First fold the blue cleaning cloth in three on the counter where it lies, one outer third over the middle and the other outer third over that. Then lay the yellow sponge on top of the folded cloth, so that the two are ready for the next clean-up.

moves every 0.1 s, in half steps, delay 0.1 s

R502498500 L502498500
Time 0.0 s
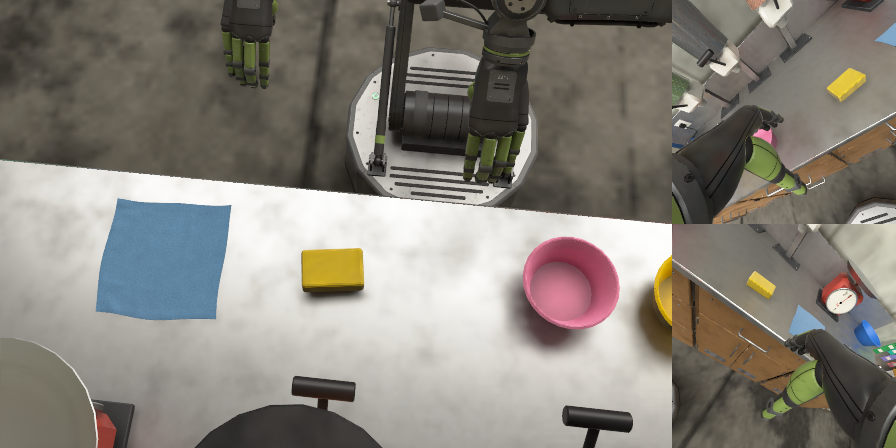C570 R472736411500600500489500401096t515488623i521606624m504606625r487607622l472604602e449698507 L551722363501600499511501599096t515512623i521394624m504394625r487393622l472396602e631672386

Rm500498500
Ri498500500m500481499r500489501l500498501
Ri496500500m500456485r500458494l502476507
Ri495500500m502444462r502436467l506446496
Rm502458456r503448447l507438468
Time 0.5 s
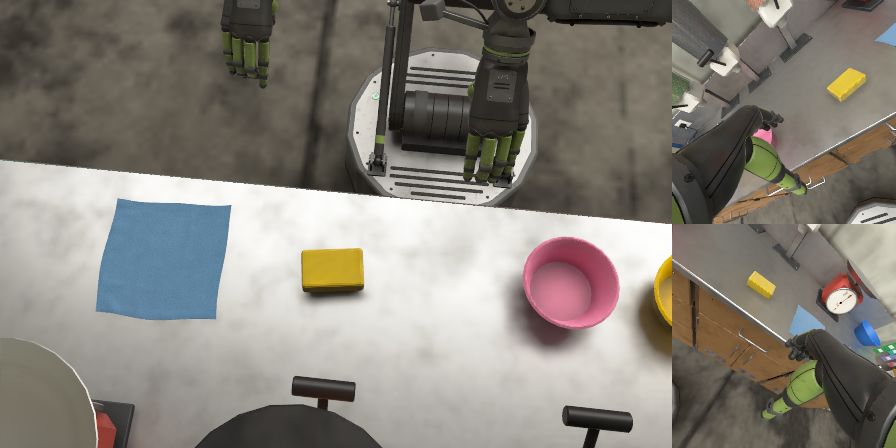C570 R472736411500600500489500401081t515488623i517606624m504562610r488564614l474578609e450698507 L551722363501600499511501599096t515512623i521394624m504394625r487393622l472396602e631672386

Ri498500500m502481468r502475456l504461454
Rl502488462
Rm500499494l500500484
Rm500500495r500501495l501500495
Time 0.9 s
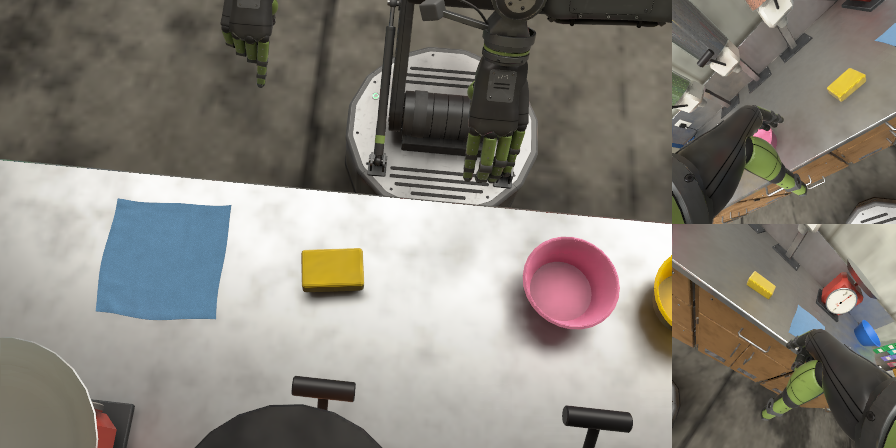C570 R472736411500600500489500401071t515488623i516605624m506543579r490539571l478539563e450698507 L551722363501600499511501599096t515512623i521394624m504394625r487393622l472396602e631672386

Lm500502500
Li498500500m500519499r500511501l500502501
Rl500501499 Li496500500m500544485r500542494l502524507
Li495500500m502556462r502564467l506554496
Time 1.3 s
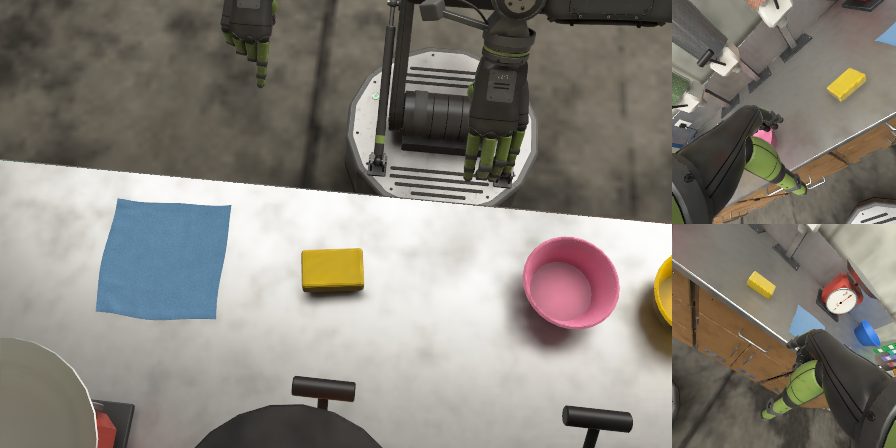C570 R472736411500600500489500401072t515488623i516605624m506544574r490540567l479538560e450698507 L551722363501600499511501599096t515512623i520394624m504405625r487400622l472397603e631672386

Lm502542456r503552448l507562468
Li498500500m502519468r502525456l504539454
Ll502512462
Lm500501494r500500495l500500484
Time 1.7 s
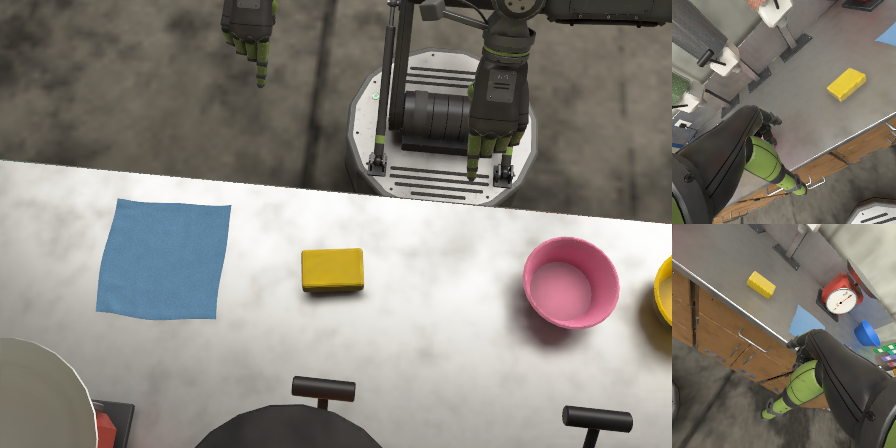C570 R472736411500600500489500401072t515488623i516605624m506544574r490540566l479539560e449698507 L551722363501600499511501599071t515512623i516396624m506456580r490461573l478462570e631672386

Rt500501500i500499500 Lt500499500i500501500m500500495r500499495l501499494
R497500482500500498500t500504501i500496501 L491504489500500504500t500496501i500504501
R487502455500500496500t500514503i500487503m500500498r500500498l500500498 L472508474501498508500t500490503i500509503m500500497r500500498l501500498
R477506428500498494500t500503501i500497501m501500500r500500499l501500500 L457514463503498510500t500493502i500507502r500500498
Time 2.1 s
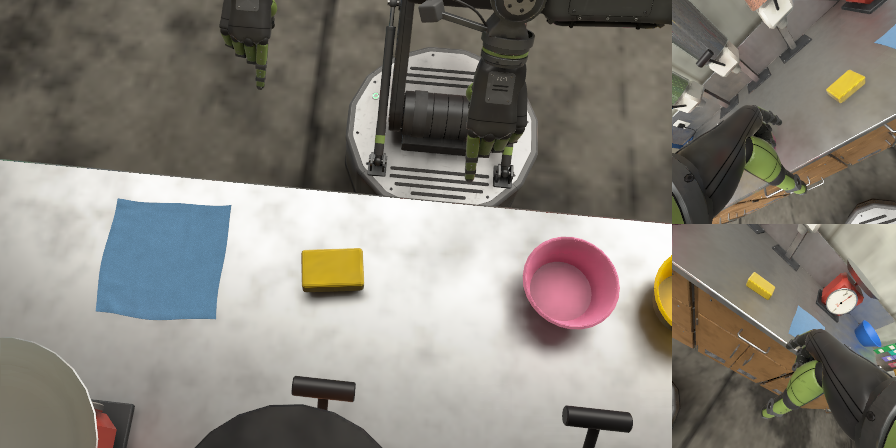C570 R471736409501600499489499401068t515490624i516603625m506544574r490540566l479539560e449698506 L549723362499600499511501599068t515510624i516398625m506457574r490460567l479461560e630672386

R470512414500498494500t500501500m500500501r501500500 L449518456501500512500t500497501i500503501r500500499
R467514408500500496500t500498499i500503499m500500501r500500501l500500501 L445524456501500512500t500503499i500497499m500500501
R467516406500500496500i500499500 L445526456501498510500l500500501
R467518408500500496500t500504501i500495501 L445526456501498510500t500502499
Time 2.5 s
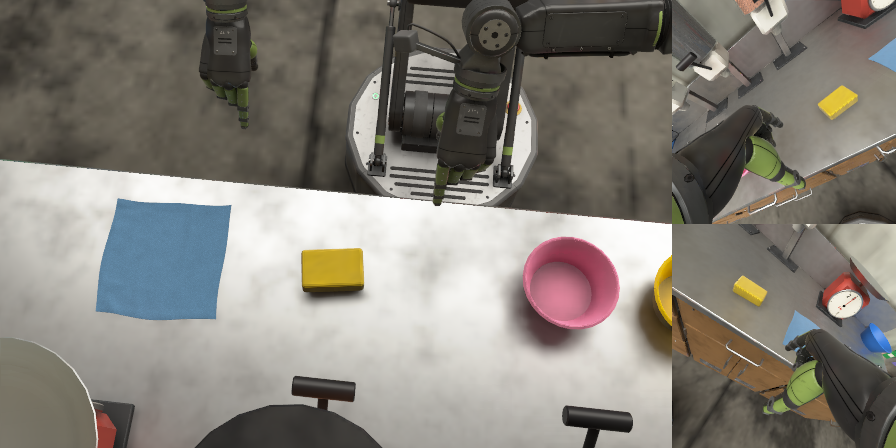C570 R464739390506600500490500401062t515494624i516599625m506543574r490540566l479539559e440702488 L537727353491600501510500600062t515506625i516401626m506457574r490460566l479461559e623677382

R467518408498500496500t500514502i500485502m500500498r500500498l500500498 L445528456499498510500t500499500i499500500
R467518408498500496500t500507501i500494501m500500499r500500499l501500500 L445530456499498510500t500499500
R465518410498498496500t500519501i500483501m500500498r500500498l501500498 L445532456499500510500t500498500i500502500
R465520410t500497498i500504498m500500501r500500501l500500501 L445532458501500510500t500496501i500504501e447556488
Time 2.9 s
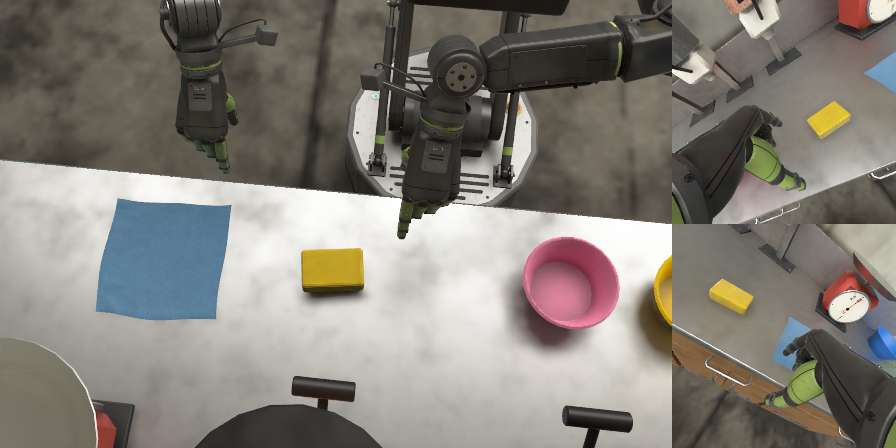C570 R457744371511599499490500400047t515504626i516589627m506544573r490540565l479539559e435714468 L525734343485599501508500600063t515506624i515400625m506457574r490460566l479461560e612684380

R465522410498500498500t500500499i500499500 L445534460501498510500t500491502i500509502m500500498r500500498l500499498e447570488
R467524410498500496500t500509499i500490499m500500498r500501498l500500499 L447536460499498510500t500496501i500504501m500500499r500500499l500500499
R467526412498500496500t500504500i500496500m500500501r500501500l501500500e520530418 L449536462499498510500t500490501i500510501m500500498r500500498l500500498
R468528416498500496500t500514499i500487498m500500498r500500498l501500498 L455534467499498510500t500499500i500501500m500500501r500500501l500500501
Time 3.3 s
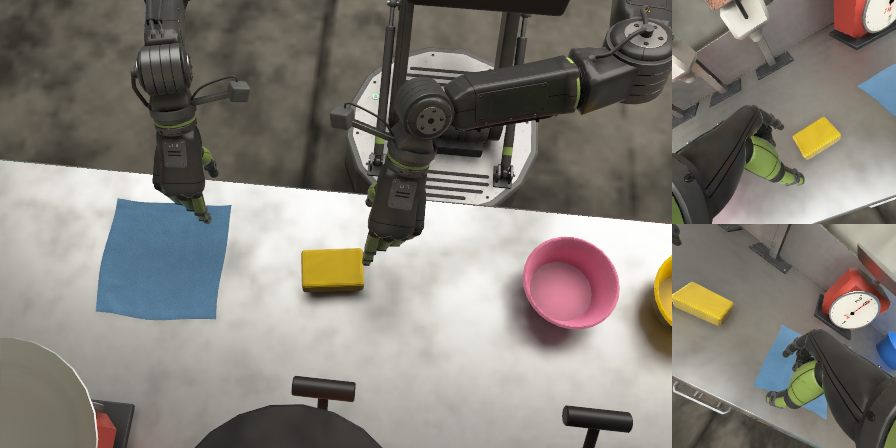C570 R449750351515599499491501400036t515511625i515580627m506544572r490540564l478539558e436726449 L512742333479598502508500600053t515500626i515407627m506457573r490460565l479461559e601696378

R470526422498500496500t500498499i500504499m500500502r500500502l500500501 L460534471499498510500t500485501i501515501m500500498r500499499l500500499
R477528436t500492499i500509499l500500501 L466534474499498508500t500500499i500499500m500500501r500500501l501500501
R484532449r500500502 L472536480t500487500i501512500m500500498r500499498l501500499
R490522469 L485524489t500511498i500487498m500500502r500500501l500500501
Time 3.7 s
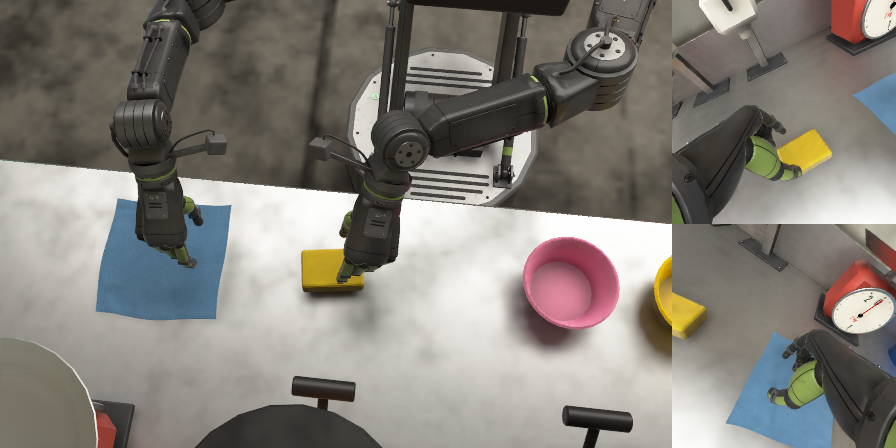C570 R443757335518598499491501400039t515510624i515584626m506543574r490540565l479539559e442730433 L503750327473596502507500600040t516491626i515415628m506457573r490460565l479461558e591704380

R495506488 L496508498t500512499r500500501l500500501
R500496500 L502498502i499487498
Lt500506499
hold
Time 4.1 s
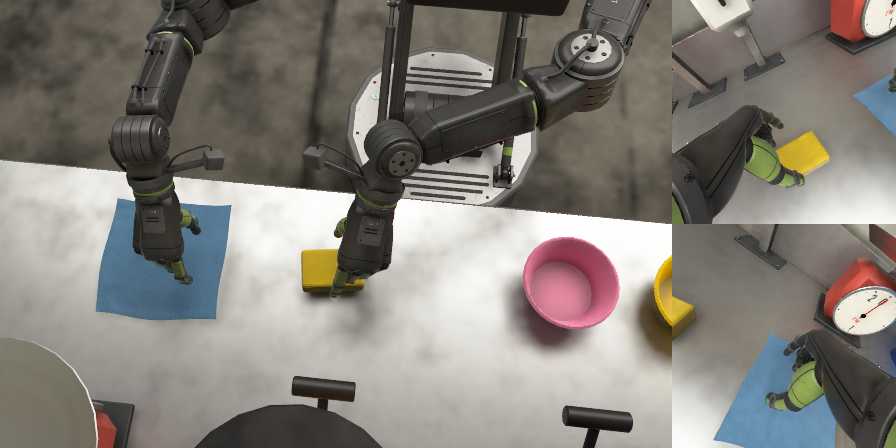C570 R442760332517598499491500400045t515505624i515588625m506544574r490540566l479539559e444731429 L501752326473596502507500600056t515502625i515405626m506457574r490460566l479461559e588706381

hold
R502496502
R504494504 L504496504
hold
R502494502
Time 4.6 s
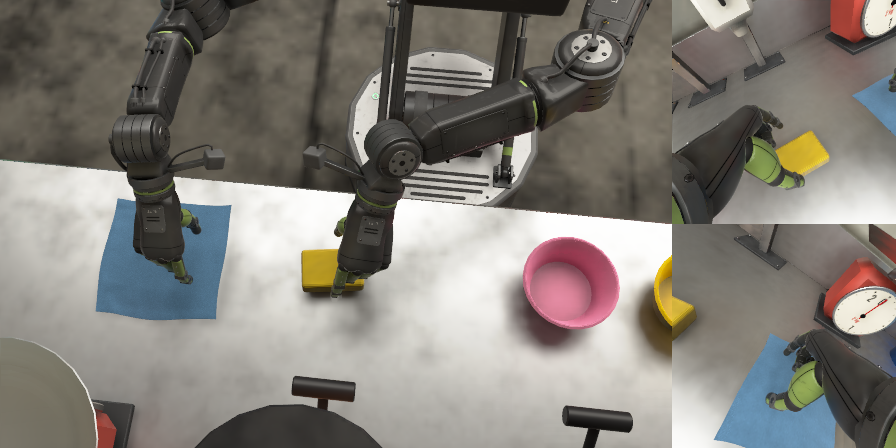C570 R442760333517598499491500400045t515505624i515588625m506544574r490540566l479539559e444731430 L502752326473596502507500600057t515502625i515404626m506457574r490460566l479461559e588706381

hold
hold
R496512500 L494512500500492502500
R490524501500498500500 L486526501500484502500t499499500e461532515
R490532501 L488536503500486500500t499500500e467538514
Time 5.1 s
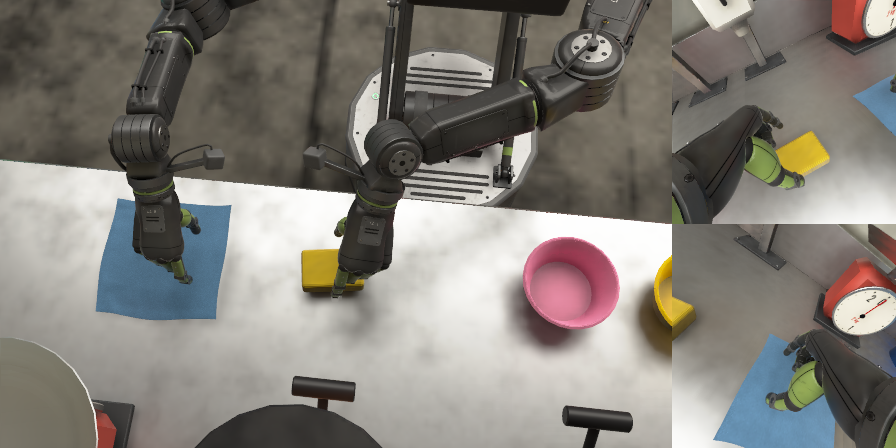C570 R442760332517598499491500400045t515505624i515588625m506544574r490540566l479539559e444732430 L501753326472596501504500600057t515502625i515404626m506457574r490460566l479461559e587707382

R492528499 L496536502500492500500
R498526500 L502534502t500495501i500505501m500500499r500500499l500500499
R502520502 L502530502t500498500i500502500m501500500r500500501l501500500
R502518502 L502526502t500497500i500503500m500500499r500500499
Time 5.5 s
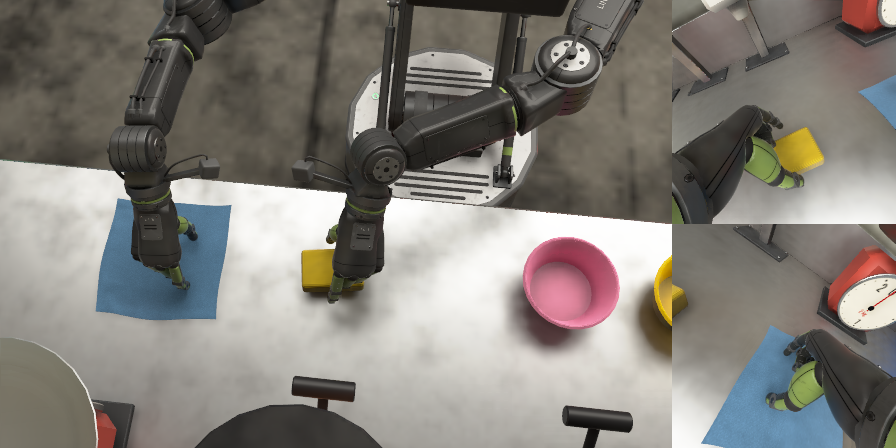C570 R439767332518598499492501400045t515505624i515588625m506544574r490540566l479539559e445734430 L499761326472596499497500600056t515501625i515405626m506457574r490460566l479461559e583713383

R502518502 L502522502t500495500i500504500m500500497r500500497l500499498
R502518502 L502514502t500502500i500498500m500500501r500500501l500500501
Ri499500500 Lt500502500i500498500r500500501l500500501
Rt499501501
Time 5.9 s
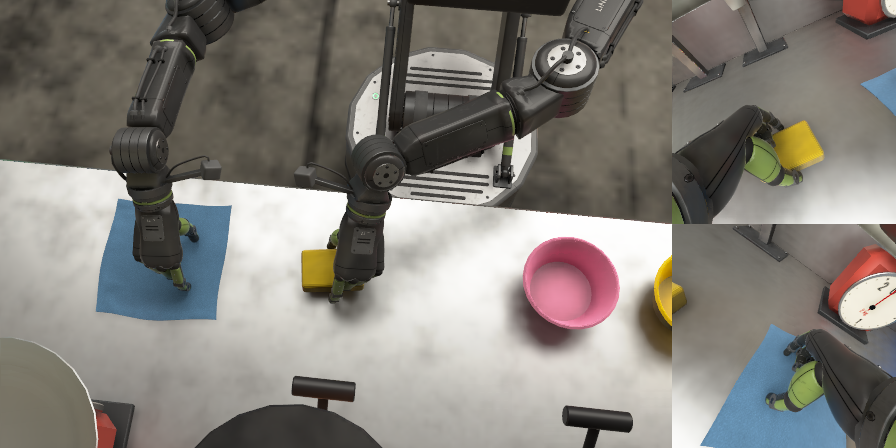C570 R439768332518598498491499400046t516505624i515588625m506544574r490540566l479539559e445735429 L499766326472596499497500600049t515497625i515409626m506457572r490460564l479460558e582716383

R502518504t499501501 Lt500496499i500503499
Lt500490499i500509499
Lt500490500i500510500
Rt499501500 Lt500489500i500512500
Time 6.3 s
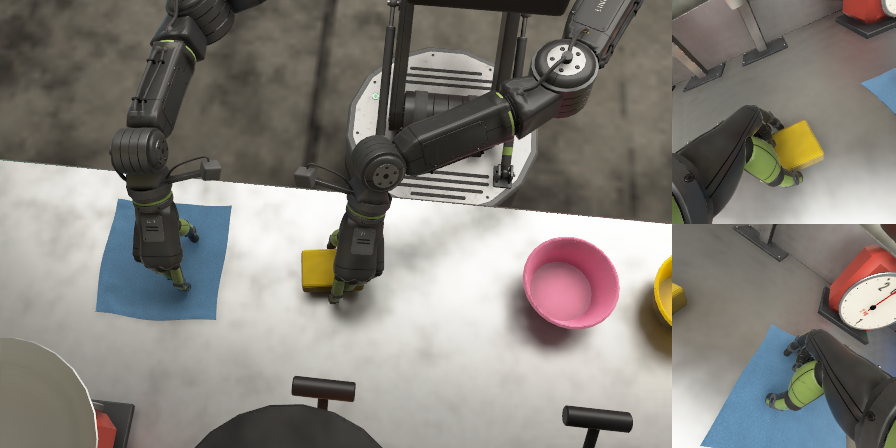C570 R440768332518598498492500400046t515505625i515588625m506544574r490540566l479539559e445735429 L499766326472596499497500600047t515495624i515411625m506457575r490460566l479461560e582716384

Lt500495500i500505500m500500499r500500499l500500499
Lt501493500i501507500m500500497r500500497l500500497
Rt499502500i500501501 Lt501493500i501507500l501500497
Lm500500497r500500497
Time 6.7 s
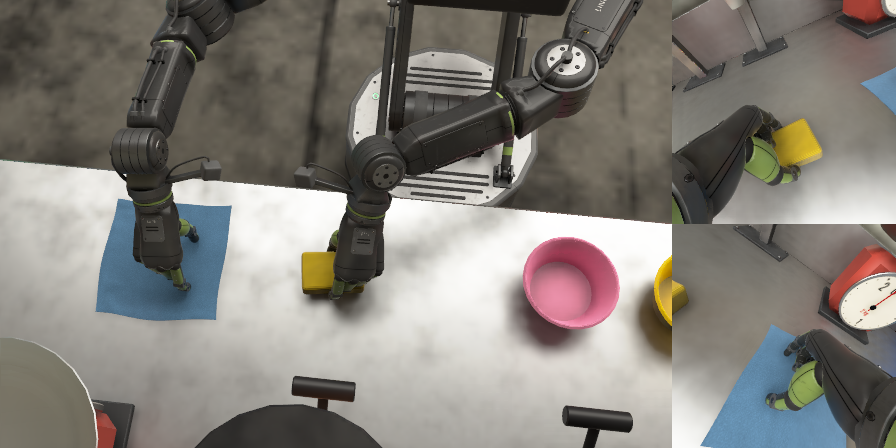C570 R440768332518598498492500400046t515505624i515588625m506544574r490540566l479539559e445735429 L499766326472596499497500600036t515489624i515418625m506457573r490460564l479461558e582716384

Lt500493499i500507499m500500497r500500497l501499498
Lt500492499i500507499m500500497l500500498
Rt500505500i500496500m500500499r500500499l500500499 Li500507499m500500497r500500497l500500498
Rt500507500i500494499m500500497r500500497l500500497 Lt500492500i500507500m500500497r500500497l500500498
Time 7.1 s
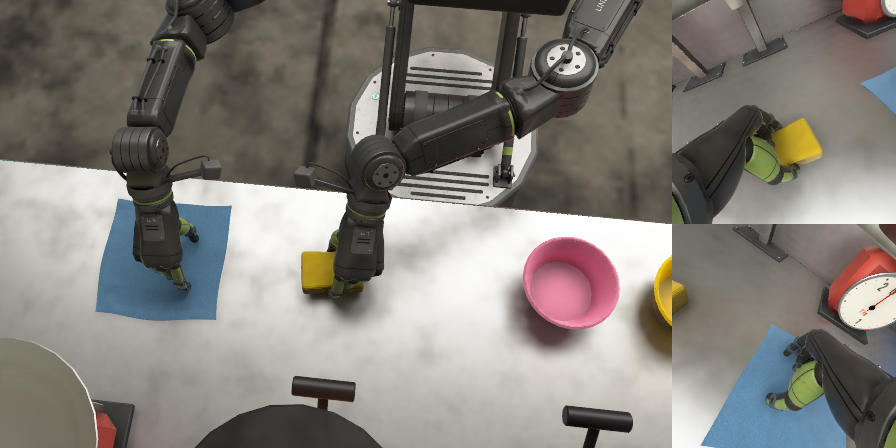C570 R440768332518598497491499400045t515505624i515588626m506544574r490540566l479539559e445735430 L499766326472596499498500600032t515486624i515421625m506456569r490460561l479460555e582716384

Rl501500497 Li501507500m500500497l500499498
Rt500508500i501494500m500500497r500500497 L502498498i501507500m500500497r500499498
Rt500508500m500500497r500500497l501501498 Lt500492499i501508499m500499498l500499499
Ri500497500m500500497 Lt500493499i500507499r500498499
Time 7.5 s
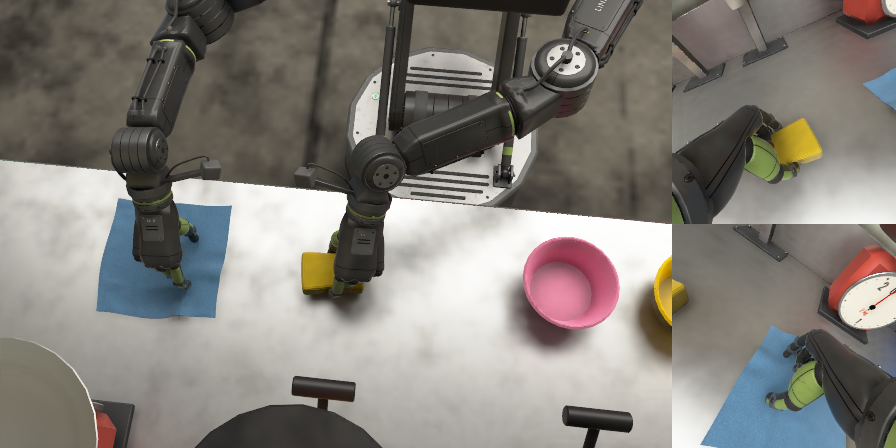C570 R439768332518598498491499400043t516506624i515584625m506544571r490540563l479539556e445735429 L499766326472596499497500600030t515484625i515422626m507456565r490459558l479460553e582716384

Rt499506500i500498500r500501498l500501499 L500500500t500495499i500505499m500500501r500499500
Rt499505500r500501500 Lt500496500i500504500m500500502r500500502l500500501
Ri500499500m500500501r500500501l500500501 Lt500497500i500503500m500501503r500500503l501501502
Rt499504500m500500502r500500502 L502498500t500497500i500503500m500500503r500501503l501501503
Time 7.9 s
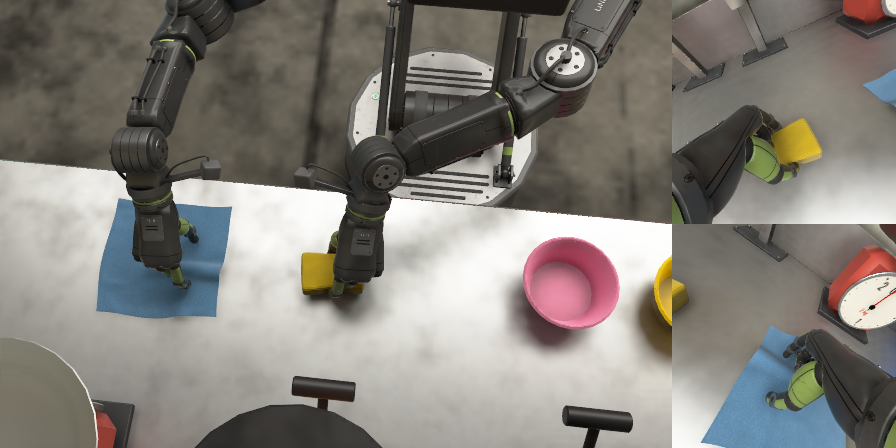C570 R439768332518598498491499400042t516507624i515584625m506544568r490541561l479540555e445735430 L499766326472596499498500600031t515485624i515422625m506456566r490459559l478459553e582716384

R504514504t499503500i500500501m500500503l500500502 L510486499m500500503r500500503l501501503
R508506503t499501500i500503500m500500503r500500502l500499502 L522470498500502500500m500500503
R526504504t499498500i500505500m500500504r500500502l500499503 L540464495500504500500t501493499i501506499l500500501
R548504504502498500500t500496500i500505500l500499503 L556468496500506500500t501491499i501509499m500500499r499500499l500500499
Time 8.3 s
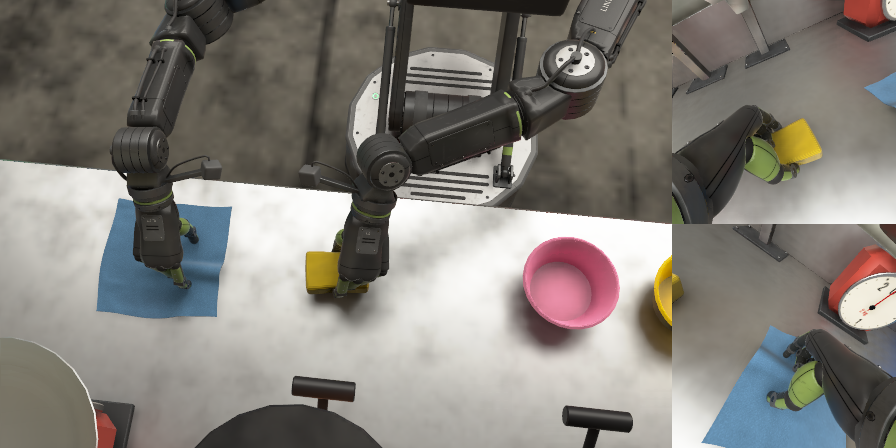C570 R440768332517598498491499400041t515508624i515585625m506544571r490541563l479540557e445735430 L502763325472596499499500600032t515486625i514421625m506456570r490459562l479460556e585714382

R567504507i500504500r500500502l500500502e497502510 L566474495t501490499m500500497r499500497l500499498
R577504508t501497500m500500501e497502510 L568480495500504500500t501492499
R581504508500500500500t501498500 L570488495500504500500t500494500i500505500m500500497l500499498
R583504508 L572494495502504500500t500496500i500504500m500500499
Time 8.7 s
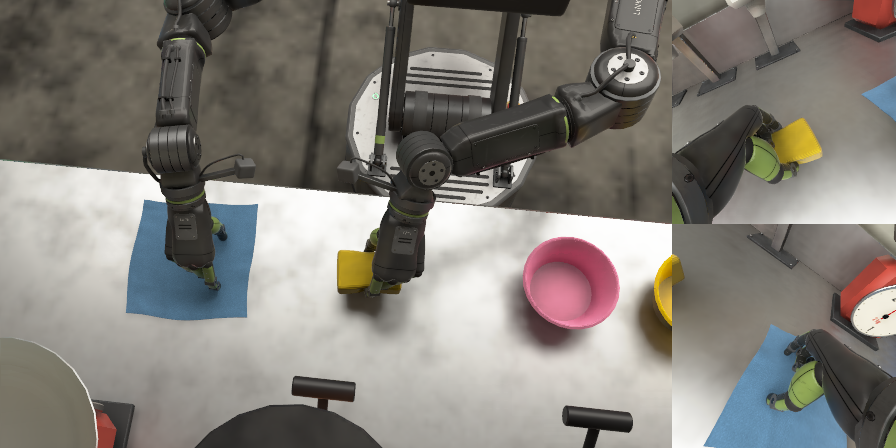C570 R456768333517599498492499400047t514504624i515589625m506543574r490541565l478539560e444736432 L517758323472596500502501600028t515483624i515423625m506456567r490459560l479459554e604709375

R585504508t502499501 L572498493502504500500t500497500i501503500l501500500
R585504506 L570502493500504500500m500500502r500500501l501501502
R585504506t503500501 L570508495500504500500t500497500i501503500m500500503r500500502
R583504508t503500500 L566512495m500500503r500500503l500501502
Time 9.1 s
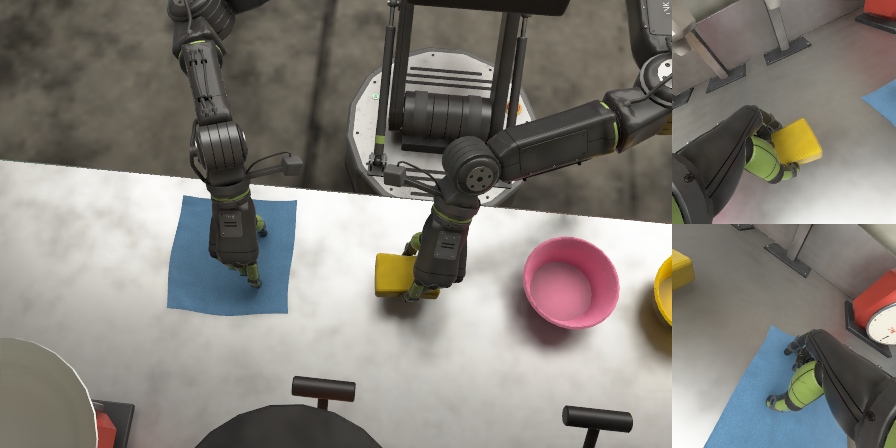C570 R470768333517599498492500400049t513502624i515590625m506543574r490541565l478539560e445737430 L530759322472596501504501600031t515485625i515421626m506456568r490459560l479460555e616709373

R581504508t502504500i501495500m500500499 L560518496500502500500m500500503l500500502
R579504506t501507500i501492500m500500497r500500497l501500497 L550522496500504500500t500492499i500508499m500500501l500500501
R571504507t501508500i501491500 L536524497t501490499i501510499m500500498r500500498l500499499
R559504506i500494500m500500497 L522524498m500500497l501499498
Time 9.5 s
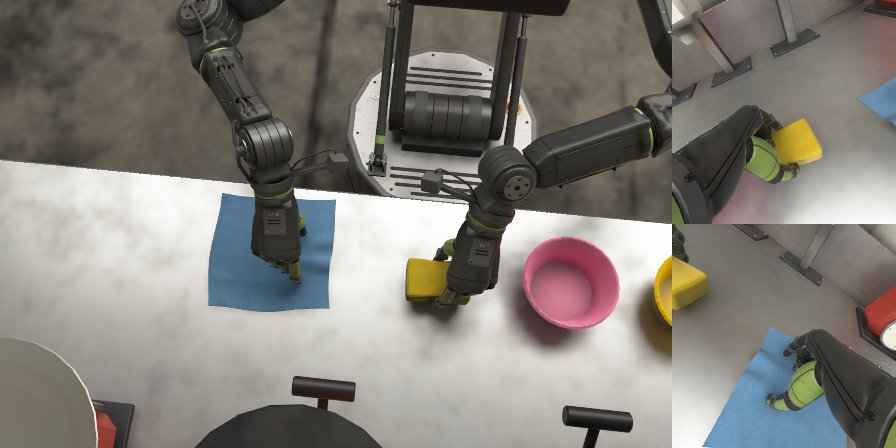C570 R486768334517599499492500400043t514506624i516584625m506544572r491541564l479539558e448739427 L542763321472596501507500600031t515485625i515422626m506456571r490459563l478460557e628711373

R536504505t502505500i500496500m500500497r499500497l500500498e507504491 L510518501t500493499i500507499m500500497r500500497l501499498
Rt501504500m500500497e502498498 Lt500495499i500505499r500499498l500500498
Rr500501499 Lt500496499i500504499r500500499l500500499
Rm500500501 Lt500497500i500503500m500500501r500500501l500501501
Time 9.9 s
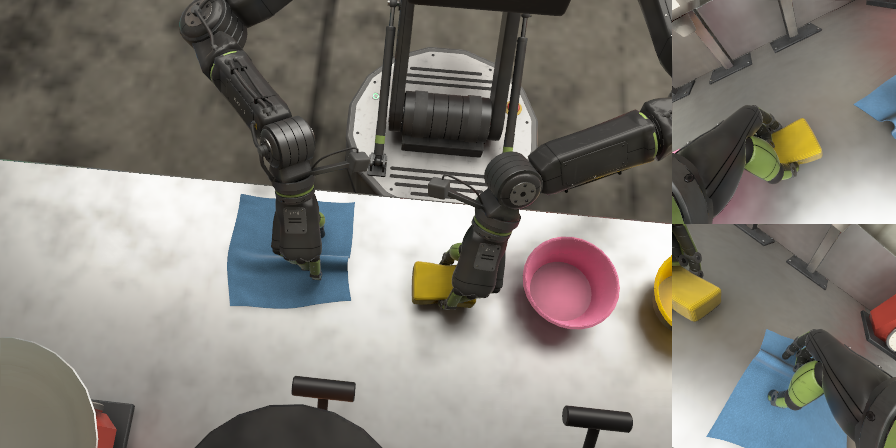C570 R492768334517599499492500400036t514510624i516580625m506544569r490540561l479540556e450740424 L544766321472596502507500600029t515484624i515423625m507456567r490458560l478459554e630712373

R504504502r500500502l500500501 Li500503500m500500502r500501502
Rm500500502 Li500503500m500500503r500500503l501501502
Rm500500502r500499502l500500502 L502498500i501505500r500500502l501500502
Lt501493499i501506499
R502504502t501501500i499500500r500500501 Lt501494499
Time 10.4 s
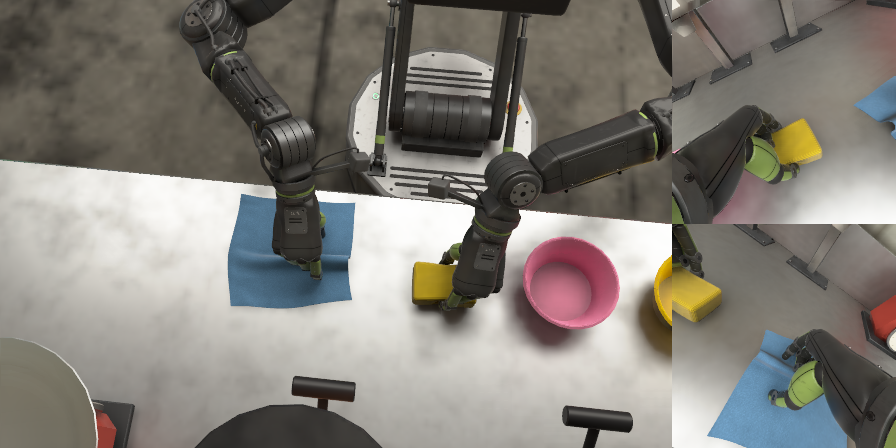C570 R493768334517598499492500400036t514511624i516579625m506543571r490541563l478539557e450740424 L544766320472596502507500600032t515486625i515421626m507456570r490459562l479461556e630712373

R502504498t501497500i499505500m500500502r500500502l501500501 Lt500497500i500502500m500500502r500501501l500500501
R502502496t501492500i499511500m500500502l500500502 L502498502t500504500i500496500m500500504r500500502l500500502
R500500496t501491500i500513500m500500502r500500502 Lt500505500i500495500r500500502l500501502
R500500496t501491500i500511500l500500501 Lt500508500i500493500r500500502l500500502
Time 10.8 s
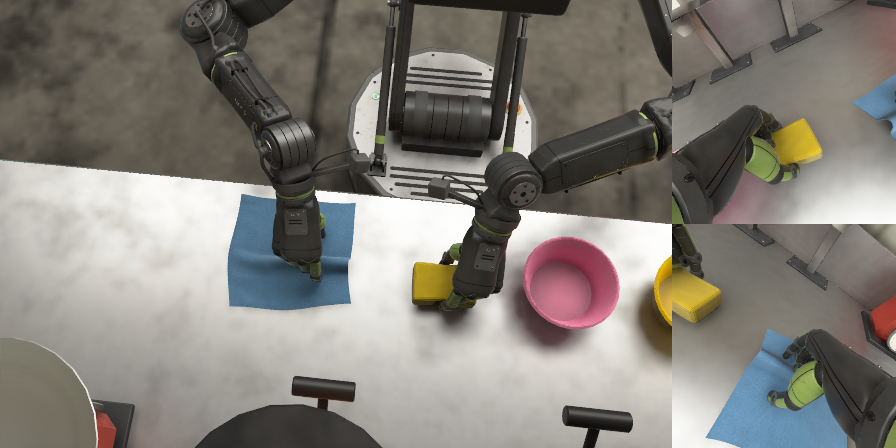C570 R493768334517598499492500400040t514508624i515583625m506543573r490540565l479539558e450740423 L544766320472596502507500600034t515487625i515419625m506456572r490460563l479460558e630712373

R502500496t501493500i501508500m500500501 Lt500506500i500494500l500500501
R502500498t500493500i500508500 Lt500508500i500492500
R502500498t500494500 Lt500504500i500496500r500500501
R502500498t500494499i500504499 Lt500504500i500496500
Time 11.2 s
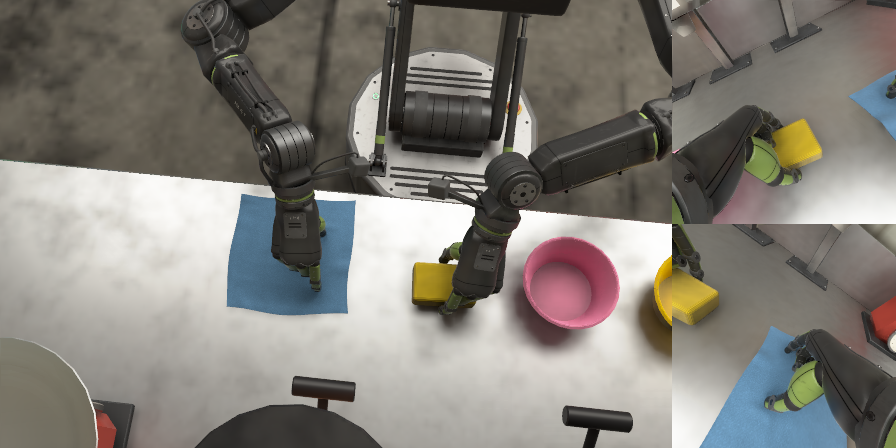C570 R492768332517598499492500400054t515500625i515595625m506543574r490540566l478539559e451740423 L544766320472596502507500600047t515495625i515411625m506456574r490460565l478461559e631712373

Rt500499500i500501500
Rt500508501i500492501m500500499r500500499l500500499 Li500499500
Rt500517501i500484502m500500497r500500497l501500497
Rt500520501i501481502
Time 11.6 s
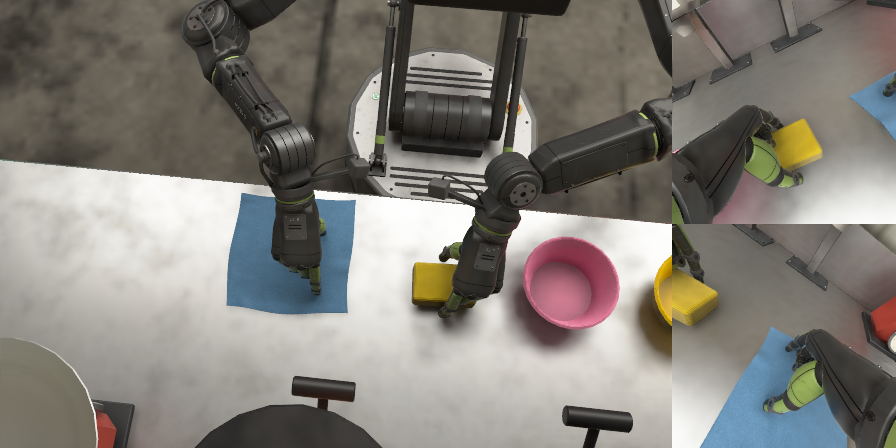C570 R492768332517598499492500400058t515498625i515597626m506543574r490540566l478539559e451740422 L544766321472596502507500600052t515499625i515407625m506456574r490460566l478461559e631712373

Ri501486501m500500497r500500497
R500502502500500500500t500506499i501495499m500500497r500500497l501500498
Rt500499499i500500499m500500497l500500498
Rt500499499i500501499m500500497r500500497l500500498
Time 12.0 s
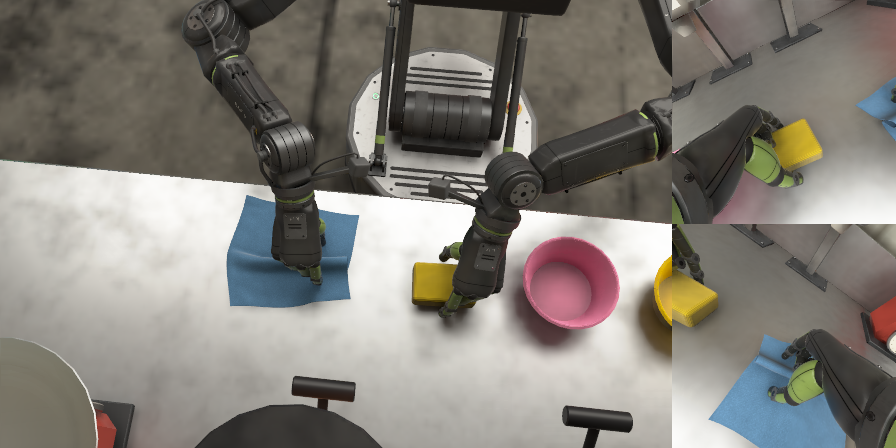C570 R492768332517598498492500400031t516515625i516580627m506543570r490540562l479539556e451740422 L544766320472596502507500600052t515499625i515407625m506456574r490460566l478461559e631712373

Rt500508499i500492499m500500497l500500498
Rt500508499i500493498r500501498l500501499
Rt499505500i499495499r499502500
Rt499502500i499499500m500500501r499501501l500500501
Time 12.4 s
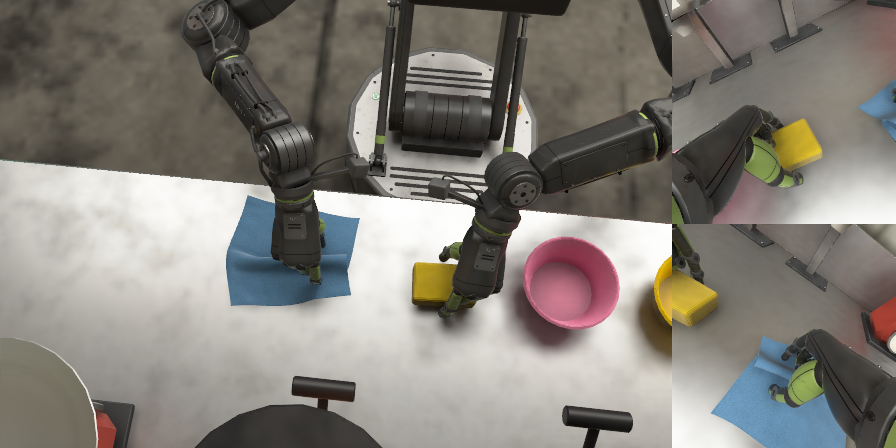C570 R492768332517598498492500400025t516520624i516575625m506544567r491540559l479540554e451740422 L544766320472596502507500600052t515499625i515407625m506456574r490460566l478461559e631712373

Rt499500500m500500503r500500503l500500502
Rt499501500
Ri500499500m500500503r500500503l501500502
Rm500500502
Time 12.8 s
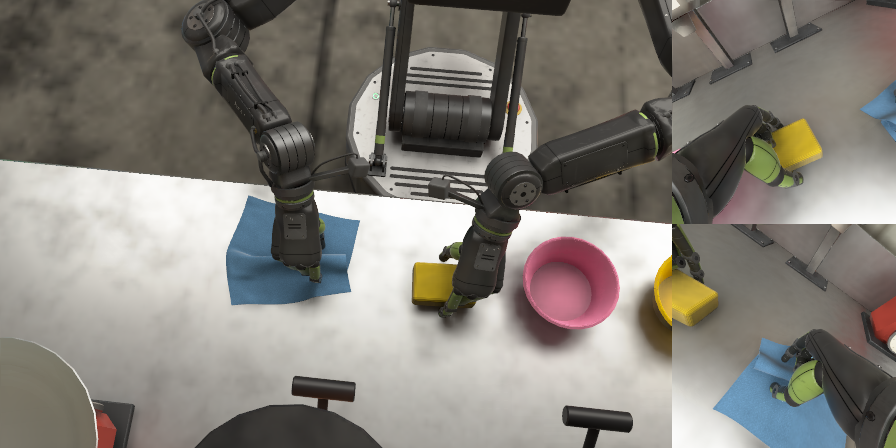C570 R492768332517598498492500400023t515521624i515574625m506543569r490541561l478540555e451740422 L544766321472596502507500600052t515499625i515407625m506456574r490460566l478461559e631712373

Rm500500502
Ri500501500m500500502r500500501l500499501
R502500500t500498500i500502500m500500502r500500502l500500502
Rt500495500i500504500m500500502l500500502
Rm500500502r500500502l500500502
Rt500495500i500503500m500500502
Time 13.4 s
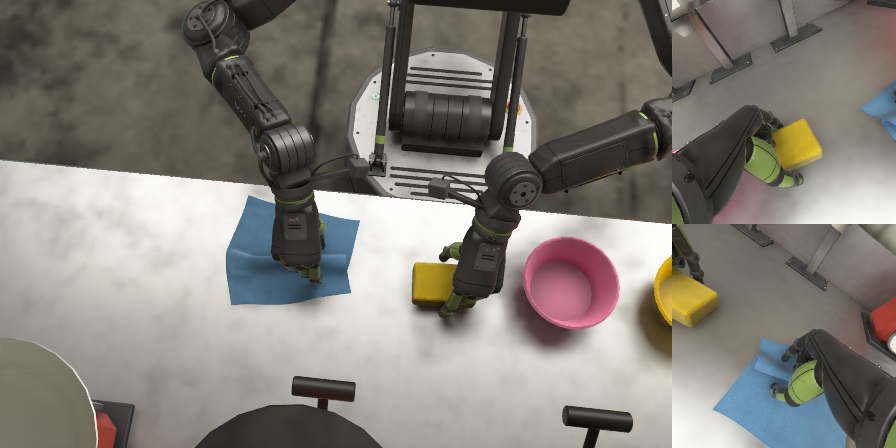C570 R492768332517598498492500400024t515520624i515575625m506543572r490541564l479540558e451740422 L544766320472596502507500600052t515499625i515407625m506456574r490460566l478461559e631712373

Rr500499501
Rt500493500i500506500
Rt500493500
Rt500493500i500506500
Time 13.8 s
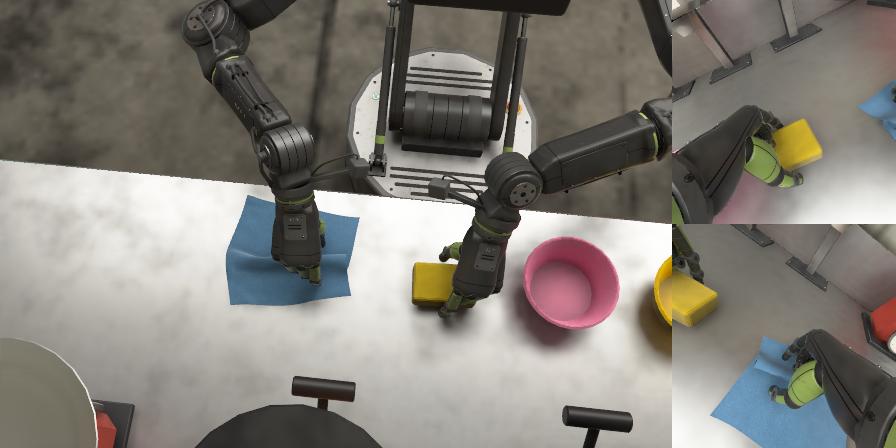C570 R492768332517598498492500400030t515515624i515578625m506543574r490540566l478539559e451740422 L544766320472596502507500600052t515499625i515407625m506456574r490460566l478461559e631712373

Rt499495500i500504500
Rt499494500i500505500
R500500500
Rt500493500i500506500
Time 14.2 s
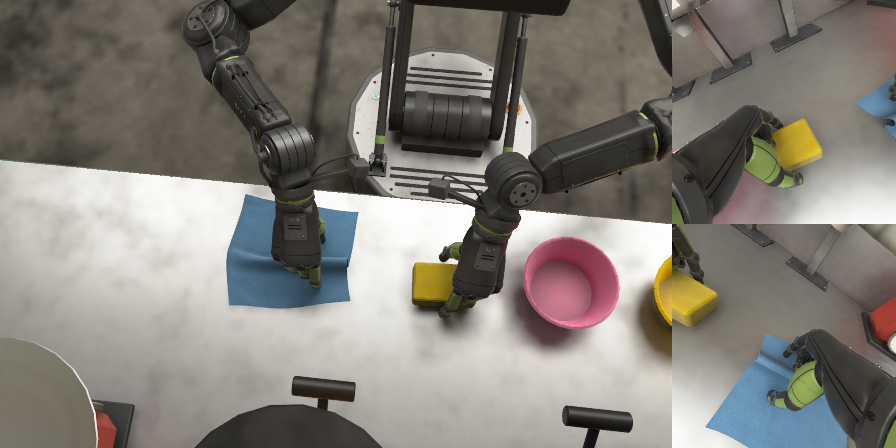C570 R492768332517598499492500400042t515508624i515586625m506543574r490540566l478539559e451740422 L544766320472596502507500600052t515499625i515407625m506456574r490460566l478461559e631712373

hold
Rt500492500i500507500
R502498500t499494500
Rt499493500i500506500
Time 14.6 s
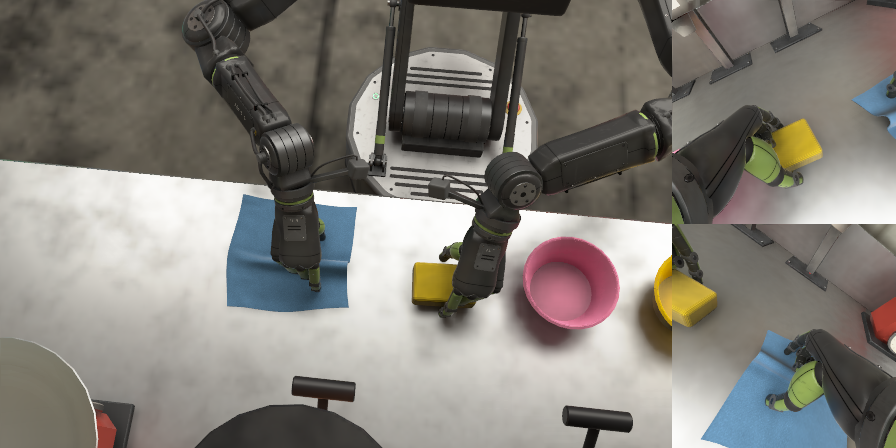C570 R492768331517598499492500400050t515502624i515591625m506543574r490540566l478539559e451740422 L544766320472596502507500600052t515499625i515407625m506456574r490460566l478461559e631712373

R502498500
Rt500501500i500499500
Rt501516501i501484501m500500498r500500499l500500499
Rt502531499i502469499m500500497r500500497l500500497
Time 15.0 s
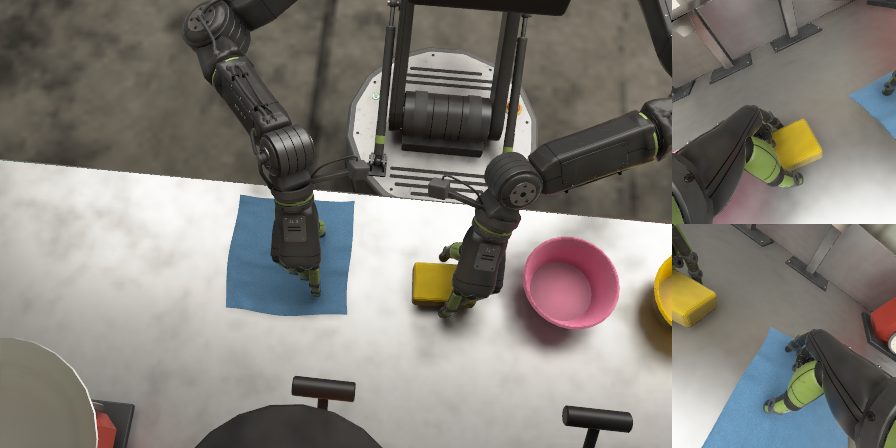C570 R492768331517598499492500400057t514497624i515595625m506543574r490540566l478539559e451740422 L544766320472596502507500600052t515499625i515407625m506456574r490460566l478461559e631712373

Rt503543495i503459495m500500497l501500497
Rt502532494i502471494m500500497r500500497
Rt501520495i501483495m500500497r500500497l501501498
Rt499504500i499498500m500500497l501501498
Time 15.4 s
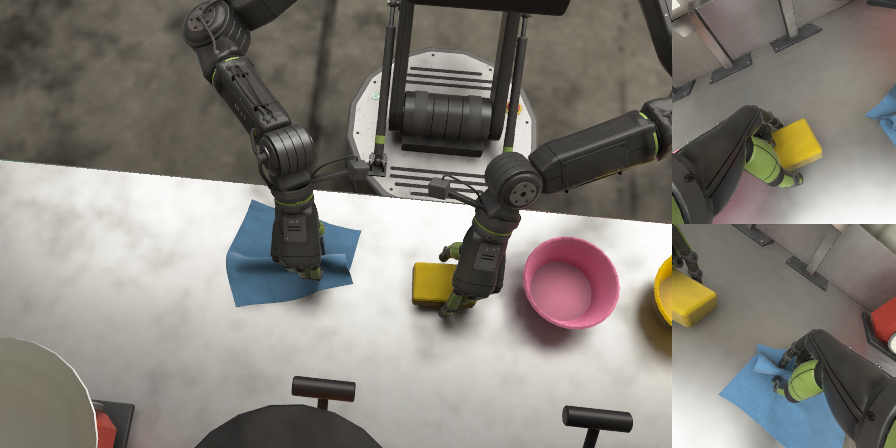C570 R492768331517598499492500400000t517536621i518557622m506543571r490540563l479539557e451740422 L544766320472596502507500600052t515499625i515407625m506456574r490460566l478461559e631712373

Rt499496502i499505502m500500497r500500497l500500498
Rt498492503i498508503m500500497r500500497l500500498
Rt499494502i499505502r500501498
Rm500501499
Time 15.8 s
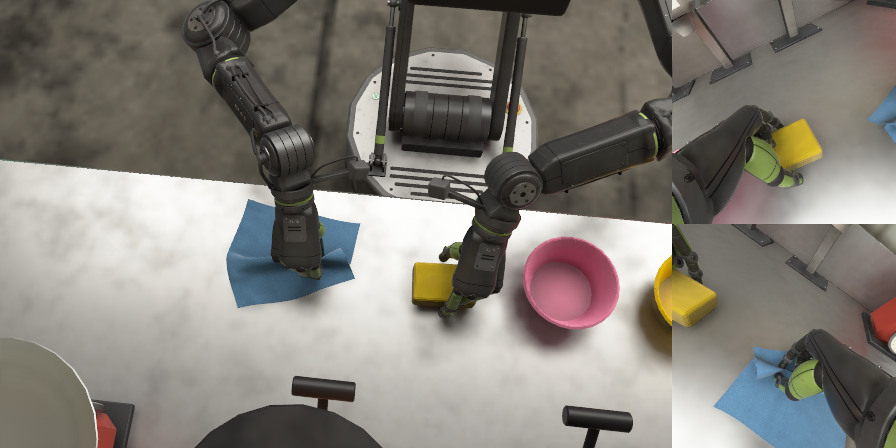C570 R492768331517598499492500400001t516535622i517559623m506543567r490540560l479540554e451740422 L544766321472596502507500600052t515499625i515407625m506456574r490460566l478461559e631712373

Rm500501501r500501501l500500501
hold
Rm500500502 L502494502
R502494502t500490502i499510502m500500502r500500502l500500502 L502478502
R502486502t499492501i499508501m500499505r500499504l500500503 L502462502
R502478502t499479501i499521501m500500505r500499505l500500503 L502450502
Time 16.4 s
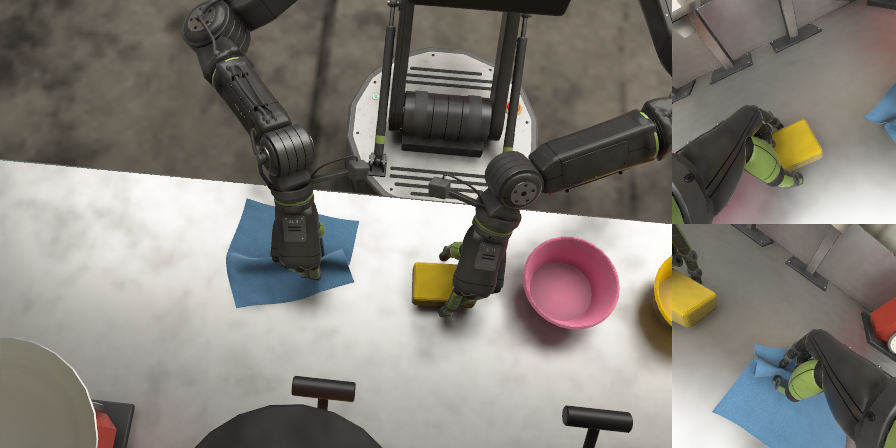C570 R492768331517598499492500400007t515531624i516563625m506544568r490541560l478540555e451740422 L544765320472596502507500600052t515499625i515407625m506456574r490460566l478461559e631712373

R502472502t500471500i500528500m500500505r500500505 L498448502500502500500
R502466502t500472500i500527500m500500502r500500502l500500502 L488458505500508502500t500495500i500505500r500500499
R502462500t500502499i500497499m500500502r500500501 L477476510500514504500t500496500r500501500
R500462498t500511499i500487499 L467486514500516506500i500505500
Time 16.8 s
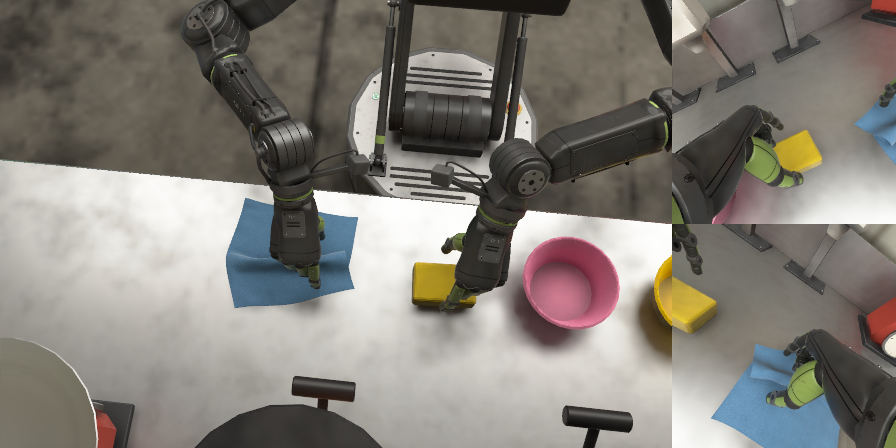C570 R492762331517598499492500400056t515499625i515595626m506544574r490540566l478540558e451737420 L542755321472596503511500599049t515497625i515410625m506456574r490460566l478461559e630707373

R500466494t500502499i500497499l501499501 L463490519500518506500t500496500i500505500
R499478492500500496500t500505500i500495500 L458492525500518506500
R497488490499500492500t500510500i500488500 L456496527500518506500t500496500i500505500r500499500
R495494490499500490500t500511500i500488500 L452498532502518506500t500497500
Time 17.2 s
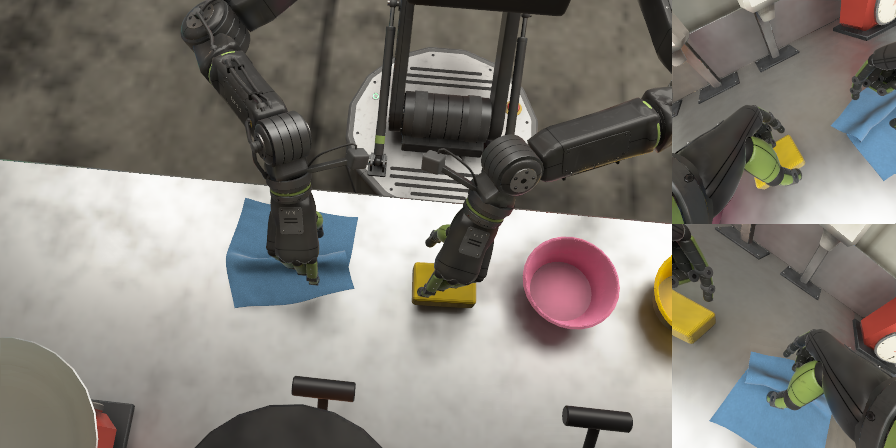C570 R492756330519598499492500400042t515507625i515586625m506544575r491540566l479539559e452736419 L534753325469595507522500598042t515493625i515415625m506456574r490460566l478461559e627708373

R495494490499500488500t500510500i500488500 L450502534502516506500t500497500i500505500
R495496490499500488500t500510500i500494500 L450504534500516506500t500497500i500504500
R495498488499500490500t500509500i500494500 L452506534500518506500t500491500i500505500
R497498488499500490500i500493500 L452508534502518506500t500499500i500502500
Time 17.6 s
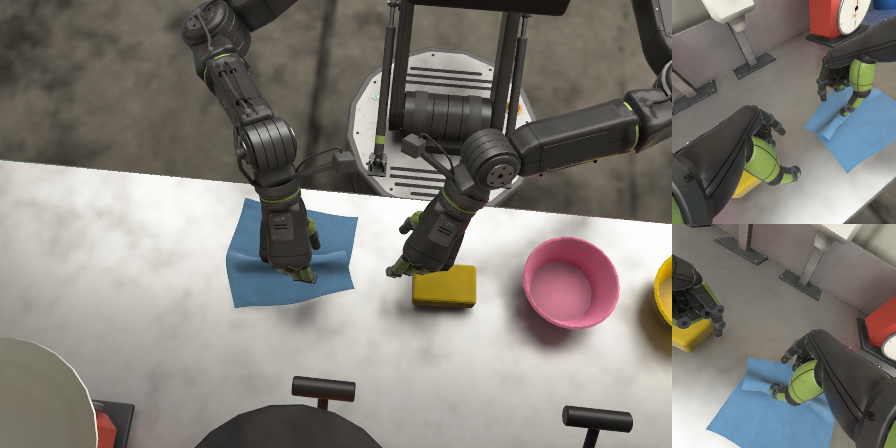C570 R491756327527596498492500400020t515521625i515570626m506544575r491540566l479539559e452736419 L523754331467594512534500594036t515490625i515420625m506456574r490460566l478461559e622710373

R495500490499500490500t501507498i501488498m500500499r500500499l500500499 L454512533502516506500t501494499i501507499m500500499r500500498l500500499
R495502490497500490500t500505500i500494500r499500500l500500501 L456512531502516506500t500497500i500505500m499500500r500501500l501500500
R495506490497500490500t500504500i501495500l500500501 L460514527502518506500t500490500i500505500r500500501
R495510490499500490500i500498501l500500501 L466516525502518506500t500496500i500503500m500500501r500500501
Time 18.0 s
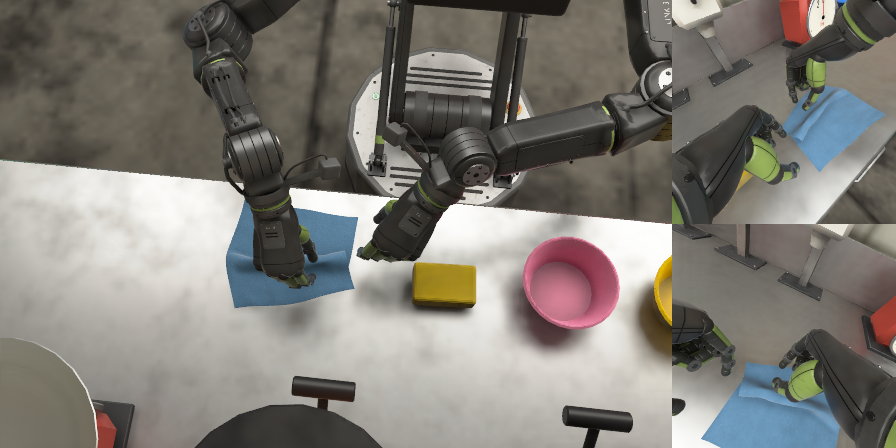C570 R490756325534594497492500400006t515530624i516559625m506544574r490540565l479539559e453737418 L513757338465592518546500589027t515484624i516427625m506456574r490460565l479461559e616713373

R497514490499500490500t500504500i501495500m500500501 L473518518502516504500t500496500i500504500
R497518488499500490500t500505500i501494500 L479520514502516504500t500496500i500504500
R497518490499500490500t500505500i501494500 L485516509502516506500i499504500
R498512496t500505500i501495500 L494508504500510504500t500496500
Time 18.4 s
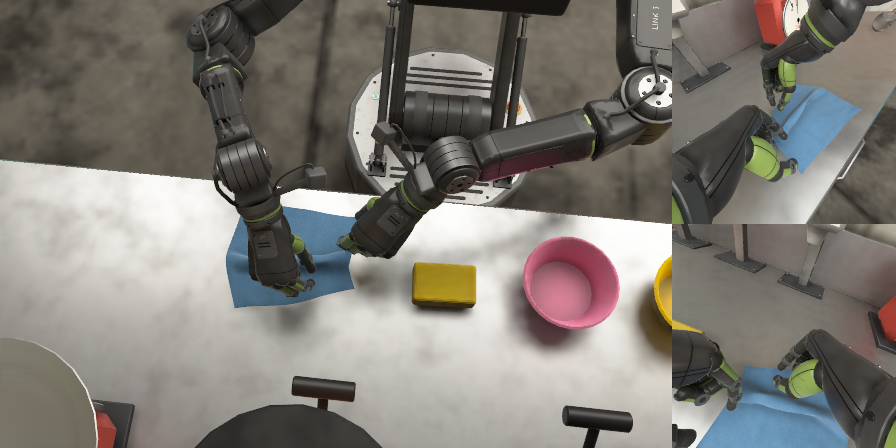C570 R489760322541591497493500400001t515534624i516556626m506544574r490540566l479539560e454740418 L506761342465591525557499582019t515478624i515430625m506457574r490460566l479461559e611718373

Rt500505500i500496499 L500500502t500497499i500504499
Rt500505500 Lt500491498i501509498m500500498r500500498l500500498
Rt500505499 Lt500496499i501504499m500500499r500500499l500501500
Rt501512495i502487495m500500498r500500499l500500498 Lt501492498i501507498m500500498r500500498l500500498
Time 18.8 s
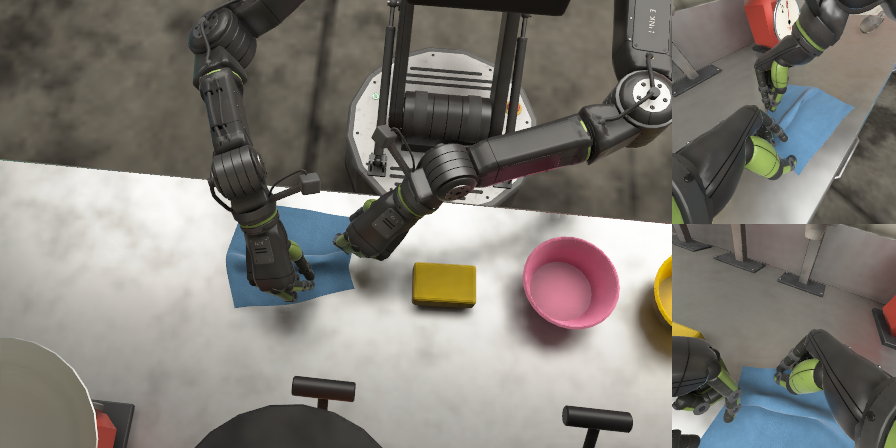C570 R488761321544590497492500400000t515539625i517551626m506544575r490540566l479539560e454741418 L505762343465590527561500579011t515472624i515435624m506456574r490460566l479461559e610720373

Rt500505498i501494498m500500497r500500497l501500497 Lt500504501i499495501m500500501r500500501l500500501
Rm500500497 Li499495502
Rm500500497r500500497l501500497 L504498504i499494502
Rt501504499i501496499m500500497r500501498
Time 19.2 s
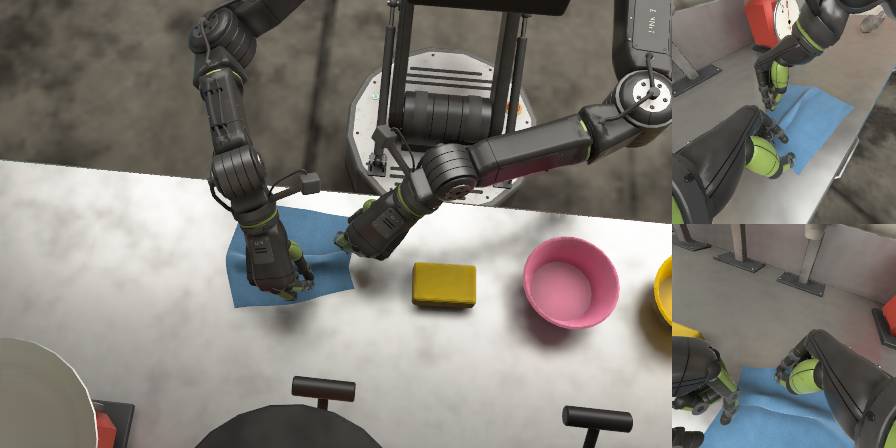C570 R488761321543590497492500400000t515540624i517551625m506544572r490540563l479539557e454741418 L505762343465590526561500580011t515472624i515434625m506457574r490460566l479461559e610720373

Rm500500497r500501498l500501498
hold
Rt500503498r500501499
R502504498 L502502506500498500500
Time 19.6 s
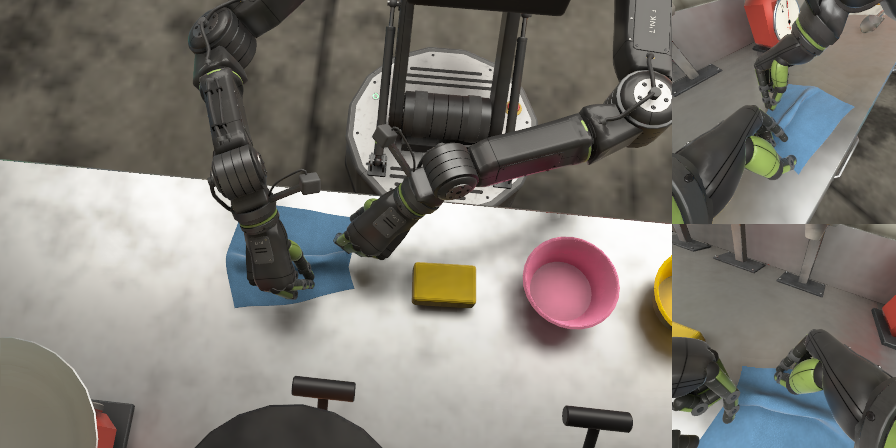C570 R488761321543590497492500400000t515540624i517551625m506544569r490541561l479540555e454741418 L505762343465590526561500580013t515473624i515434625m506456574r490460566l479461559e611720373

R502516494 L505512514500494500500
R502522494t500504499 L507518514500494500500
R502522498 L505520510
R502520502 L502518506
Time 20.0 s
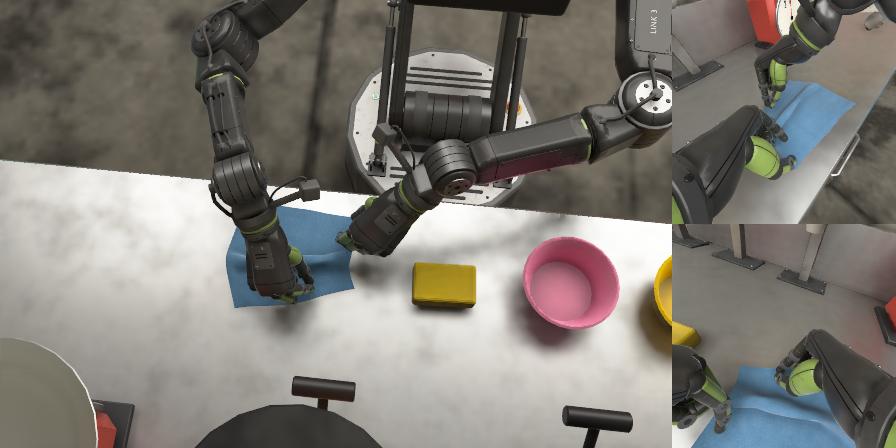C570 R488765320543590497492500400000t515539624i517550625m507544568r490541561l479540555e455742418 L506765345464590525558500581013t515473624i515433625m506456574r490460566l479461559e612720373

R502516502 L500516502
R502508502 L502508502
L502502502
R504502502500500500500t502519492i503481491
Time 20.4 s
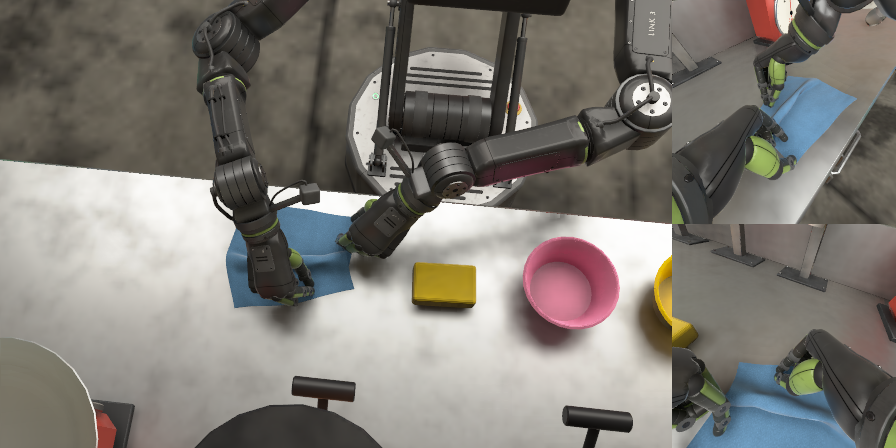C570 R488768320544590497492500400000t515539624i517550625m507544568r490541561l479540555e455743419 L506768345464590525558500581013t515473624i515433625m506456574r490460566l479461559e612722373

Rt504532483i506468481m500500499r500501499l500500499
Rt505538478i508463475m500500497r500501497l500501498
R502502502t506538479
Rm500500497r500501497l500501498
Rm500501497r500501498l500501498
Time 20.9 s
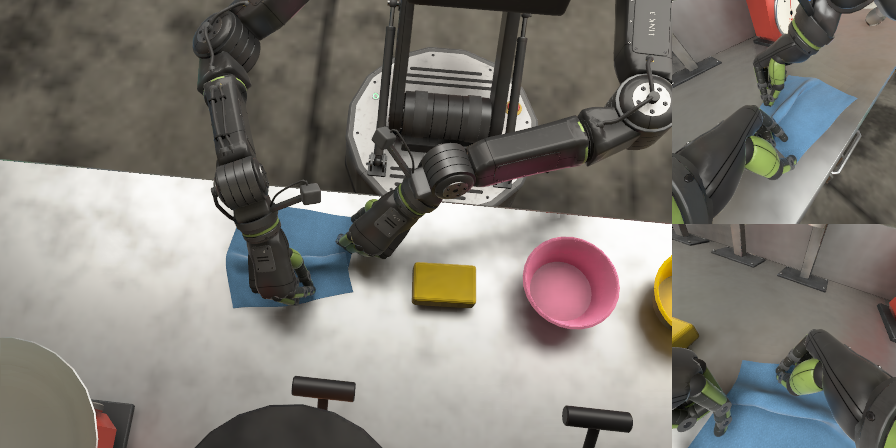C570 R488768320544590496492500400000t512542623i517548625m507544566r490542559l478541553e455743419 L506769345464590525558500581013t515473624i515434625m506456574r490460566l479461559e612722373

Rt509535480r500501498
Lt500500501
Rt509533481i507465476 Lt500499501i500501500
Rt508528486i506470482 L500500502t500499500
Rt508524489i505474486 L500504500t500496500i500502500
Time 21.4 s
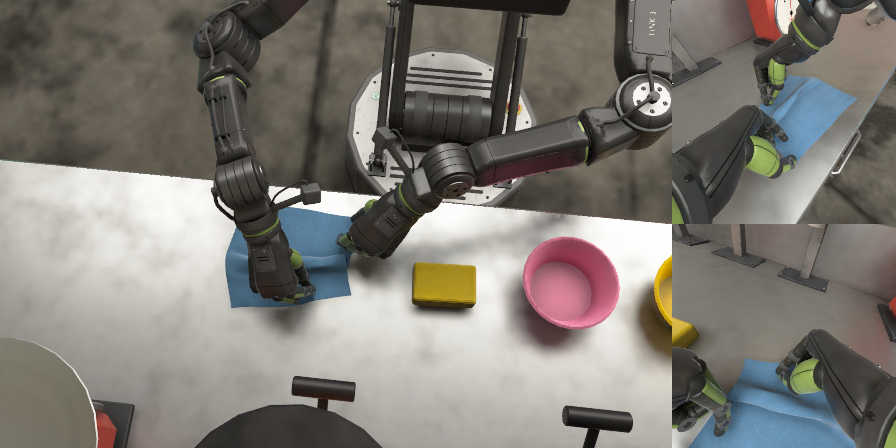C570 R488768320544590496492500400000t510544622i518548625m507545563r490543556l478542551e455743419 L506768345464590525558500581013t515473625i515434625m506457574r490460566l479461559e612722373

Rt507521491i504477488 L500504498t500495499i500504499
Rt507518492i504478489 L500504498t500489498i501509498m500500498r500500498l500500499
R502502500t507518493i504479490 L498504496t500483495i502515495m500500497r500500497l500500497
R502502498t506517493i503480490 L498502494t500484495i502513496m500500497l501500497
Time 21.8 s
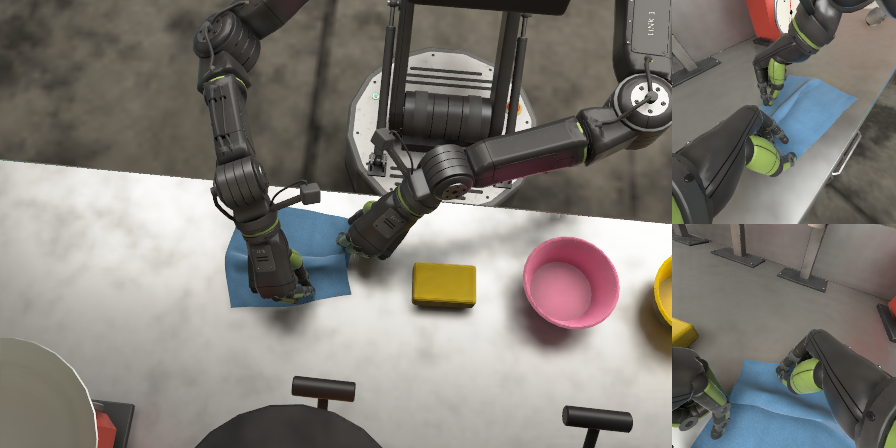C570 R488768320544590496492500400000t511543623i517549625m507545563r490543556l478542551e455743419 L506769345465590526558500581003t517467624i516440624m507457573r490460565l479461559e611722374

R502502494t506517494i504481491 L500500494t500489496i502509497m500500497r500500497
R501504492t505517493 L500500496t500492497i501507498m500500497r500500497l501499498
R501504490i503482492 L500500496t500491497m500500497l500500498
R501504488t505518493i503483492 L498498496i501508497m500500497r500500497l500500498
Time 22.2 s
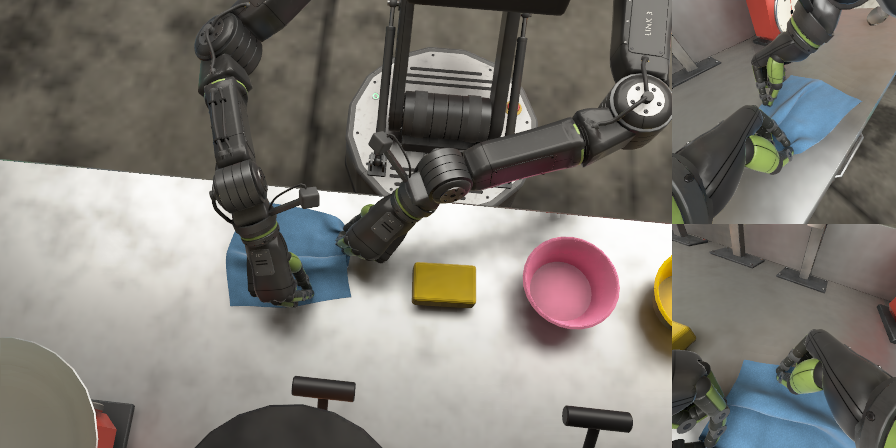C570 R488768318544590496492500400000t512541624i517549625m507545563r490543556l478542551e456743417 L505769343464590525558500581000t517460622i517446623m507456569r490460561l479460555e610723374

R501504486t505517494 Lt500490497i501509497m500500497l500500498
R501502488i503482492 L500500498m500500497r500499497l500499498
R499502490 Lm500500497l500499498
R499502490 L500500500t500488496i502510496l500499498
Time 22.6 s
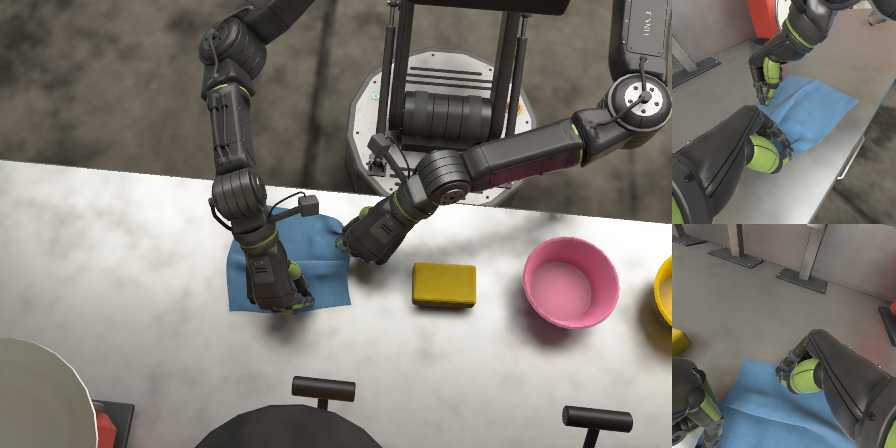C570 R488768315544590497492500400000t512541624i518549625m507545563r490543556l478542551e458743415 L504769343464590526558500581000t517460623i517446623m507456566r491460558l479460553e609723374

Rt505519493 L500500504500498500500m500499498r499499499
R502504498 L501500508r499499499l500499499
Rt505519493 L503498512500498500500
L503498518500496500500r500499499
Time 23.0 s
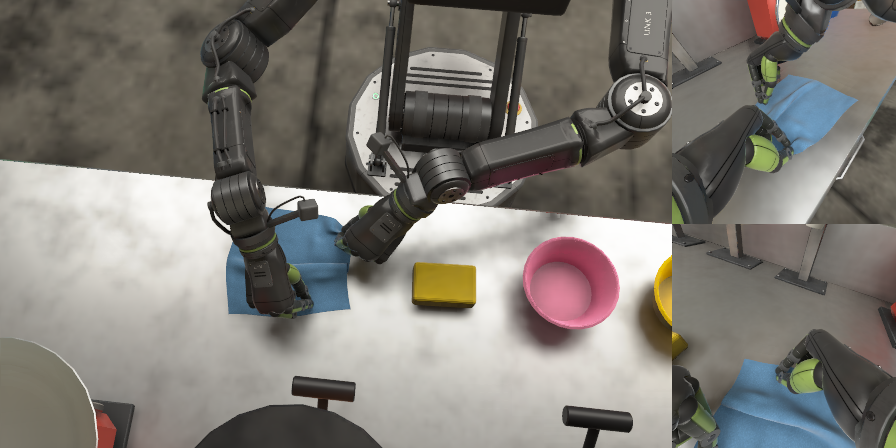C570 R488768314544590497492500400000t512541624i518548625m507545563r490543556l478542551e459742413 L504769343464590525557500582000t517459623i517446623m507455563r490459557l478459551e609723374

L503498520
L504496522500496500500t500492497i501508497m500500499r500499499
L503496518500496500500t499497499i500503499r500499499
L503498516500496500500t499498500i500502500r500499500
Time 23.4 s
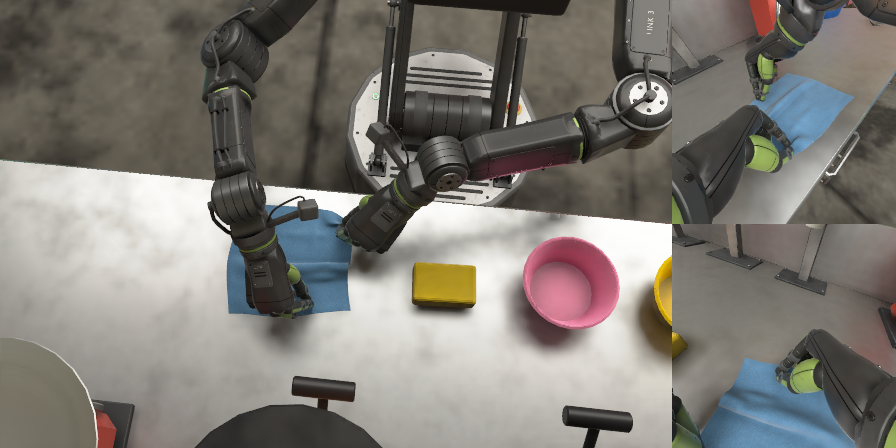C570 R488768314544590497492500400000t512541624i518548625m507545563r490543556l478542551e459742413 L505769347464590524555500584000t517459623i517446624m507455563r490458556l478458551e611722374

L503498510t499498499m500500501
Lt499497499
Li500504499
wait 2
Lt500496499
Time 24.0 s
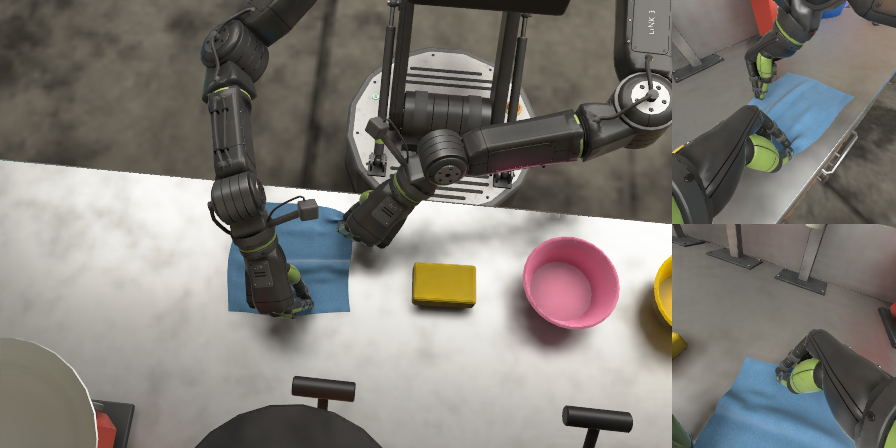C570 R488768314544590497492500400000t512541624i518548625m507545563r490543556l478542551e459742413 L505769349463590524554500584000t516459623i516446624m507455563r490457556l478458551e611721373

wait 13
R500502498 L502498504
R500502494 L502498506
R501502492 L502498506
R502498494 L502498506
R502490496
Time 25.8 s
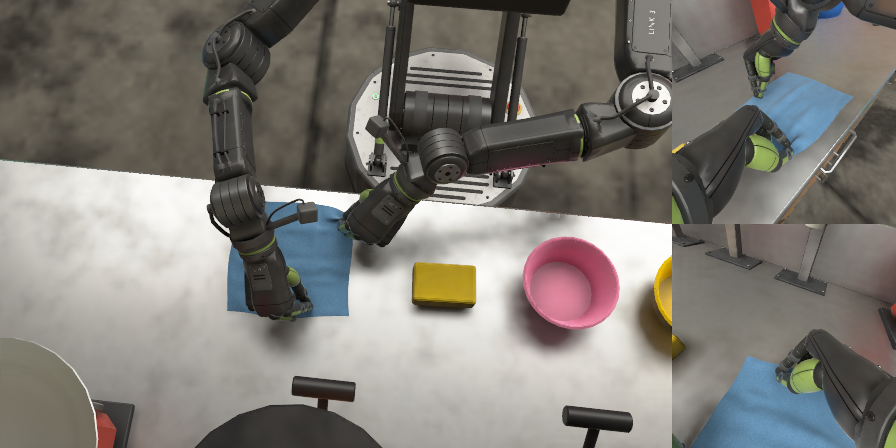C570 R487768313544590497492500400000t512541624i518548625m507545563r490543556l478542551e460742412 L505769349463590524554500584000t516459623i516446624m507455563r490457556l478458551e612721373

R498478500
R489464513498492502500t505513496i501489495m500500502r500499502l501499501
R476460532500482504500t504504499i500499499m500499507r500496504l501499503
R464464553500478506500t504494500i498512502m500500508r500498508l501498504e466480529
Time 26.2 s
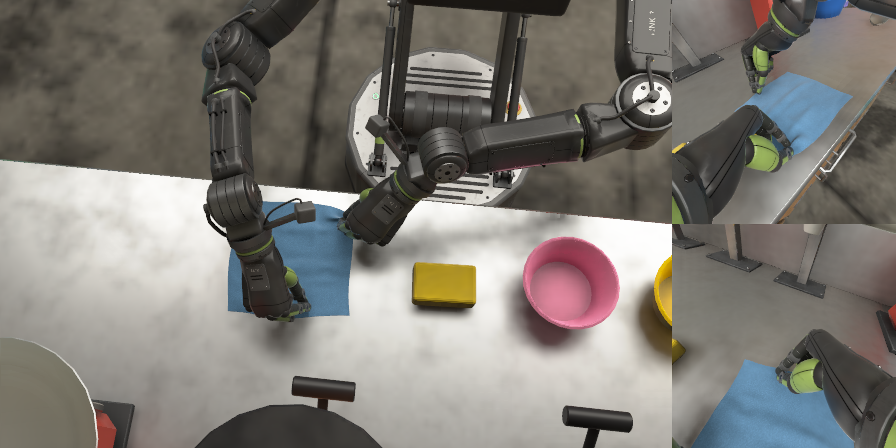C570 R486764313543590498495500400000t511541624i517548625m507545563r490543557l478542551e459740412 L505769350463590524554500584000t516459623i516446624m507455563r490457556l478458551e612721373

R455470570500478506500i499509501r500499507l501498507
R450478582500480506500t502491500i499510500m500500505
R450486586500482504500t500494500r500500502l500499504
R452494586500482504500t500494500i499506500r500500501
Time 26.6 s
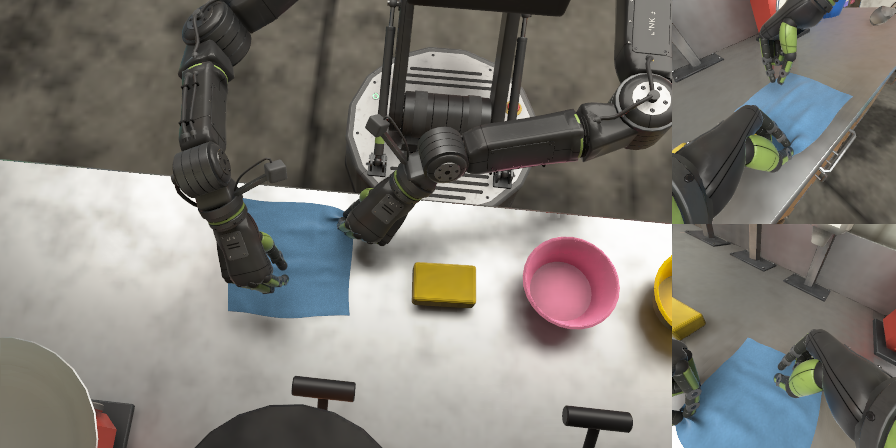C570 R477758327539592504510500401001t515535624i516558626m507545572r490540565l479539558e451737421 L505769350463590524554500584000t516459623i516446624m507455563r490457556l478458551e612721373

R454500582500480504500t500495500i499506500
R457506575502480504500
R465510565502482504500t500496500i499504500
R474516550500486502500i500502500
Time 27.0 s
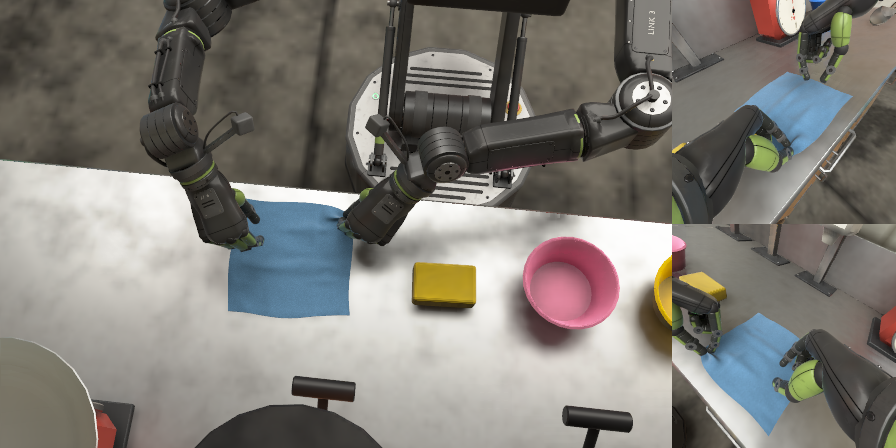C570 R466759346535593509525500403011t515529624i515565625m507544574r490540566l479539560e442736437 L505769350463590524554500584000t516459623i516446624m507455563r490457556l478458551e612721373

R481520536500488502500
R490512521
hold
R502498502
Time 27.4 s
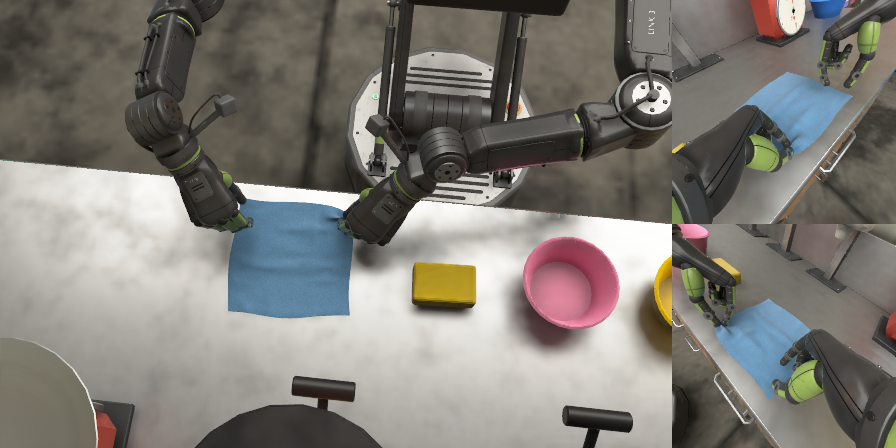C570 R462762352533594511532500405014t514526624i515567625m507544574r490540566l479539560e440736441 L505769350463590524554500584000t516459623i516446624m507455563r490457556l478458551e612722373

hold
R502500502
R501508508500496500500
R501518512500492500500
R501522510
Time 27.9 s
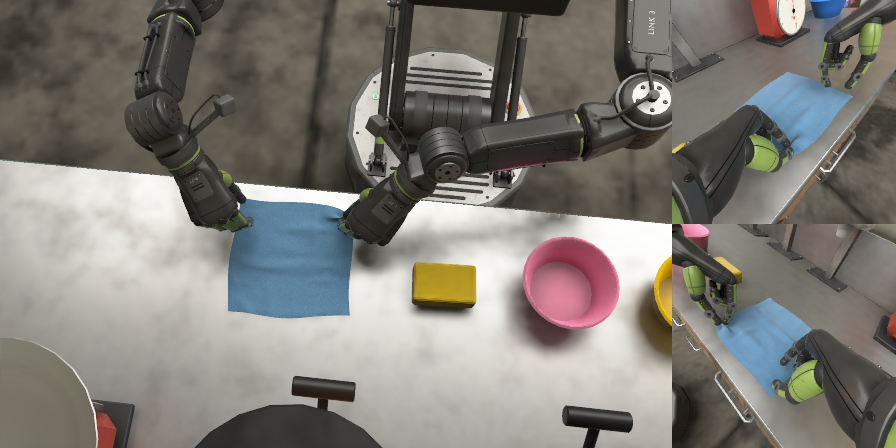C570 R462763353533594511533500406014t514526624i515567625m507544574r490540566l479539560e440736442 L505769350463590524554500584000t516459623i516446624m507455563r490457556l478458551e612721373

R500520506t501500500
R500516504
R502512502
hold
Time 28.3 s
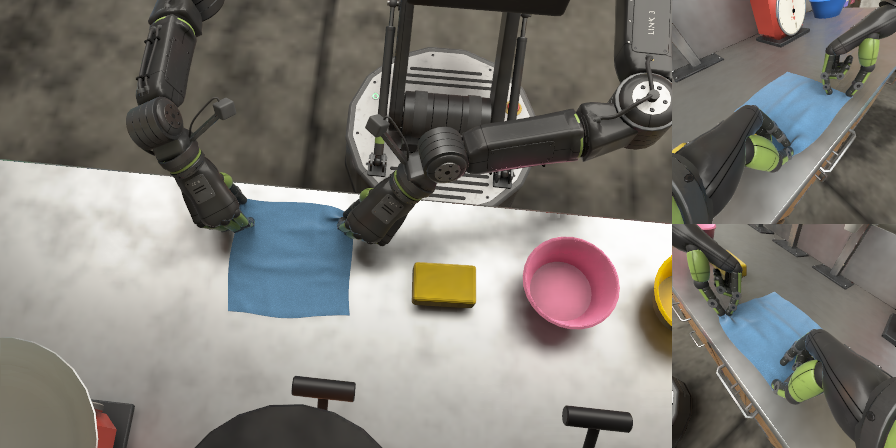C570 R461768354532594512535500406014t515526624i515566625m507544574r490540566l479539560e440737443 L505769350463590524554500584000t516459623i516446624m507455563r490457556l478458551e612721373

R502506502
Rt500503500i500497500
Rt500509498i501491498m500499498r500500498l500501498
Rt501516496i502485495m500500497r500500497l501500497
Ri502487496m500500497l501500497
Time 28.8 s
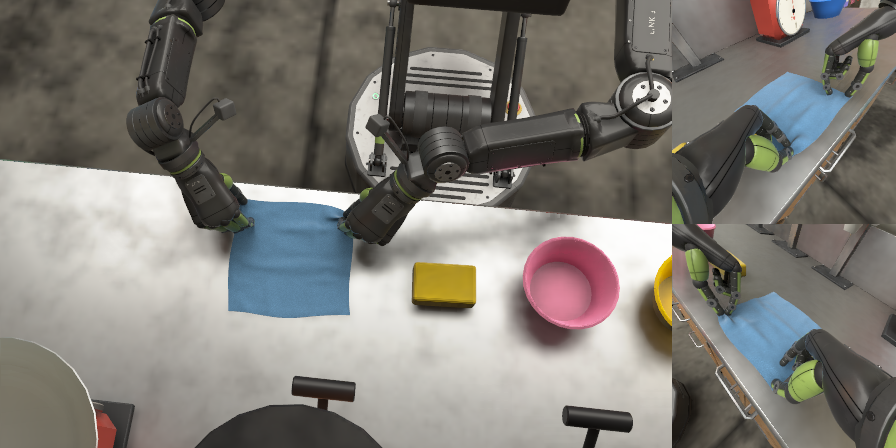C570 R461768354532594512535500406007t516530623i516561624m507544573r490540565l479539559e440737443 L505769350463590524554500584000t516459623i516446624m507455563r490457556l478458551e612722373

R504504500t500511497i501491497m500500497r500500497l501500497
R506500498m500500497r500500497
R506500496t500507498i501494498m500500497l500500498
R506502496t500508498m500500497r500500497l500500498
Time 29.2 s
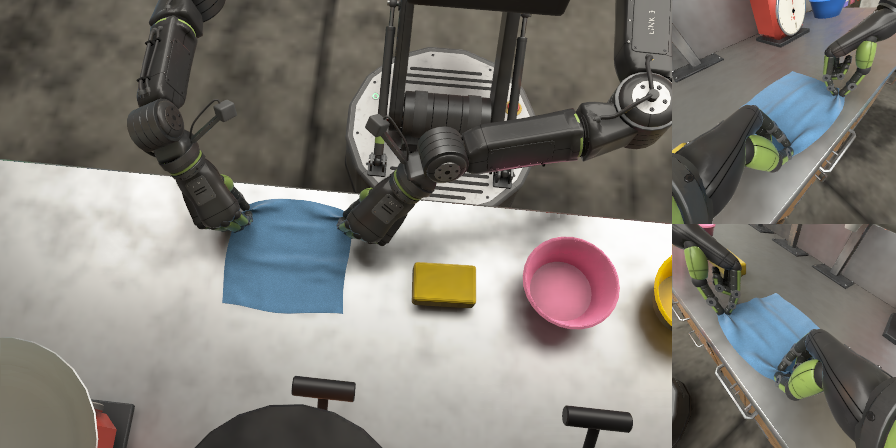C570 R462768353532594512535500406000t517538621i517553622m507544570r490540561l479539556e441738443 L505769350463590524554500584000t516459623i516446624m507455563r490457556l478458551e612722373

R504502496t500509498i501493498m500500497l500500498
R504502496m500500497r500501497l500501498
R506502494t500509497i501492497m500500497l500501498
R506502494t500510497i502491497m500500497
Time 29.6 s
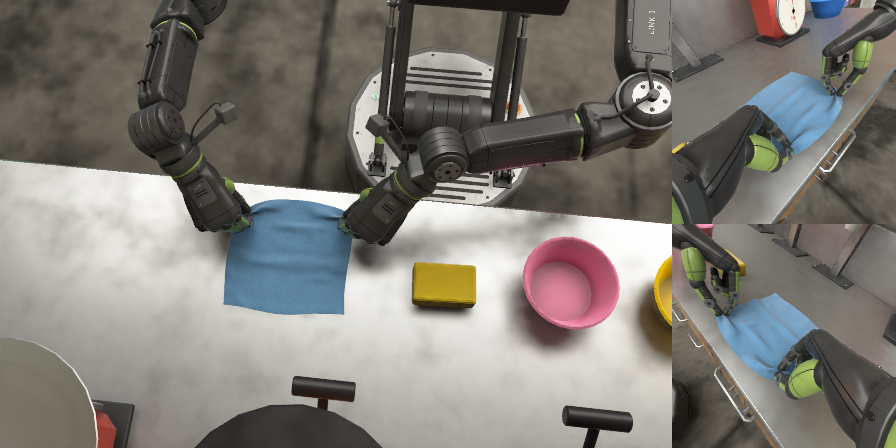C570 R462768352532594512535500406000t517539622i517553623m507544565r491540558l479540553e441738441 L505769350463590524554500584000t516459623i516446624m507455563r490457556l478458551e612722373

R506502496m500501498r499501499l500501499
R504502498l500501499
R504502498t500511496i501490496r499501499
Rr500501499l500501499
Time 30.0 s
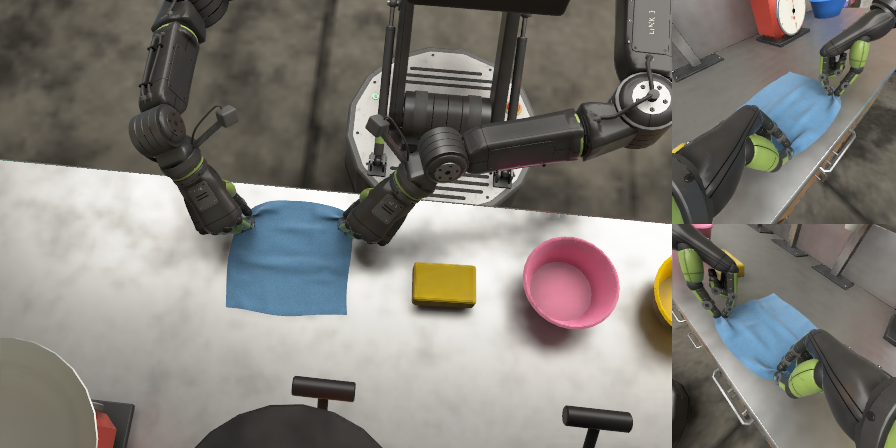C570 R462768351532594512535500406000t517539623i518553623m507545563r490541557l478541552e442738440 L505769350463590524554500584000t516459623i516446624m507455563r490457556l478458551e612722373

Rr500502499
Rt500512496
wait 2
R502490498502506502500 L502484496502490500500
R502476496504514502500i501489496 L501472492506480498500
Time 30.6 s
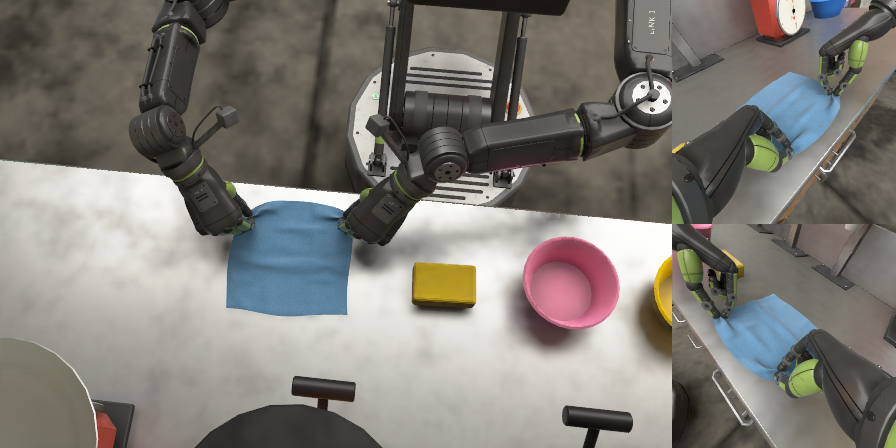C570 R462768351532594512534500406000t517539623i517553623m507545563r490543556l478542551e442738439 L505769350463590524553499585000t516459623i516446624m507455563r490457556l478458551e612721373

R501466492508522501500t500509497i501491497 L501466490510474495500
R499464492510526503500t499504499i500496499m500500499 L501470490512470495500
R499470488512530503500t499504499i500498499 L501474486514468495500
R499476488514532501500i500497499m499500500 L503480486514468495500
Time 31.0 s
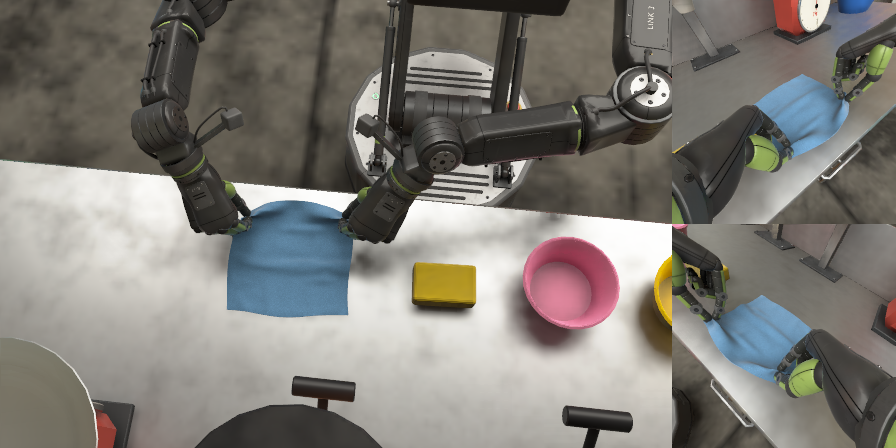C570 R462763349533593513521506402000t516539623i517553624m507545563r490543556l478542551e441736438 L505763347461589523537493592000t516459623i516446624m507455563r490457556l478458551e609717374

R501480488514532501500m500500501l500500501e503486484 L503482484514468497500
R499480486512532501500r500500501e503484484 L503484486512468499500
R499484486512532499500 L503488484512468499500
R499490488514532499500 L501492484514470499500
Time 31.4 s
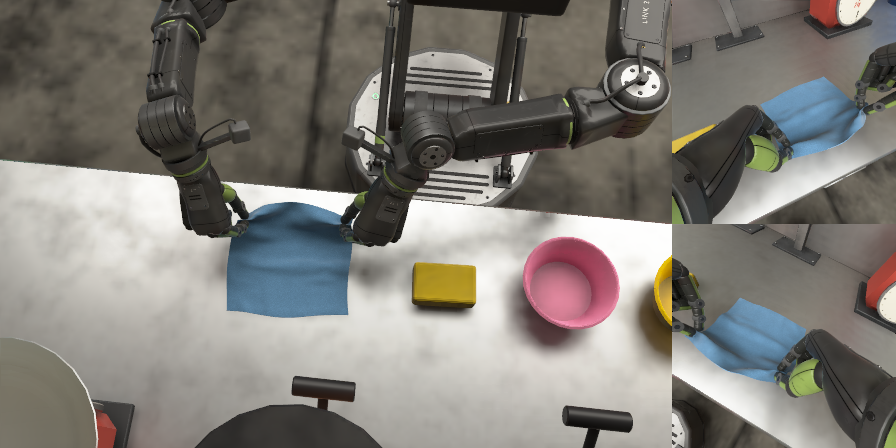C570 R462759346536592515498517401000t516539623i517553624m507545563r490543556l478542551e442733435 L505760344458588522514482597000t516459623i516446624m507455563r490457556l478458551e604714375

R499496486514532497500 L501498484514470499500
R497500486512532497500 L503500486512468501500
R497502488512532497500 L505504486512468501500
R499504488512532495500 L503506486512468503500
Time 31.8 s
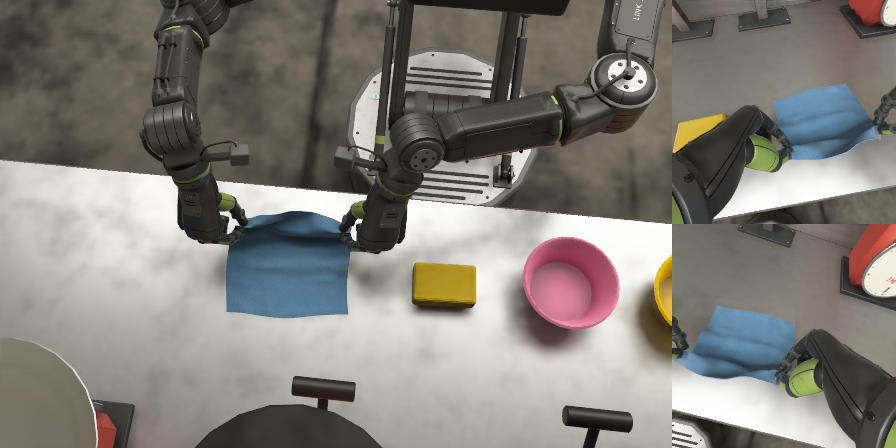C570 R461758343542590515475527407000t516539623i517553624m507545563r490543557l478542552e444732431 L504759340453586520491473596000t516459623i516446624m507455563r490457556l478458551e600713376

R499512488512530495500 L503514484512468503500
R499518488510528495500 L503520484510472503500
R499512492506518498500 L501514492506484502500
L504502498502494502500
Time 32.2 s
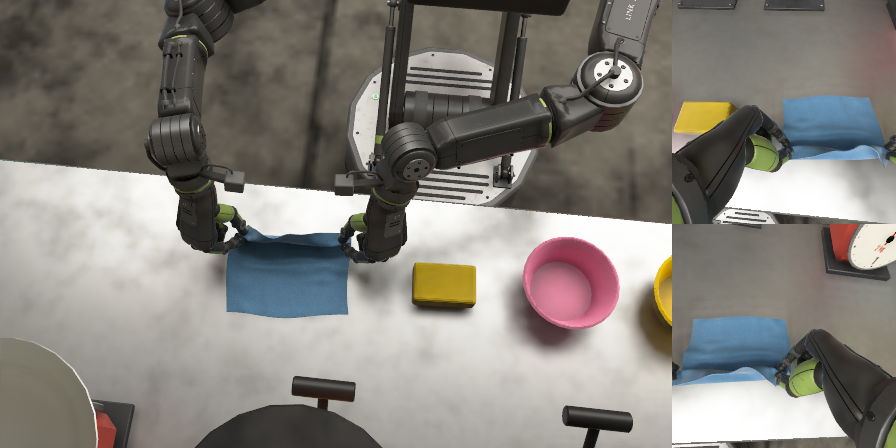C570 R461761340549586512456536418000t516539623i517553624m507545563r490543557l478542552e445733427 L504762336447583516471464589000t516459623i516446624m507455563r490457556l478458551e595714377

hold
hold
R502498502
hold
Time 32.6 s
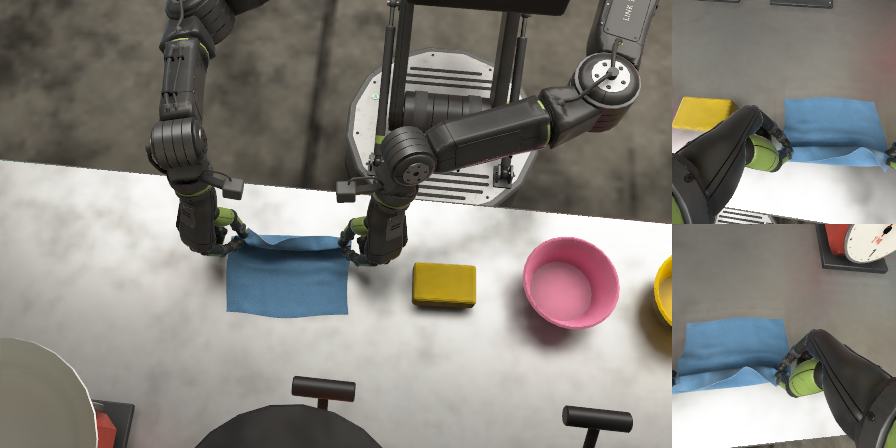C570 R461762339549586512454537419000t516539623i517553624m507545563r490543557l478542552e446733427 L505763335446583516469463587000t516459623i516446624m507455563r490457556l478458551e595715377

R502500502500502500500 L500500502500496500500
R502504502500504498500 L502506502500492500500
R502508500500506500500 L502510502500488500500
R502510500500506500500 L502510502500486500500
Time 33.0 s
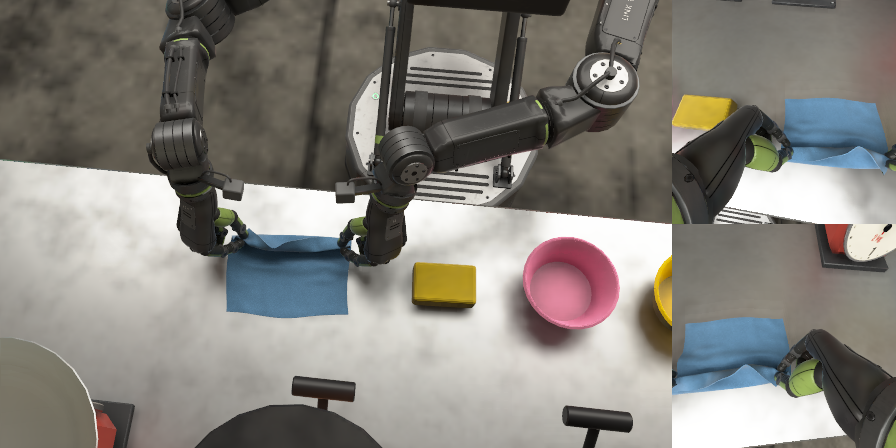C570 R461762339550586511453538420000t516539623i517553624m507545563r490543557l478542552e446733427 L504763335446583514466463586000t516459623i516446624m507455563r490457556l478458551e595715377

R504508500500504500500t500503499i500497499m500500501r500499501l501499501 L502508500500488500500t500497499m500500501r500500501l500500501
R502502498t500501500i500501500m500498503r500499502 L502502498t499500500i500501500m500500502r500501502l501501504
R502498496t500494501i499507501m499499509r500498504l501497505 L502498496t499507501i499494501m499500506r500502506l501502506
R502496496t500493501i499508501m499499506r500498507l500499504 L502496496t499509501i499492501m499501509l501502506
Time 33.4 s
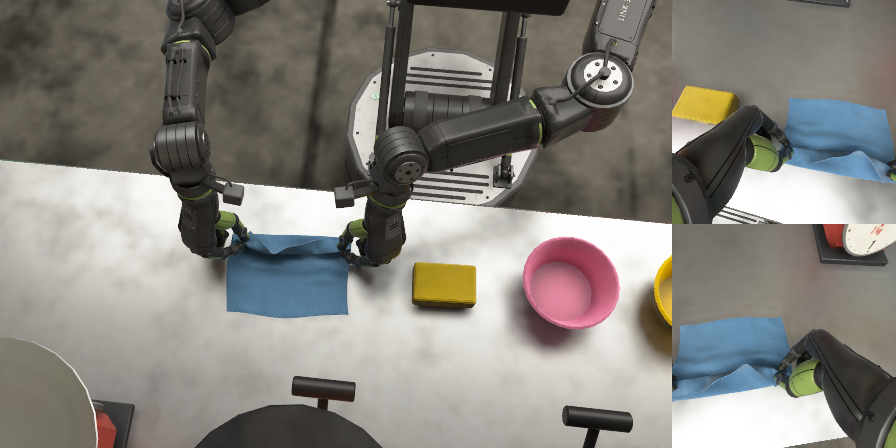C570 R461764339550586510451538422000t516539623i517554624m507544564r490542558l478541552e446734427 L504766335445583510460463583000t516459623i516446624m507455564r490457557l478459552e593716378

R502494494t500490501i499510501l500499503 L502494494t500512501i499489501r500501503
R501492492m500500502r500499505l500500502 L501492492t500508500i499493500m500501504r500500502l500501503
R501492490494502502500m500500502r500500502 L501490490496500498500m500500502r500500502l500500502
R501488486488502507500m500500502l500500502 L499490486488500495500
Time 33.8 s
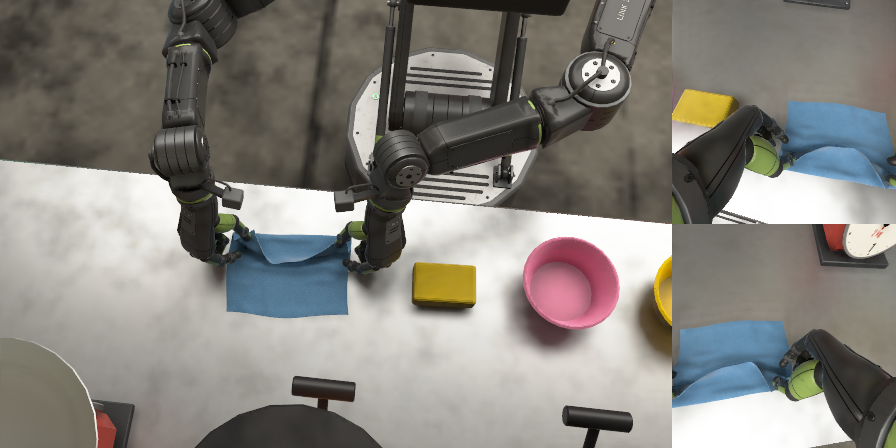C570 R461764337550586510451538422009t515530624i516564625m506543571r490540565l478540557e447734426 L504765333445583510460463584010t515471624i515436625m506456573r490459562l479461558e592715378

R502484476483500511500m500500502 L498486478481500491500m500500501r500500502
R501480464479502512500m500500502l501500502 L500482468477502492500
R503480456477504512500 L499480460475502494500
R504482452477504512500 L499484454475502494500r500501501
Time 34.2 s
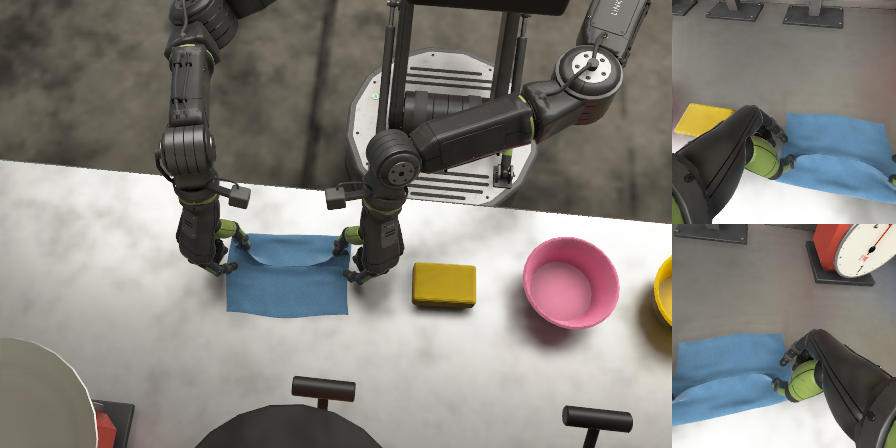C570 R460762331545589499448526419011t515528624i515565625m506543573r490540566l478539559e447734425 L504763328449586501459475588011t515472624i515435625m506456574r490459565l479461560e589713380

R505488454475504512500 L499490458473502494500
R503496460473506514500 L499496464469502492500e483520509
R504500474477504512500e498508506 L498500476475502494500e486524507
R505500490
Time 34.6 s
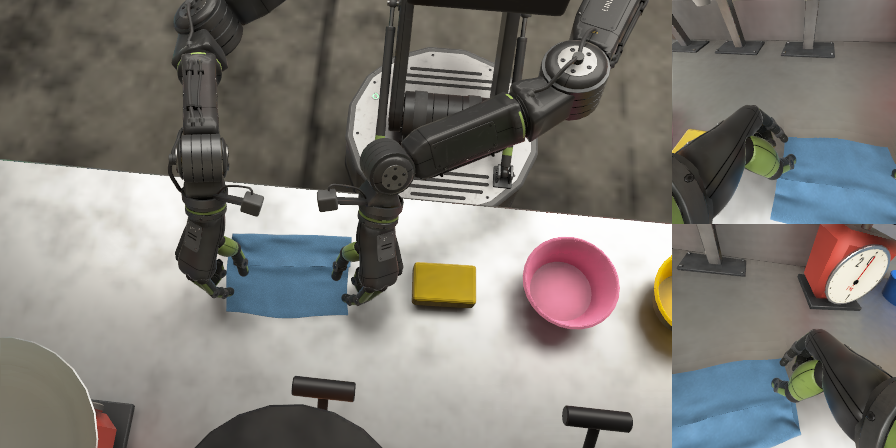C570 R460760320536592482443506418011t515528624i515565625m506543574r490540566l479539559e449736423 L503761317453587484460495591012t515472624i515435625m506456574r490460566l479461560e585714382

L504498500496500500500
hold
hold
hold
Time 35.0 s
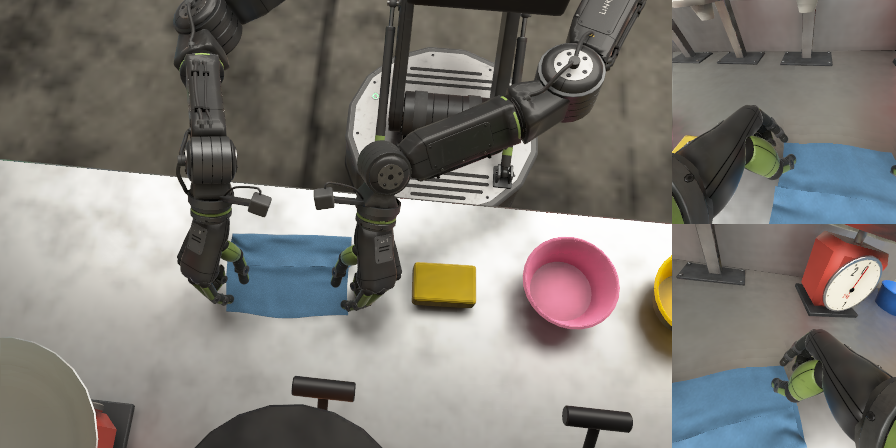C570 R460760318533591477442500418011t515528624i515565625m506543574r490540566l479539559e449736424 L503761316454587480460500592012t515472624i515435625m506456574r490460566l479461560e585716382

R500510502500496500500t500499500i500501500 L500510502500496498500t500501500i500498500
R498524502500492500500 L500522502502494498500
R496530502 L498528502
R498524502 L500524502
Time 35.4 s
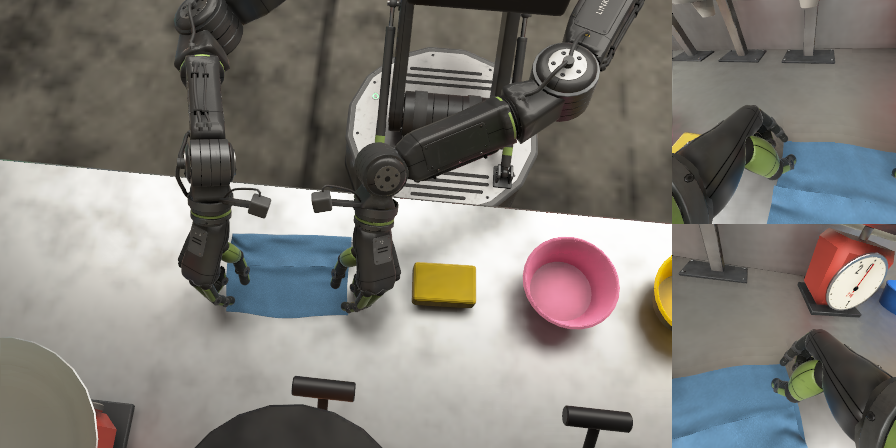C570 R460763318534591478445500417012t515528624i516566625m506543574r490540566l479539559e449737424 L503764316456587480458500591013t515473624i515434625m506456574r490460566l479461560e583717383

R502520502 L504520502e494524504
R504514502 L504514504e494524504
R504508502 L504508502e490514503
R502502502 Le492506503
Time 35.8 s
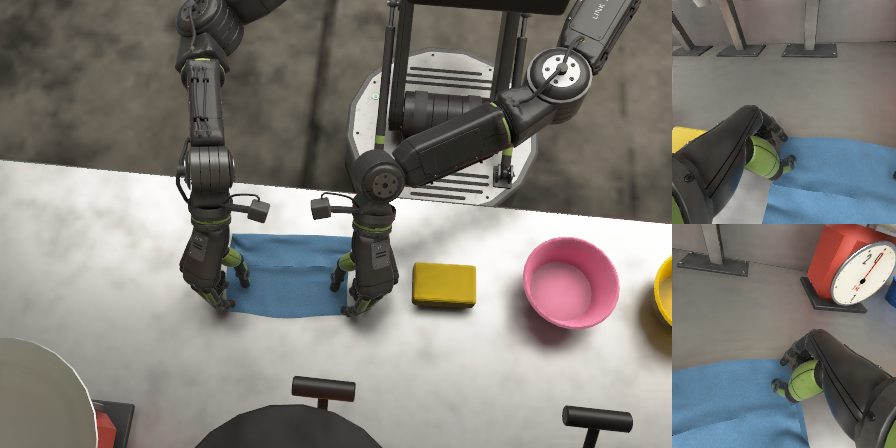C570 R459768319534591478445500416013t515527624i516566625m506543574r490540566l479539559e449738425 L503768316456587479458500591013t515473624i515434625m506456574r490460566l479461560e582721384

R502502502500498500500 Lt500493499i500506499m500500498r500500499l500500499
Rt499498500 Lt500487497i501513497m500500497r500500497l500500497
Lt501484496i502515496m500500497l501500497
R502502502 Lt500495499i501505499m500500497r500500497
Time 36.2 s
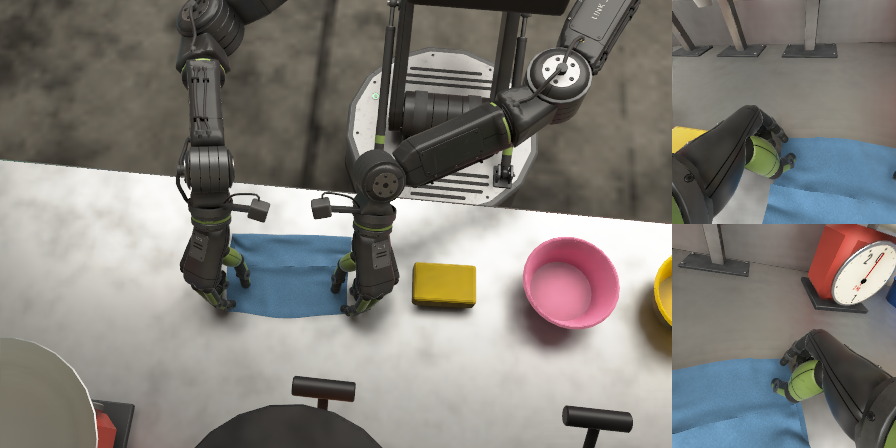C570 R459768319535591478446500416012t516527624i516566625m506543574r490540566l479539559e449739425 L503769316456587479458500591006t516468623i516438624m506456573r490460565l479461559e582722384

Rt498499500 Lt499505502i499494502m500500497r500500497l501499498
Lm500500497l500500498
Lt498506502m500500497r500499498l500499498
Lm500500499r500499500l500500499
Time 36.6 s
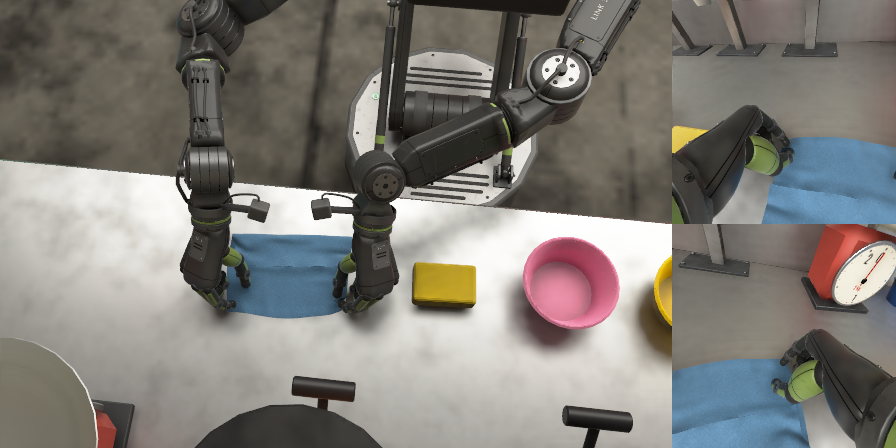C570 R459768319535591478446500416013t516527624i516566625m506543574r490540566l479539559e449739425 L503769316456587479458500591000t517463622i517443623m506456569r490460561l479460555e582722384

Lt498502501i499498501m500500501r500499501l500500501
R502502502504500500500t499504499i500495499m500500499 Lt499497500i500503500
R502504502506500498500t500510498i501490498m500500497r500500497l500500497 Lt499491498i501509498m500500499r499499499l500500499
R502504504506500498500t501516496i502485496 L500502504t500487496i502512496m500500497r499500497
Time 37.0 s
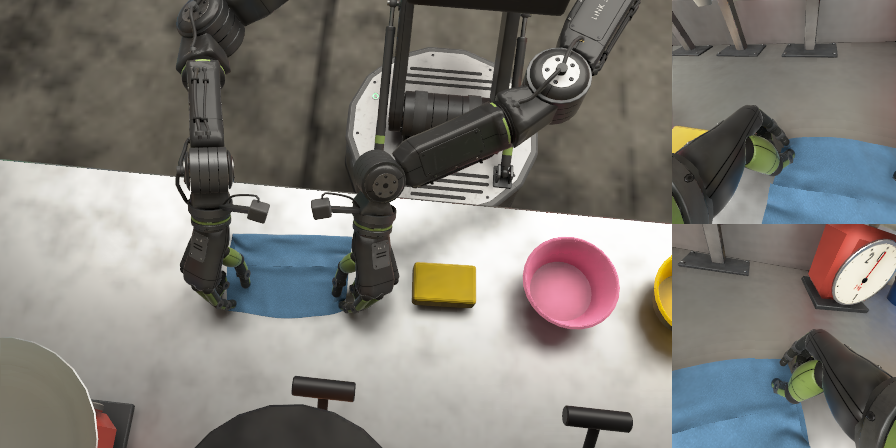C570 R459768319535591479446502416010t516528624i516564625m506543574r490540566l479539559e449739425 L503769316456587479458500591000t517464623i516442624m506456569r490459562l479460556e582722384

R502502506t501514496i502487496m500500497r500500497 Lt500488496i502511496l500499498
R504500506t500511497i501491497m500500497r500500497l501501498 L500500506m500500497r500499497l500499498
R505498508t500504499i500497499m500500497l501501498 L500500506m500500497l500499498
R505496508t499498501i499502501m500500497r500500497l501501498 L499500508i501510496r500499498l500499498
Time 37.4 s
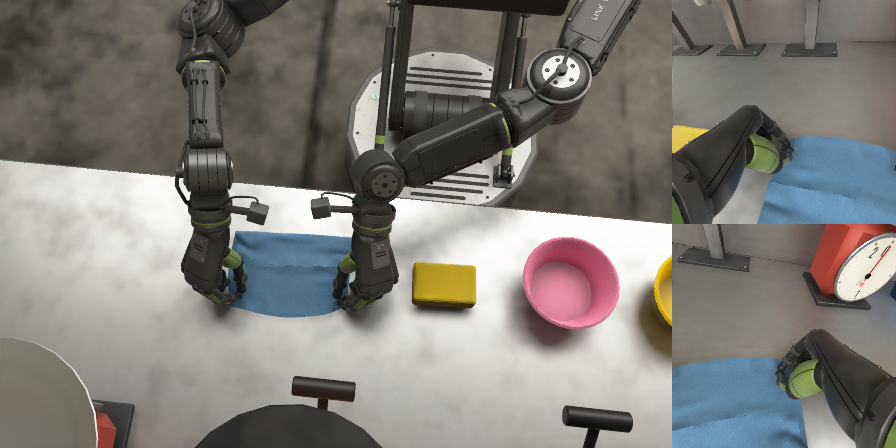C570 R460769319536591481446504416000t516542621i517553622m506544570r490540562l479540556e449739424 L503769316456587479458500591000t517460622i517446623m506456565r490458558l478459553e582722384

R505498508t500499501i500500501m500500497r500500497l500500498 Lt499490496m500499498r500499498
R507498508m500500497l500500498 Li502511496
Rm500500497r500501497l500500498 L500500506
R504500506t499503500i500497499m500500497l500501498 Lt500489496
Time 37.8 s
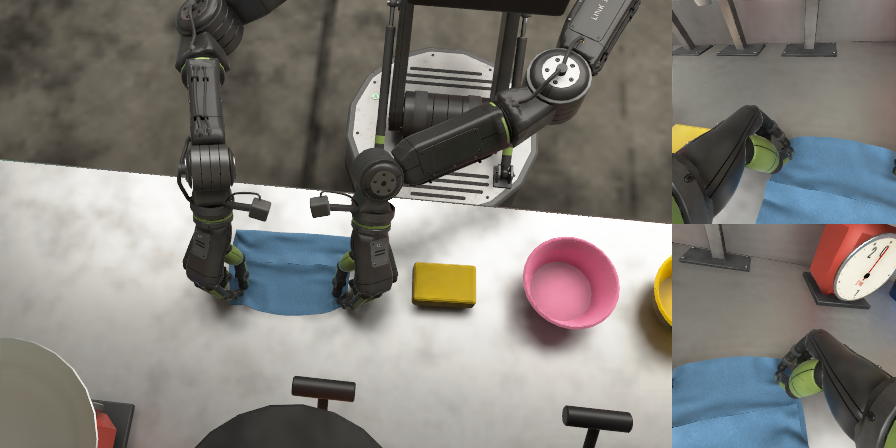C570 R461769321536591481446503416000t516540622i517553623m506544566r490540559l479540553e448739425 L502769317456587479458500591000t517460622i517446623m507455563r490457556l478458551e582722384

R504500506t500505499i501495498m500501498
Rt500506498i501494498m500501498r499501499l500501499
Rt500507497i501492497
Rt500509497i501490496r499501499
Rr500502499
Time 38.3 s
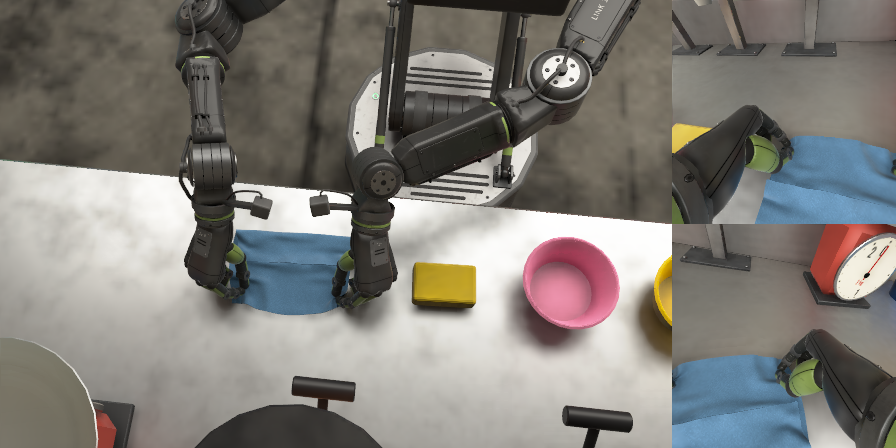C570 R461769321536591481446504416000t516543622i517553623m506545563r490543556l478542551e448739426 L502769317456587479458500591000t517460622i517446624m507455563r490457556l478458551e582722384

hold
Ri502490496
R502498502
R502494502
R502486502
R500480500t500505498i501493498m500500502r500499502l501499501
R500476500t500496501i499503501m500497504r500496504l501499504
R502480500498502500500t499488502i498511502m500499509r500498508l500499505
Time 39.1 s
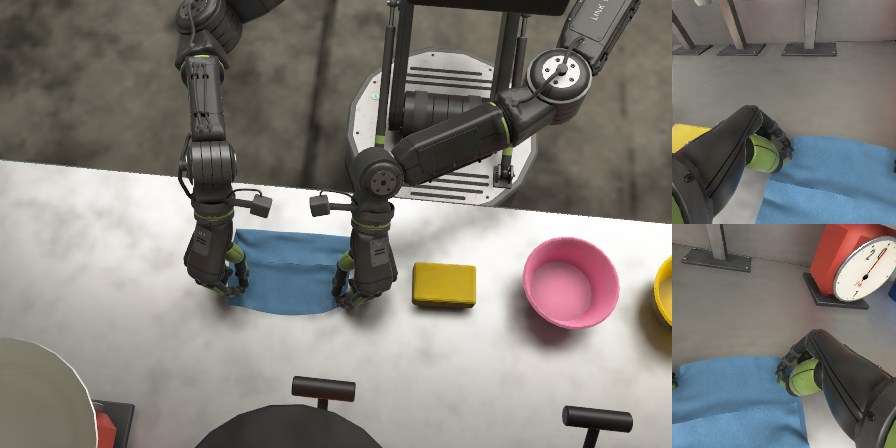C570 R461767321536591481446504416000t516542622i517553623m506545563r490543556l478542551e448738426 L502769317456587479458500591000t517460622i517446624m507455563r490457556l478458551e582722384

R502484500498504500500i498510502m500500506r500499505l500499504
R500488498t499487501i498512501m500500504r500500503
R500492498500504500500i499507500m500500502r500500502l500500502
Rm500500502r500500502l500500502
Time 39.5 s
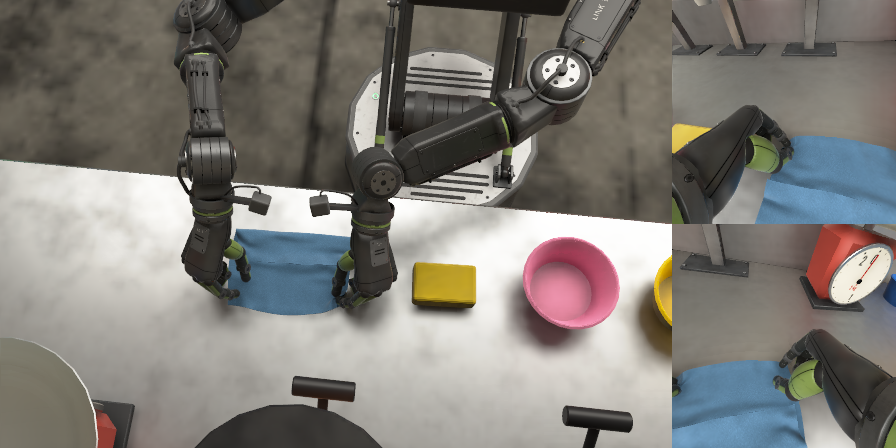C570 R461764321536591480444503417010t515529624i515565625m507543571r490540563l478540556e448738425 L502769317456587479458500591000t517460622i517446624m507455563r490457556l478458551e582722384

Rm500500502r500500502
Rm500500502r500500502
Rl500499501
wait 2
R498506504t500502500i500498500
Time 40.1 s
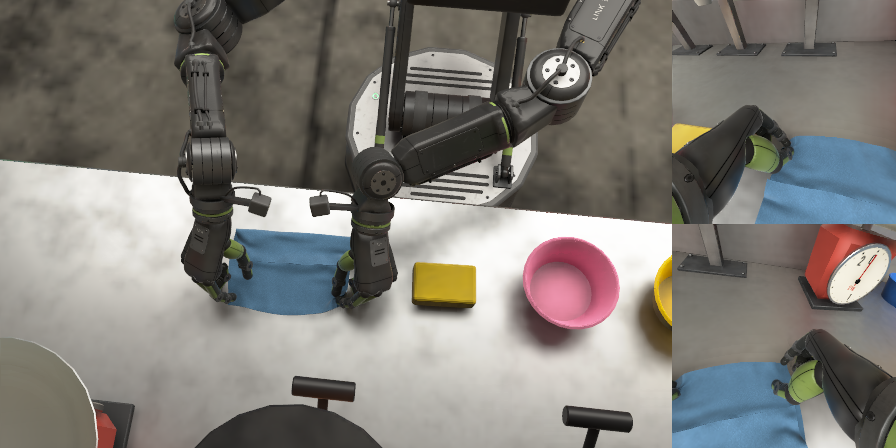C570 R461764321535591479443503418015t515526624i515568625m507543574r490540566l478539559e448738425 L502769317456587479458500591000t517460622i517446624m507455563r490457556l478458551e582722384

R496516506t501507499i501493499m500500499r500500498l501500499
R498518504498502502500t501502500i501497500m499500500r500500499l501500500
R502516502t500499500i500501500r500500501
R502514502500500500500t500496501r500500501l500500501
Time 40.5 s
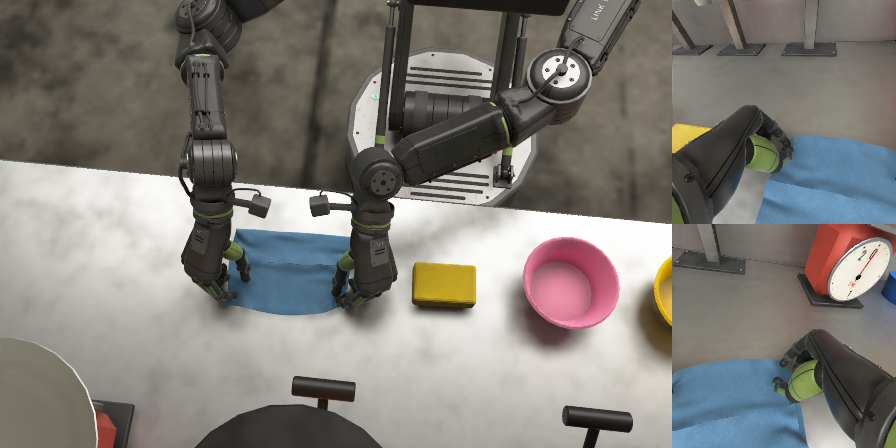C570 R460767321534591478443502418009t515530624i516564625m506543574r490540565l479539559e448739426 L502769317456587479458500591000t517460622i517446624m507455563r490457556l478458551e582722384

R502510502
R502508502i499503501
hold
Ri499504501
Rt499499500i499502500
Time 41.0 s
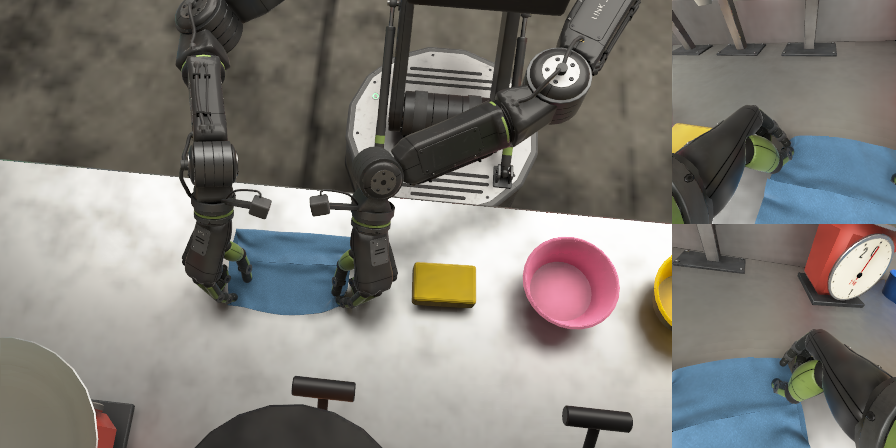C570 R460768321535591478443502418012t515527624i516565625m506543574r490540566l479539559e448739427 L502769317456587479458500591000t517460622i517446624m507455563r490457556l478458551e582722384

Rt500506499i500495499m500500499r500500499l500500499
Rt500513497i501489497m500500497r500500497l500500497
Rt501517495i502484495l501500497
Rt501514496m500500497r500500497
R502504504t500509498i501493498m500500497r500500497l501501498
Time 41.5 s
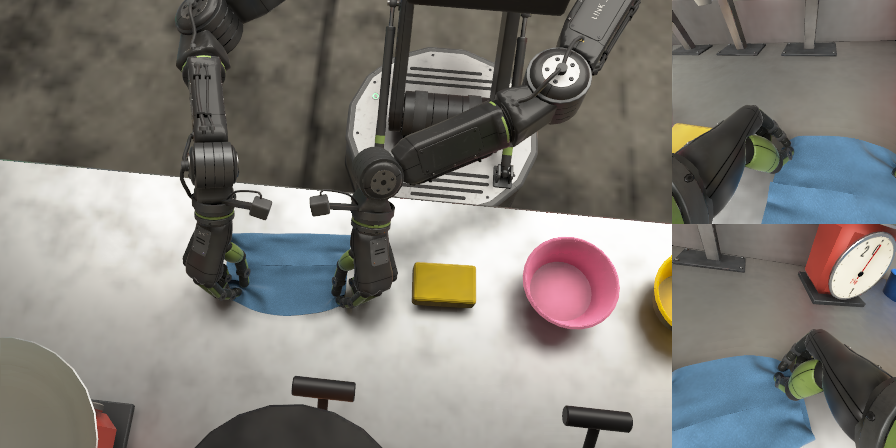C570 R460769321535591478443503418000t517541621i517551621m506543571r490540563l479539557e448740426 L502769317456587480458500591000t517460622i517446624m507455563r490457556l478458551e582722384

Rm500500497l501501498
R504500506i501495499m500500497r500500497l500500498
R505500508t499506498i501493498m500500497r500500497l500500498
R505500508t499507498i501492498m500500497l500500498
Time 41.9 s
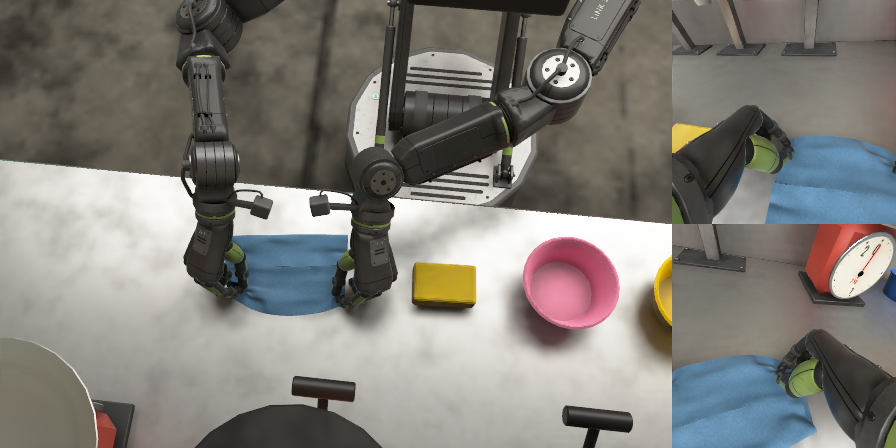C570 R460769321535591478443502418000t517542621i517552622m506543568r490540560l479540554e448740427 L502769317456587480458500591000t517460622i517446624m507455563r490457556l478458551e582722384

R505500508i501492497m500500497r500501497l500501498
R507502508t500508498i501491497m500500497l500501498
R507502508t500509497m500501498
Ri502490496r499501499l500501499
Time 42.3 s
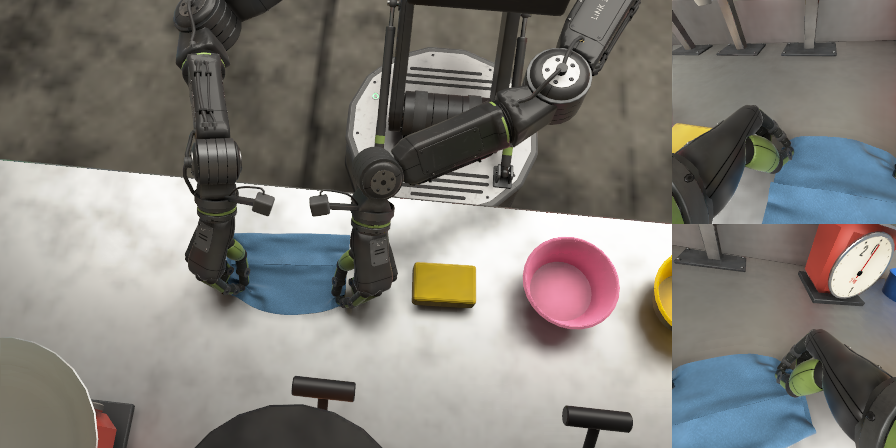C570 R461769323535591478443502418000t516542622i517552623m506544564r490541557l479541552e447740428 L502769317456587480458500591000t517460622i517446624m507455563r490457556l478458551e582722384

Rt500510497m500501499
Rr499501499
Rr500502499
Rt500510496i501489496
hold
R502500502i502488495 L502498502
R502492504500494502500t500511496 L502488504498506498500
R502480506496486504500 L503478508496512496500
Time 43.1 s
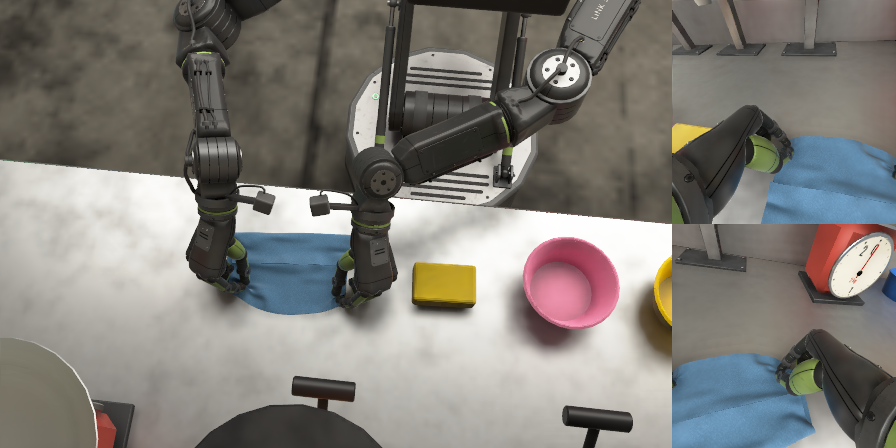C570 R461768323535591478443502418000t516542622i517552624m506545563r490543556l478542551e447740428 L502769317456587480458500591000t517460622i517446624m507455563r490457556l478458551e582722384

R503470510492478505500t501508497i502490496 L503470514492518497500t499491497i501509497
R503468512492474507500t500507497i501492497 L503470518490522497500t499496499i500504499l500500499
R503474512490472507500t501509496i502490496 L505472518490526497500t499498499i500502499
R501478510490470507500t499500502i499500502m500499511r500497510l501497509e489488515 L503476518490528497500t499497499i500503499l501500500
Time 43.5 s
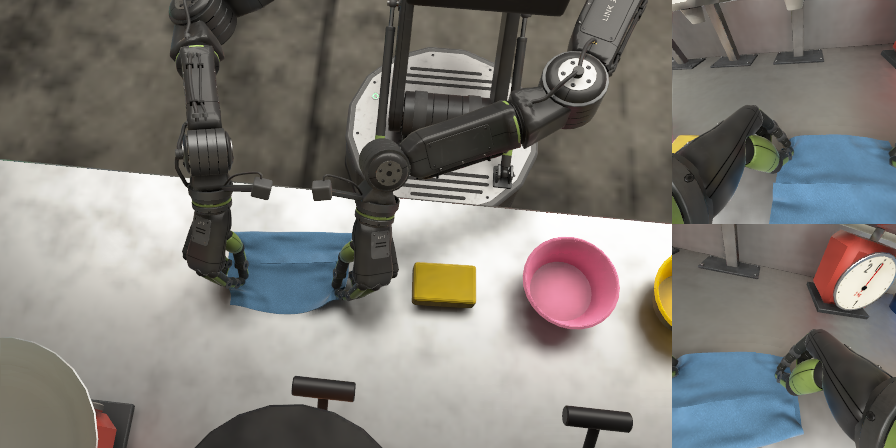C570 R461764324534592480455497411000t516542623i517552624m506545563r490543556l478542551e445738430 L502764319456588481469506595000t517460623i517446624m507455563r490457556l478458551e588719381

R501484512490470505500 L503480518490528497500
R501484512490470505500i500498500 L503482518490528499500m500500501
R501488514490472505500t500504499i501494498l500500502 L503484520490528499500r500500501
R501486512488474503500t501511496i502487496m500500499r500500499l500501498 L503486520490526499500
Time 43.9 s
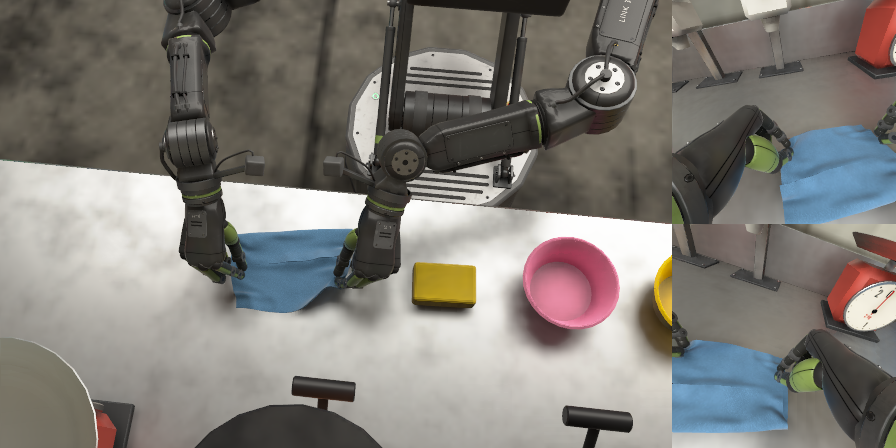C570 R461760327535592481479488403000t515540625i516553626m506544573r490540566l479539560e443736434 L502760323454587483492514599000t516461623i517446624m507455563r490457556l478458551e598716376

R501492508492484501500t500507498i501493498m500500497r500500497l501500497 L503490512494516500500
R502496504498494500500t500505498i501494498l501500497
Rm500500497r500500497l500500497 L502498502
Ri501495498m500500497
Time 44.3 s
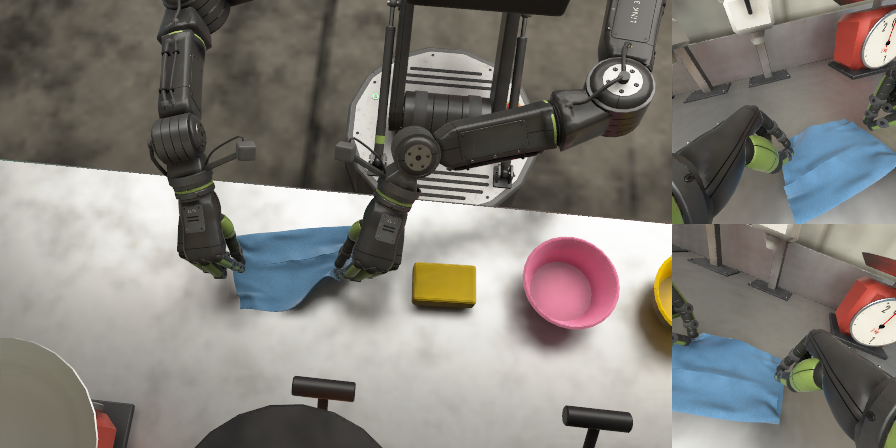C570 R461759328536591480489483402000t515541625i517552626m506544571r490540563l479539557e443736435 L502759325453587485502518598000t516461623i517446624m507455564r490457557l478458551e601715376

Rt501505498r500501498l500501499
R502496500500502500500i501496499 L502498500500498500500
R502498496504508500500t500502499i500499500m500500501r500501501l500500501 L502502494504490500500e482516505
R501500490506514500500t500495499i500505500m500500504r500500502l500500502 L501508488508482501500e473528508
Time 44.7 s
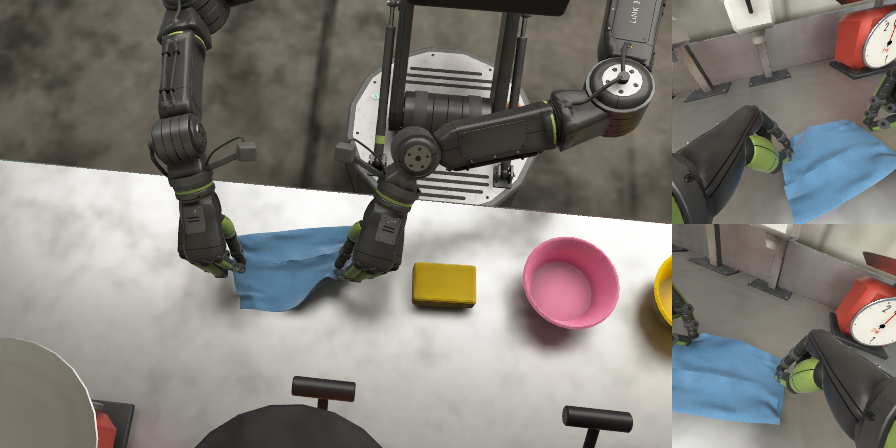C570 R461759328536591480488484402000t515541624i517552626m506544568r490541561l479540555e443736435 L503759325453587484500518598000t516461623i517446624m507455564r490457557l478458551e600715376

R501500488508518499500t500492500i499509500m500500506r500499505l500499503 L499514486510478501500e467522512
R503500488508520499500t500494500i499510501r500499503 L499514484508476501500e461514515
R503500488508520499500t500493500i499509499r500500502l500500502 L499512486508478503500
R501500488508518499500t500495500r500500501 L501512488508478503500
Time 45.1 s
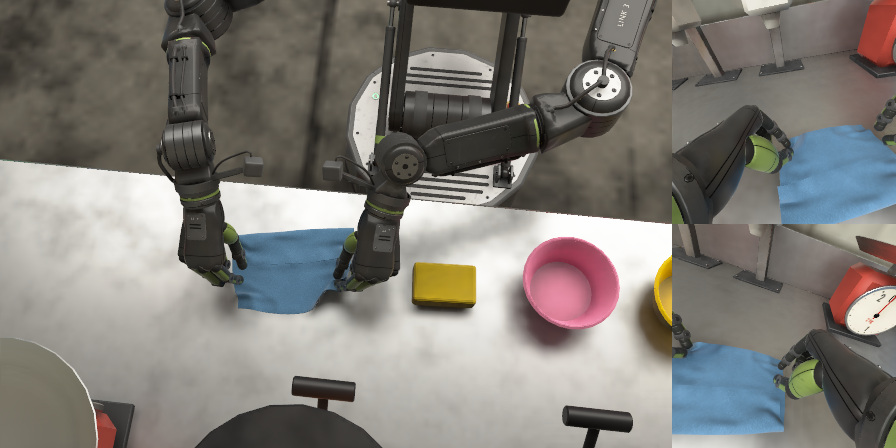C570 R461760325534592481474490404003t515534624i516560627m506544574r490540565l478539558e444736432 L502762321455588483484511598000t516461623i517446624m507455564r490457557l478458551e594720378

R501504488508518497500t500494500i499505499 L503514490508480501500
R503506486510518497500t500494501i499506500 L501514492506482502500
R501506486508520497500t500494500i499506500 L501512492506482504500
R501506490506518498500t500496500 L501510492506484504500
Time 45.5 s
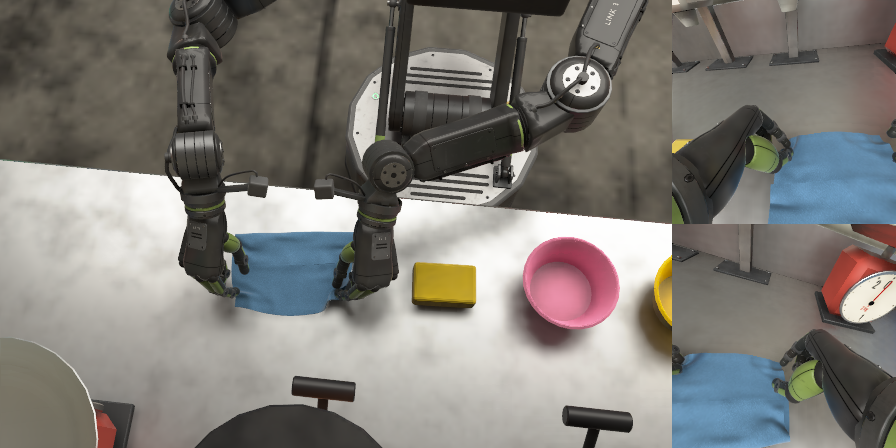C570 R461761322534593483462497408013t515527624i515566626m506544574r490540566l478539559e446736427 L502765319455588482470504595000t516461623i517446624m507455564r490457557l478458551e588721380

R502504496504510500500 L502510494504486502500
L502510496504488502500
R502496502500500500500 L504506498502492502500
hold
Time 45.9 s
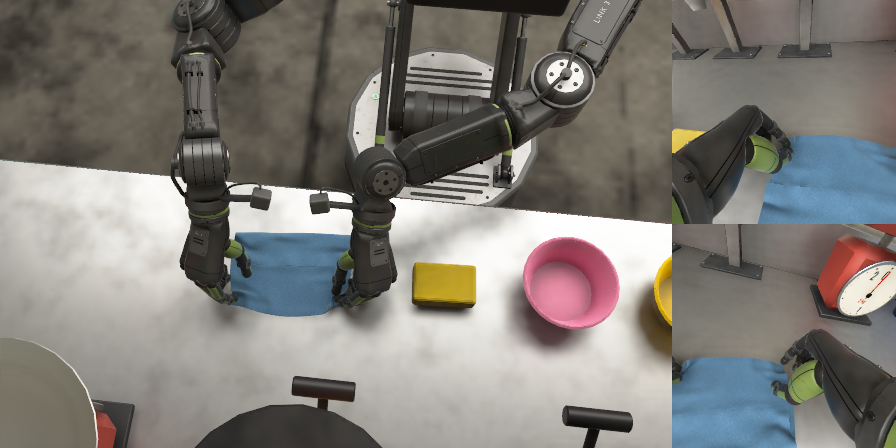C570 R461763320533593483456500410017t515524624i515569626m506544574r490540566l478539559e448736425 L502768317456588481460500592000t516461623i517446624m507455564r490457557l478458551e583722383

hold
L502496502
hold
R500498502500498500500t500501500i500498500
R498500502502486502500i500499500
R498504502504474504500i500499500
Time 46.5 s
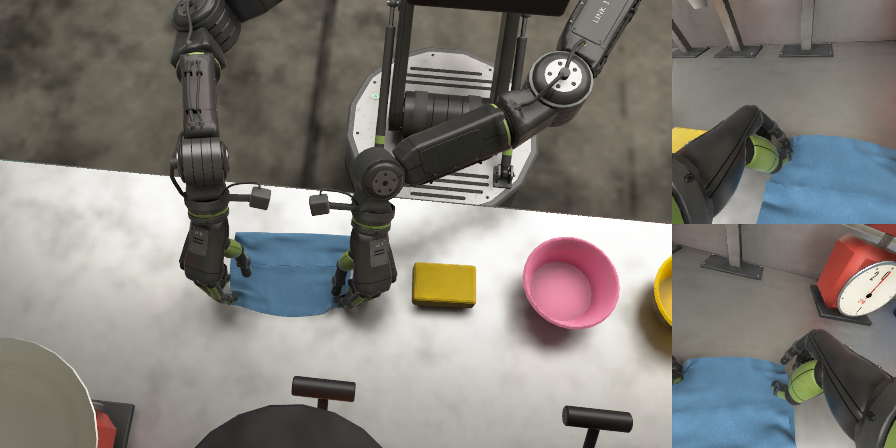C570 R461763321534593484456500410017t515524624i515569626m506544574r490540566l478539559e448736425 L502768317456587480460500592000t516461623i517446624m507455564r490457557l478458551e583723384

R498508502504470504500t500501500
R498514502502474504500
R498516502500484502500
R500518502500494502500
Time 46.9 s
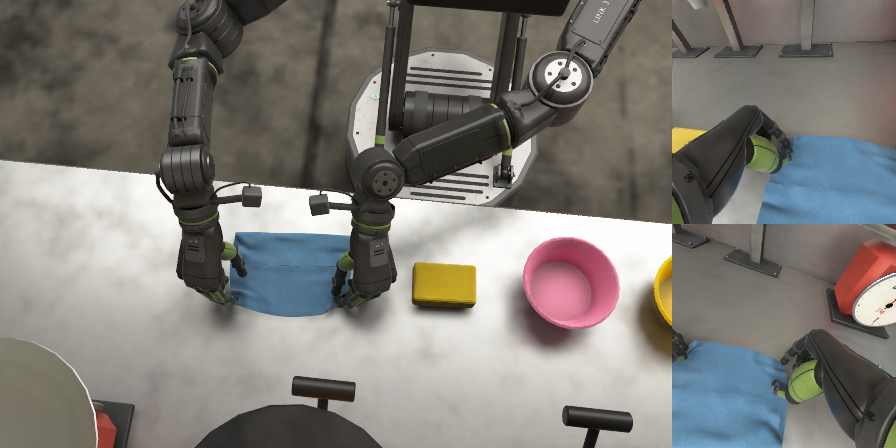C570 R460765321534594492474502403015t515526624i515568626m506544574r490540566l478539559e449736423 L502768317456587480460500592000t516461623i517446624m507455564r490457557l478458551e583723384

R502516502
R502512502
hold
R502508504
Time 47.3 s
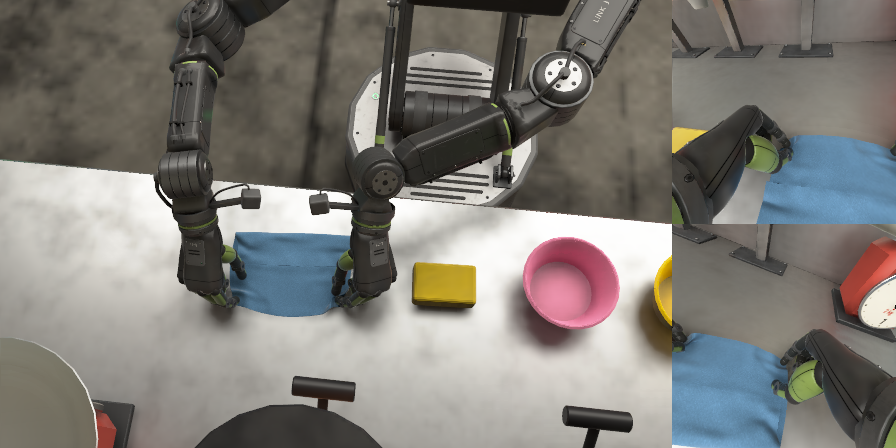C570 R460768321533594493477501403015t515526624i515567625m506544574r490540566l478539559e449737423 L502768317456587480460500592000t516461623i517446624m507455564r490457557l478458551e583723384

Ri500499500
Rt501506499i501493499m500500499r500500499
Rt501512497i502487497m500500497r500500497l501500497 L502498502
Rt501517496i502484495
R502506502502500500500t500515496i501488496m500500497r500500497
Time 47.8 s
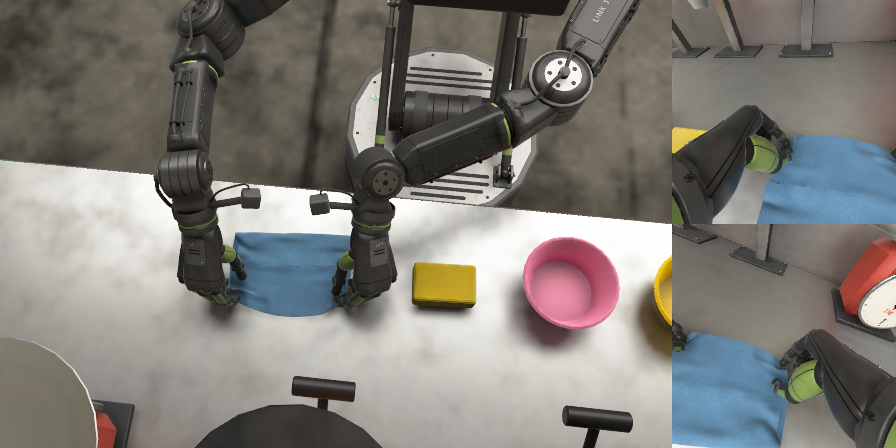C570 R459768321533594493477501403008t516529623i516561624m506544573r490540565l478539559e449737423 L502768317456587480460500592000t516461623i517446624m507455564r490457557l478458551e582723384

R502504502i501493498m500500497r500500497l501501498
R502502504t500507498m500500497l501501498
Rt500507498i501494498m500500497r500500497l500500498
R502502506t500508498i501493498m500500497r500500497l500500498
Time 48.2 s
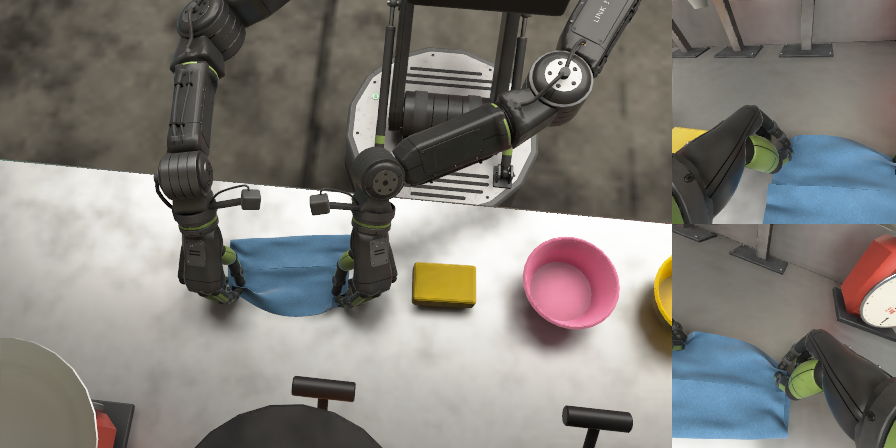C570 R460769321534594494477501403000t517539621i517554622m506544569r490540561l479540555e450737423 L502768317456587480460500592000t516461623i517446624m507455564r490457557l478458551e582723384

R505502508i501492498m500500497l500500498
R505500508t500509497i501491497m500500497r500501498l500501498
R503500508t500510497i501490497m500500497l500501498
R503500508r499501499
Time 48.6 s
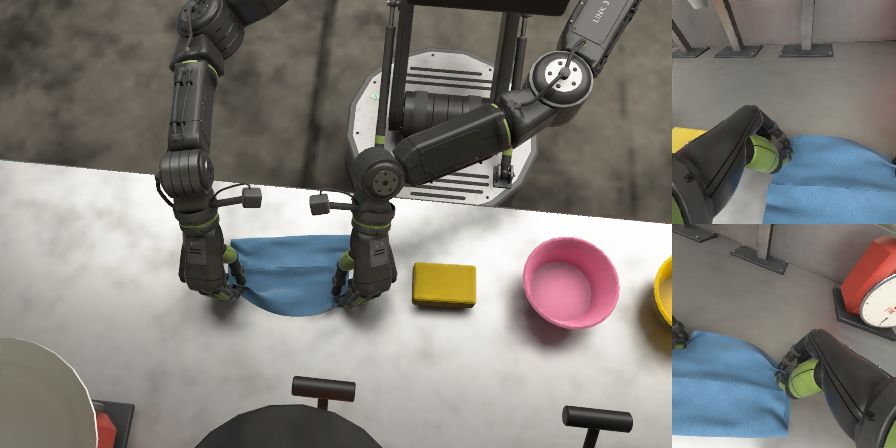C570 R460768322534594493477501403000t517539622i517554623m506544566r491540558l479540553e449737423 L502768317456587480460500592000t516461623i517446624m507455564r490457557l478458551e583723384

R503500508m500501498r499501499l500501499
Rt500512496i502489496
Rr500501499
Rr500501499
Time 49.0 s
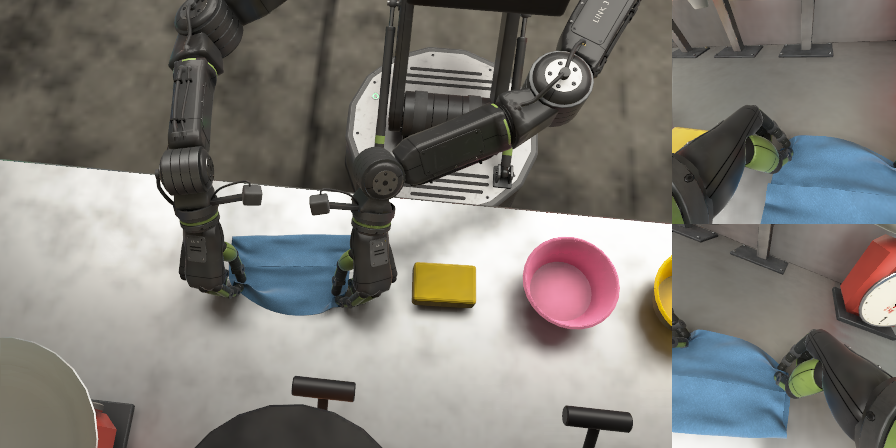C570 R460768323534594493477501403000t516539623i517553624m506545563r490542556l478542551e449737424 L502768317456587480460500592000t516461623i517446624m507455564r490457557l478458551e583723384

Rt500513496
Rr500502499
Ri502488495
hold
Rt500513495i502487495 L502496504500502500500
R502494506498498500500 L503486508496510498500
R503488508496494500500 L503476512492518497500
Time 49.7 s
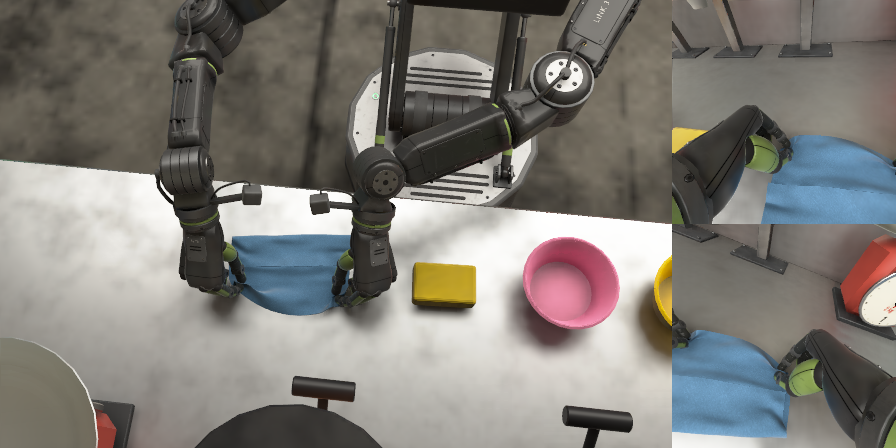C570 R460768323534594493477501403000t516539623i517554624m506545563r490543556l478542551e449737424 L502768317456588481461500592000t516461623i517446624m507455564r490457557l478458551e583723384

R503482508492490503500t500511496i502489496 L503476518490522497500
R503480510488488503500t500506498i501494498 L503478520490526497500
R503480512486484501500t500505499i501496499 L505480520488528495500
R503484512484482501500 L503484520488528497500
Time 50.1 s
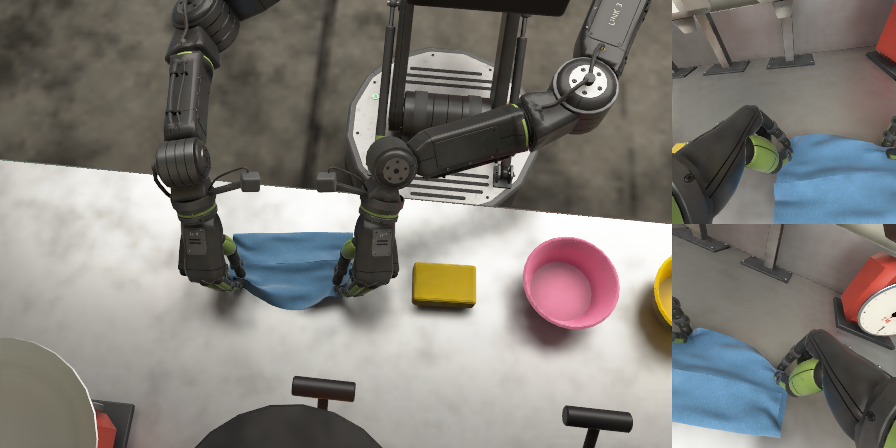C570 R460765324533594490485494401000t516539623i517553624m506545563r490543556l478542551e447737427 L502763320455587482478509597000t516461623i517446624m507455564r490457557l478458551e590720379

R503486512484482501500r500500501 L504486522488528499500
R503488512484482501500i501495498 L504486522488528499500
R501488512484482499500m500500501 L504488522488528499500
R501490514484482499500 L504490522486528499500
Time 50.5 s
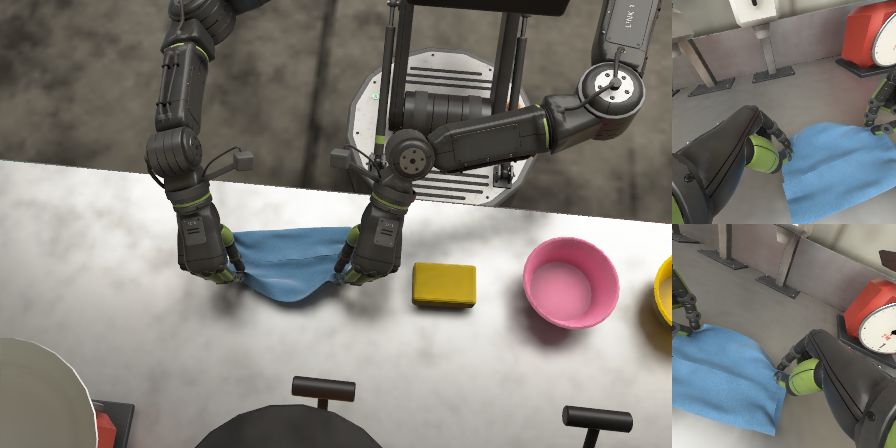C570 R460763326534593483499482402000t516539624i517554625m506545563r490543557l478542551e445738431 L502761325453587483499518598000t516461623i517446624m507455564r490457557l478458551e599719376

R501494514484482499500 L504492522486526501500
R501498514484482499500 L506496522488528501500
R501500512486482497500 L506500522488528501500
R503500512486482497500 L504502522488528503500
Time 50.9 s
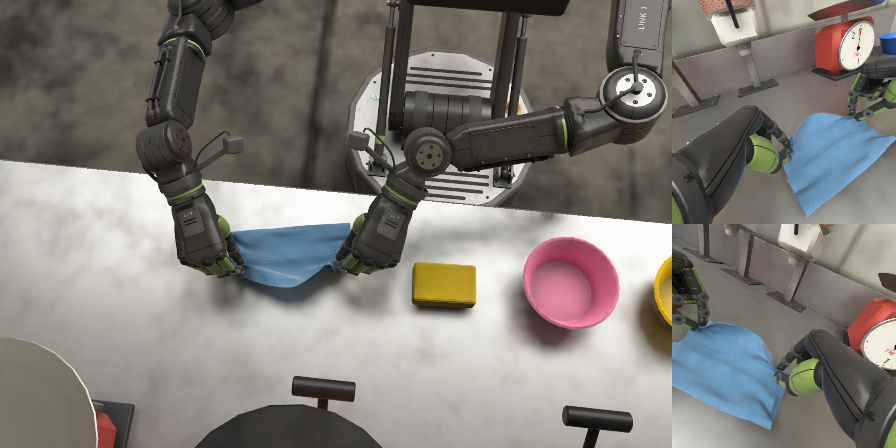C570 R460762328537590477511471405000t516539624i517554625m507545564r490543557l478542551e444740435 L503760329450585485519528594000t516460623i517446624m507455564r490457557l478458551e606719374

R503500512484482497500 L504502522488528505500
R501502514484482495500 L506504522486528505500
R501504514486482495500 L506506524486526505500
R501504512488484495500 L504508522490524505500
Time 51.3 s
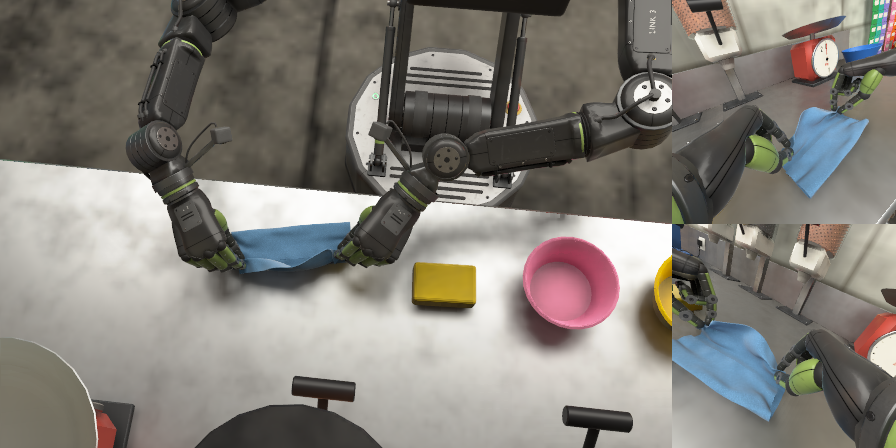C570 R460762331543586471523459412000t516539624i517554624m507545564r490543557l478542551e444744437 L503761334445583487536537585000t516460623i517446624m507455564r490457557l478458551e613721373

R503500508492490497500 L503506514494516502500
hold
hold
hold
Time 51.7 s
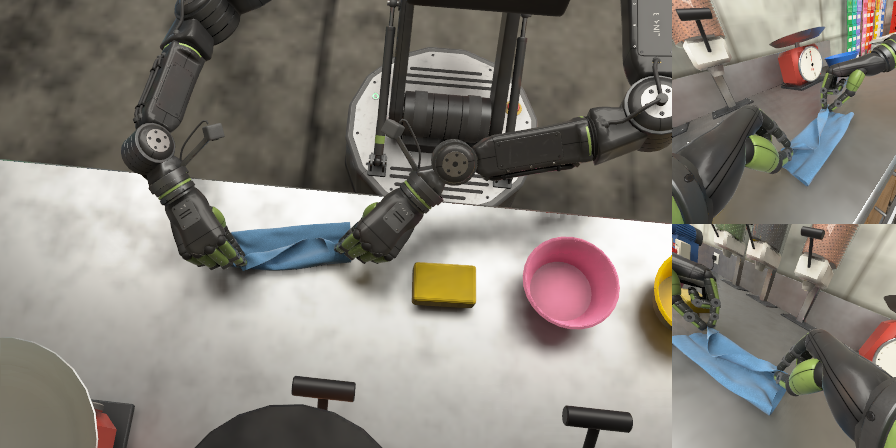C570 R460763332546583470527454415000t516539624i517554624m507545564r490543557l478542551e445746438 L503763336443581490544541580000t516460623i517446624m507455564r490457557l478458551e616723373

hold
hold
L500496500
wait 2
L502496502
R502496504 L503494508
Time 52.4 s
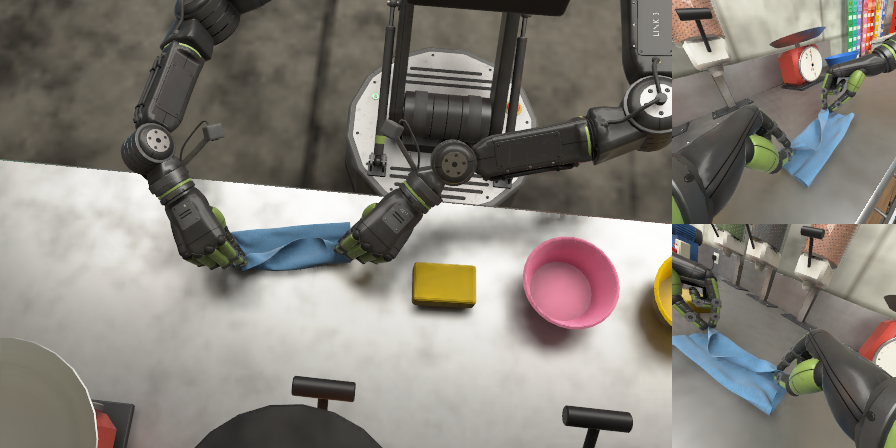C570 R460763332546584470527455415000t516539624i517554624m507545564r490543557l478542551e445746438 L503762336443581490544541580000t516460623i517446624m507455564r490457557l478458551e616723373

L503492512
R500494506 L501492516
R501494508 L501494518
R501496508 L501496520
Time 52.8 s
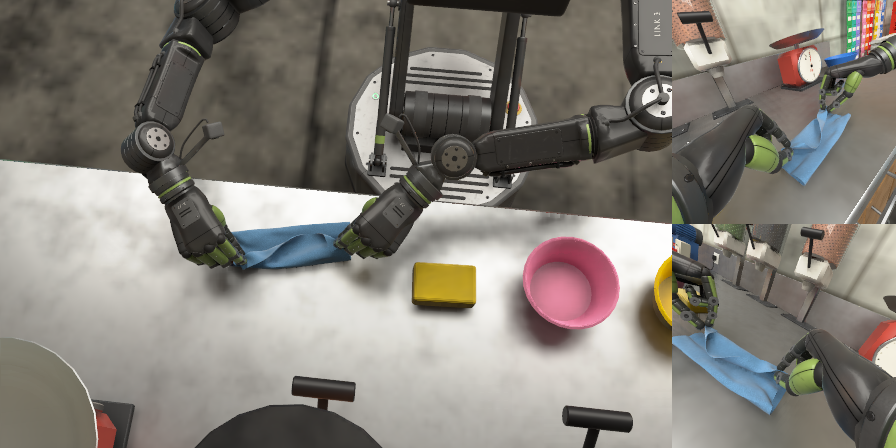C570 R460763333546584470527455415000t516539624i517554624m507545564r490543557l478542551e445746438 L503761339443581490544541580000t516460623i517446624m507455564r490457557l478458551e617722373

R502498506 L501498518
R502500506 L501500518
R502500506 L501502516
L501502510
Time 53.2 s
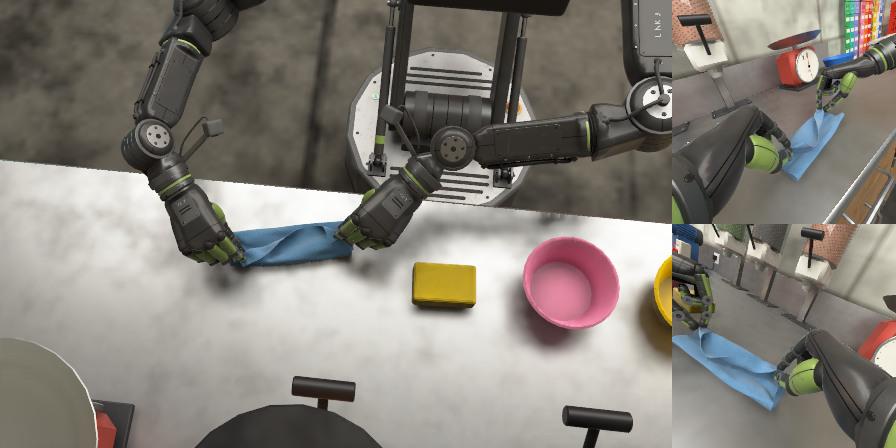C570 R460763333546584470527455415000t516539624i517554624m507545564r490543557l478542551e445746439 L503761342443581490543541580000t516460623i517446624m507455564r490457557l478458551e617723373

hold
hold
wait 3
L502498504
hold
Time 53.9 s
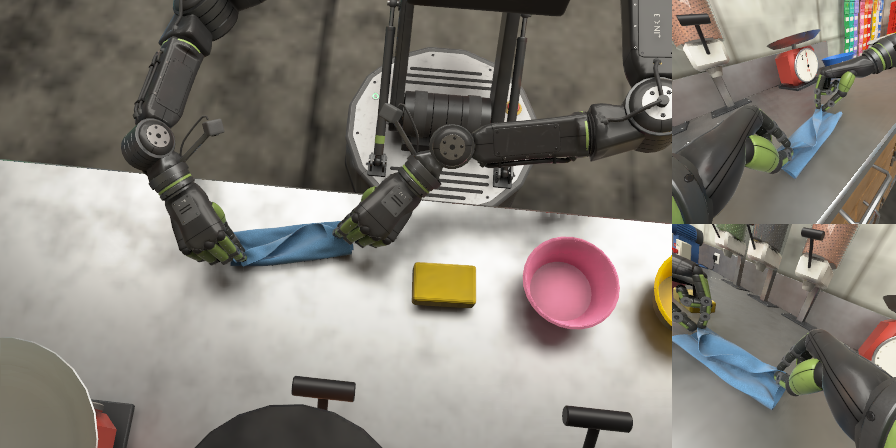C570 R460763334546584470527455415000t516539624i517554624m507545564r490543557l478542551e445746440 L503762342443581490543541580000t516460623i517446624m507455564r490457557l478458551e617724373

hold
hold
R502502502 L502502502
R502504502e498496500 L502508502
R502506500 L502510502
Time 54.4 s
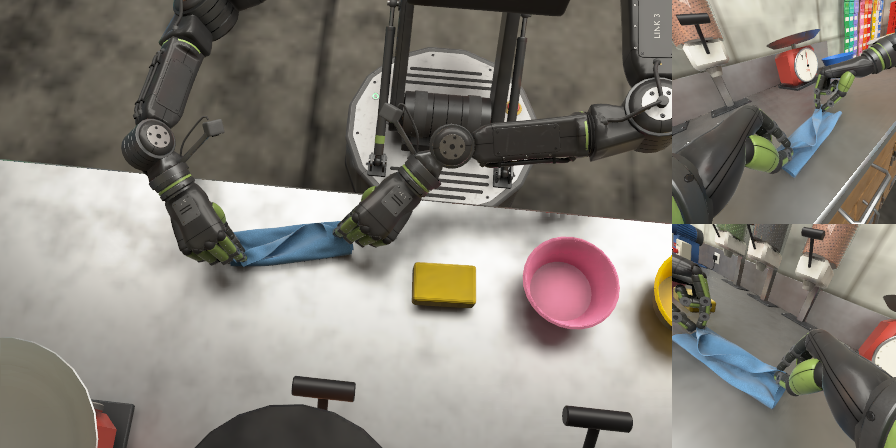C570 R460764334546584470527455415000t516539624i517554624m507545564r490543557l478542551e445746440 L503763343443581490543541580000t516460623i517446624m507455564r490457557l478458551e617724373

R502504500500500502500r500499500 L502508502
R502502502504500502500t500503499i500497499m500500502r500499502l500499501 L502504502504500498500t500498500i500501500m500500502r500501502l500501501
R502498504510500503500t499497500i499504500m500500504r500498506l501498505 L502500504510500495500t500504501i499495501m500501503r500503504l501502505
R500494504517502507500t499493501i498508501m500497507r500499504 L500494506514500493500t500508501i499492501m500501506r500501505l500501505
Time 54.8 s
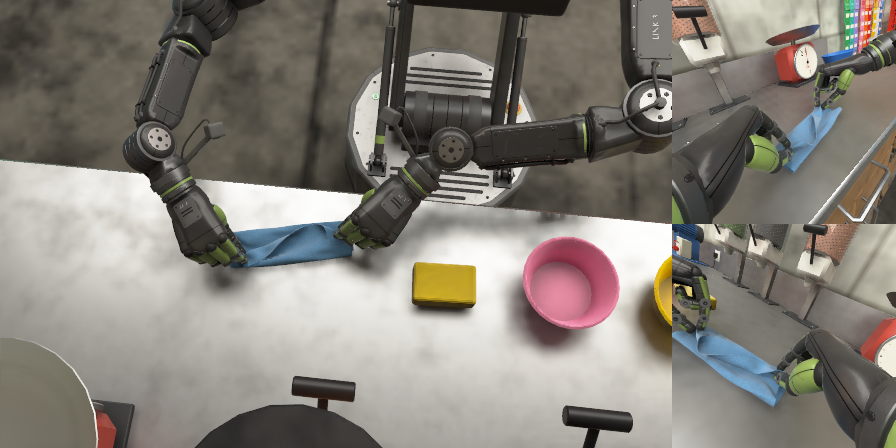C570 R460765333545585472527457414000t516539624i517554625m507545565r490542558l478541552e444746439 L503765343444582491544538581000t516460623i517446624m507455565r490458558l478459552e617725373

R500492506519502509500t499491501i498509501m500499508r500498507l500499503 L501492508516500493500t499510501i498490501r500501504l500501504
R501492508521500506500t500491501i499509501l500500502 L501492508515500491500t500508501i499492501
R501492510521500506500t500494500m500500502 L503492510517500491500t500505500m500500502r500500502l500500502
R501492514521500506500m500500501l500500502 L501490516517500491500t500503500m500500502r500500502l500500502
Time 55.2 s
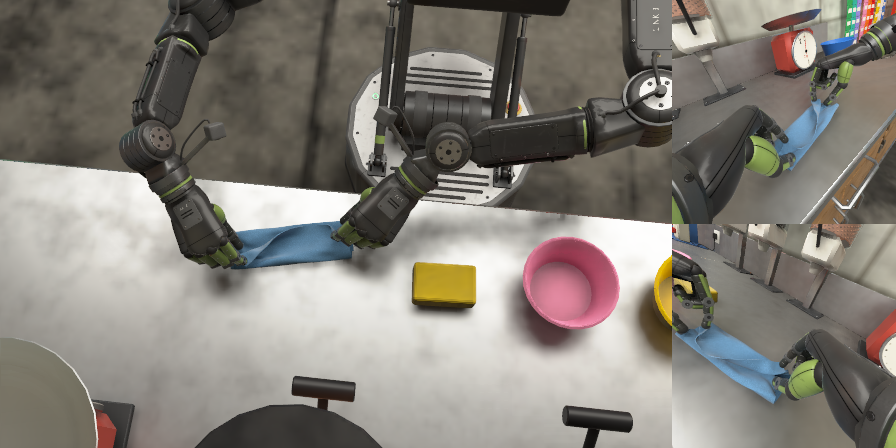C570 R460764335541590484529471409009t515530625i515564625m507544573r490540565l478540556e444742437 L503764344449586501546526585009t515470624i515436625m507456570r490460562l478460557e615718373

R499490520521500508500l500500502 L502492522515500491500m500500502r500500502
R500490526521500508500 L502492526515500491500m500500502r500500502
R500488530519500507500 L502490530515500491500m500500502r500500502l501500501
R498486532516500505500l500500501 L500486532514500493500
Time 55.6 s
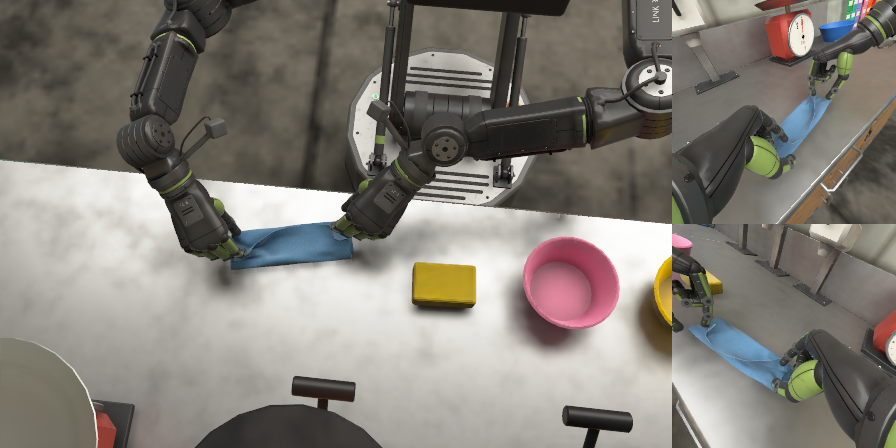C570 R459763340536593498530487406012t515528624i515566626m507543574r490540566l478540558e443738435 L503763349455588512547512587012t515472624i515434626m507456572r490459565l478460558e612712373

R498482532514500505500 L500482532514500493500m499500502l501501501
R500474526514500505500 L502474528512502493500
R501470520512500503500 L501470520510502495500
R501478510 L501480512506500498500
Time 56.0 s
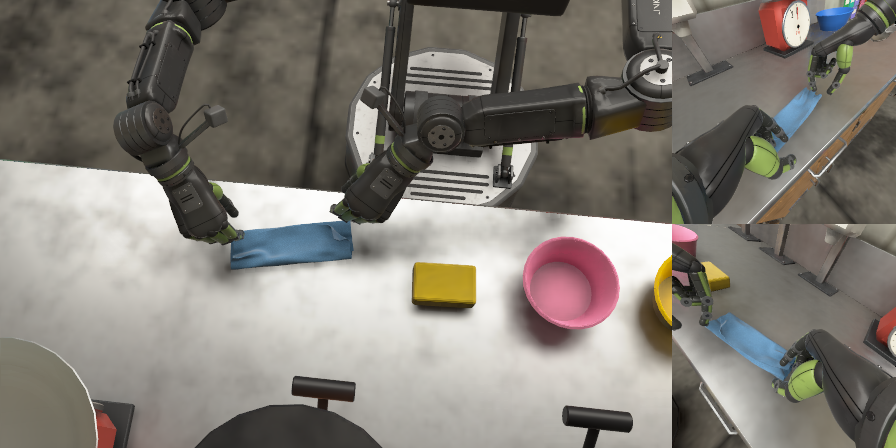C570 R459759346533594509530498405012t515528624i515566626m507543574r490540566l478540559e442734436 L503759355459589520548502588012t515472624i515434626m506456574r490460566l479461560e611708374

R500492504502500502500
L502498502
hold
hold
hold
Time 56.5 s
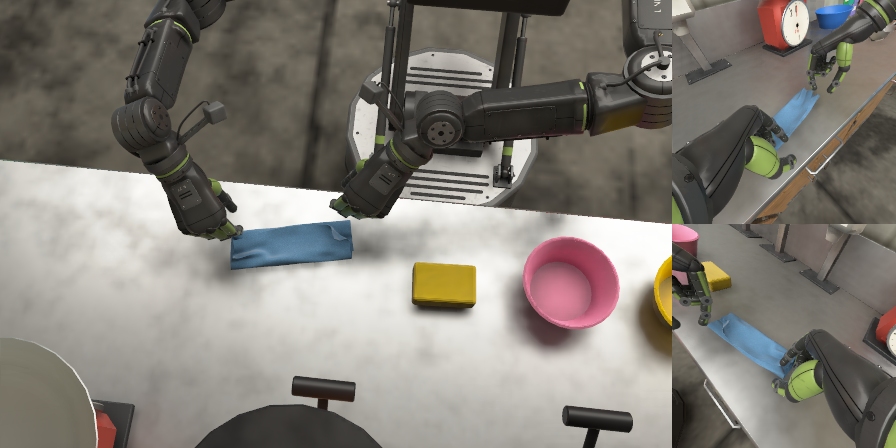C570 R459758347533594510530500405012t515528624i515566626m507543574r490540566l478540559e442733436 L503758356460589522548500588012t515472624i515434626m506456575r490460566l479461560e611706374

R507496487498508504500t500503499i500497499 L502496494500504496500t500502500i500497499
R508496473496516506500t501508498i501492498m500500499r500501499l501500499 L501494484501508492500t500505500i500495499
R510496467497520508500t500505500i500495500m500500501r500500501l501499500 L498492478501508490500i500495500
R510498467499520510500 L498492478501510488500t500506500i499494500e476510504
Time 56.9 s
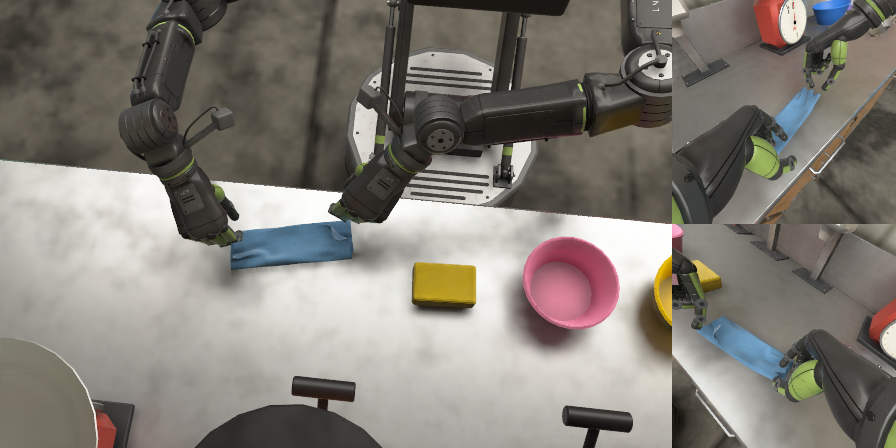C570 R459758343531595507523500403005t516532623i516561624m507543573r490540565l479540559e442733435 L503757354464590524551498586016t515475624i516431625m506456575r490460566l479461560e609706374

R512498467497522510500i500499501r500500501 L496492476501514486500e470522504
R510500469497522510500t499503500i500496500 L496496472503516484500t500503500e460528507
R508506473499522510500t500504500i501495500 L493498466503518480500e441518514
R506514479499520508500t500504500i501495500 L493502466502520478500e427512521
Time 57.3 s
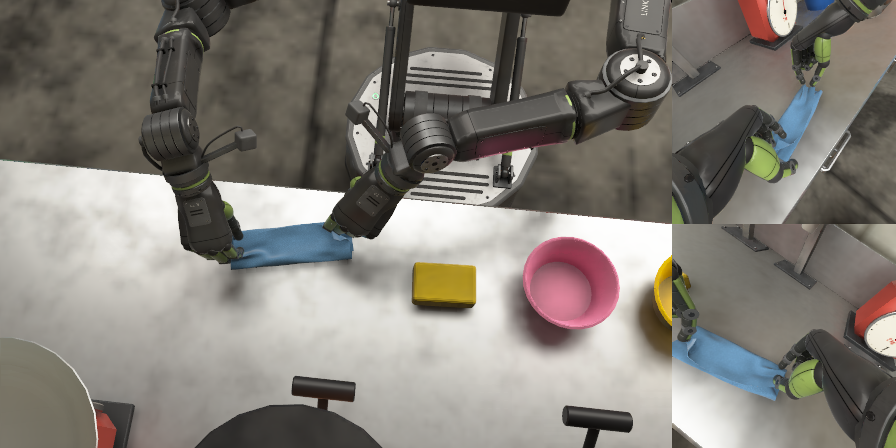C570 R461759336524597502507500400001t515534624i516558625m507543575r490540566l479539559e444733431 L502756348478593528558490580023t515480624i515427625m506456575r490460566l479461560e603709375

R505520488498514506500t500504500i501495500 L492508471501518480500
R504524496t500504500i500495500 L492518479501514484500
R504522502500502502500t500504500 L497522488499508490500
R504518504t500504500 L502522496
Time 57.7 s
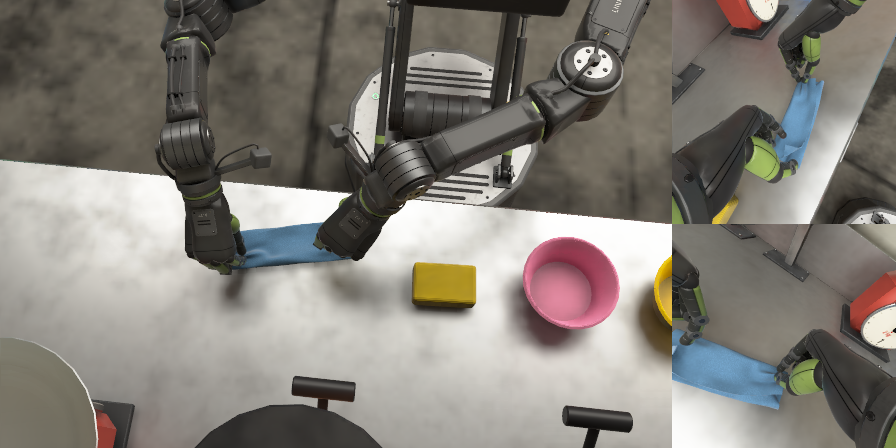C570 R461764333521598500498500400000t515539624i516553626m507543575r490540566l479539559e445735430 L501760342494595532566479573024t515480624i515426625m506456575r490460566l479461560e589712380

R504514506t500502499i501496499 L504522500498500498500
R502512506t501508497i502490496m500500498r500500498l500501499e497498508 L504518502
Rt501514495i503483494m500500497r500500497l500500497 L502510502
Rt502518493i503482492m500500497
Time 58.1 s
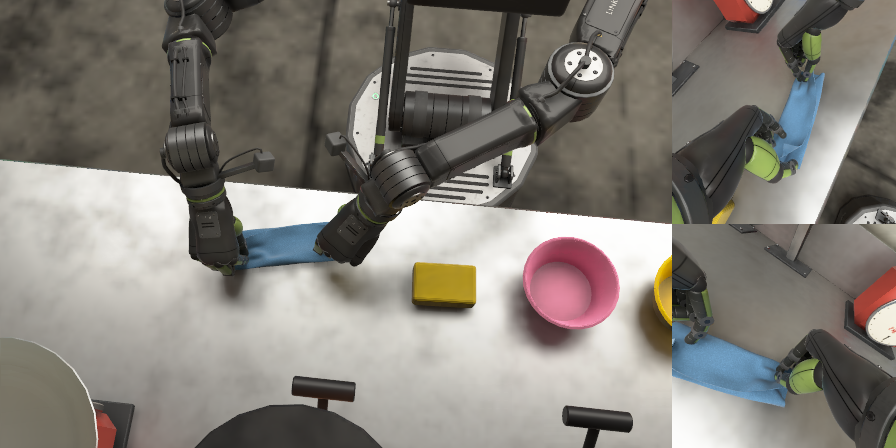C570 R461767333521598500498500400000t515540624i517550625m507544573r490540565l479539558e444735432 L501764342496595531566479572024t515480624i515426625m506456575r490460566l479461560e586714381

Rm500500497r500500497l501500497
Rm500500497r500500497
R502498502m500500497l501501498
R502500502m500500497r500500497l500500498 L506500506
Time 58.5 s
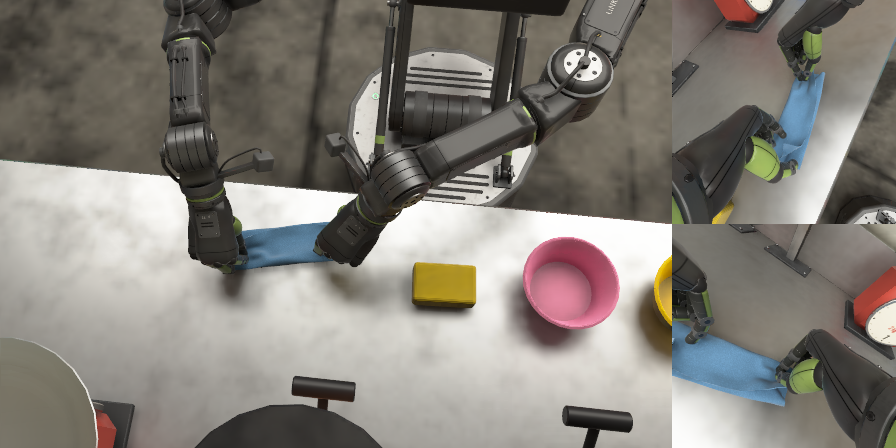C570 R461767334521598500498500400000t514541624i517550625m507544570r491540562l479539555e444735432 L501764342496595531566479572024t515480624i515426625m506456575r490460566l479461560e586714381

R502504502m500500497l500500498 L509502511
Rm500500497r500500497l500500498 L513502515
Rm500500497l500501498 L517500517
Rm500500497r499501498 L519498517
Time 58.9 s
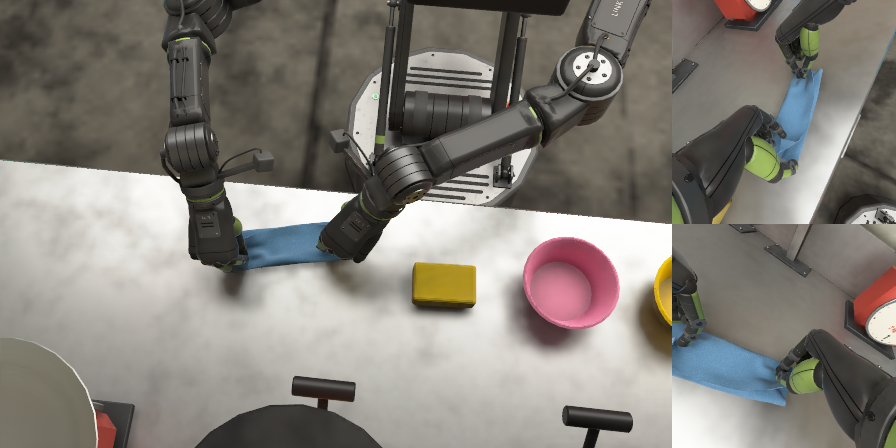C570 R461768334521598500498500400000t514541624i517550625m507544566r491540559l479540553e444735432 L503765344496595531566479572024t515480624i515426625m506456575r490460566l479461560e589714380

Rm500501498 L517498519
Rm500501498l500501499 L518500521
Rr500501499 L517500519
Rl500501499 L517498519
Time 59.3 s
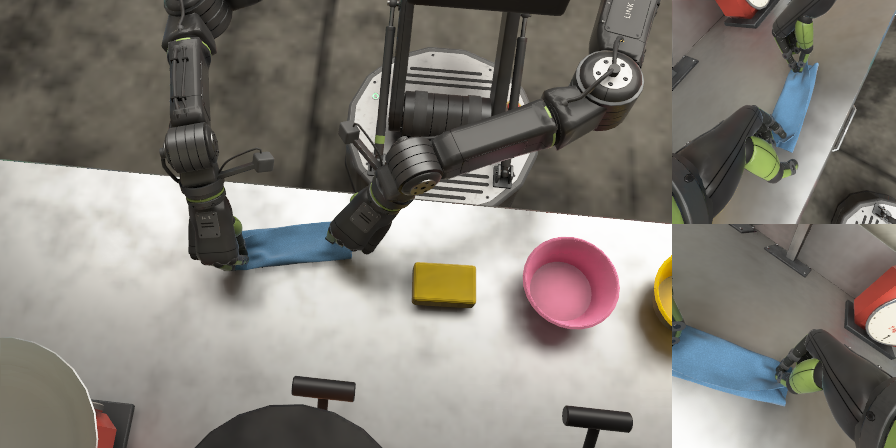C570 R461768333521598500498500400000t514541624i517550625m507545563r490541557l479541551e444735432 L506766348496595531566479573024t515480624i515426625m506456575r490460566l479461560e596713377

Rr500501499 L517498519
Rr500501499 L517498519
L517494519
Rr500502499 L519488519
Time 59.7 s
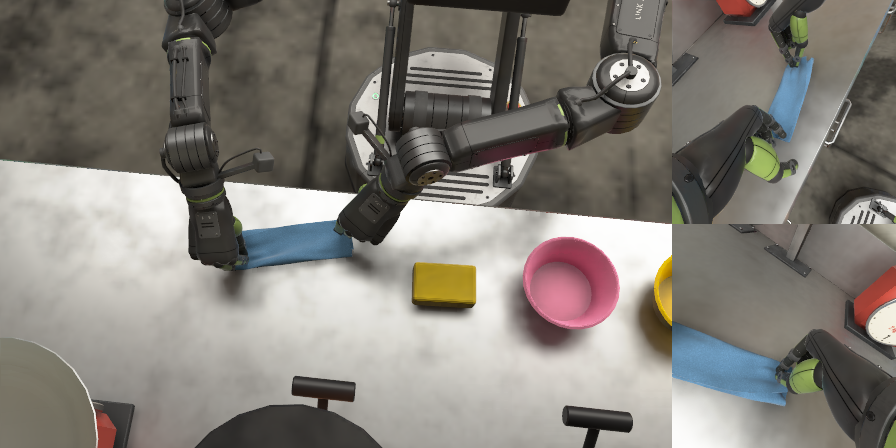C570 R461768333521598500498500400000t514541624i517550625m507545563r490542556l478542551e444735432 L509766351496595531566479573024t515480624i515426625m506456575r490460566l479461560e601712375

L519480519
L519470519
L515464519
L511474513
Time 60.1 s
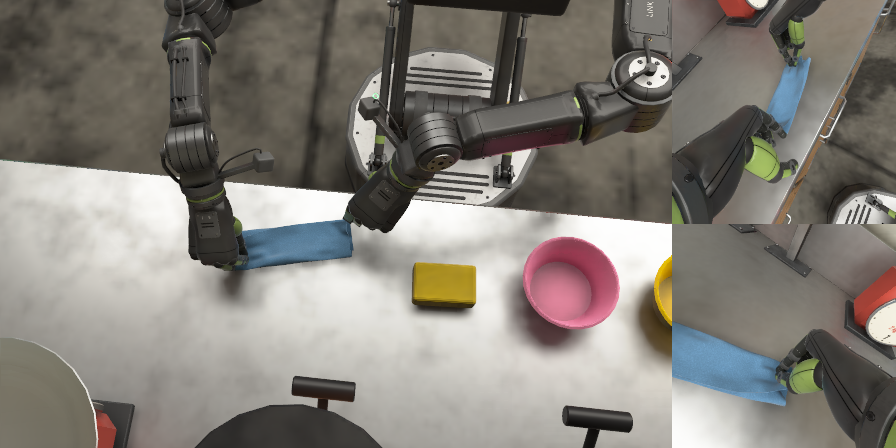C570 R461768333521598500498500400000t514541624i517550625m507545563r490543556l478542551e444735432 L513761355496595531566479573024t515480624i515426625m506456575r490460566l479461560e606710374

L504488506
hold
hold
R480500499500502506500 L529472514494490500500
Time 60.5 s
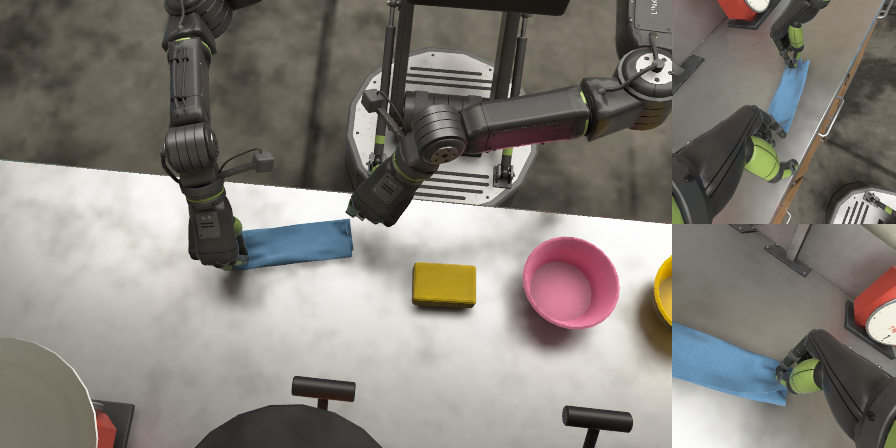C570 R461768333521598500498500400000t514541624i517550625m507545563r490543556l478542551e444735432 L514759356496595531566479573024t515480624i515426625m506456575r490460566l479461560e608708374

R456500497501506510500 L560448526488480499500
R438500497501508516500 L582436530486476497500
R428500497499508518500 L593442531488476495500
R422500498501506518500 L599448531490478495500
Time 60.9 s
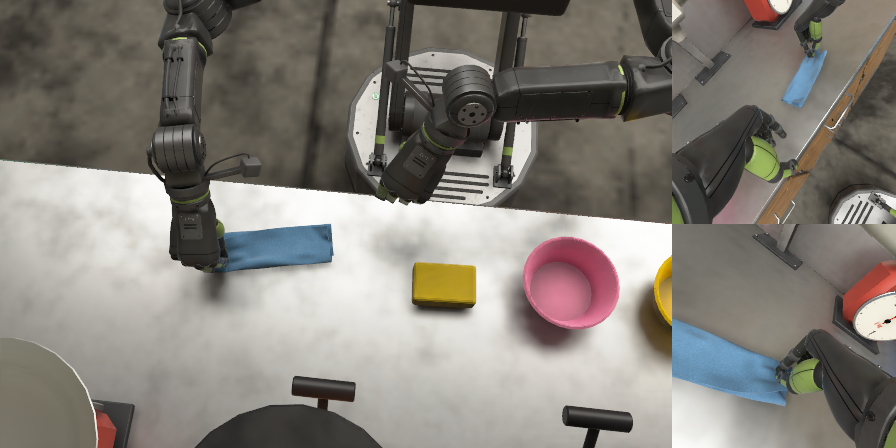C570 R451768332513599499494500400000t514541624i517550625m507545563r490543556l478542551e444734431 L526749360493597522555485582024t515480624i515426625m506456575r490460566l479461560e619699374

R420500498501506518500 L601454531492478495500
R422500498501508518500 L600456529492480495500
R422500498501508520500 L602458526492480495500
R422500500501508520500 L604460524492480495500
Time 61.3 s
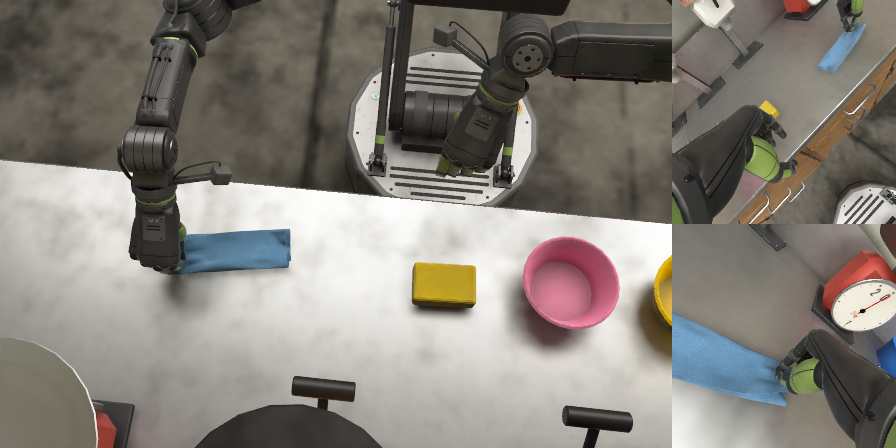C570 R432768332499600500488500401000t514541624i517550625m507545563r490543556l478542551e444732429 L550738366493599512539491592024t515480624i515426625m506456575r490460566l479461560e641687380

R422498502501508520500 L606462522491480493500
R426498501503508518500 L608466520491478491500e574472545
R430498501503508518500 L606468518491476491500e572474549
R442498502501506516500 L599472513491474491500
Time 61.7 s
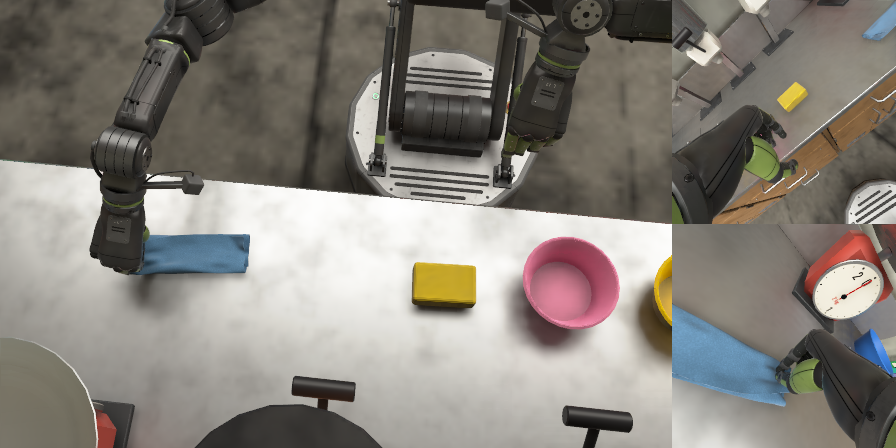C570 R417768332489599503483501401000t514541624i517550625m507545563r490543556l478542551e445731427 L570732370495600505525496597024t515480624i515426625m506456575r490460566l479461560e654683386

R456498503501504514500 L585478508491476491500
R478498502 L550488504495486492500
L520496501500494496500
L504498500
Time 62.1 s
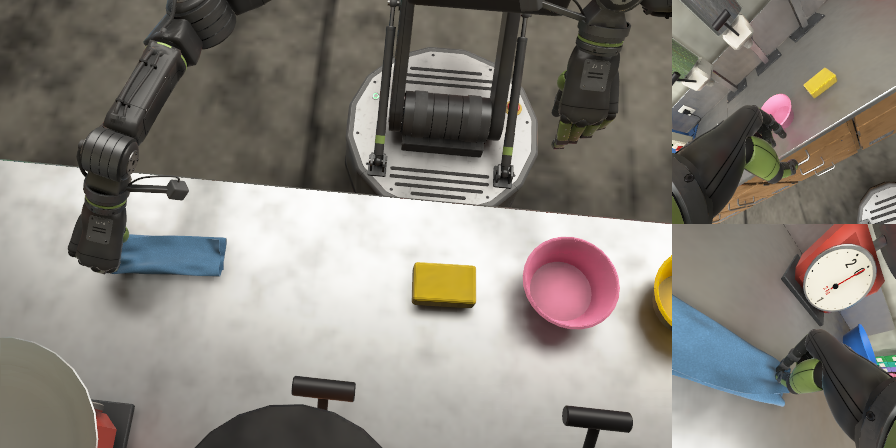C570 R409768332482598504481500402000t514541624i517550625m507545563r490543556l478542551e446730424 L584729371500600500512500599024t515480624i515426625m506456575r490460566l479461560e664681394

R500498502
R500496502t503516494
R502488502t502511496i501488495m500500502r500499502l500499501
R502476502t502502499i500500499m500498507r500498505l501498505
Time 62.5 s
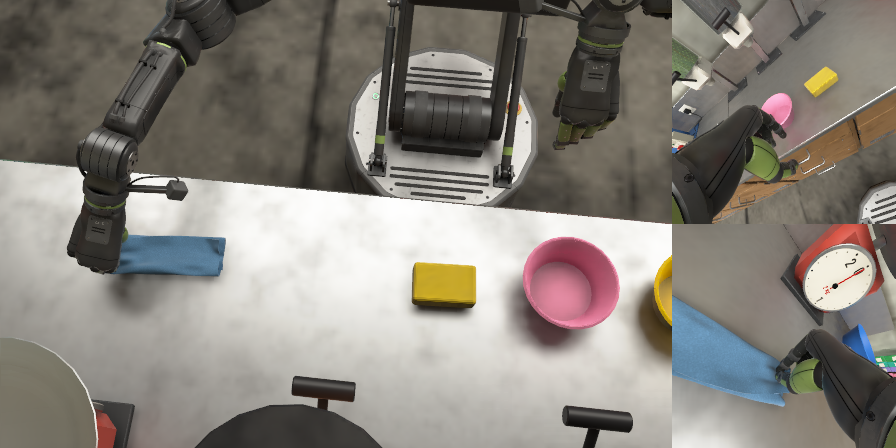C570 R409768332481598504481500402000t514541624i517550625m507545563r490543556l478542551e446730424 L584728371500600500511500599024t515480624i515426625m506456575r490460566l479461560e664681394

R504462502t501493500i499511500m500500508r500496507l501497506
R510454501t501495500i499508500m499501507r500498508l501499507
R528452498500500498500t500490500i498511500m499500506e498480500
R546456497500498496500t500493501m500500502
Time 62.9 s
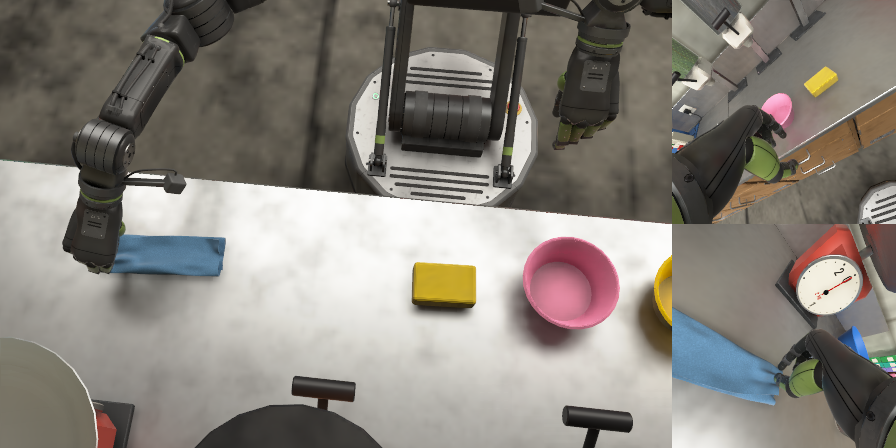C570 R410761332482598504481500402000t515536624i516558625m506545571r490540564l479539558e446728424 L584728371500600500511500599024t515480624i515426625m506456575r490460566l479461560e664680394

R566460495500496496500t500492500i499508500m500500501l500500501
R582466494498496496500t500494500m500500501r500500501
R596470493498498496500t500494500i500506500
R604474492500498494500t500495500i500505500
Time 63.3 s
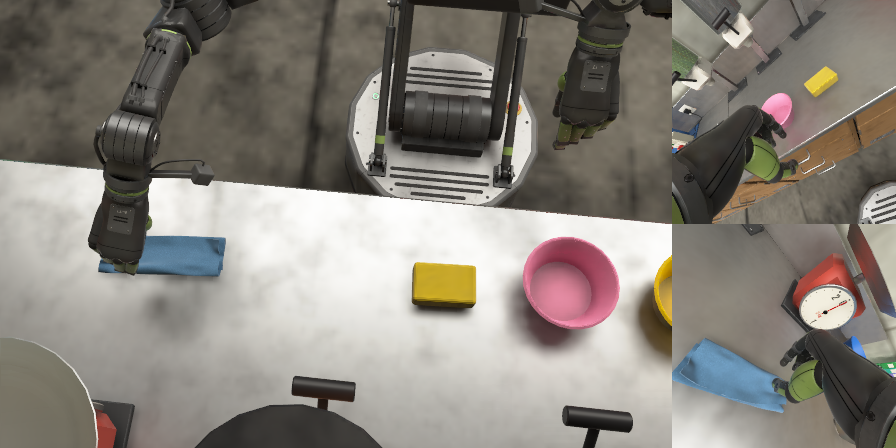C570 R425753330484599502483499401013t515527624i515566625m506544574r490540566l479539559e445726425 L584729371500600500511500599024t515480624i515426625m506456575r490460566l479461560e664680394

R610478492t501495500i500505500
R612482492500496496500t501494500i500506500e511498481
R610484492500496496500
R610486492500498496500t500495500i500505500
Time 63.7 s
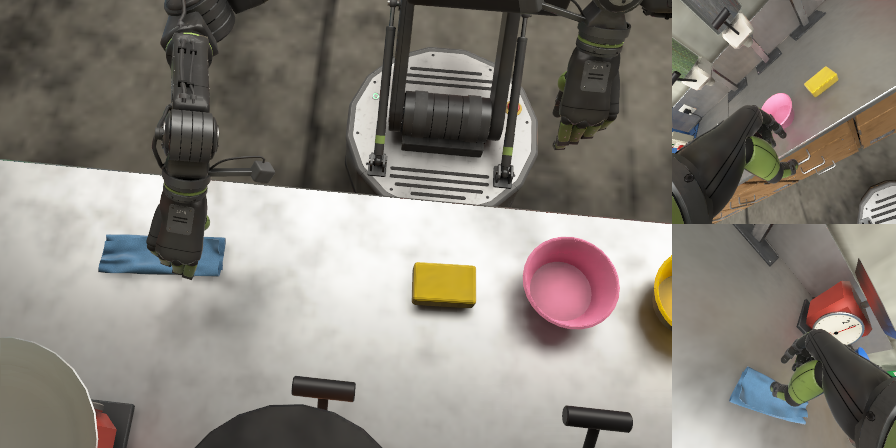C570 R448749328487599502485500401022t515521624i515573625m506544575r490540566l479539559e447726423 L584728371500600500511500599024t515480624i515426625m506456575r490460566l479461560e664680394

R612488492500498496500
R612490492500498496500t500495500i500504500
R612492492500496496500t500497500
R610494492500496496500t500495500i500504500e535502459
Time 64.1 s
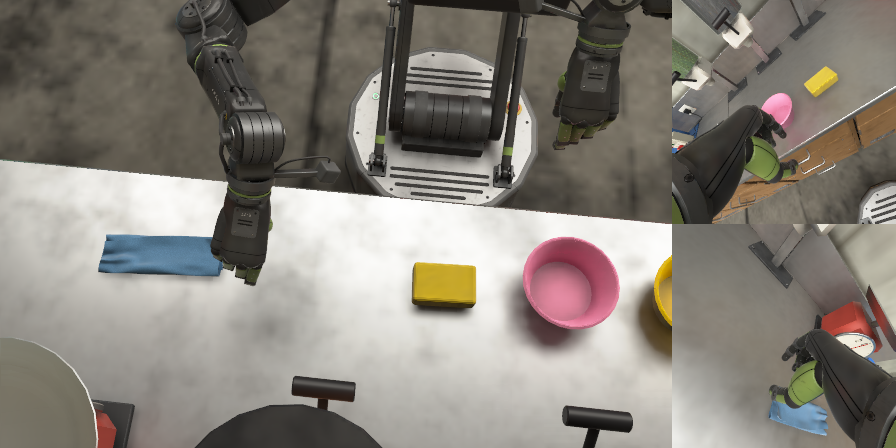C570 R472747326490599501486500401029t515516624i515577625m506544575r490540566l479539559e452727416 L584729371500600500511500599024t515480624i515426625m506456575r490460566l479461560e664680394

R610496492500498496500t500497500e539498457
R610498492500498496500t500495500i500505500e543500457
R610498492500498496500e549504456
R612500492498498496500t500495500i500505500e553502456
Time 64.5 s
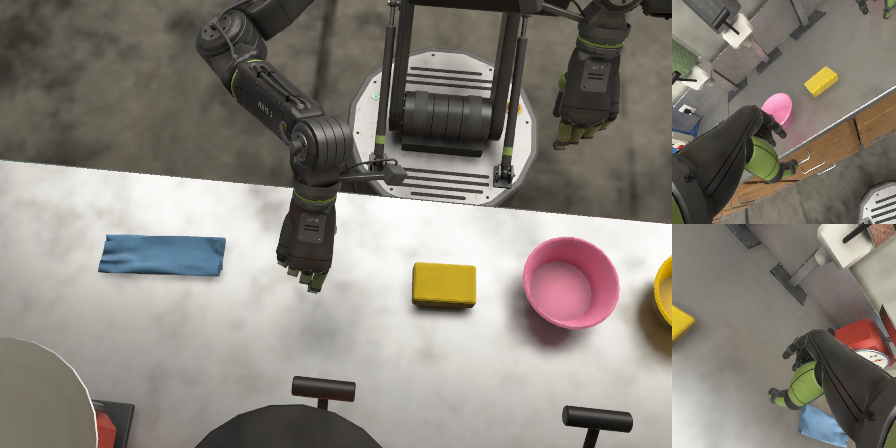C570 R495747324492600501488500401036t515512624i515582625m506544575r490540566l479539559e460727407 L584729371500600500511500599024t515480624i515426625m506456575r490460566l479461560e664680394

R612502492498498496500
R608506492500496496500t500496500i500504500
R608506492500496496500t500496500i500504500
R606510492500496496500t500496500i500504500
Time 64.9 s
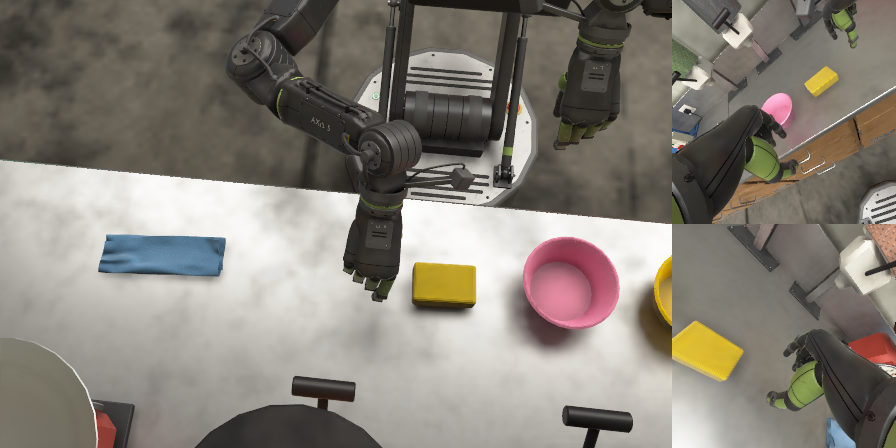C570 R519748321495600501490500400043t515507624i515587625m506544575r490540566l479539559e472728398 L584729371500600500511500599024t515480624i515426625m506456575r490460566l479461560e664680394

R596512493498498496500t500495500i500505500
R586514494498498496500t500495500i500504500
R570518495500496494500t500495500i500505500e543506485
R552518496500496494500e531504490
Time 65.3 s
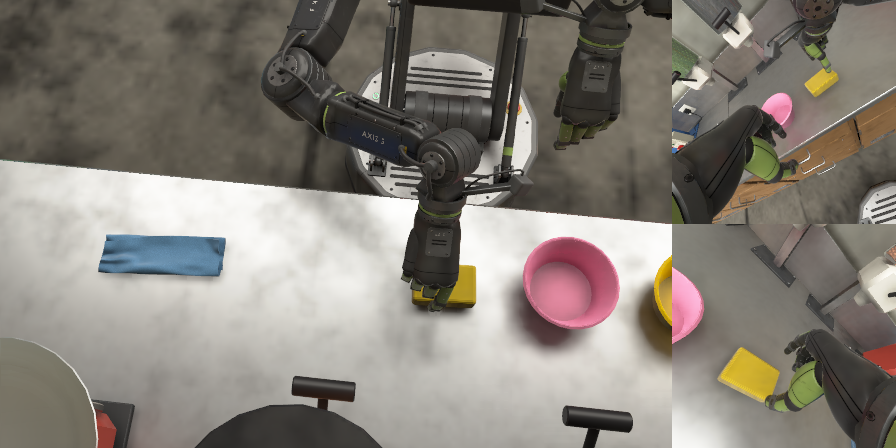C570 R539751319498600500492500400052t515501624i515592625m506544575r490540566l479539559e486729391 L584729371500600500511500599024t515480624i515426625m506456575r490460566l479461560e664680394

R528510500
hold
hold
hold
hold
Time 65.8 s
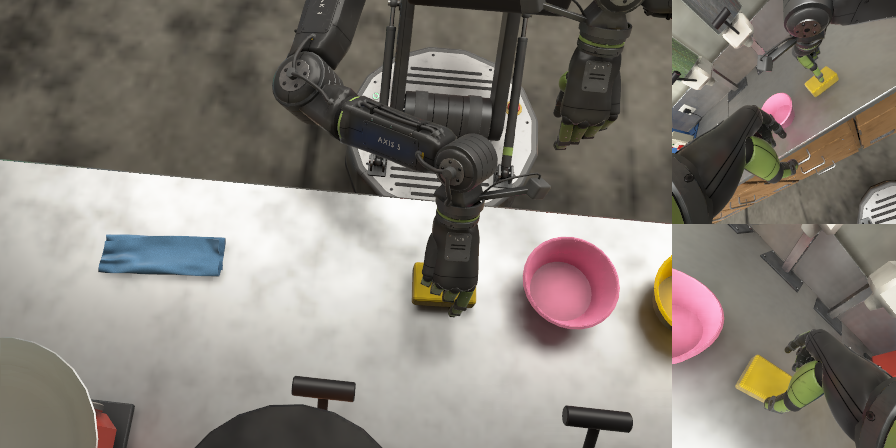C570 R544754319500600500493500400055t515499624i515595625m506544575r490540566l479539559e490730390 L584729371500600500511500599024t515480624i515426625m506456575r490460566l479461560e664680394

hold
R496500502
hold
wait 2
R491514511500502500500
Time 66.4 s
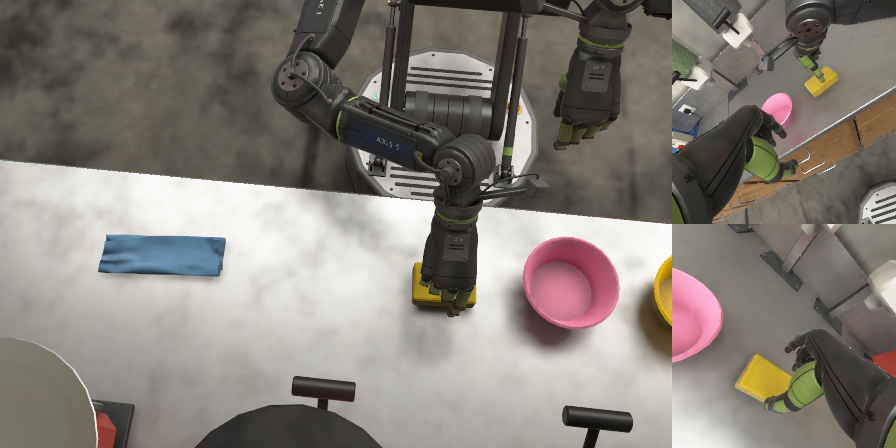C570 R544754319500600500493500400055t515499624i515595625m506544575r490540566l479539559e489730390 L584729371500600500511500599024t515480624i515426625m506456575r490460566l479461560e664680394

R483530517500506500500
R487538513
R496536506t500501500i500499500
R498534502
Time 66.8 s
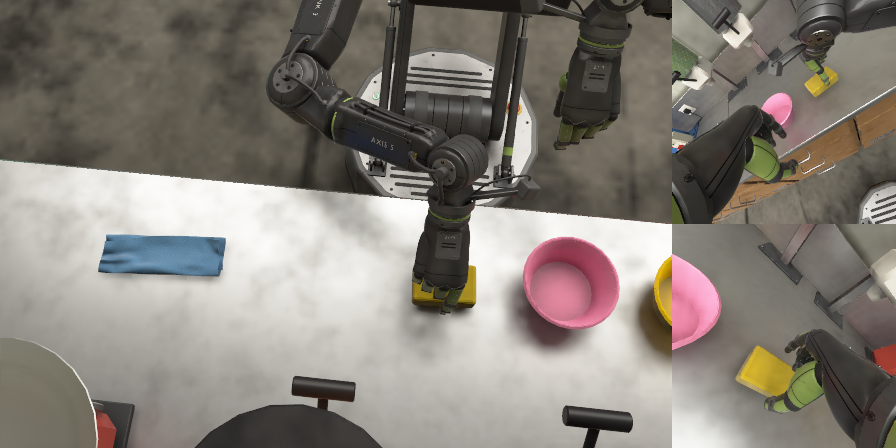C570 R542759321500600500490500400055t515499624i515595625m506544575r490540566l479539559e487734391 L584729371500600500511500599024t515480624i515426625m506456575r490460566l479461560e664680394

R500530502
R500516502
hold
hold
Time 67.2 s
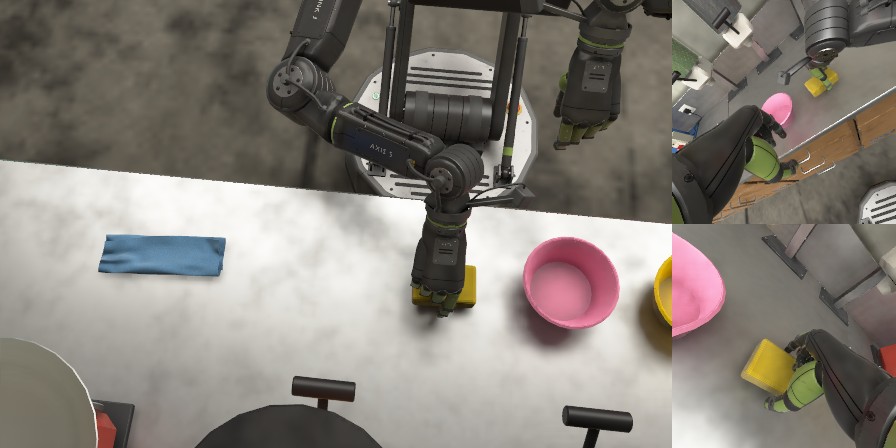C570 R542766321500600500490500400054t515500624i515594625m506544575r490540566l479539559e487737393 L584729371500600500511500599024t515480624i515426625m506456575r490460566l479461560e664680394

Rt500506500i500493500
Rt500512500i500487500
Rt500512500i500487500
Rt500502500i500499500
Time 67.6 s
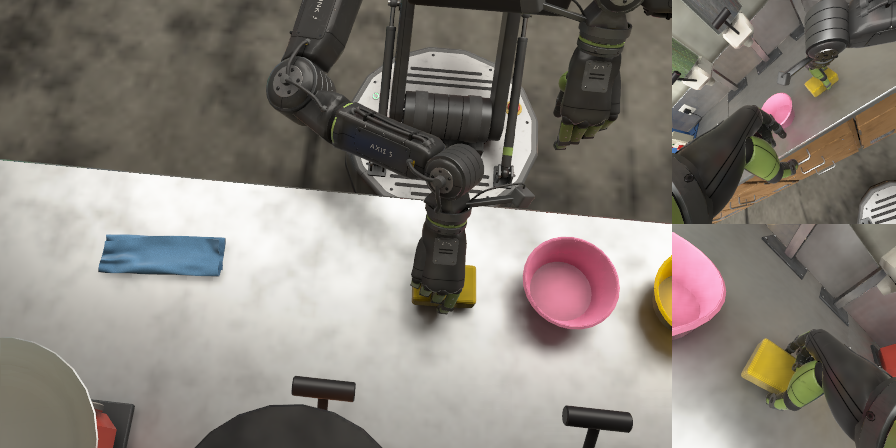C570 R542766321500600500491500400040t515509624i515584625m506544575r490540566l479539559e487737393 L584729371500600500511500599024t515480624i515426625m506456575r490460566l479461560e664680394

Rt500505500i500495500m500500498r500500499l500500499
Rt500508500i500492500m500500497r500500497l500500497
Rt500508500m500500497
Rt500507500i500492500m500500497r500500497
Rt501507499i501493499m500500497r500500497l501501498
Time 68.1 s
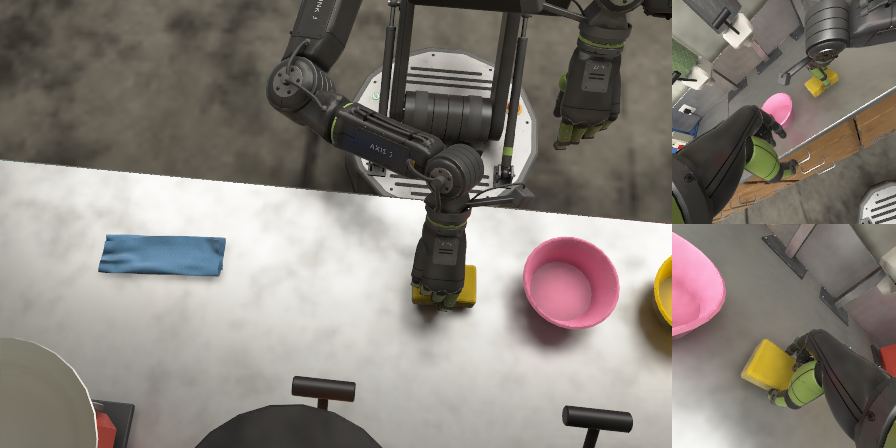C570 R542766321500600500490500400035t515512625i515580625m506544572r490540564l479539557e487737393 L584729371500600500511500599024t515480624i515426625m506456575r490460566l479461560e664680394

Ri501493499m500500497l501501498
Rt500508499i501493499m500500497r500500497l501501498
Ri501493500m500500497r500500497l500500498
R494488502t500508500m500500497l500500498
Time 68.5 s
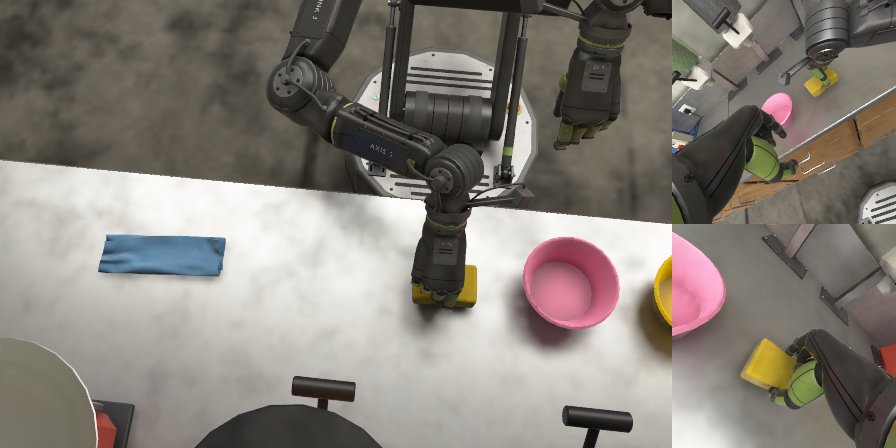C570 R542766321500600500490500400032t516514624i515578625m506544568r490540561l479540555e487737393 L584729371500600500511500599024t515480624i515426625m506456575r490460566l479461560e664680394

R480464503i500493500m500500497r499501498l500501498
R458446505500498500500i500493499l500501499
R430442509t500505499i500494499r500502499
R409452513i500495499m500500501r500501501l500500501e434478527
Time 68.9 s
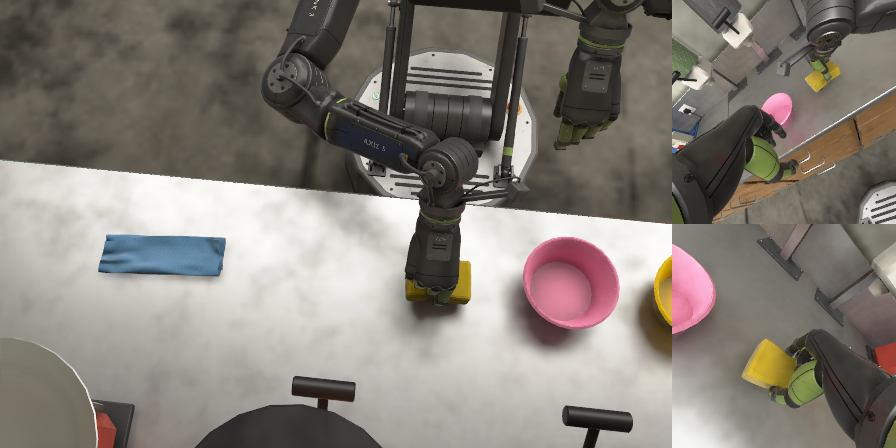C570 R538760321500600500491500400030t515516624i515577626m506544565r490541558l479541552e484735393 L584729371500600500511500599024t515480624i515426625m506456575r490460566l479461560e664680394

R395462514t500504500i500496500m500500503r500500502l500499502e426480536
R391470514t500503500i500497500m500500504r500499503l500499503
R389478514502498500500m500500504r500499503
R389484514i500497500m500500503r500500503l501499502
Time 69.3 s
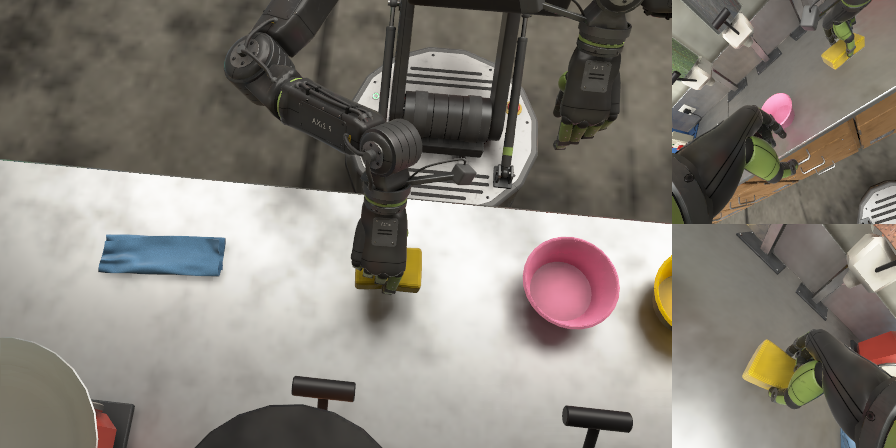C570 R516751324500600500492500400031t515514624i515577626m506544567r490541560l478540554e469731400 L584729371500600500511500599024t515480624i515426625m506456575r490460566l479461560e664680394

R389488514t500503500m500500503l501499502
R389490516r500500502
R389492516t500504500
R389496514500498500500t500507499i501493499
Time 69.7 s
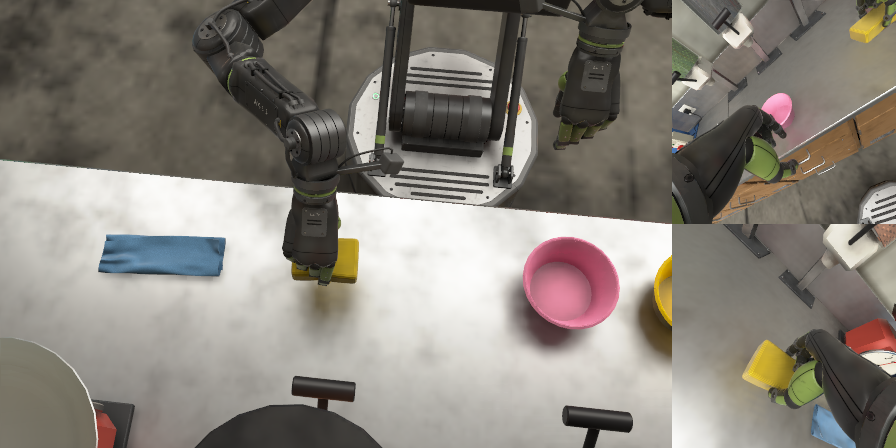C570 R492749327500600500493500400033t515513625i514578626m506544571r490541563l479539557e457730411 L584728371500600500511500599024t515480624i515426625m506456575r490460566l479461560e664680394

R389498514t500510499i501491499m500500498r500500498l500501499
R389500514i501491499m500500497r500500497l500501498e465490547
R389502514t501507499i501493499e469488544
R389504514t501505500i501495500m500500497r500501498l500501498
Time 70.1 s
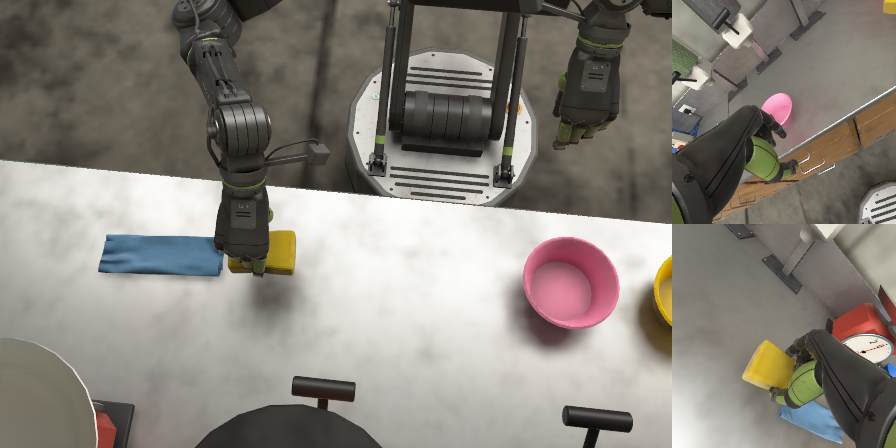C570 R468749330500600500494500400030t515516624i515576626m506544570r490541562l479540556e448729421 L584728371500600500511500599024t515480624i515426625m506456575r490460566l479461560e664680394

R389508516t501504500i501496500m500500499l500500499
R393510514t500503500i500497500m500500501r500500501l501500500
R401514513500498502500l501499501
R415516512t500503500i500497500m500500503r500499502l500499502 L502498502
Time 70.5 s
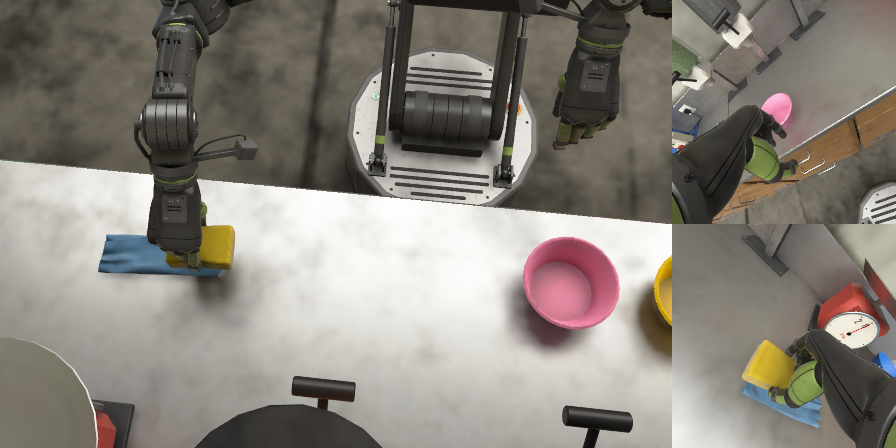C570 R444751333500600500494500400031t515515625i515577626m506544568r490541560l479540555e444728428 L584728371500600500511500599024t515480624i515426625m506456575r490460566l479461560e664680394

R430520509r500500502
R452518508m500500502l500500502
R478508504r500500502
Rm500500501
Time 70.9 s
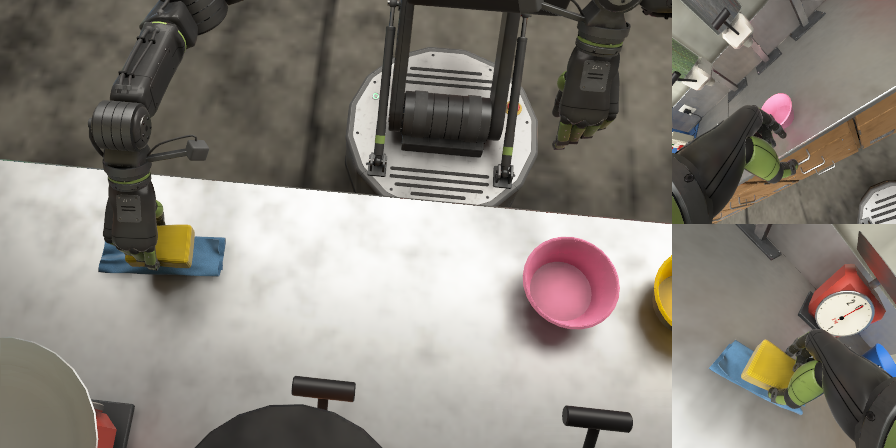C570 R429756335500600500495500400033t515514625i515578626m506544571r490541563l478539557e443728430 L584728371500600500511500599024t515480624i515426625m506456575r490460566l479461560e664680394

R504496502m500500501l500500501
hold
Rm500500501
R502506504t500504499i500497499
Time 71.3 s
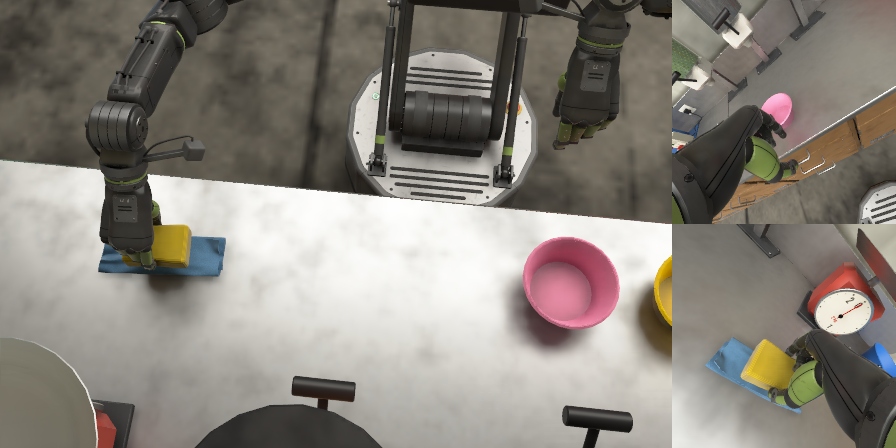C570 R428756335500600500495500400033t515513625i515578626m506544572r490540564l478539558e443728430 L584728371500600500511500599024t515480624i515426625m506456575r490460566l479461560e664680394

R502518506r500500501
R500524506
R500524504t501508499i501492499r499500500
R502522504t501510499i501489499m500500497r500500497l501500498
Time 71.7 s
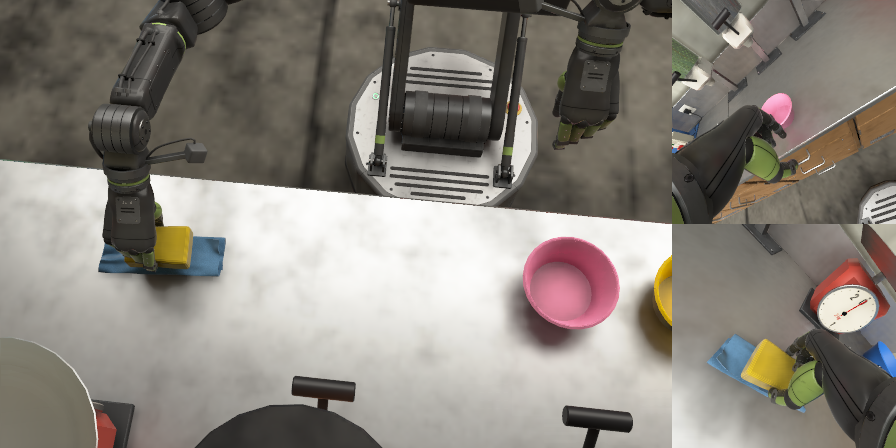C570 R428759336500600500495500400033t515513624i515579625m506544572r490540565l478539558e443730431 L584728371500600500511500599024t515480624i515426625m506456575r490460566l479461560e664680394

R502518502
R502510502m500500497r500500497l501501498
Rt500507500i501494500m500500497r500500497l500500498
Rt500505500i500496500m500500497r500501498
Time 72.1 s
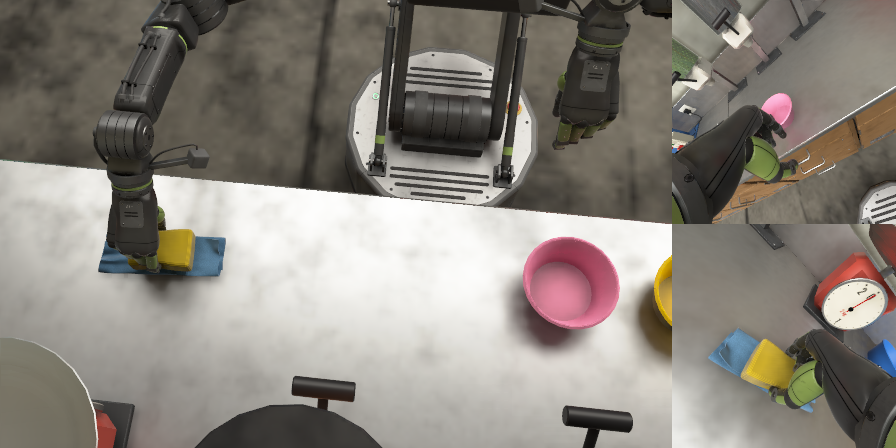C570 R428764336500600500495500400029t515516624i515575625m506544570r490540562l479540556e443731432 L584728371500600500511500599024t515480624i515426625m506456575r490460566l479461560e664680394

Rt500504500i500497500m500500499l500500499
Rm500500501r500501501
Rt500503500m500500502l500500501
Ri501496500m500500503r500500502l500500502
R504496500i501497500r500499502
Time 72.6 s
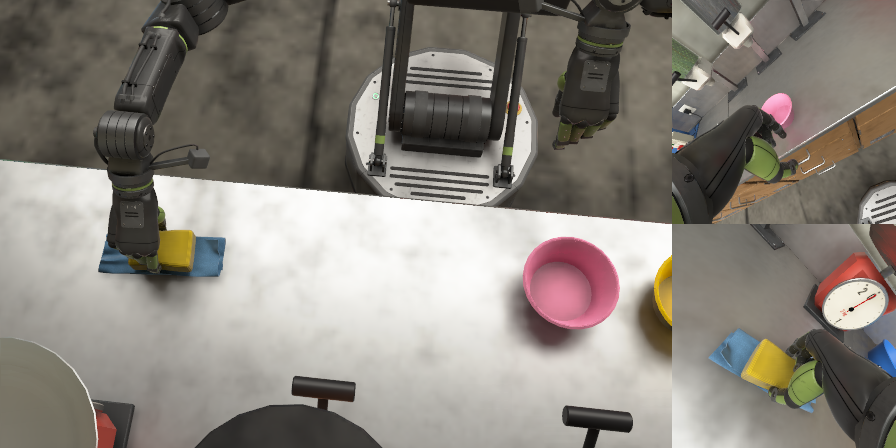C570 R428764336500600500495500400031t515515625i515577626m506544569r490541561l479540555e443731432 L584728371500600500511500599024t515480624i515426625m506456575r490460566l479461560e664680394

Rm500500502r500499502l500500502
R504496502m500500502
Rt500504500i500496499r500500501
hold
Rt500503500r500500501l501500501
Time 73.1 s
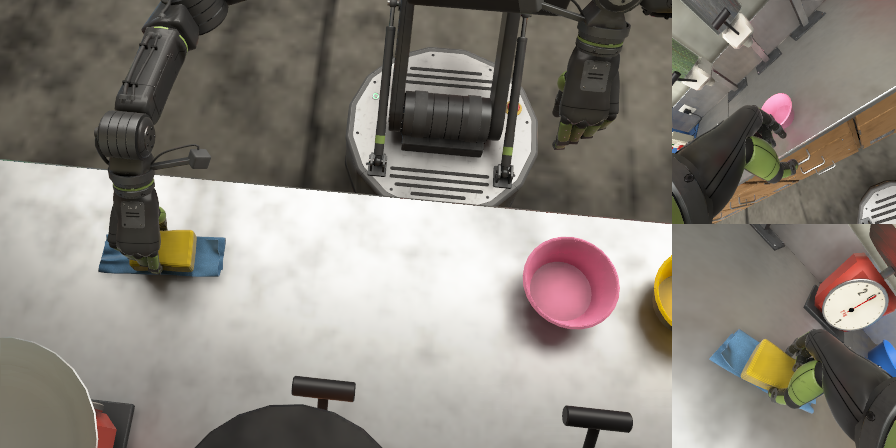C570 R428764336500600500495500400032t515514625i515578626m506544572r490540564l478540558e443731432 L584728371500600500511500599024t515480624i515426625m506456575r490460566l479461560e664680394

Rt500499500i500501500m500500501
Rt500492500i500509500m500500502r500500502
Rt500489500i500514500l500499501
Rt500490500i500512500
hold
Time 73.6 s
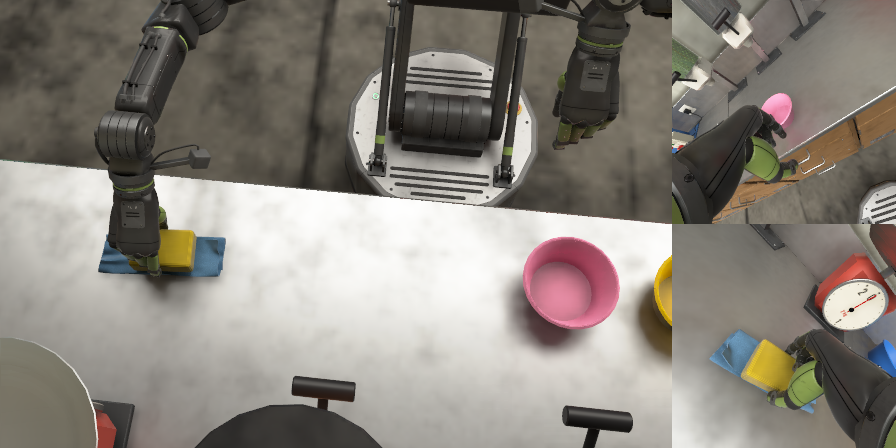C570 R428764336500600500495500400044t515507625i515587626m506544574r491540565l479539559e443731432 L584728371500600500511500599024t515480624i515426625m506456575r490460566l479461560e664680394

R502490502i500502500
R504464506
R507436514i500499500
R514418527
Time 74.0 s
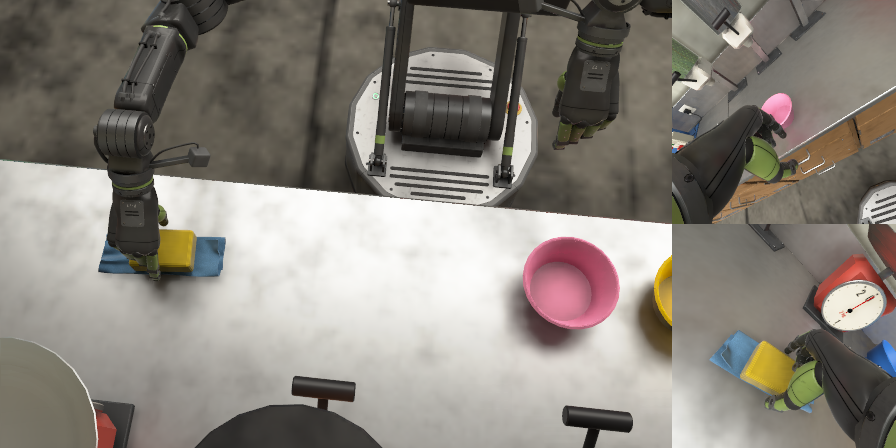C570 R428761336500600500495500400053t515500625i515593626m506544574r491540566l479539559e443730432 L584729371500600500511500599024t515480624i515426625m506456575r490460566l479461560e664680394

R523410542e484468525
R530416558502500498500e481468538
R535426568
R540436575
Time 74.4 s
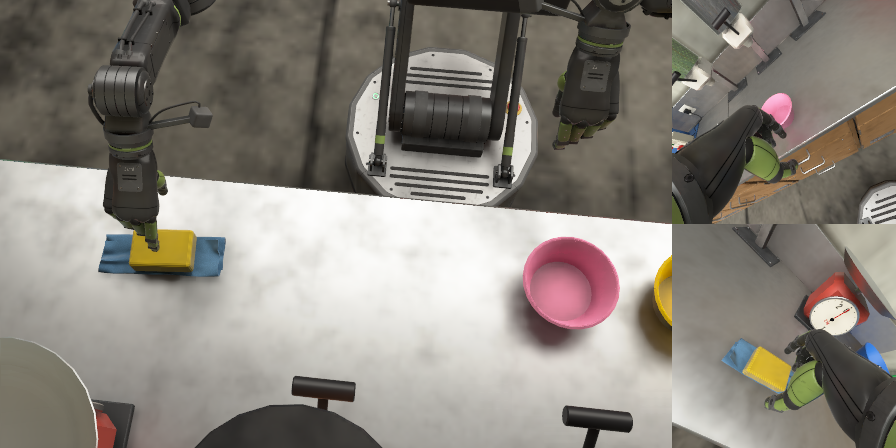C570 R433744344500600500495500400053t515500625i515593626m506544574r491540566l479539559e439724438 L584728371500600500511500599024t515480624i515426625m506456575r490460566l479461560e664680394

R542444581
R544452585
R542458583
R540466577
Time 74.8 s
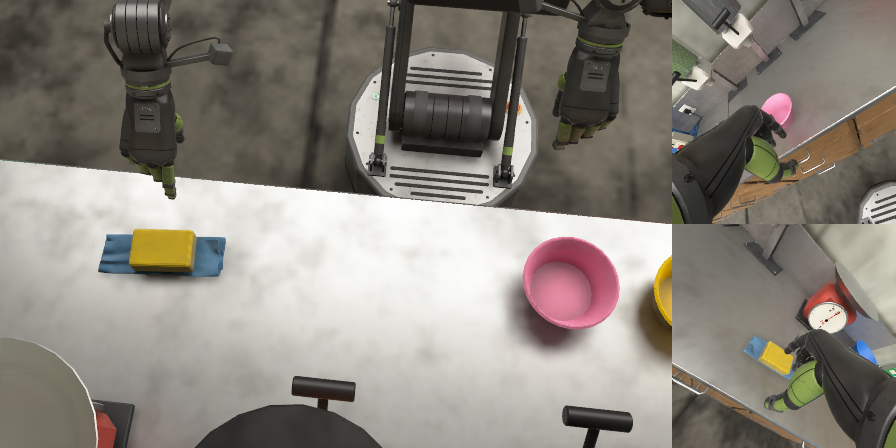C570 R442730363499600500495500400053t515500625i515593626m506544574r491540566l479539559e435719454 L584728371500600500511500599024t515480624i515426625m506456575r490460566l479461560e664680394

R535476564
R521486537
hold
hold
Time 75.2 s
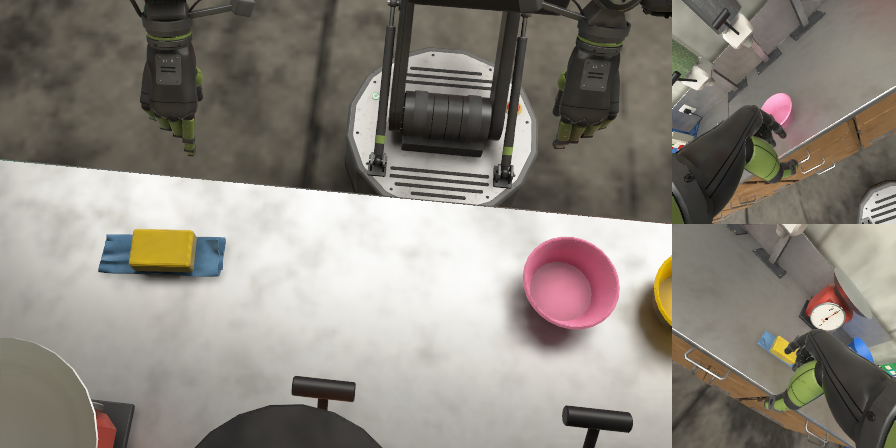C570 R448726374499600500495500400053t515500625i515593626m506544574r491540566l479539559e435716462 L584728371500600500511500599024t515480624i515426625m506456575r490460566l479461560e664680394

R502498500
hold
hold
hold
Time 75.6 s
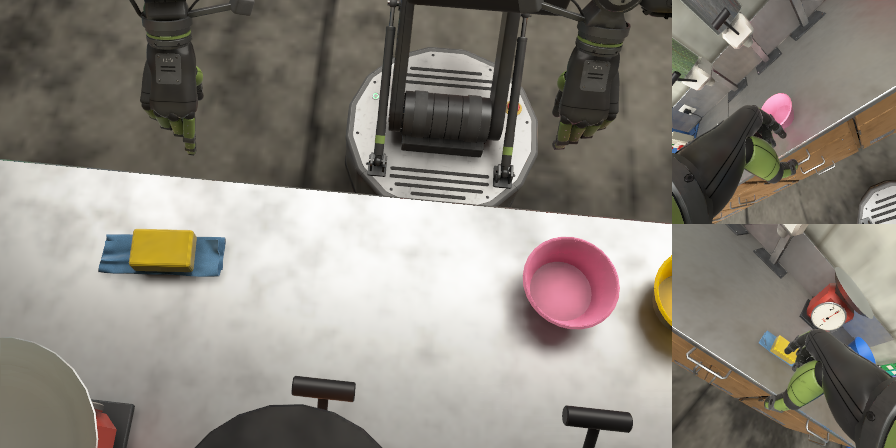C570 R447726374500600500495500400053t515500625i515593626m506544574r491540566l479539559e435716462 L584728371500600500511500599024t515480624i515426625m506456575r490460566l479461560e664680394

hold
hold
hold
hold
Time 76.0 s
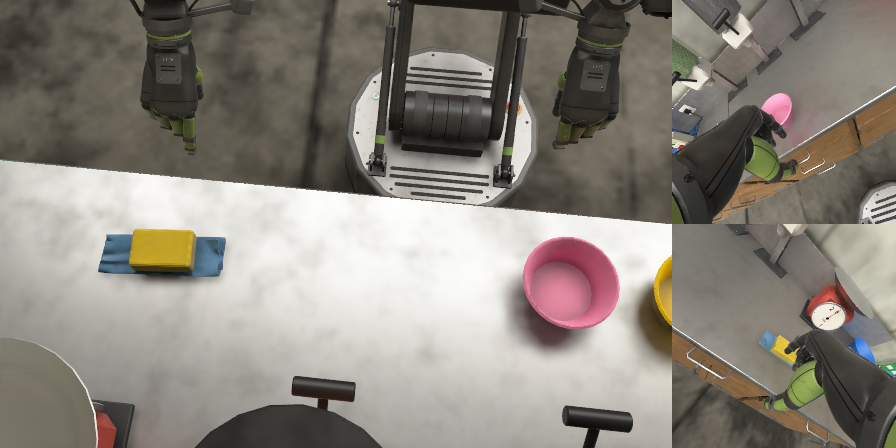C570 R447726374500600500495500400053t515500625i515593626m506544574r491540566l479539559e435716462 L584728371500600500511500599024t515480624i515426625m506456575r490460566l479461560e664680394

hold
hold
hold
hold
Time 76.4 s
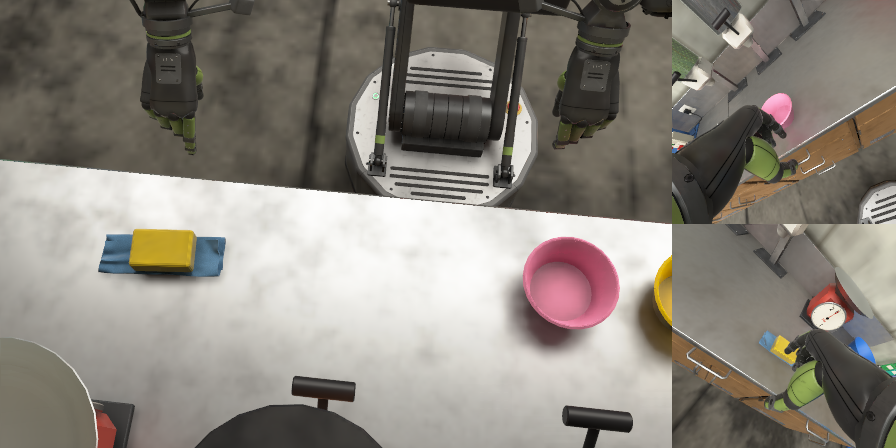C570 R447726374500600500495500400053t515500625i515593626m506544574r491540566l479539559e435716462 L584728371500600500511500599024t515480624i515426625m506456575r490460566l479461560e664680394

done
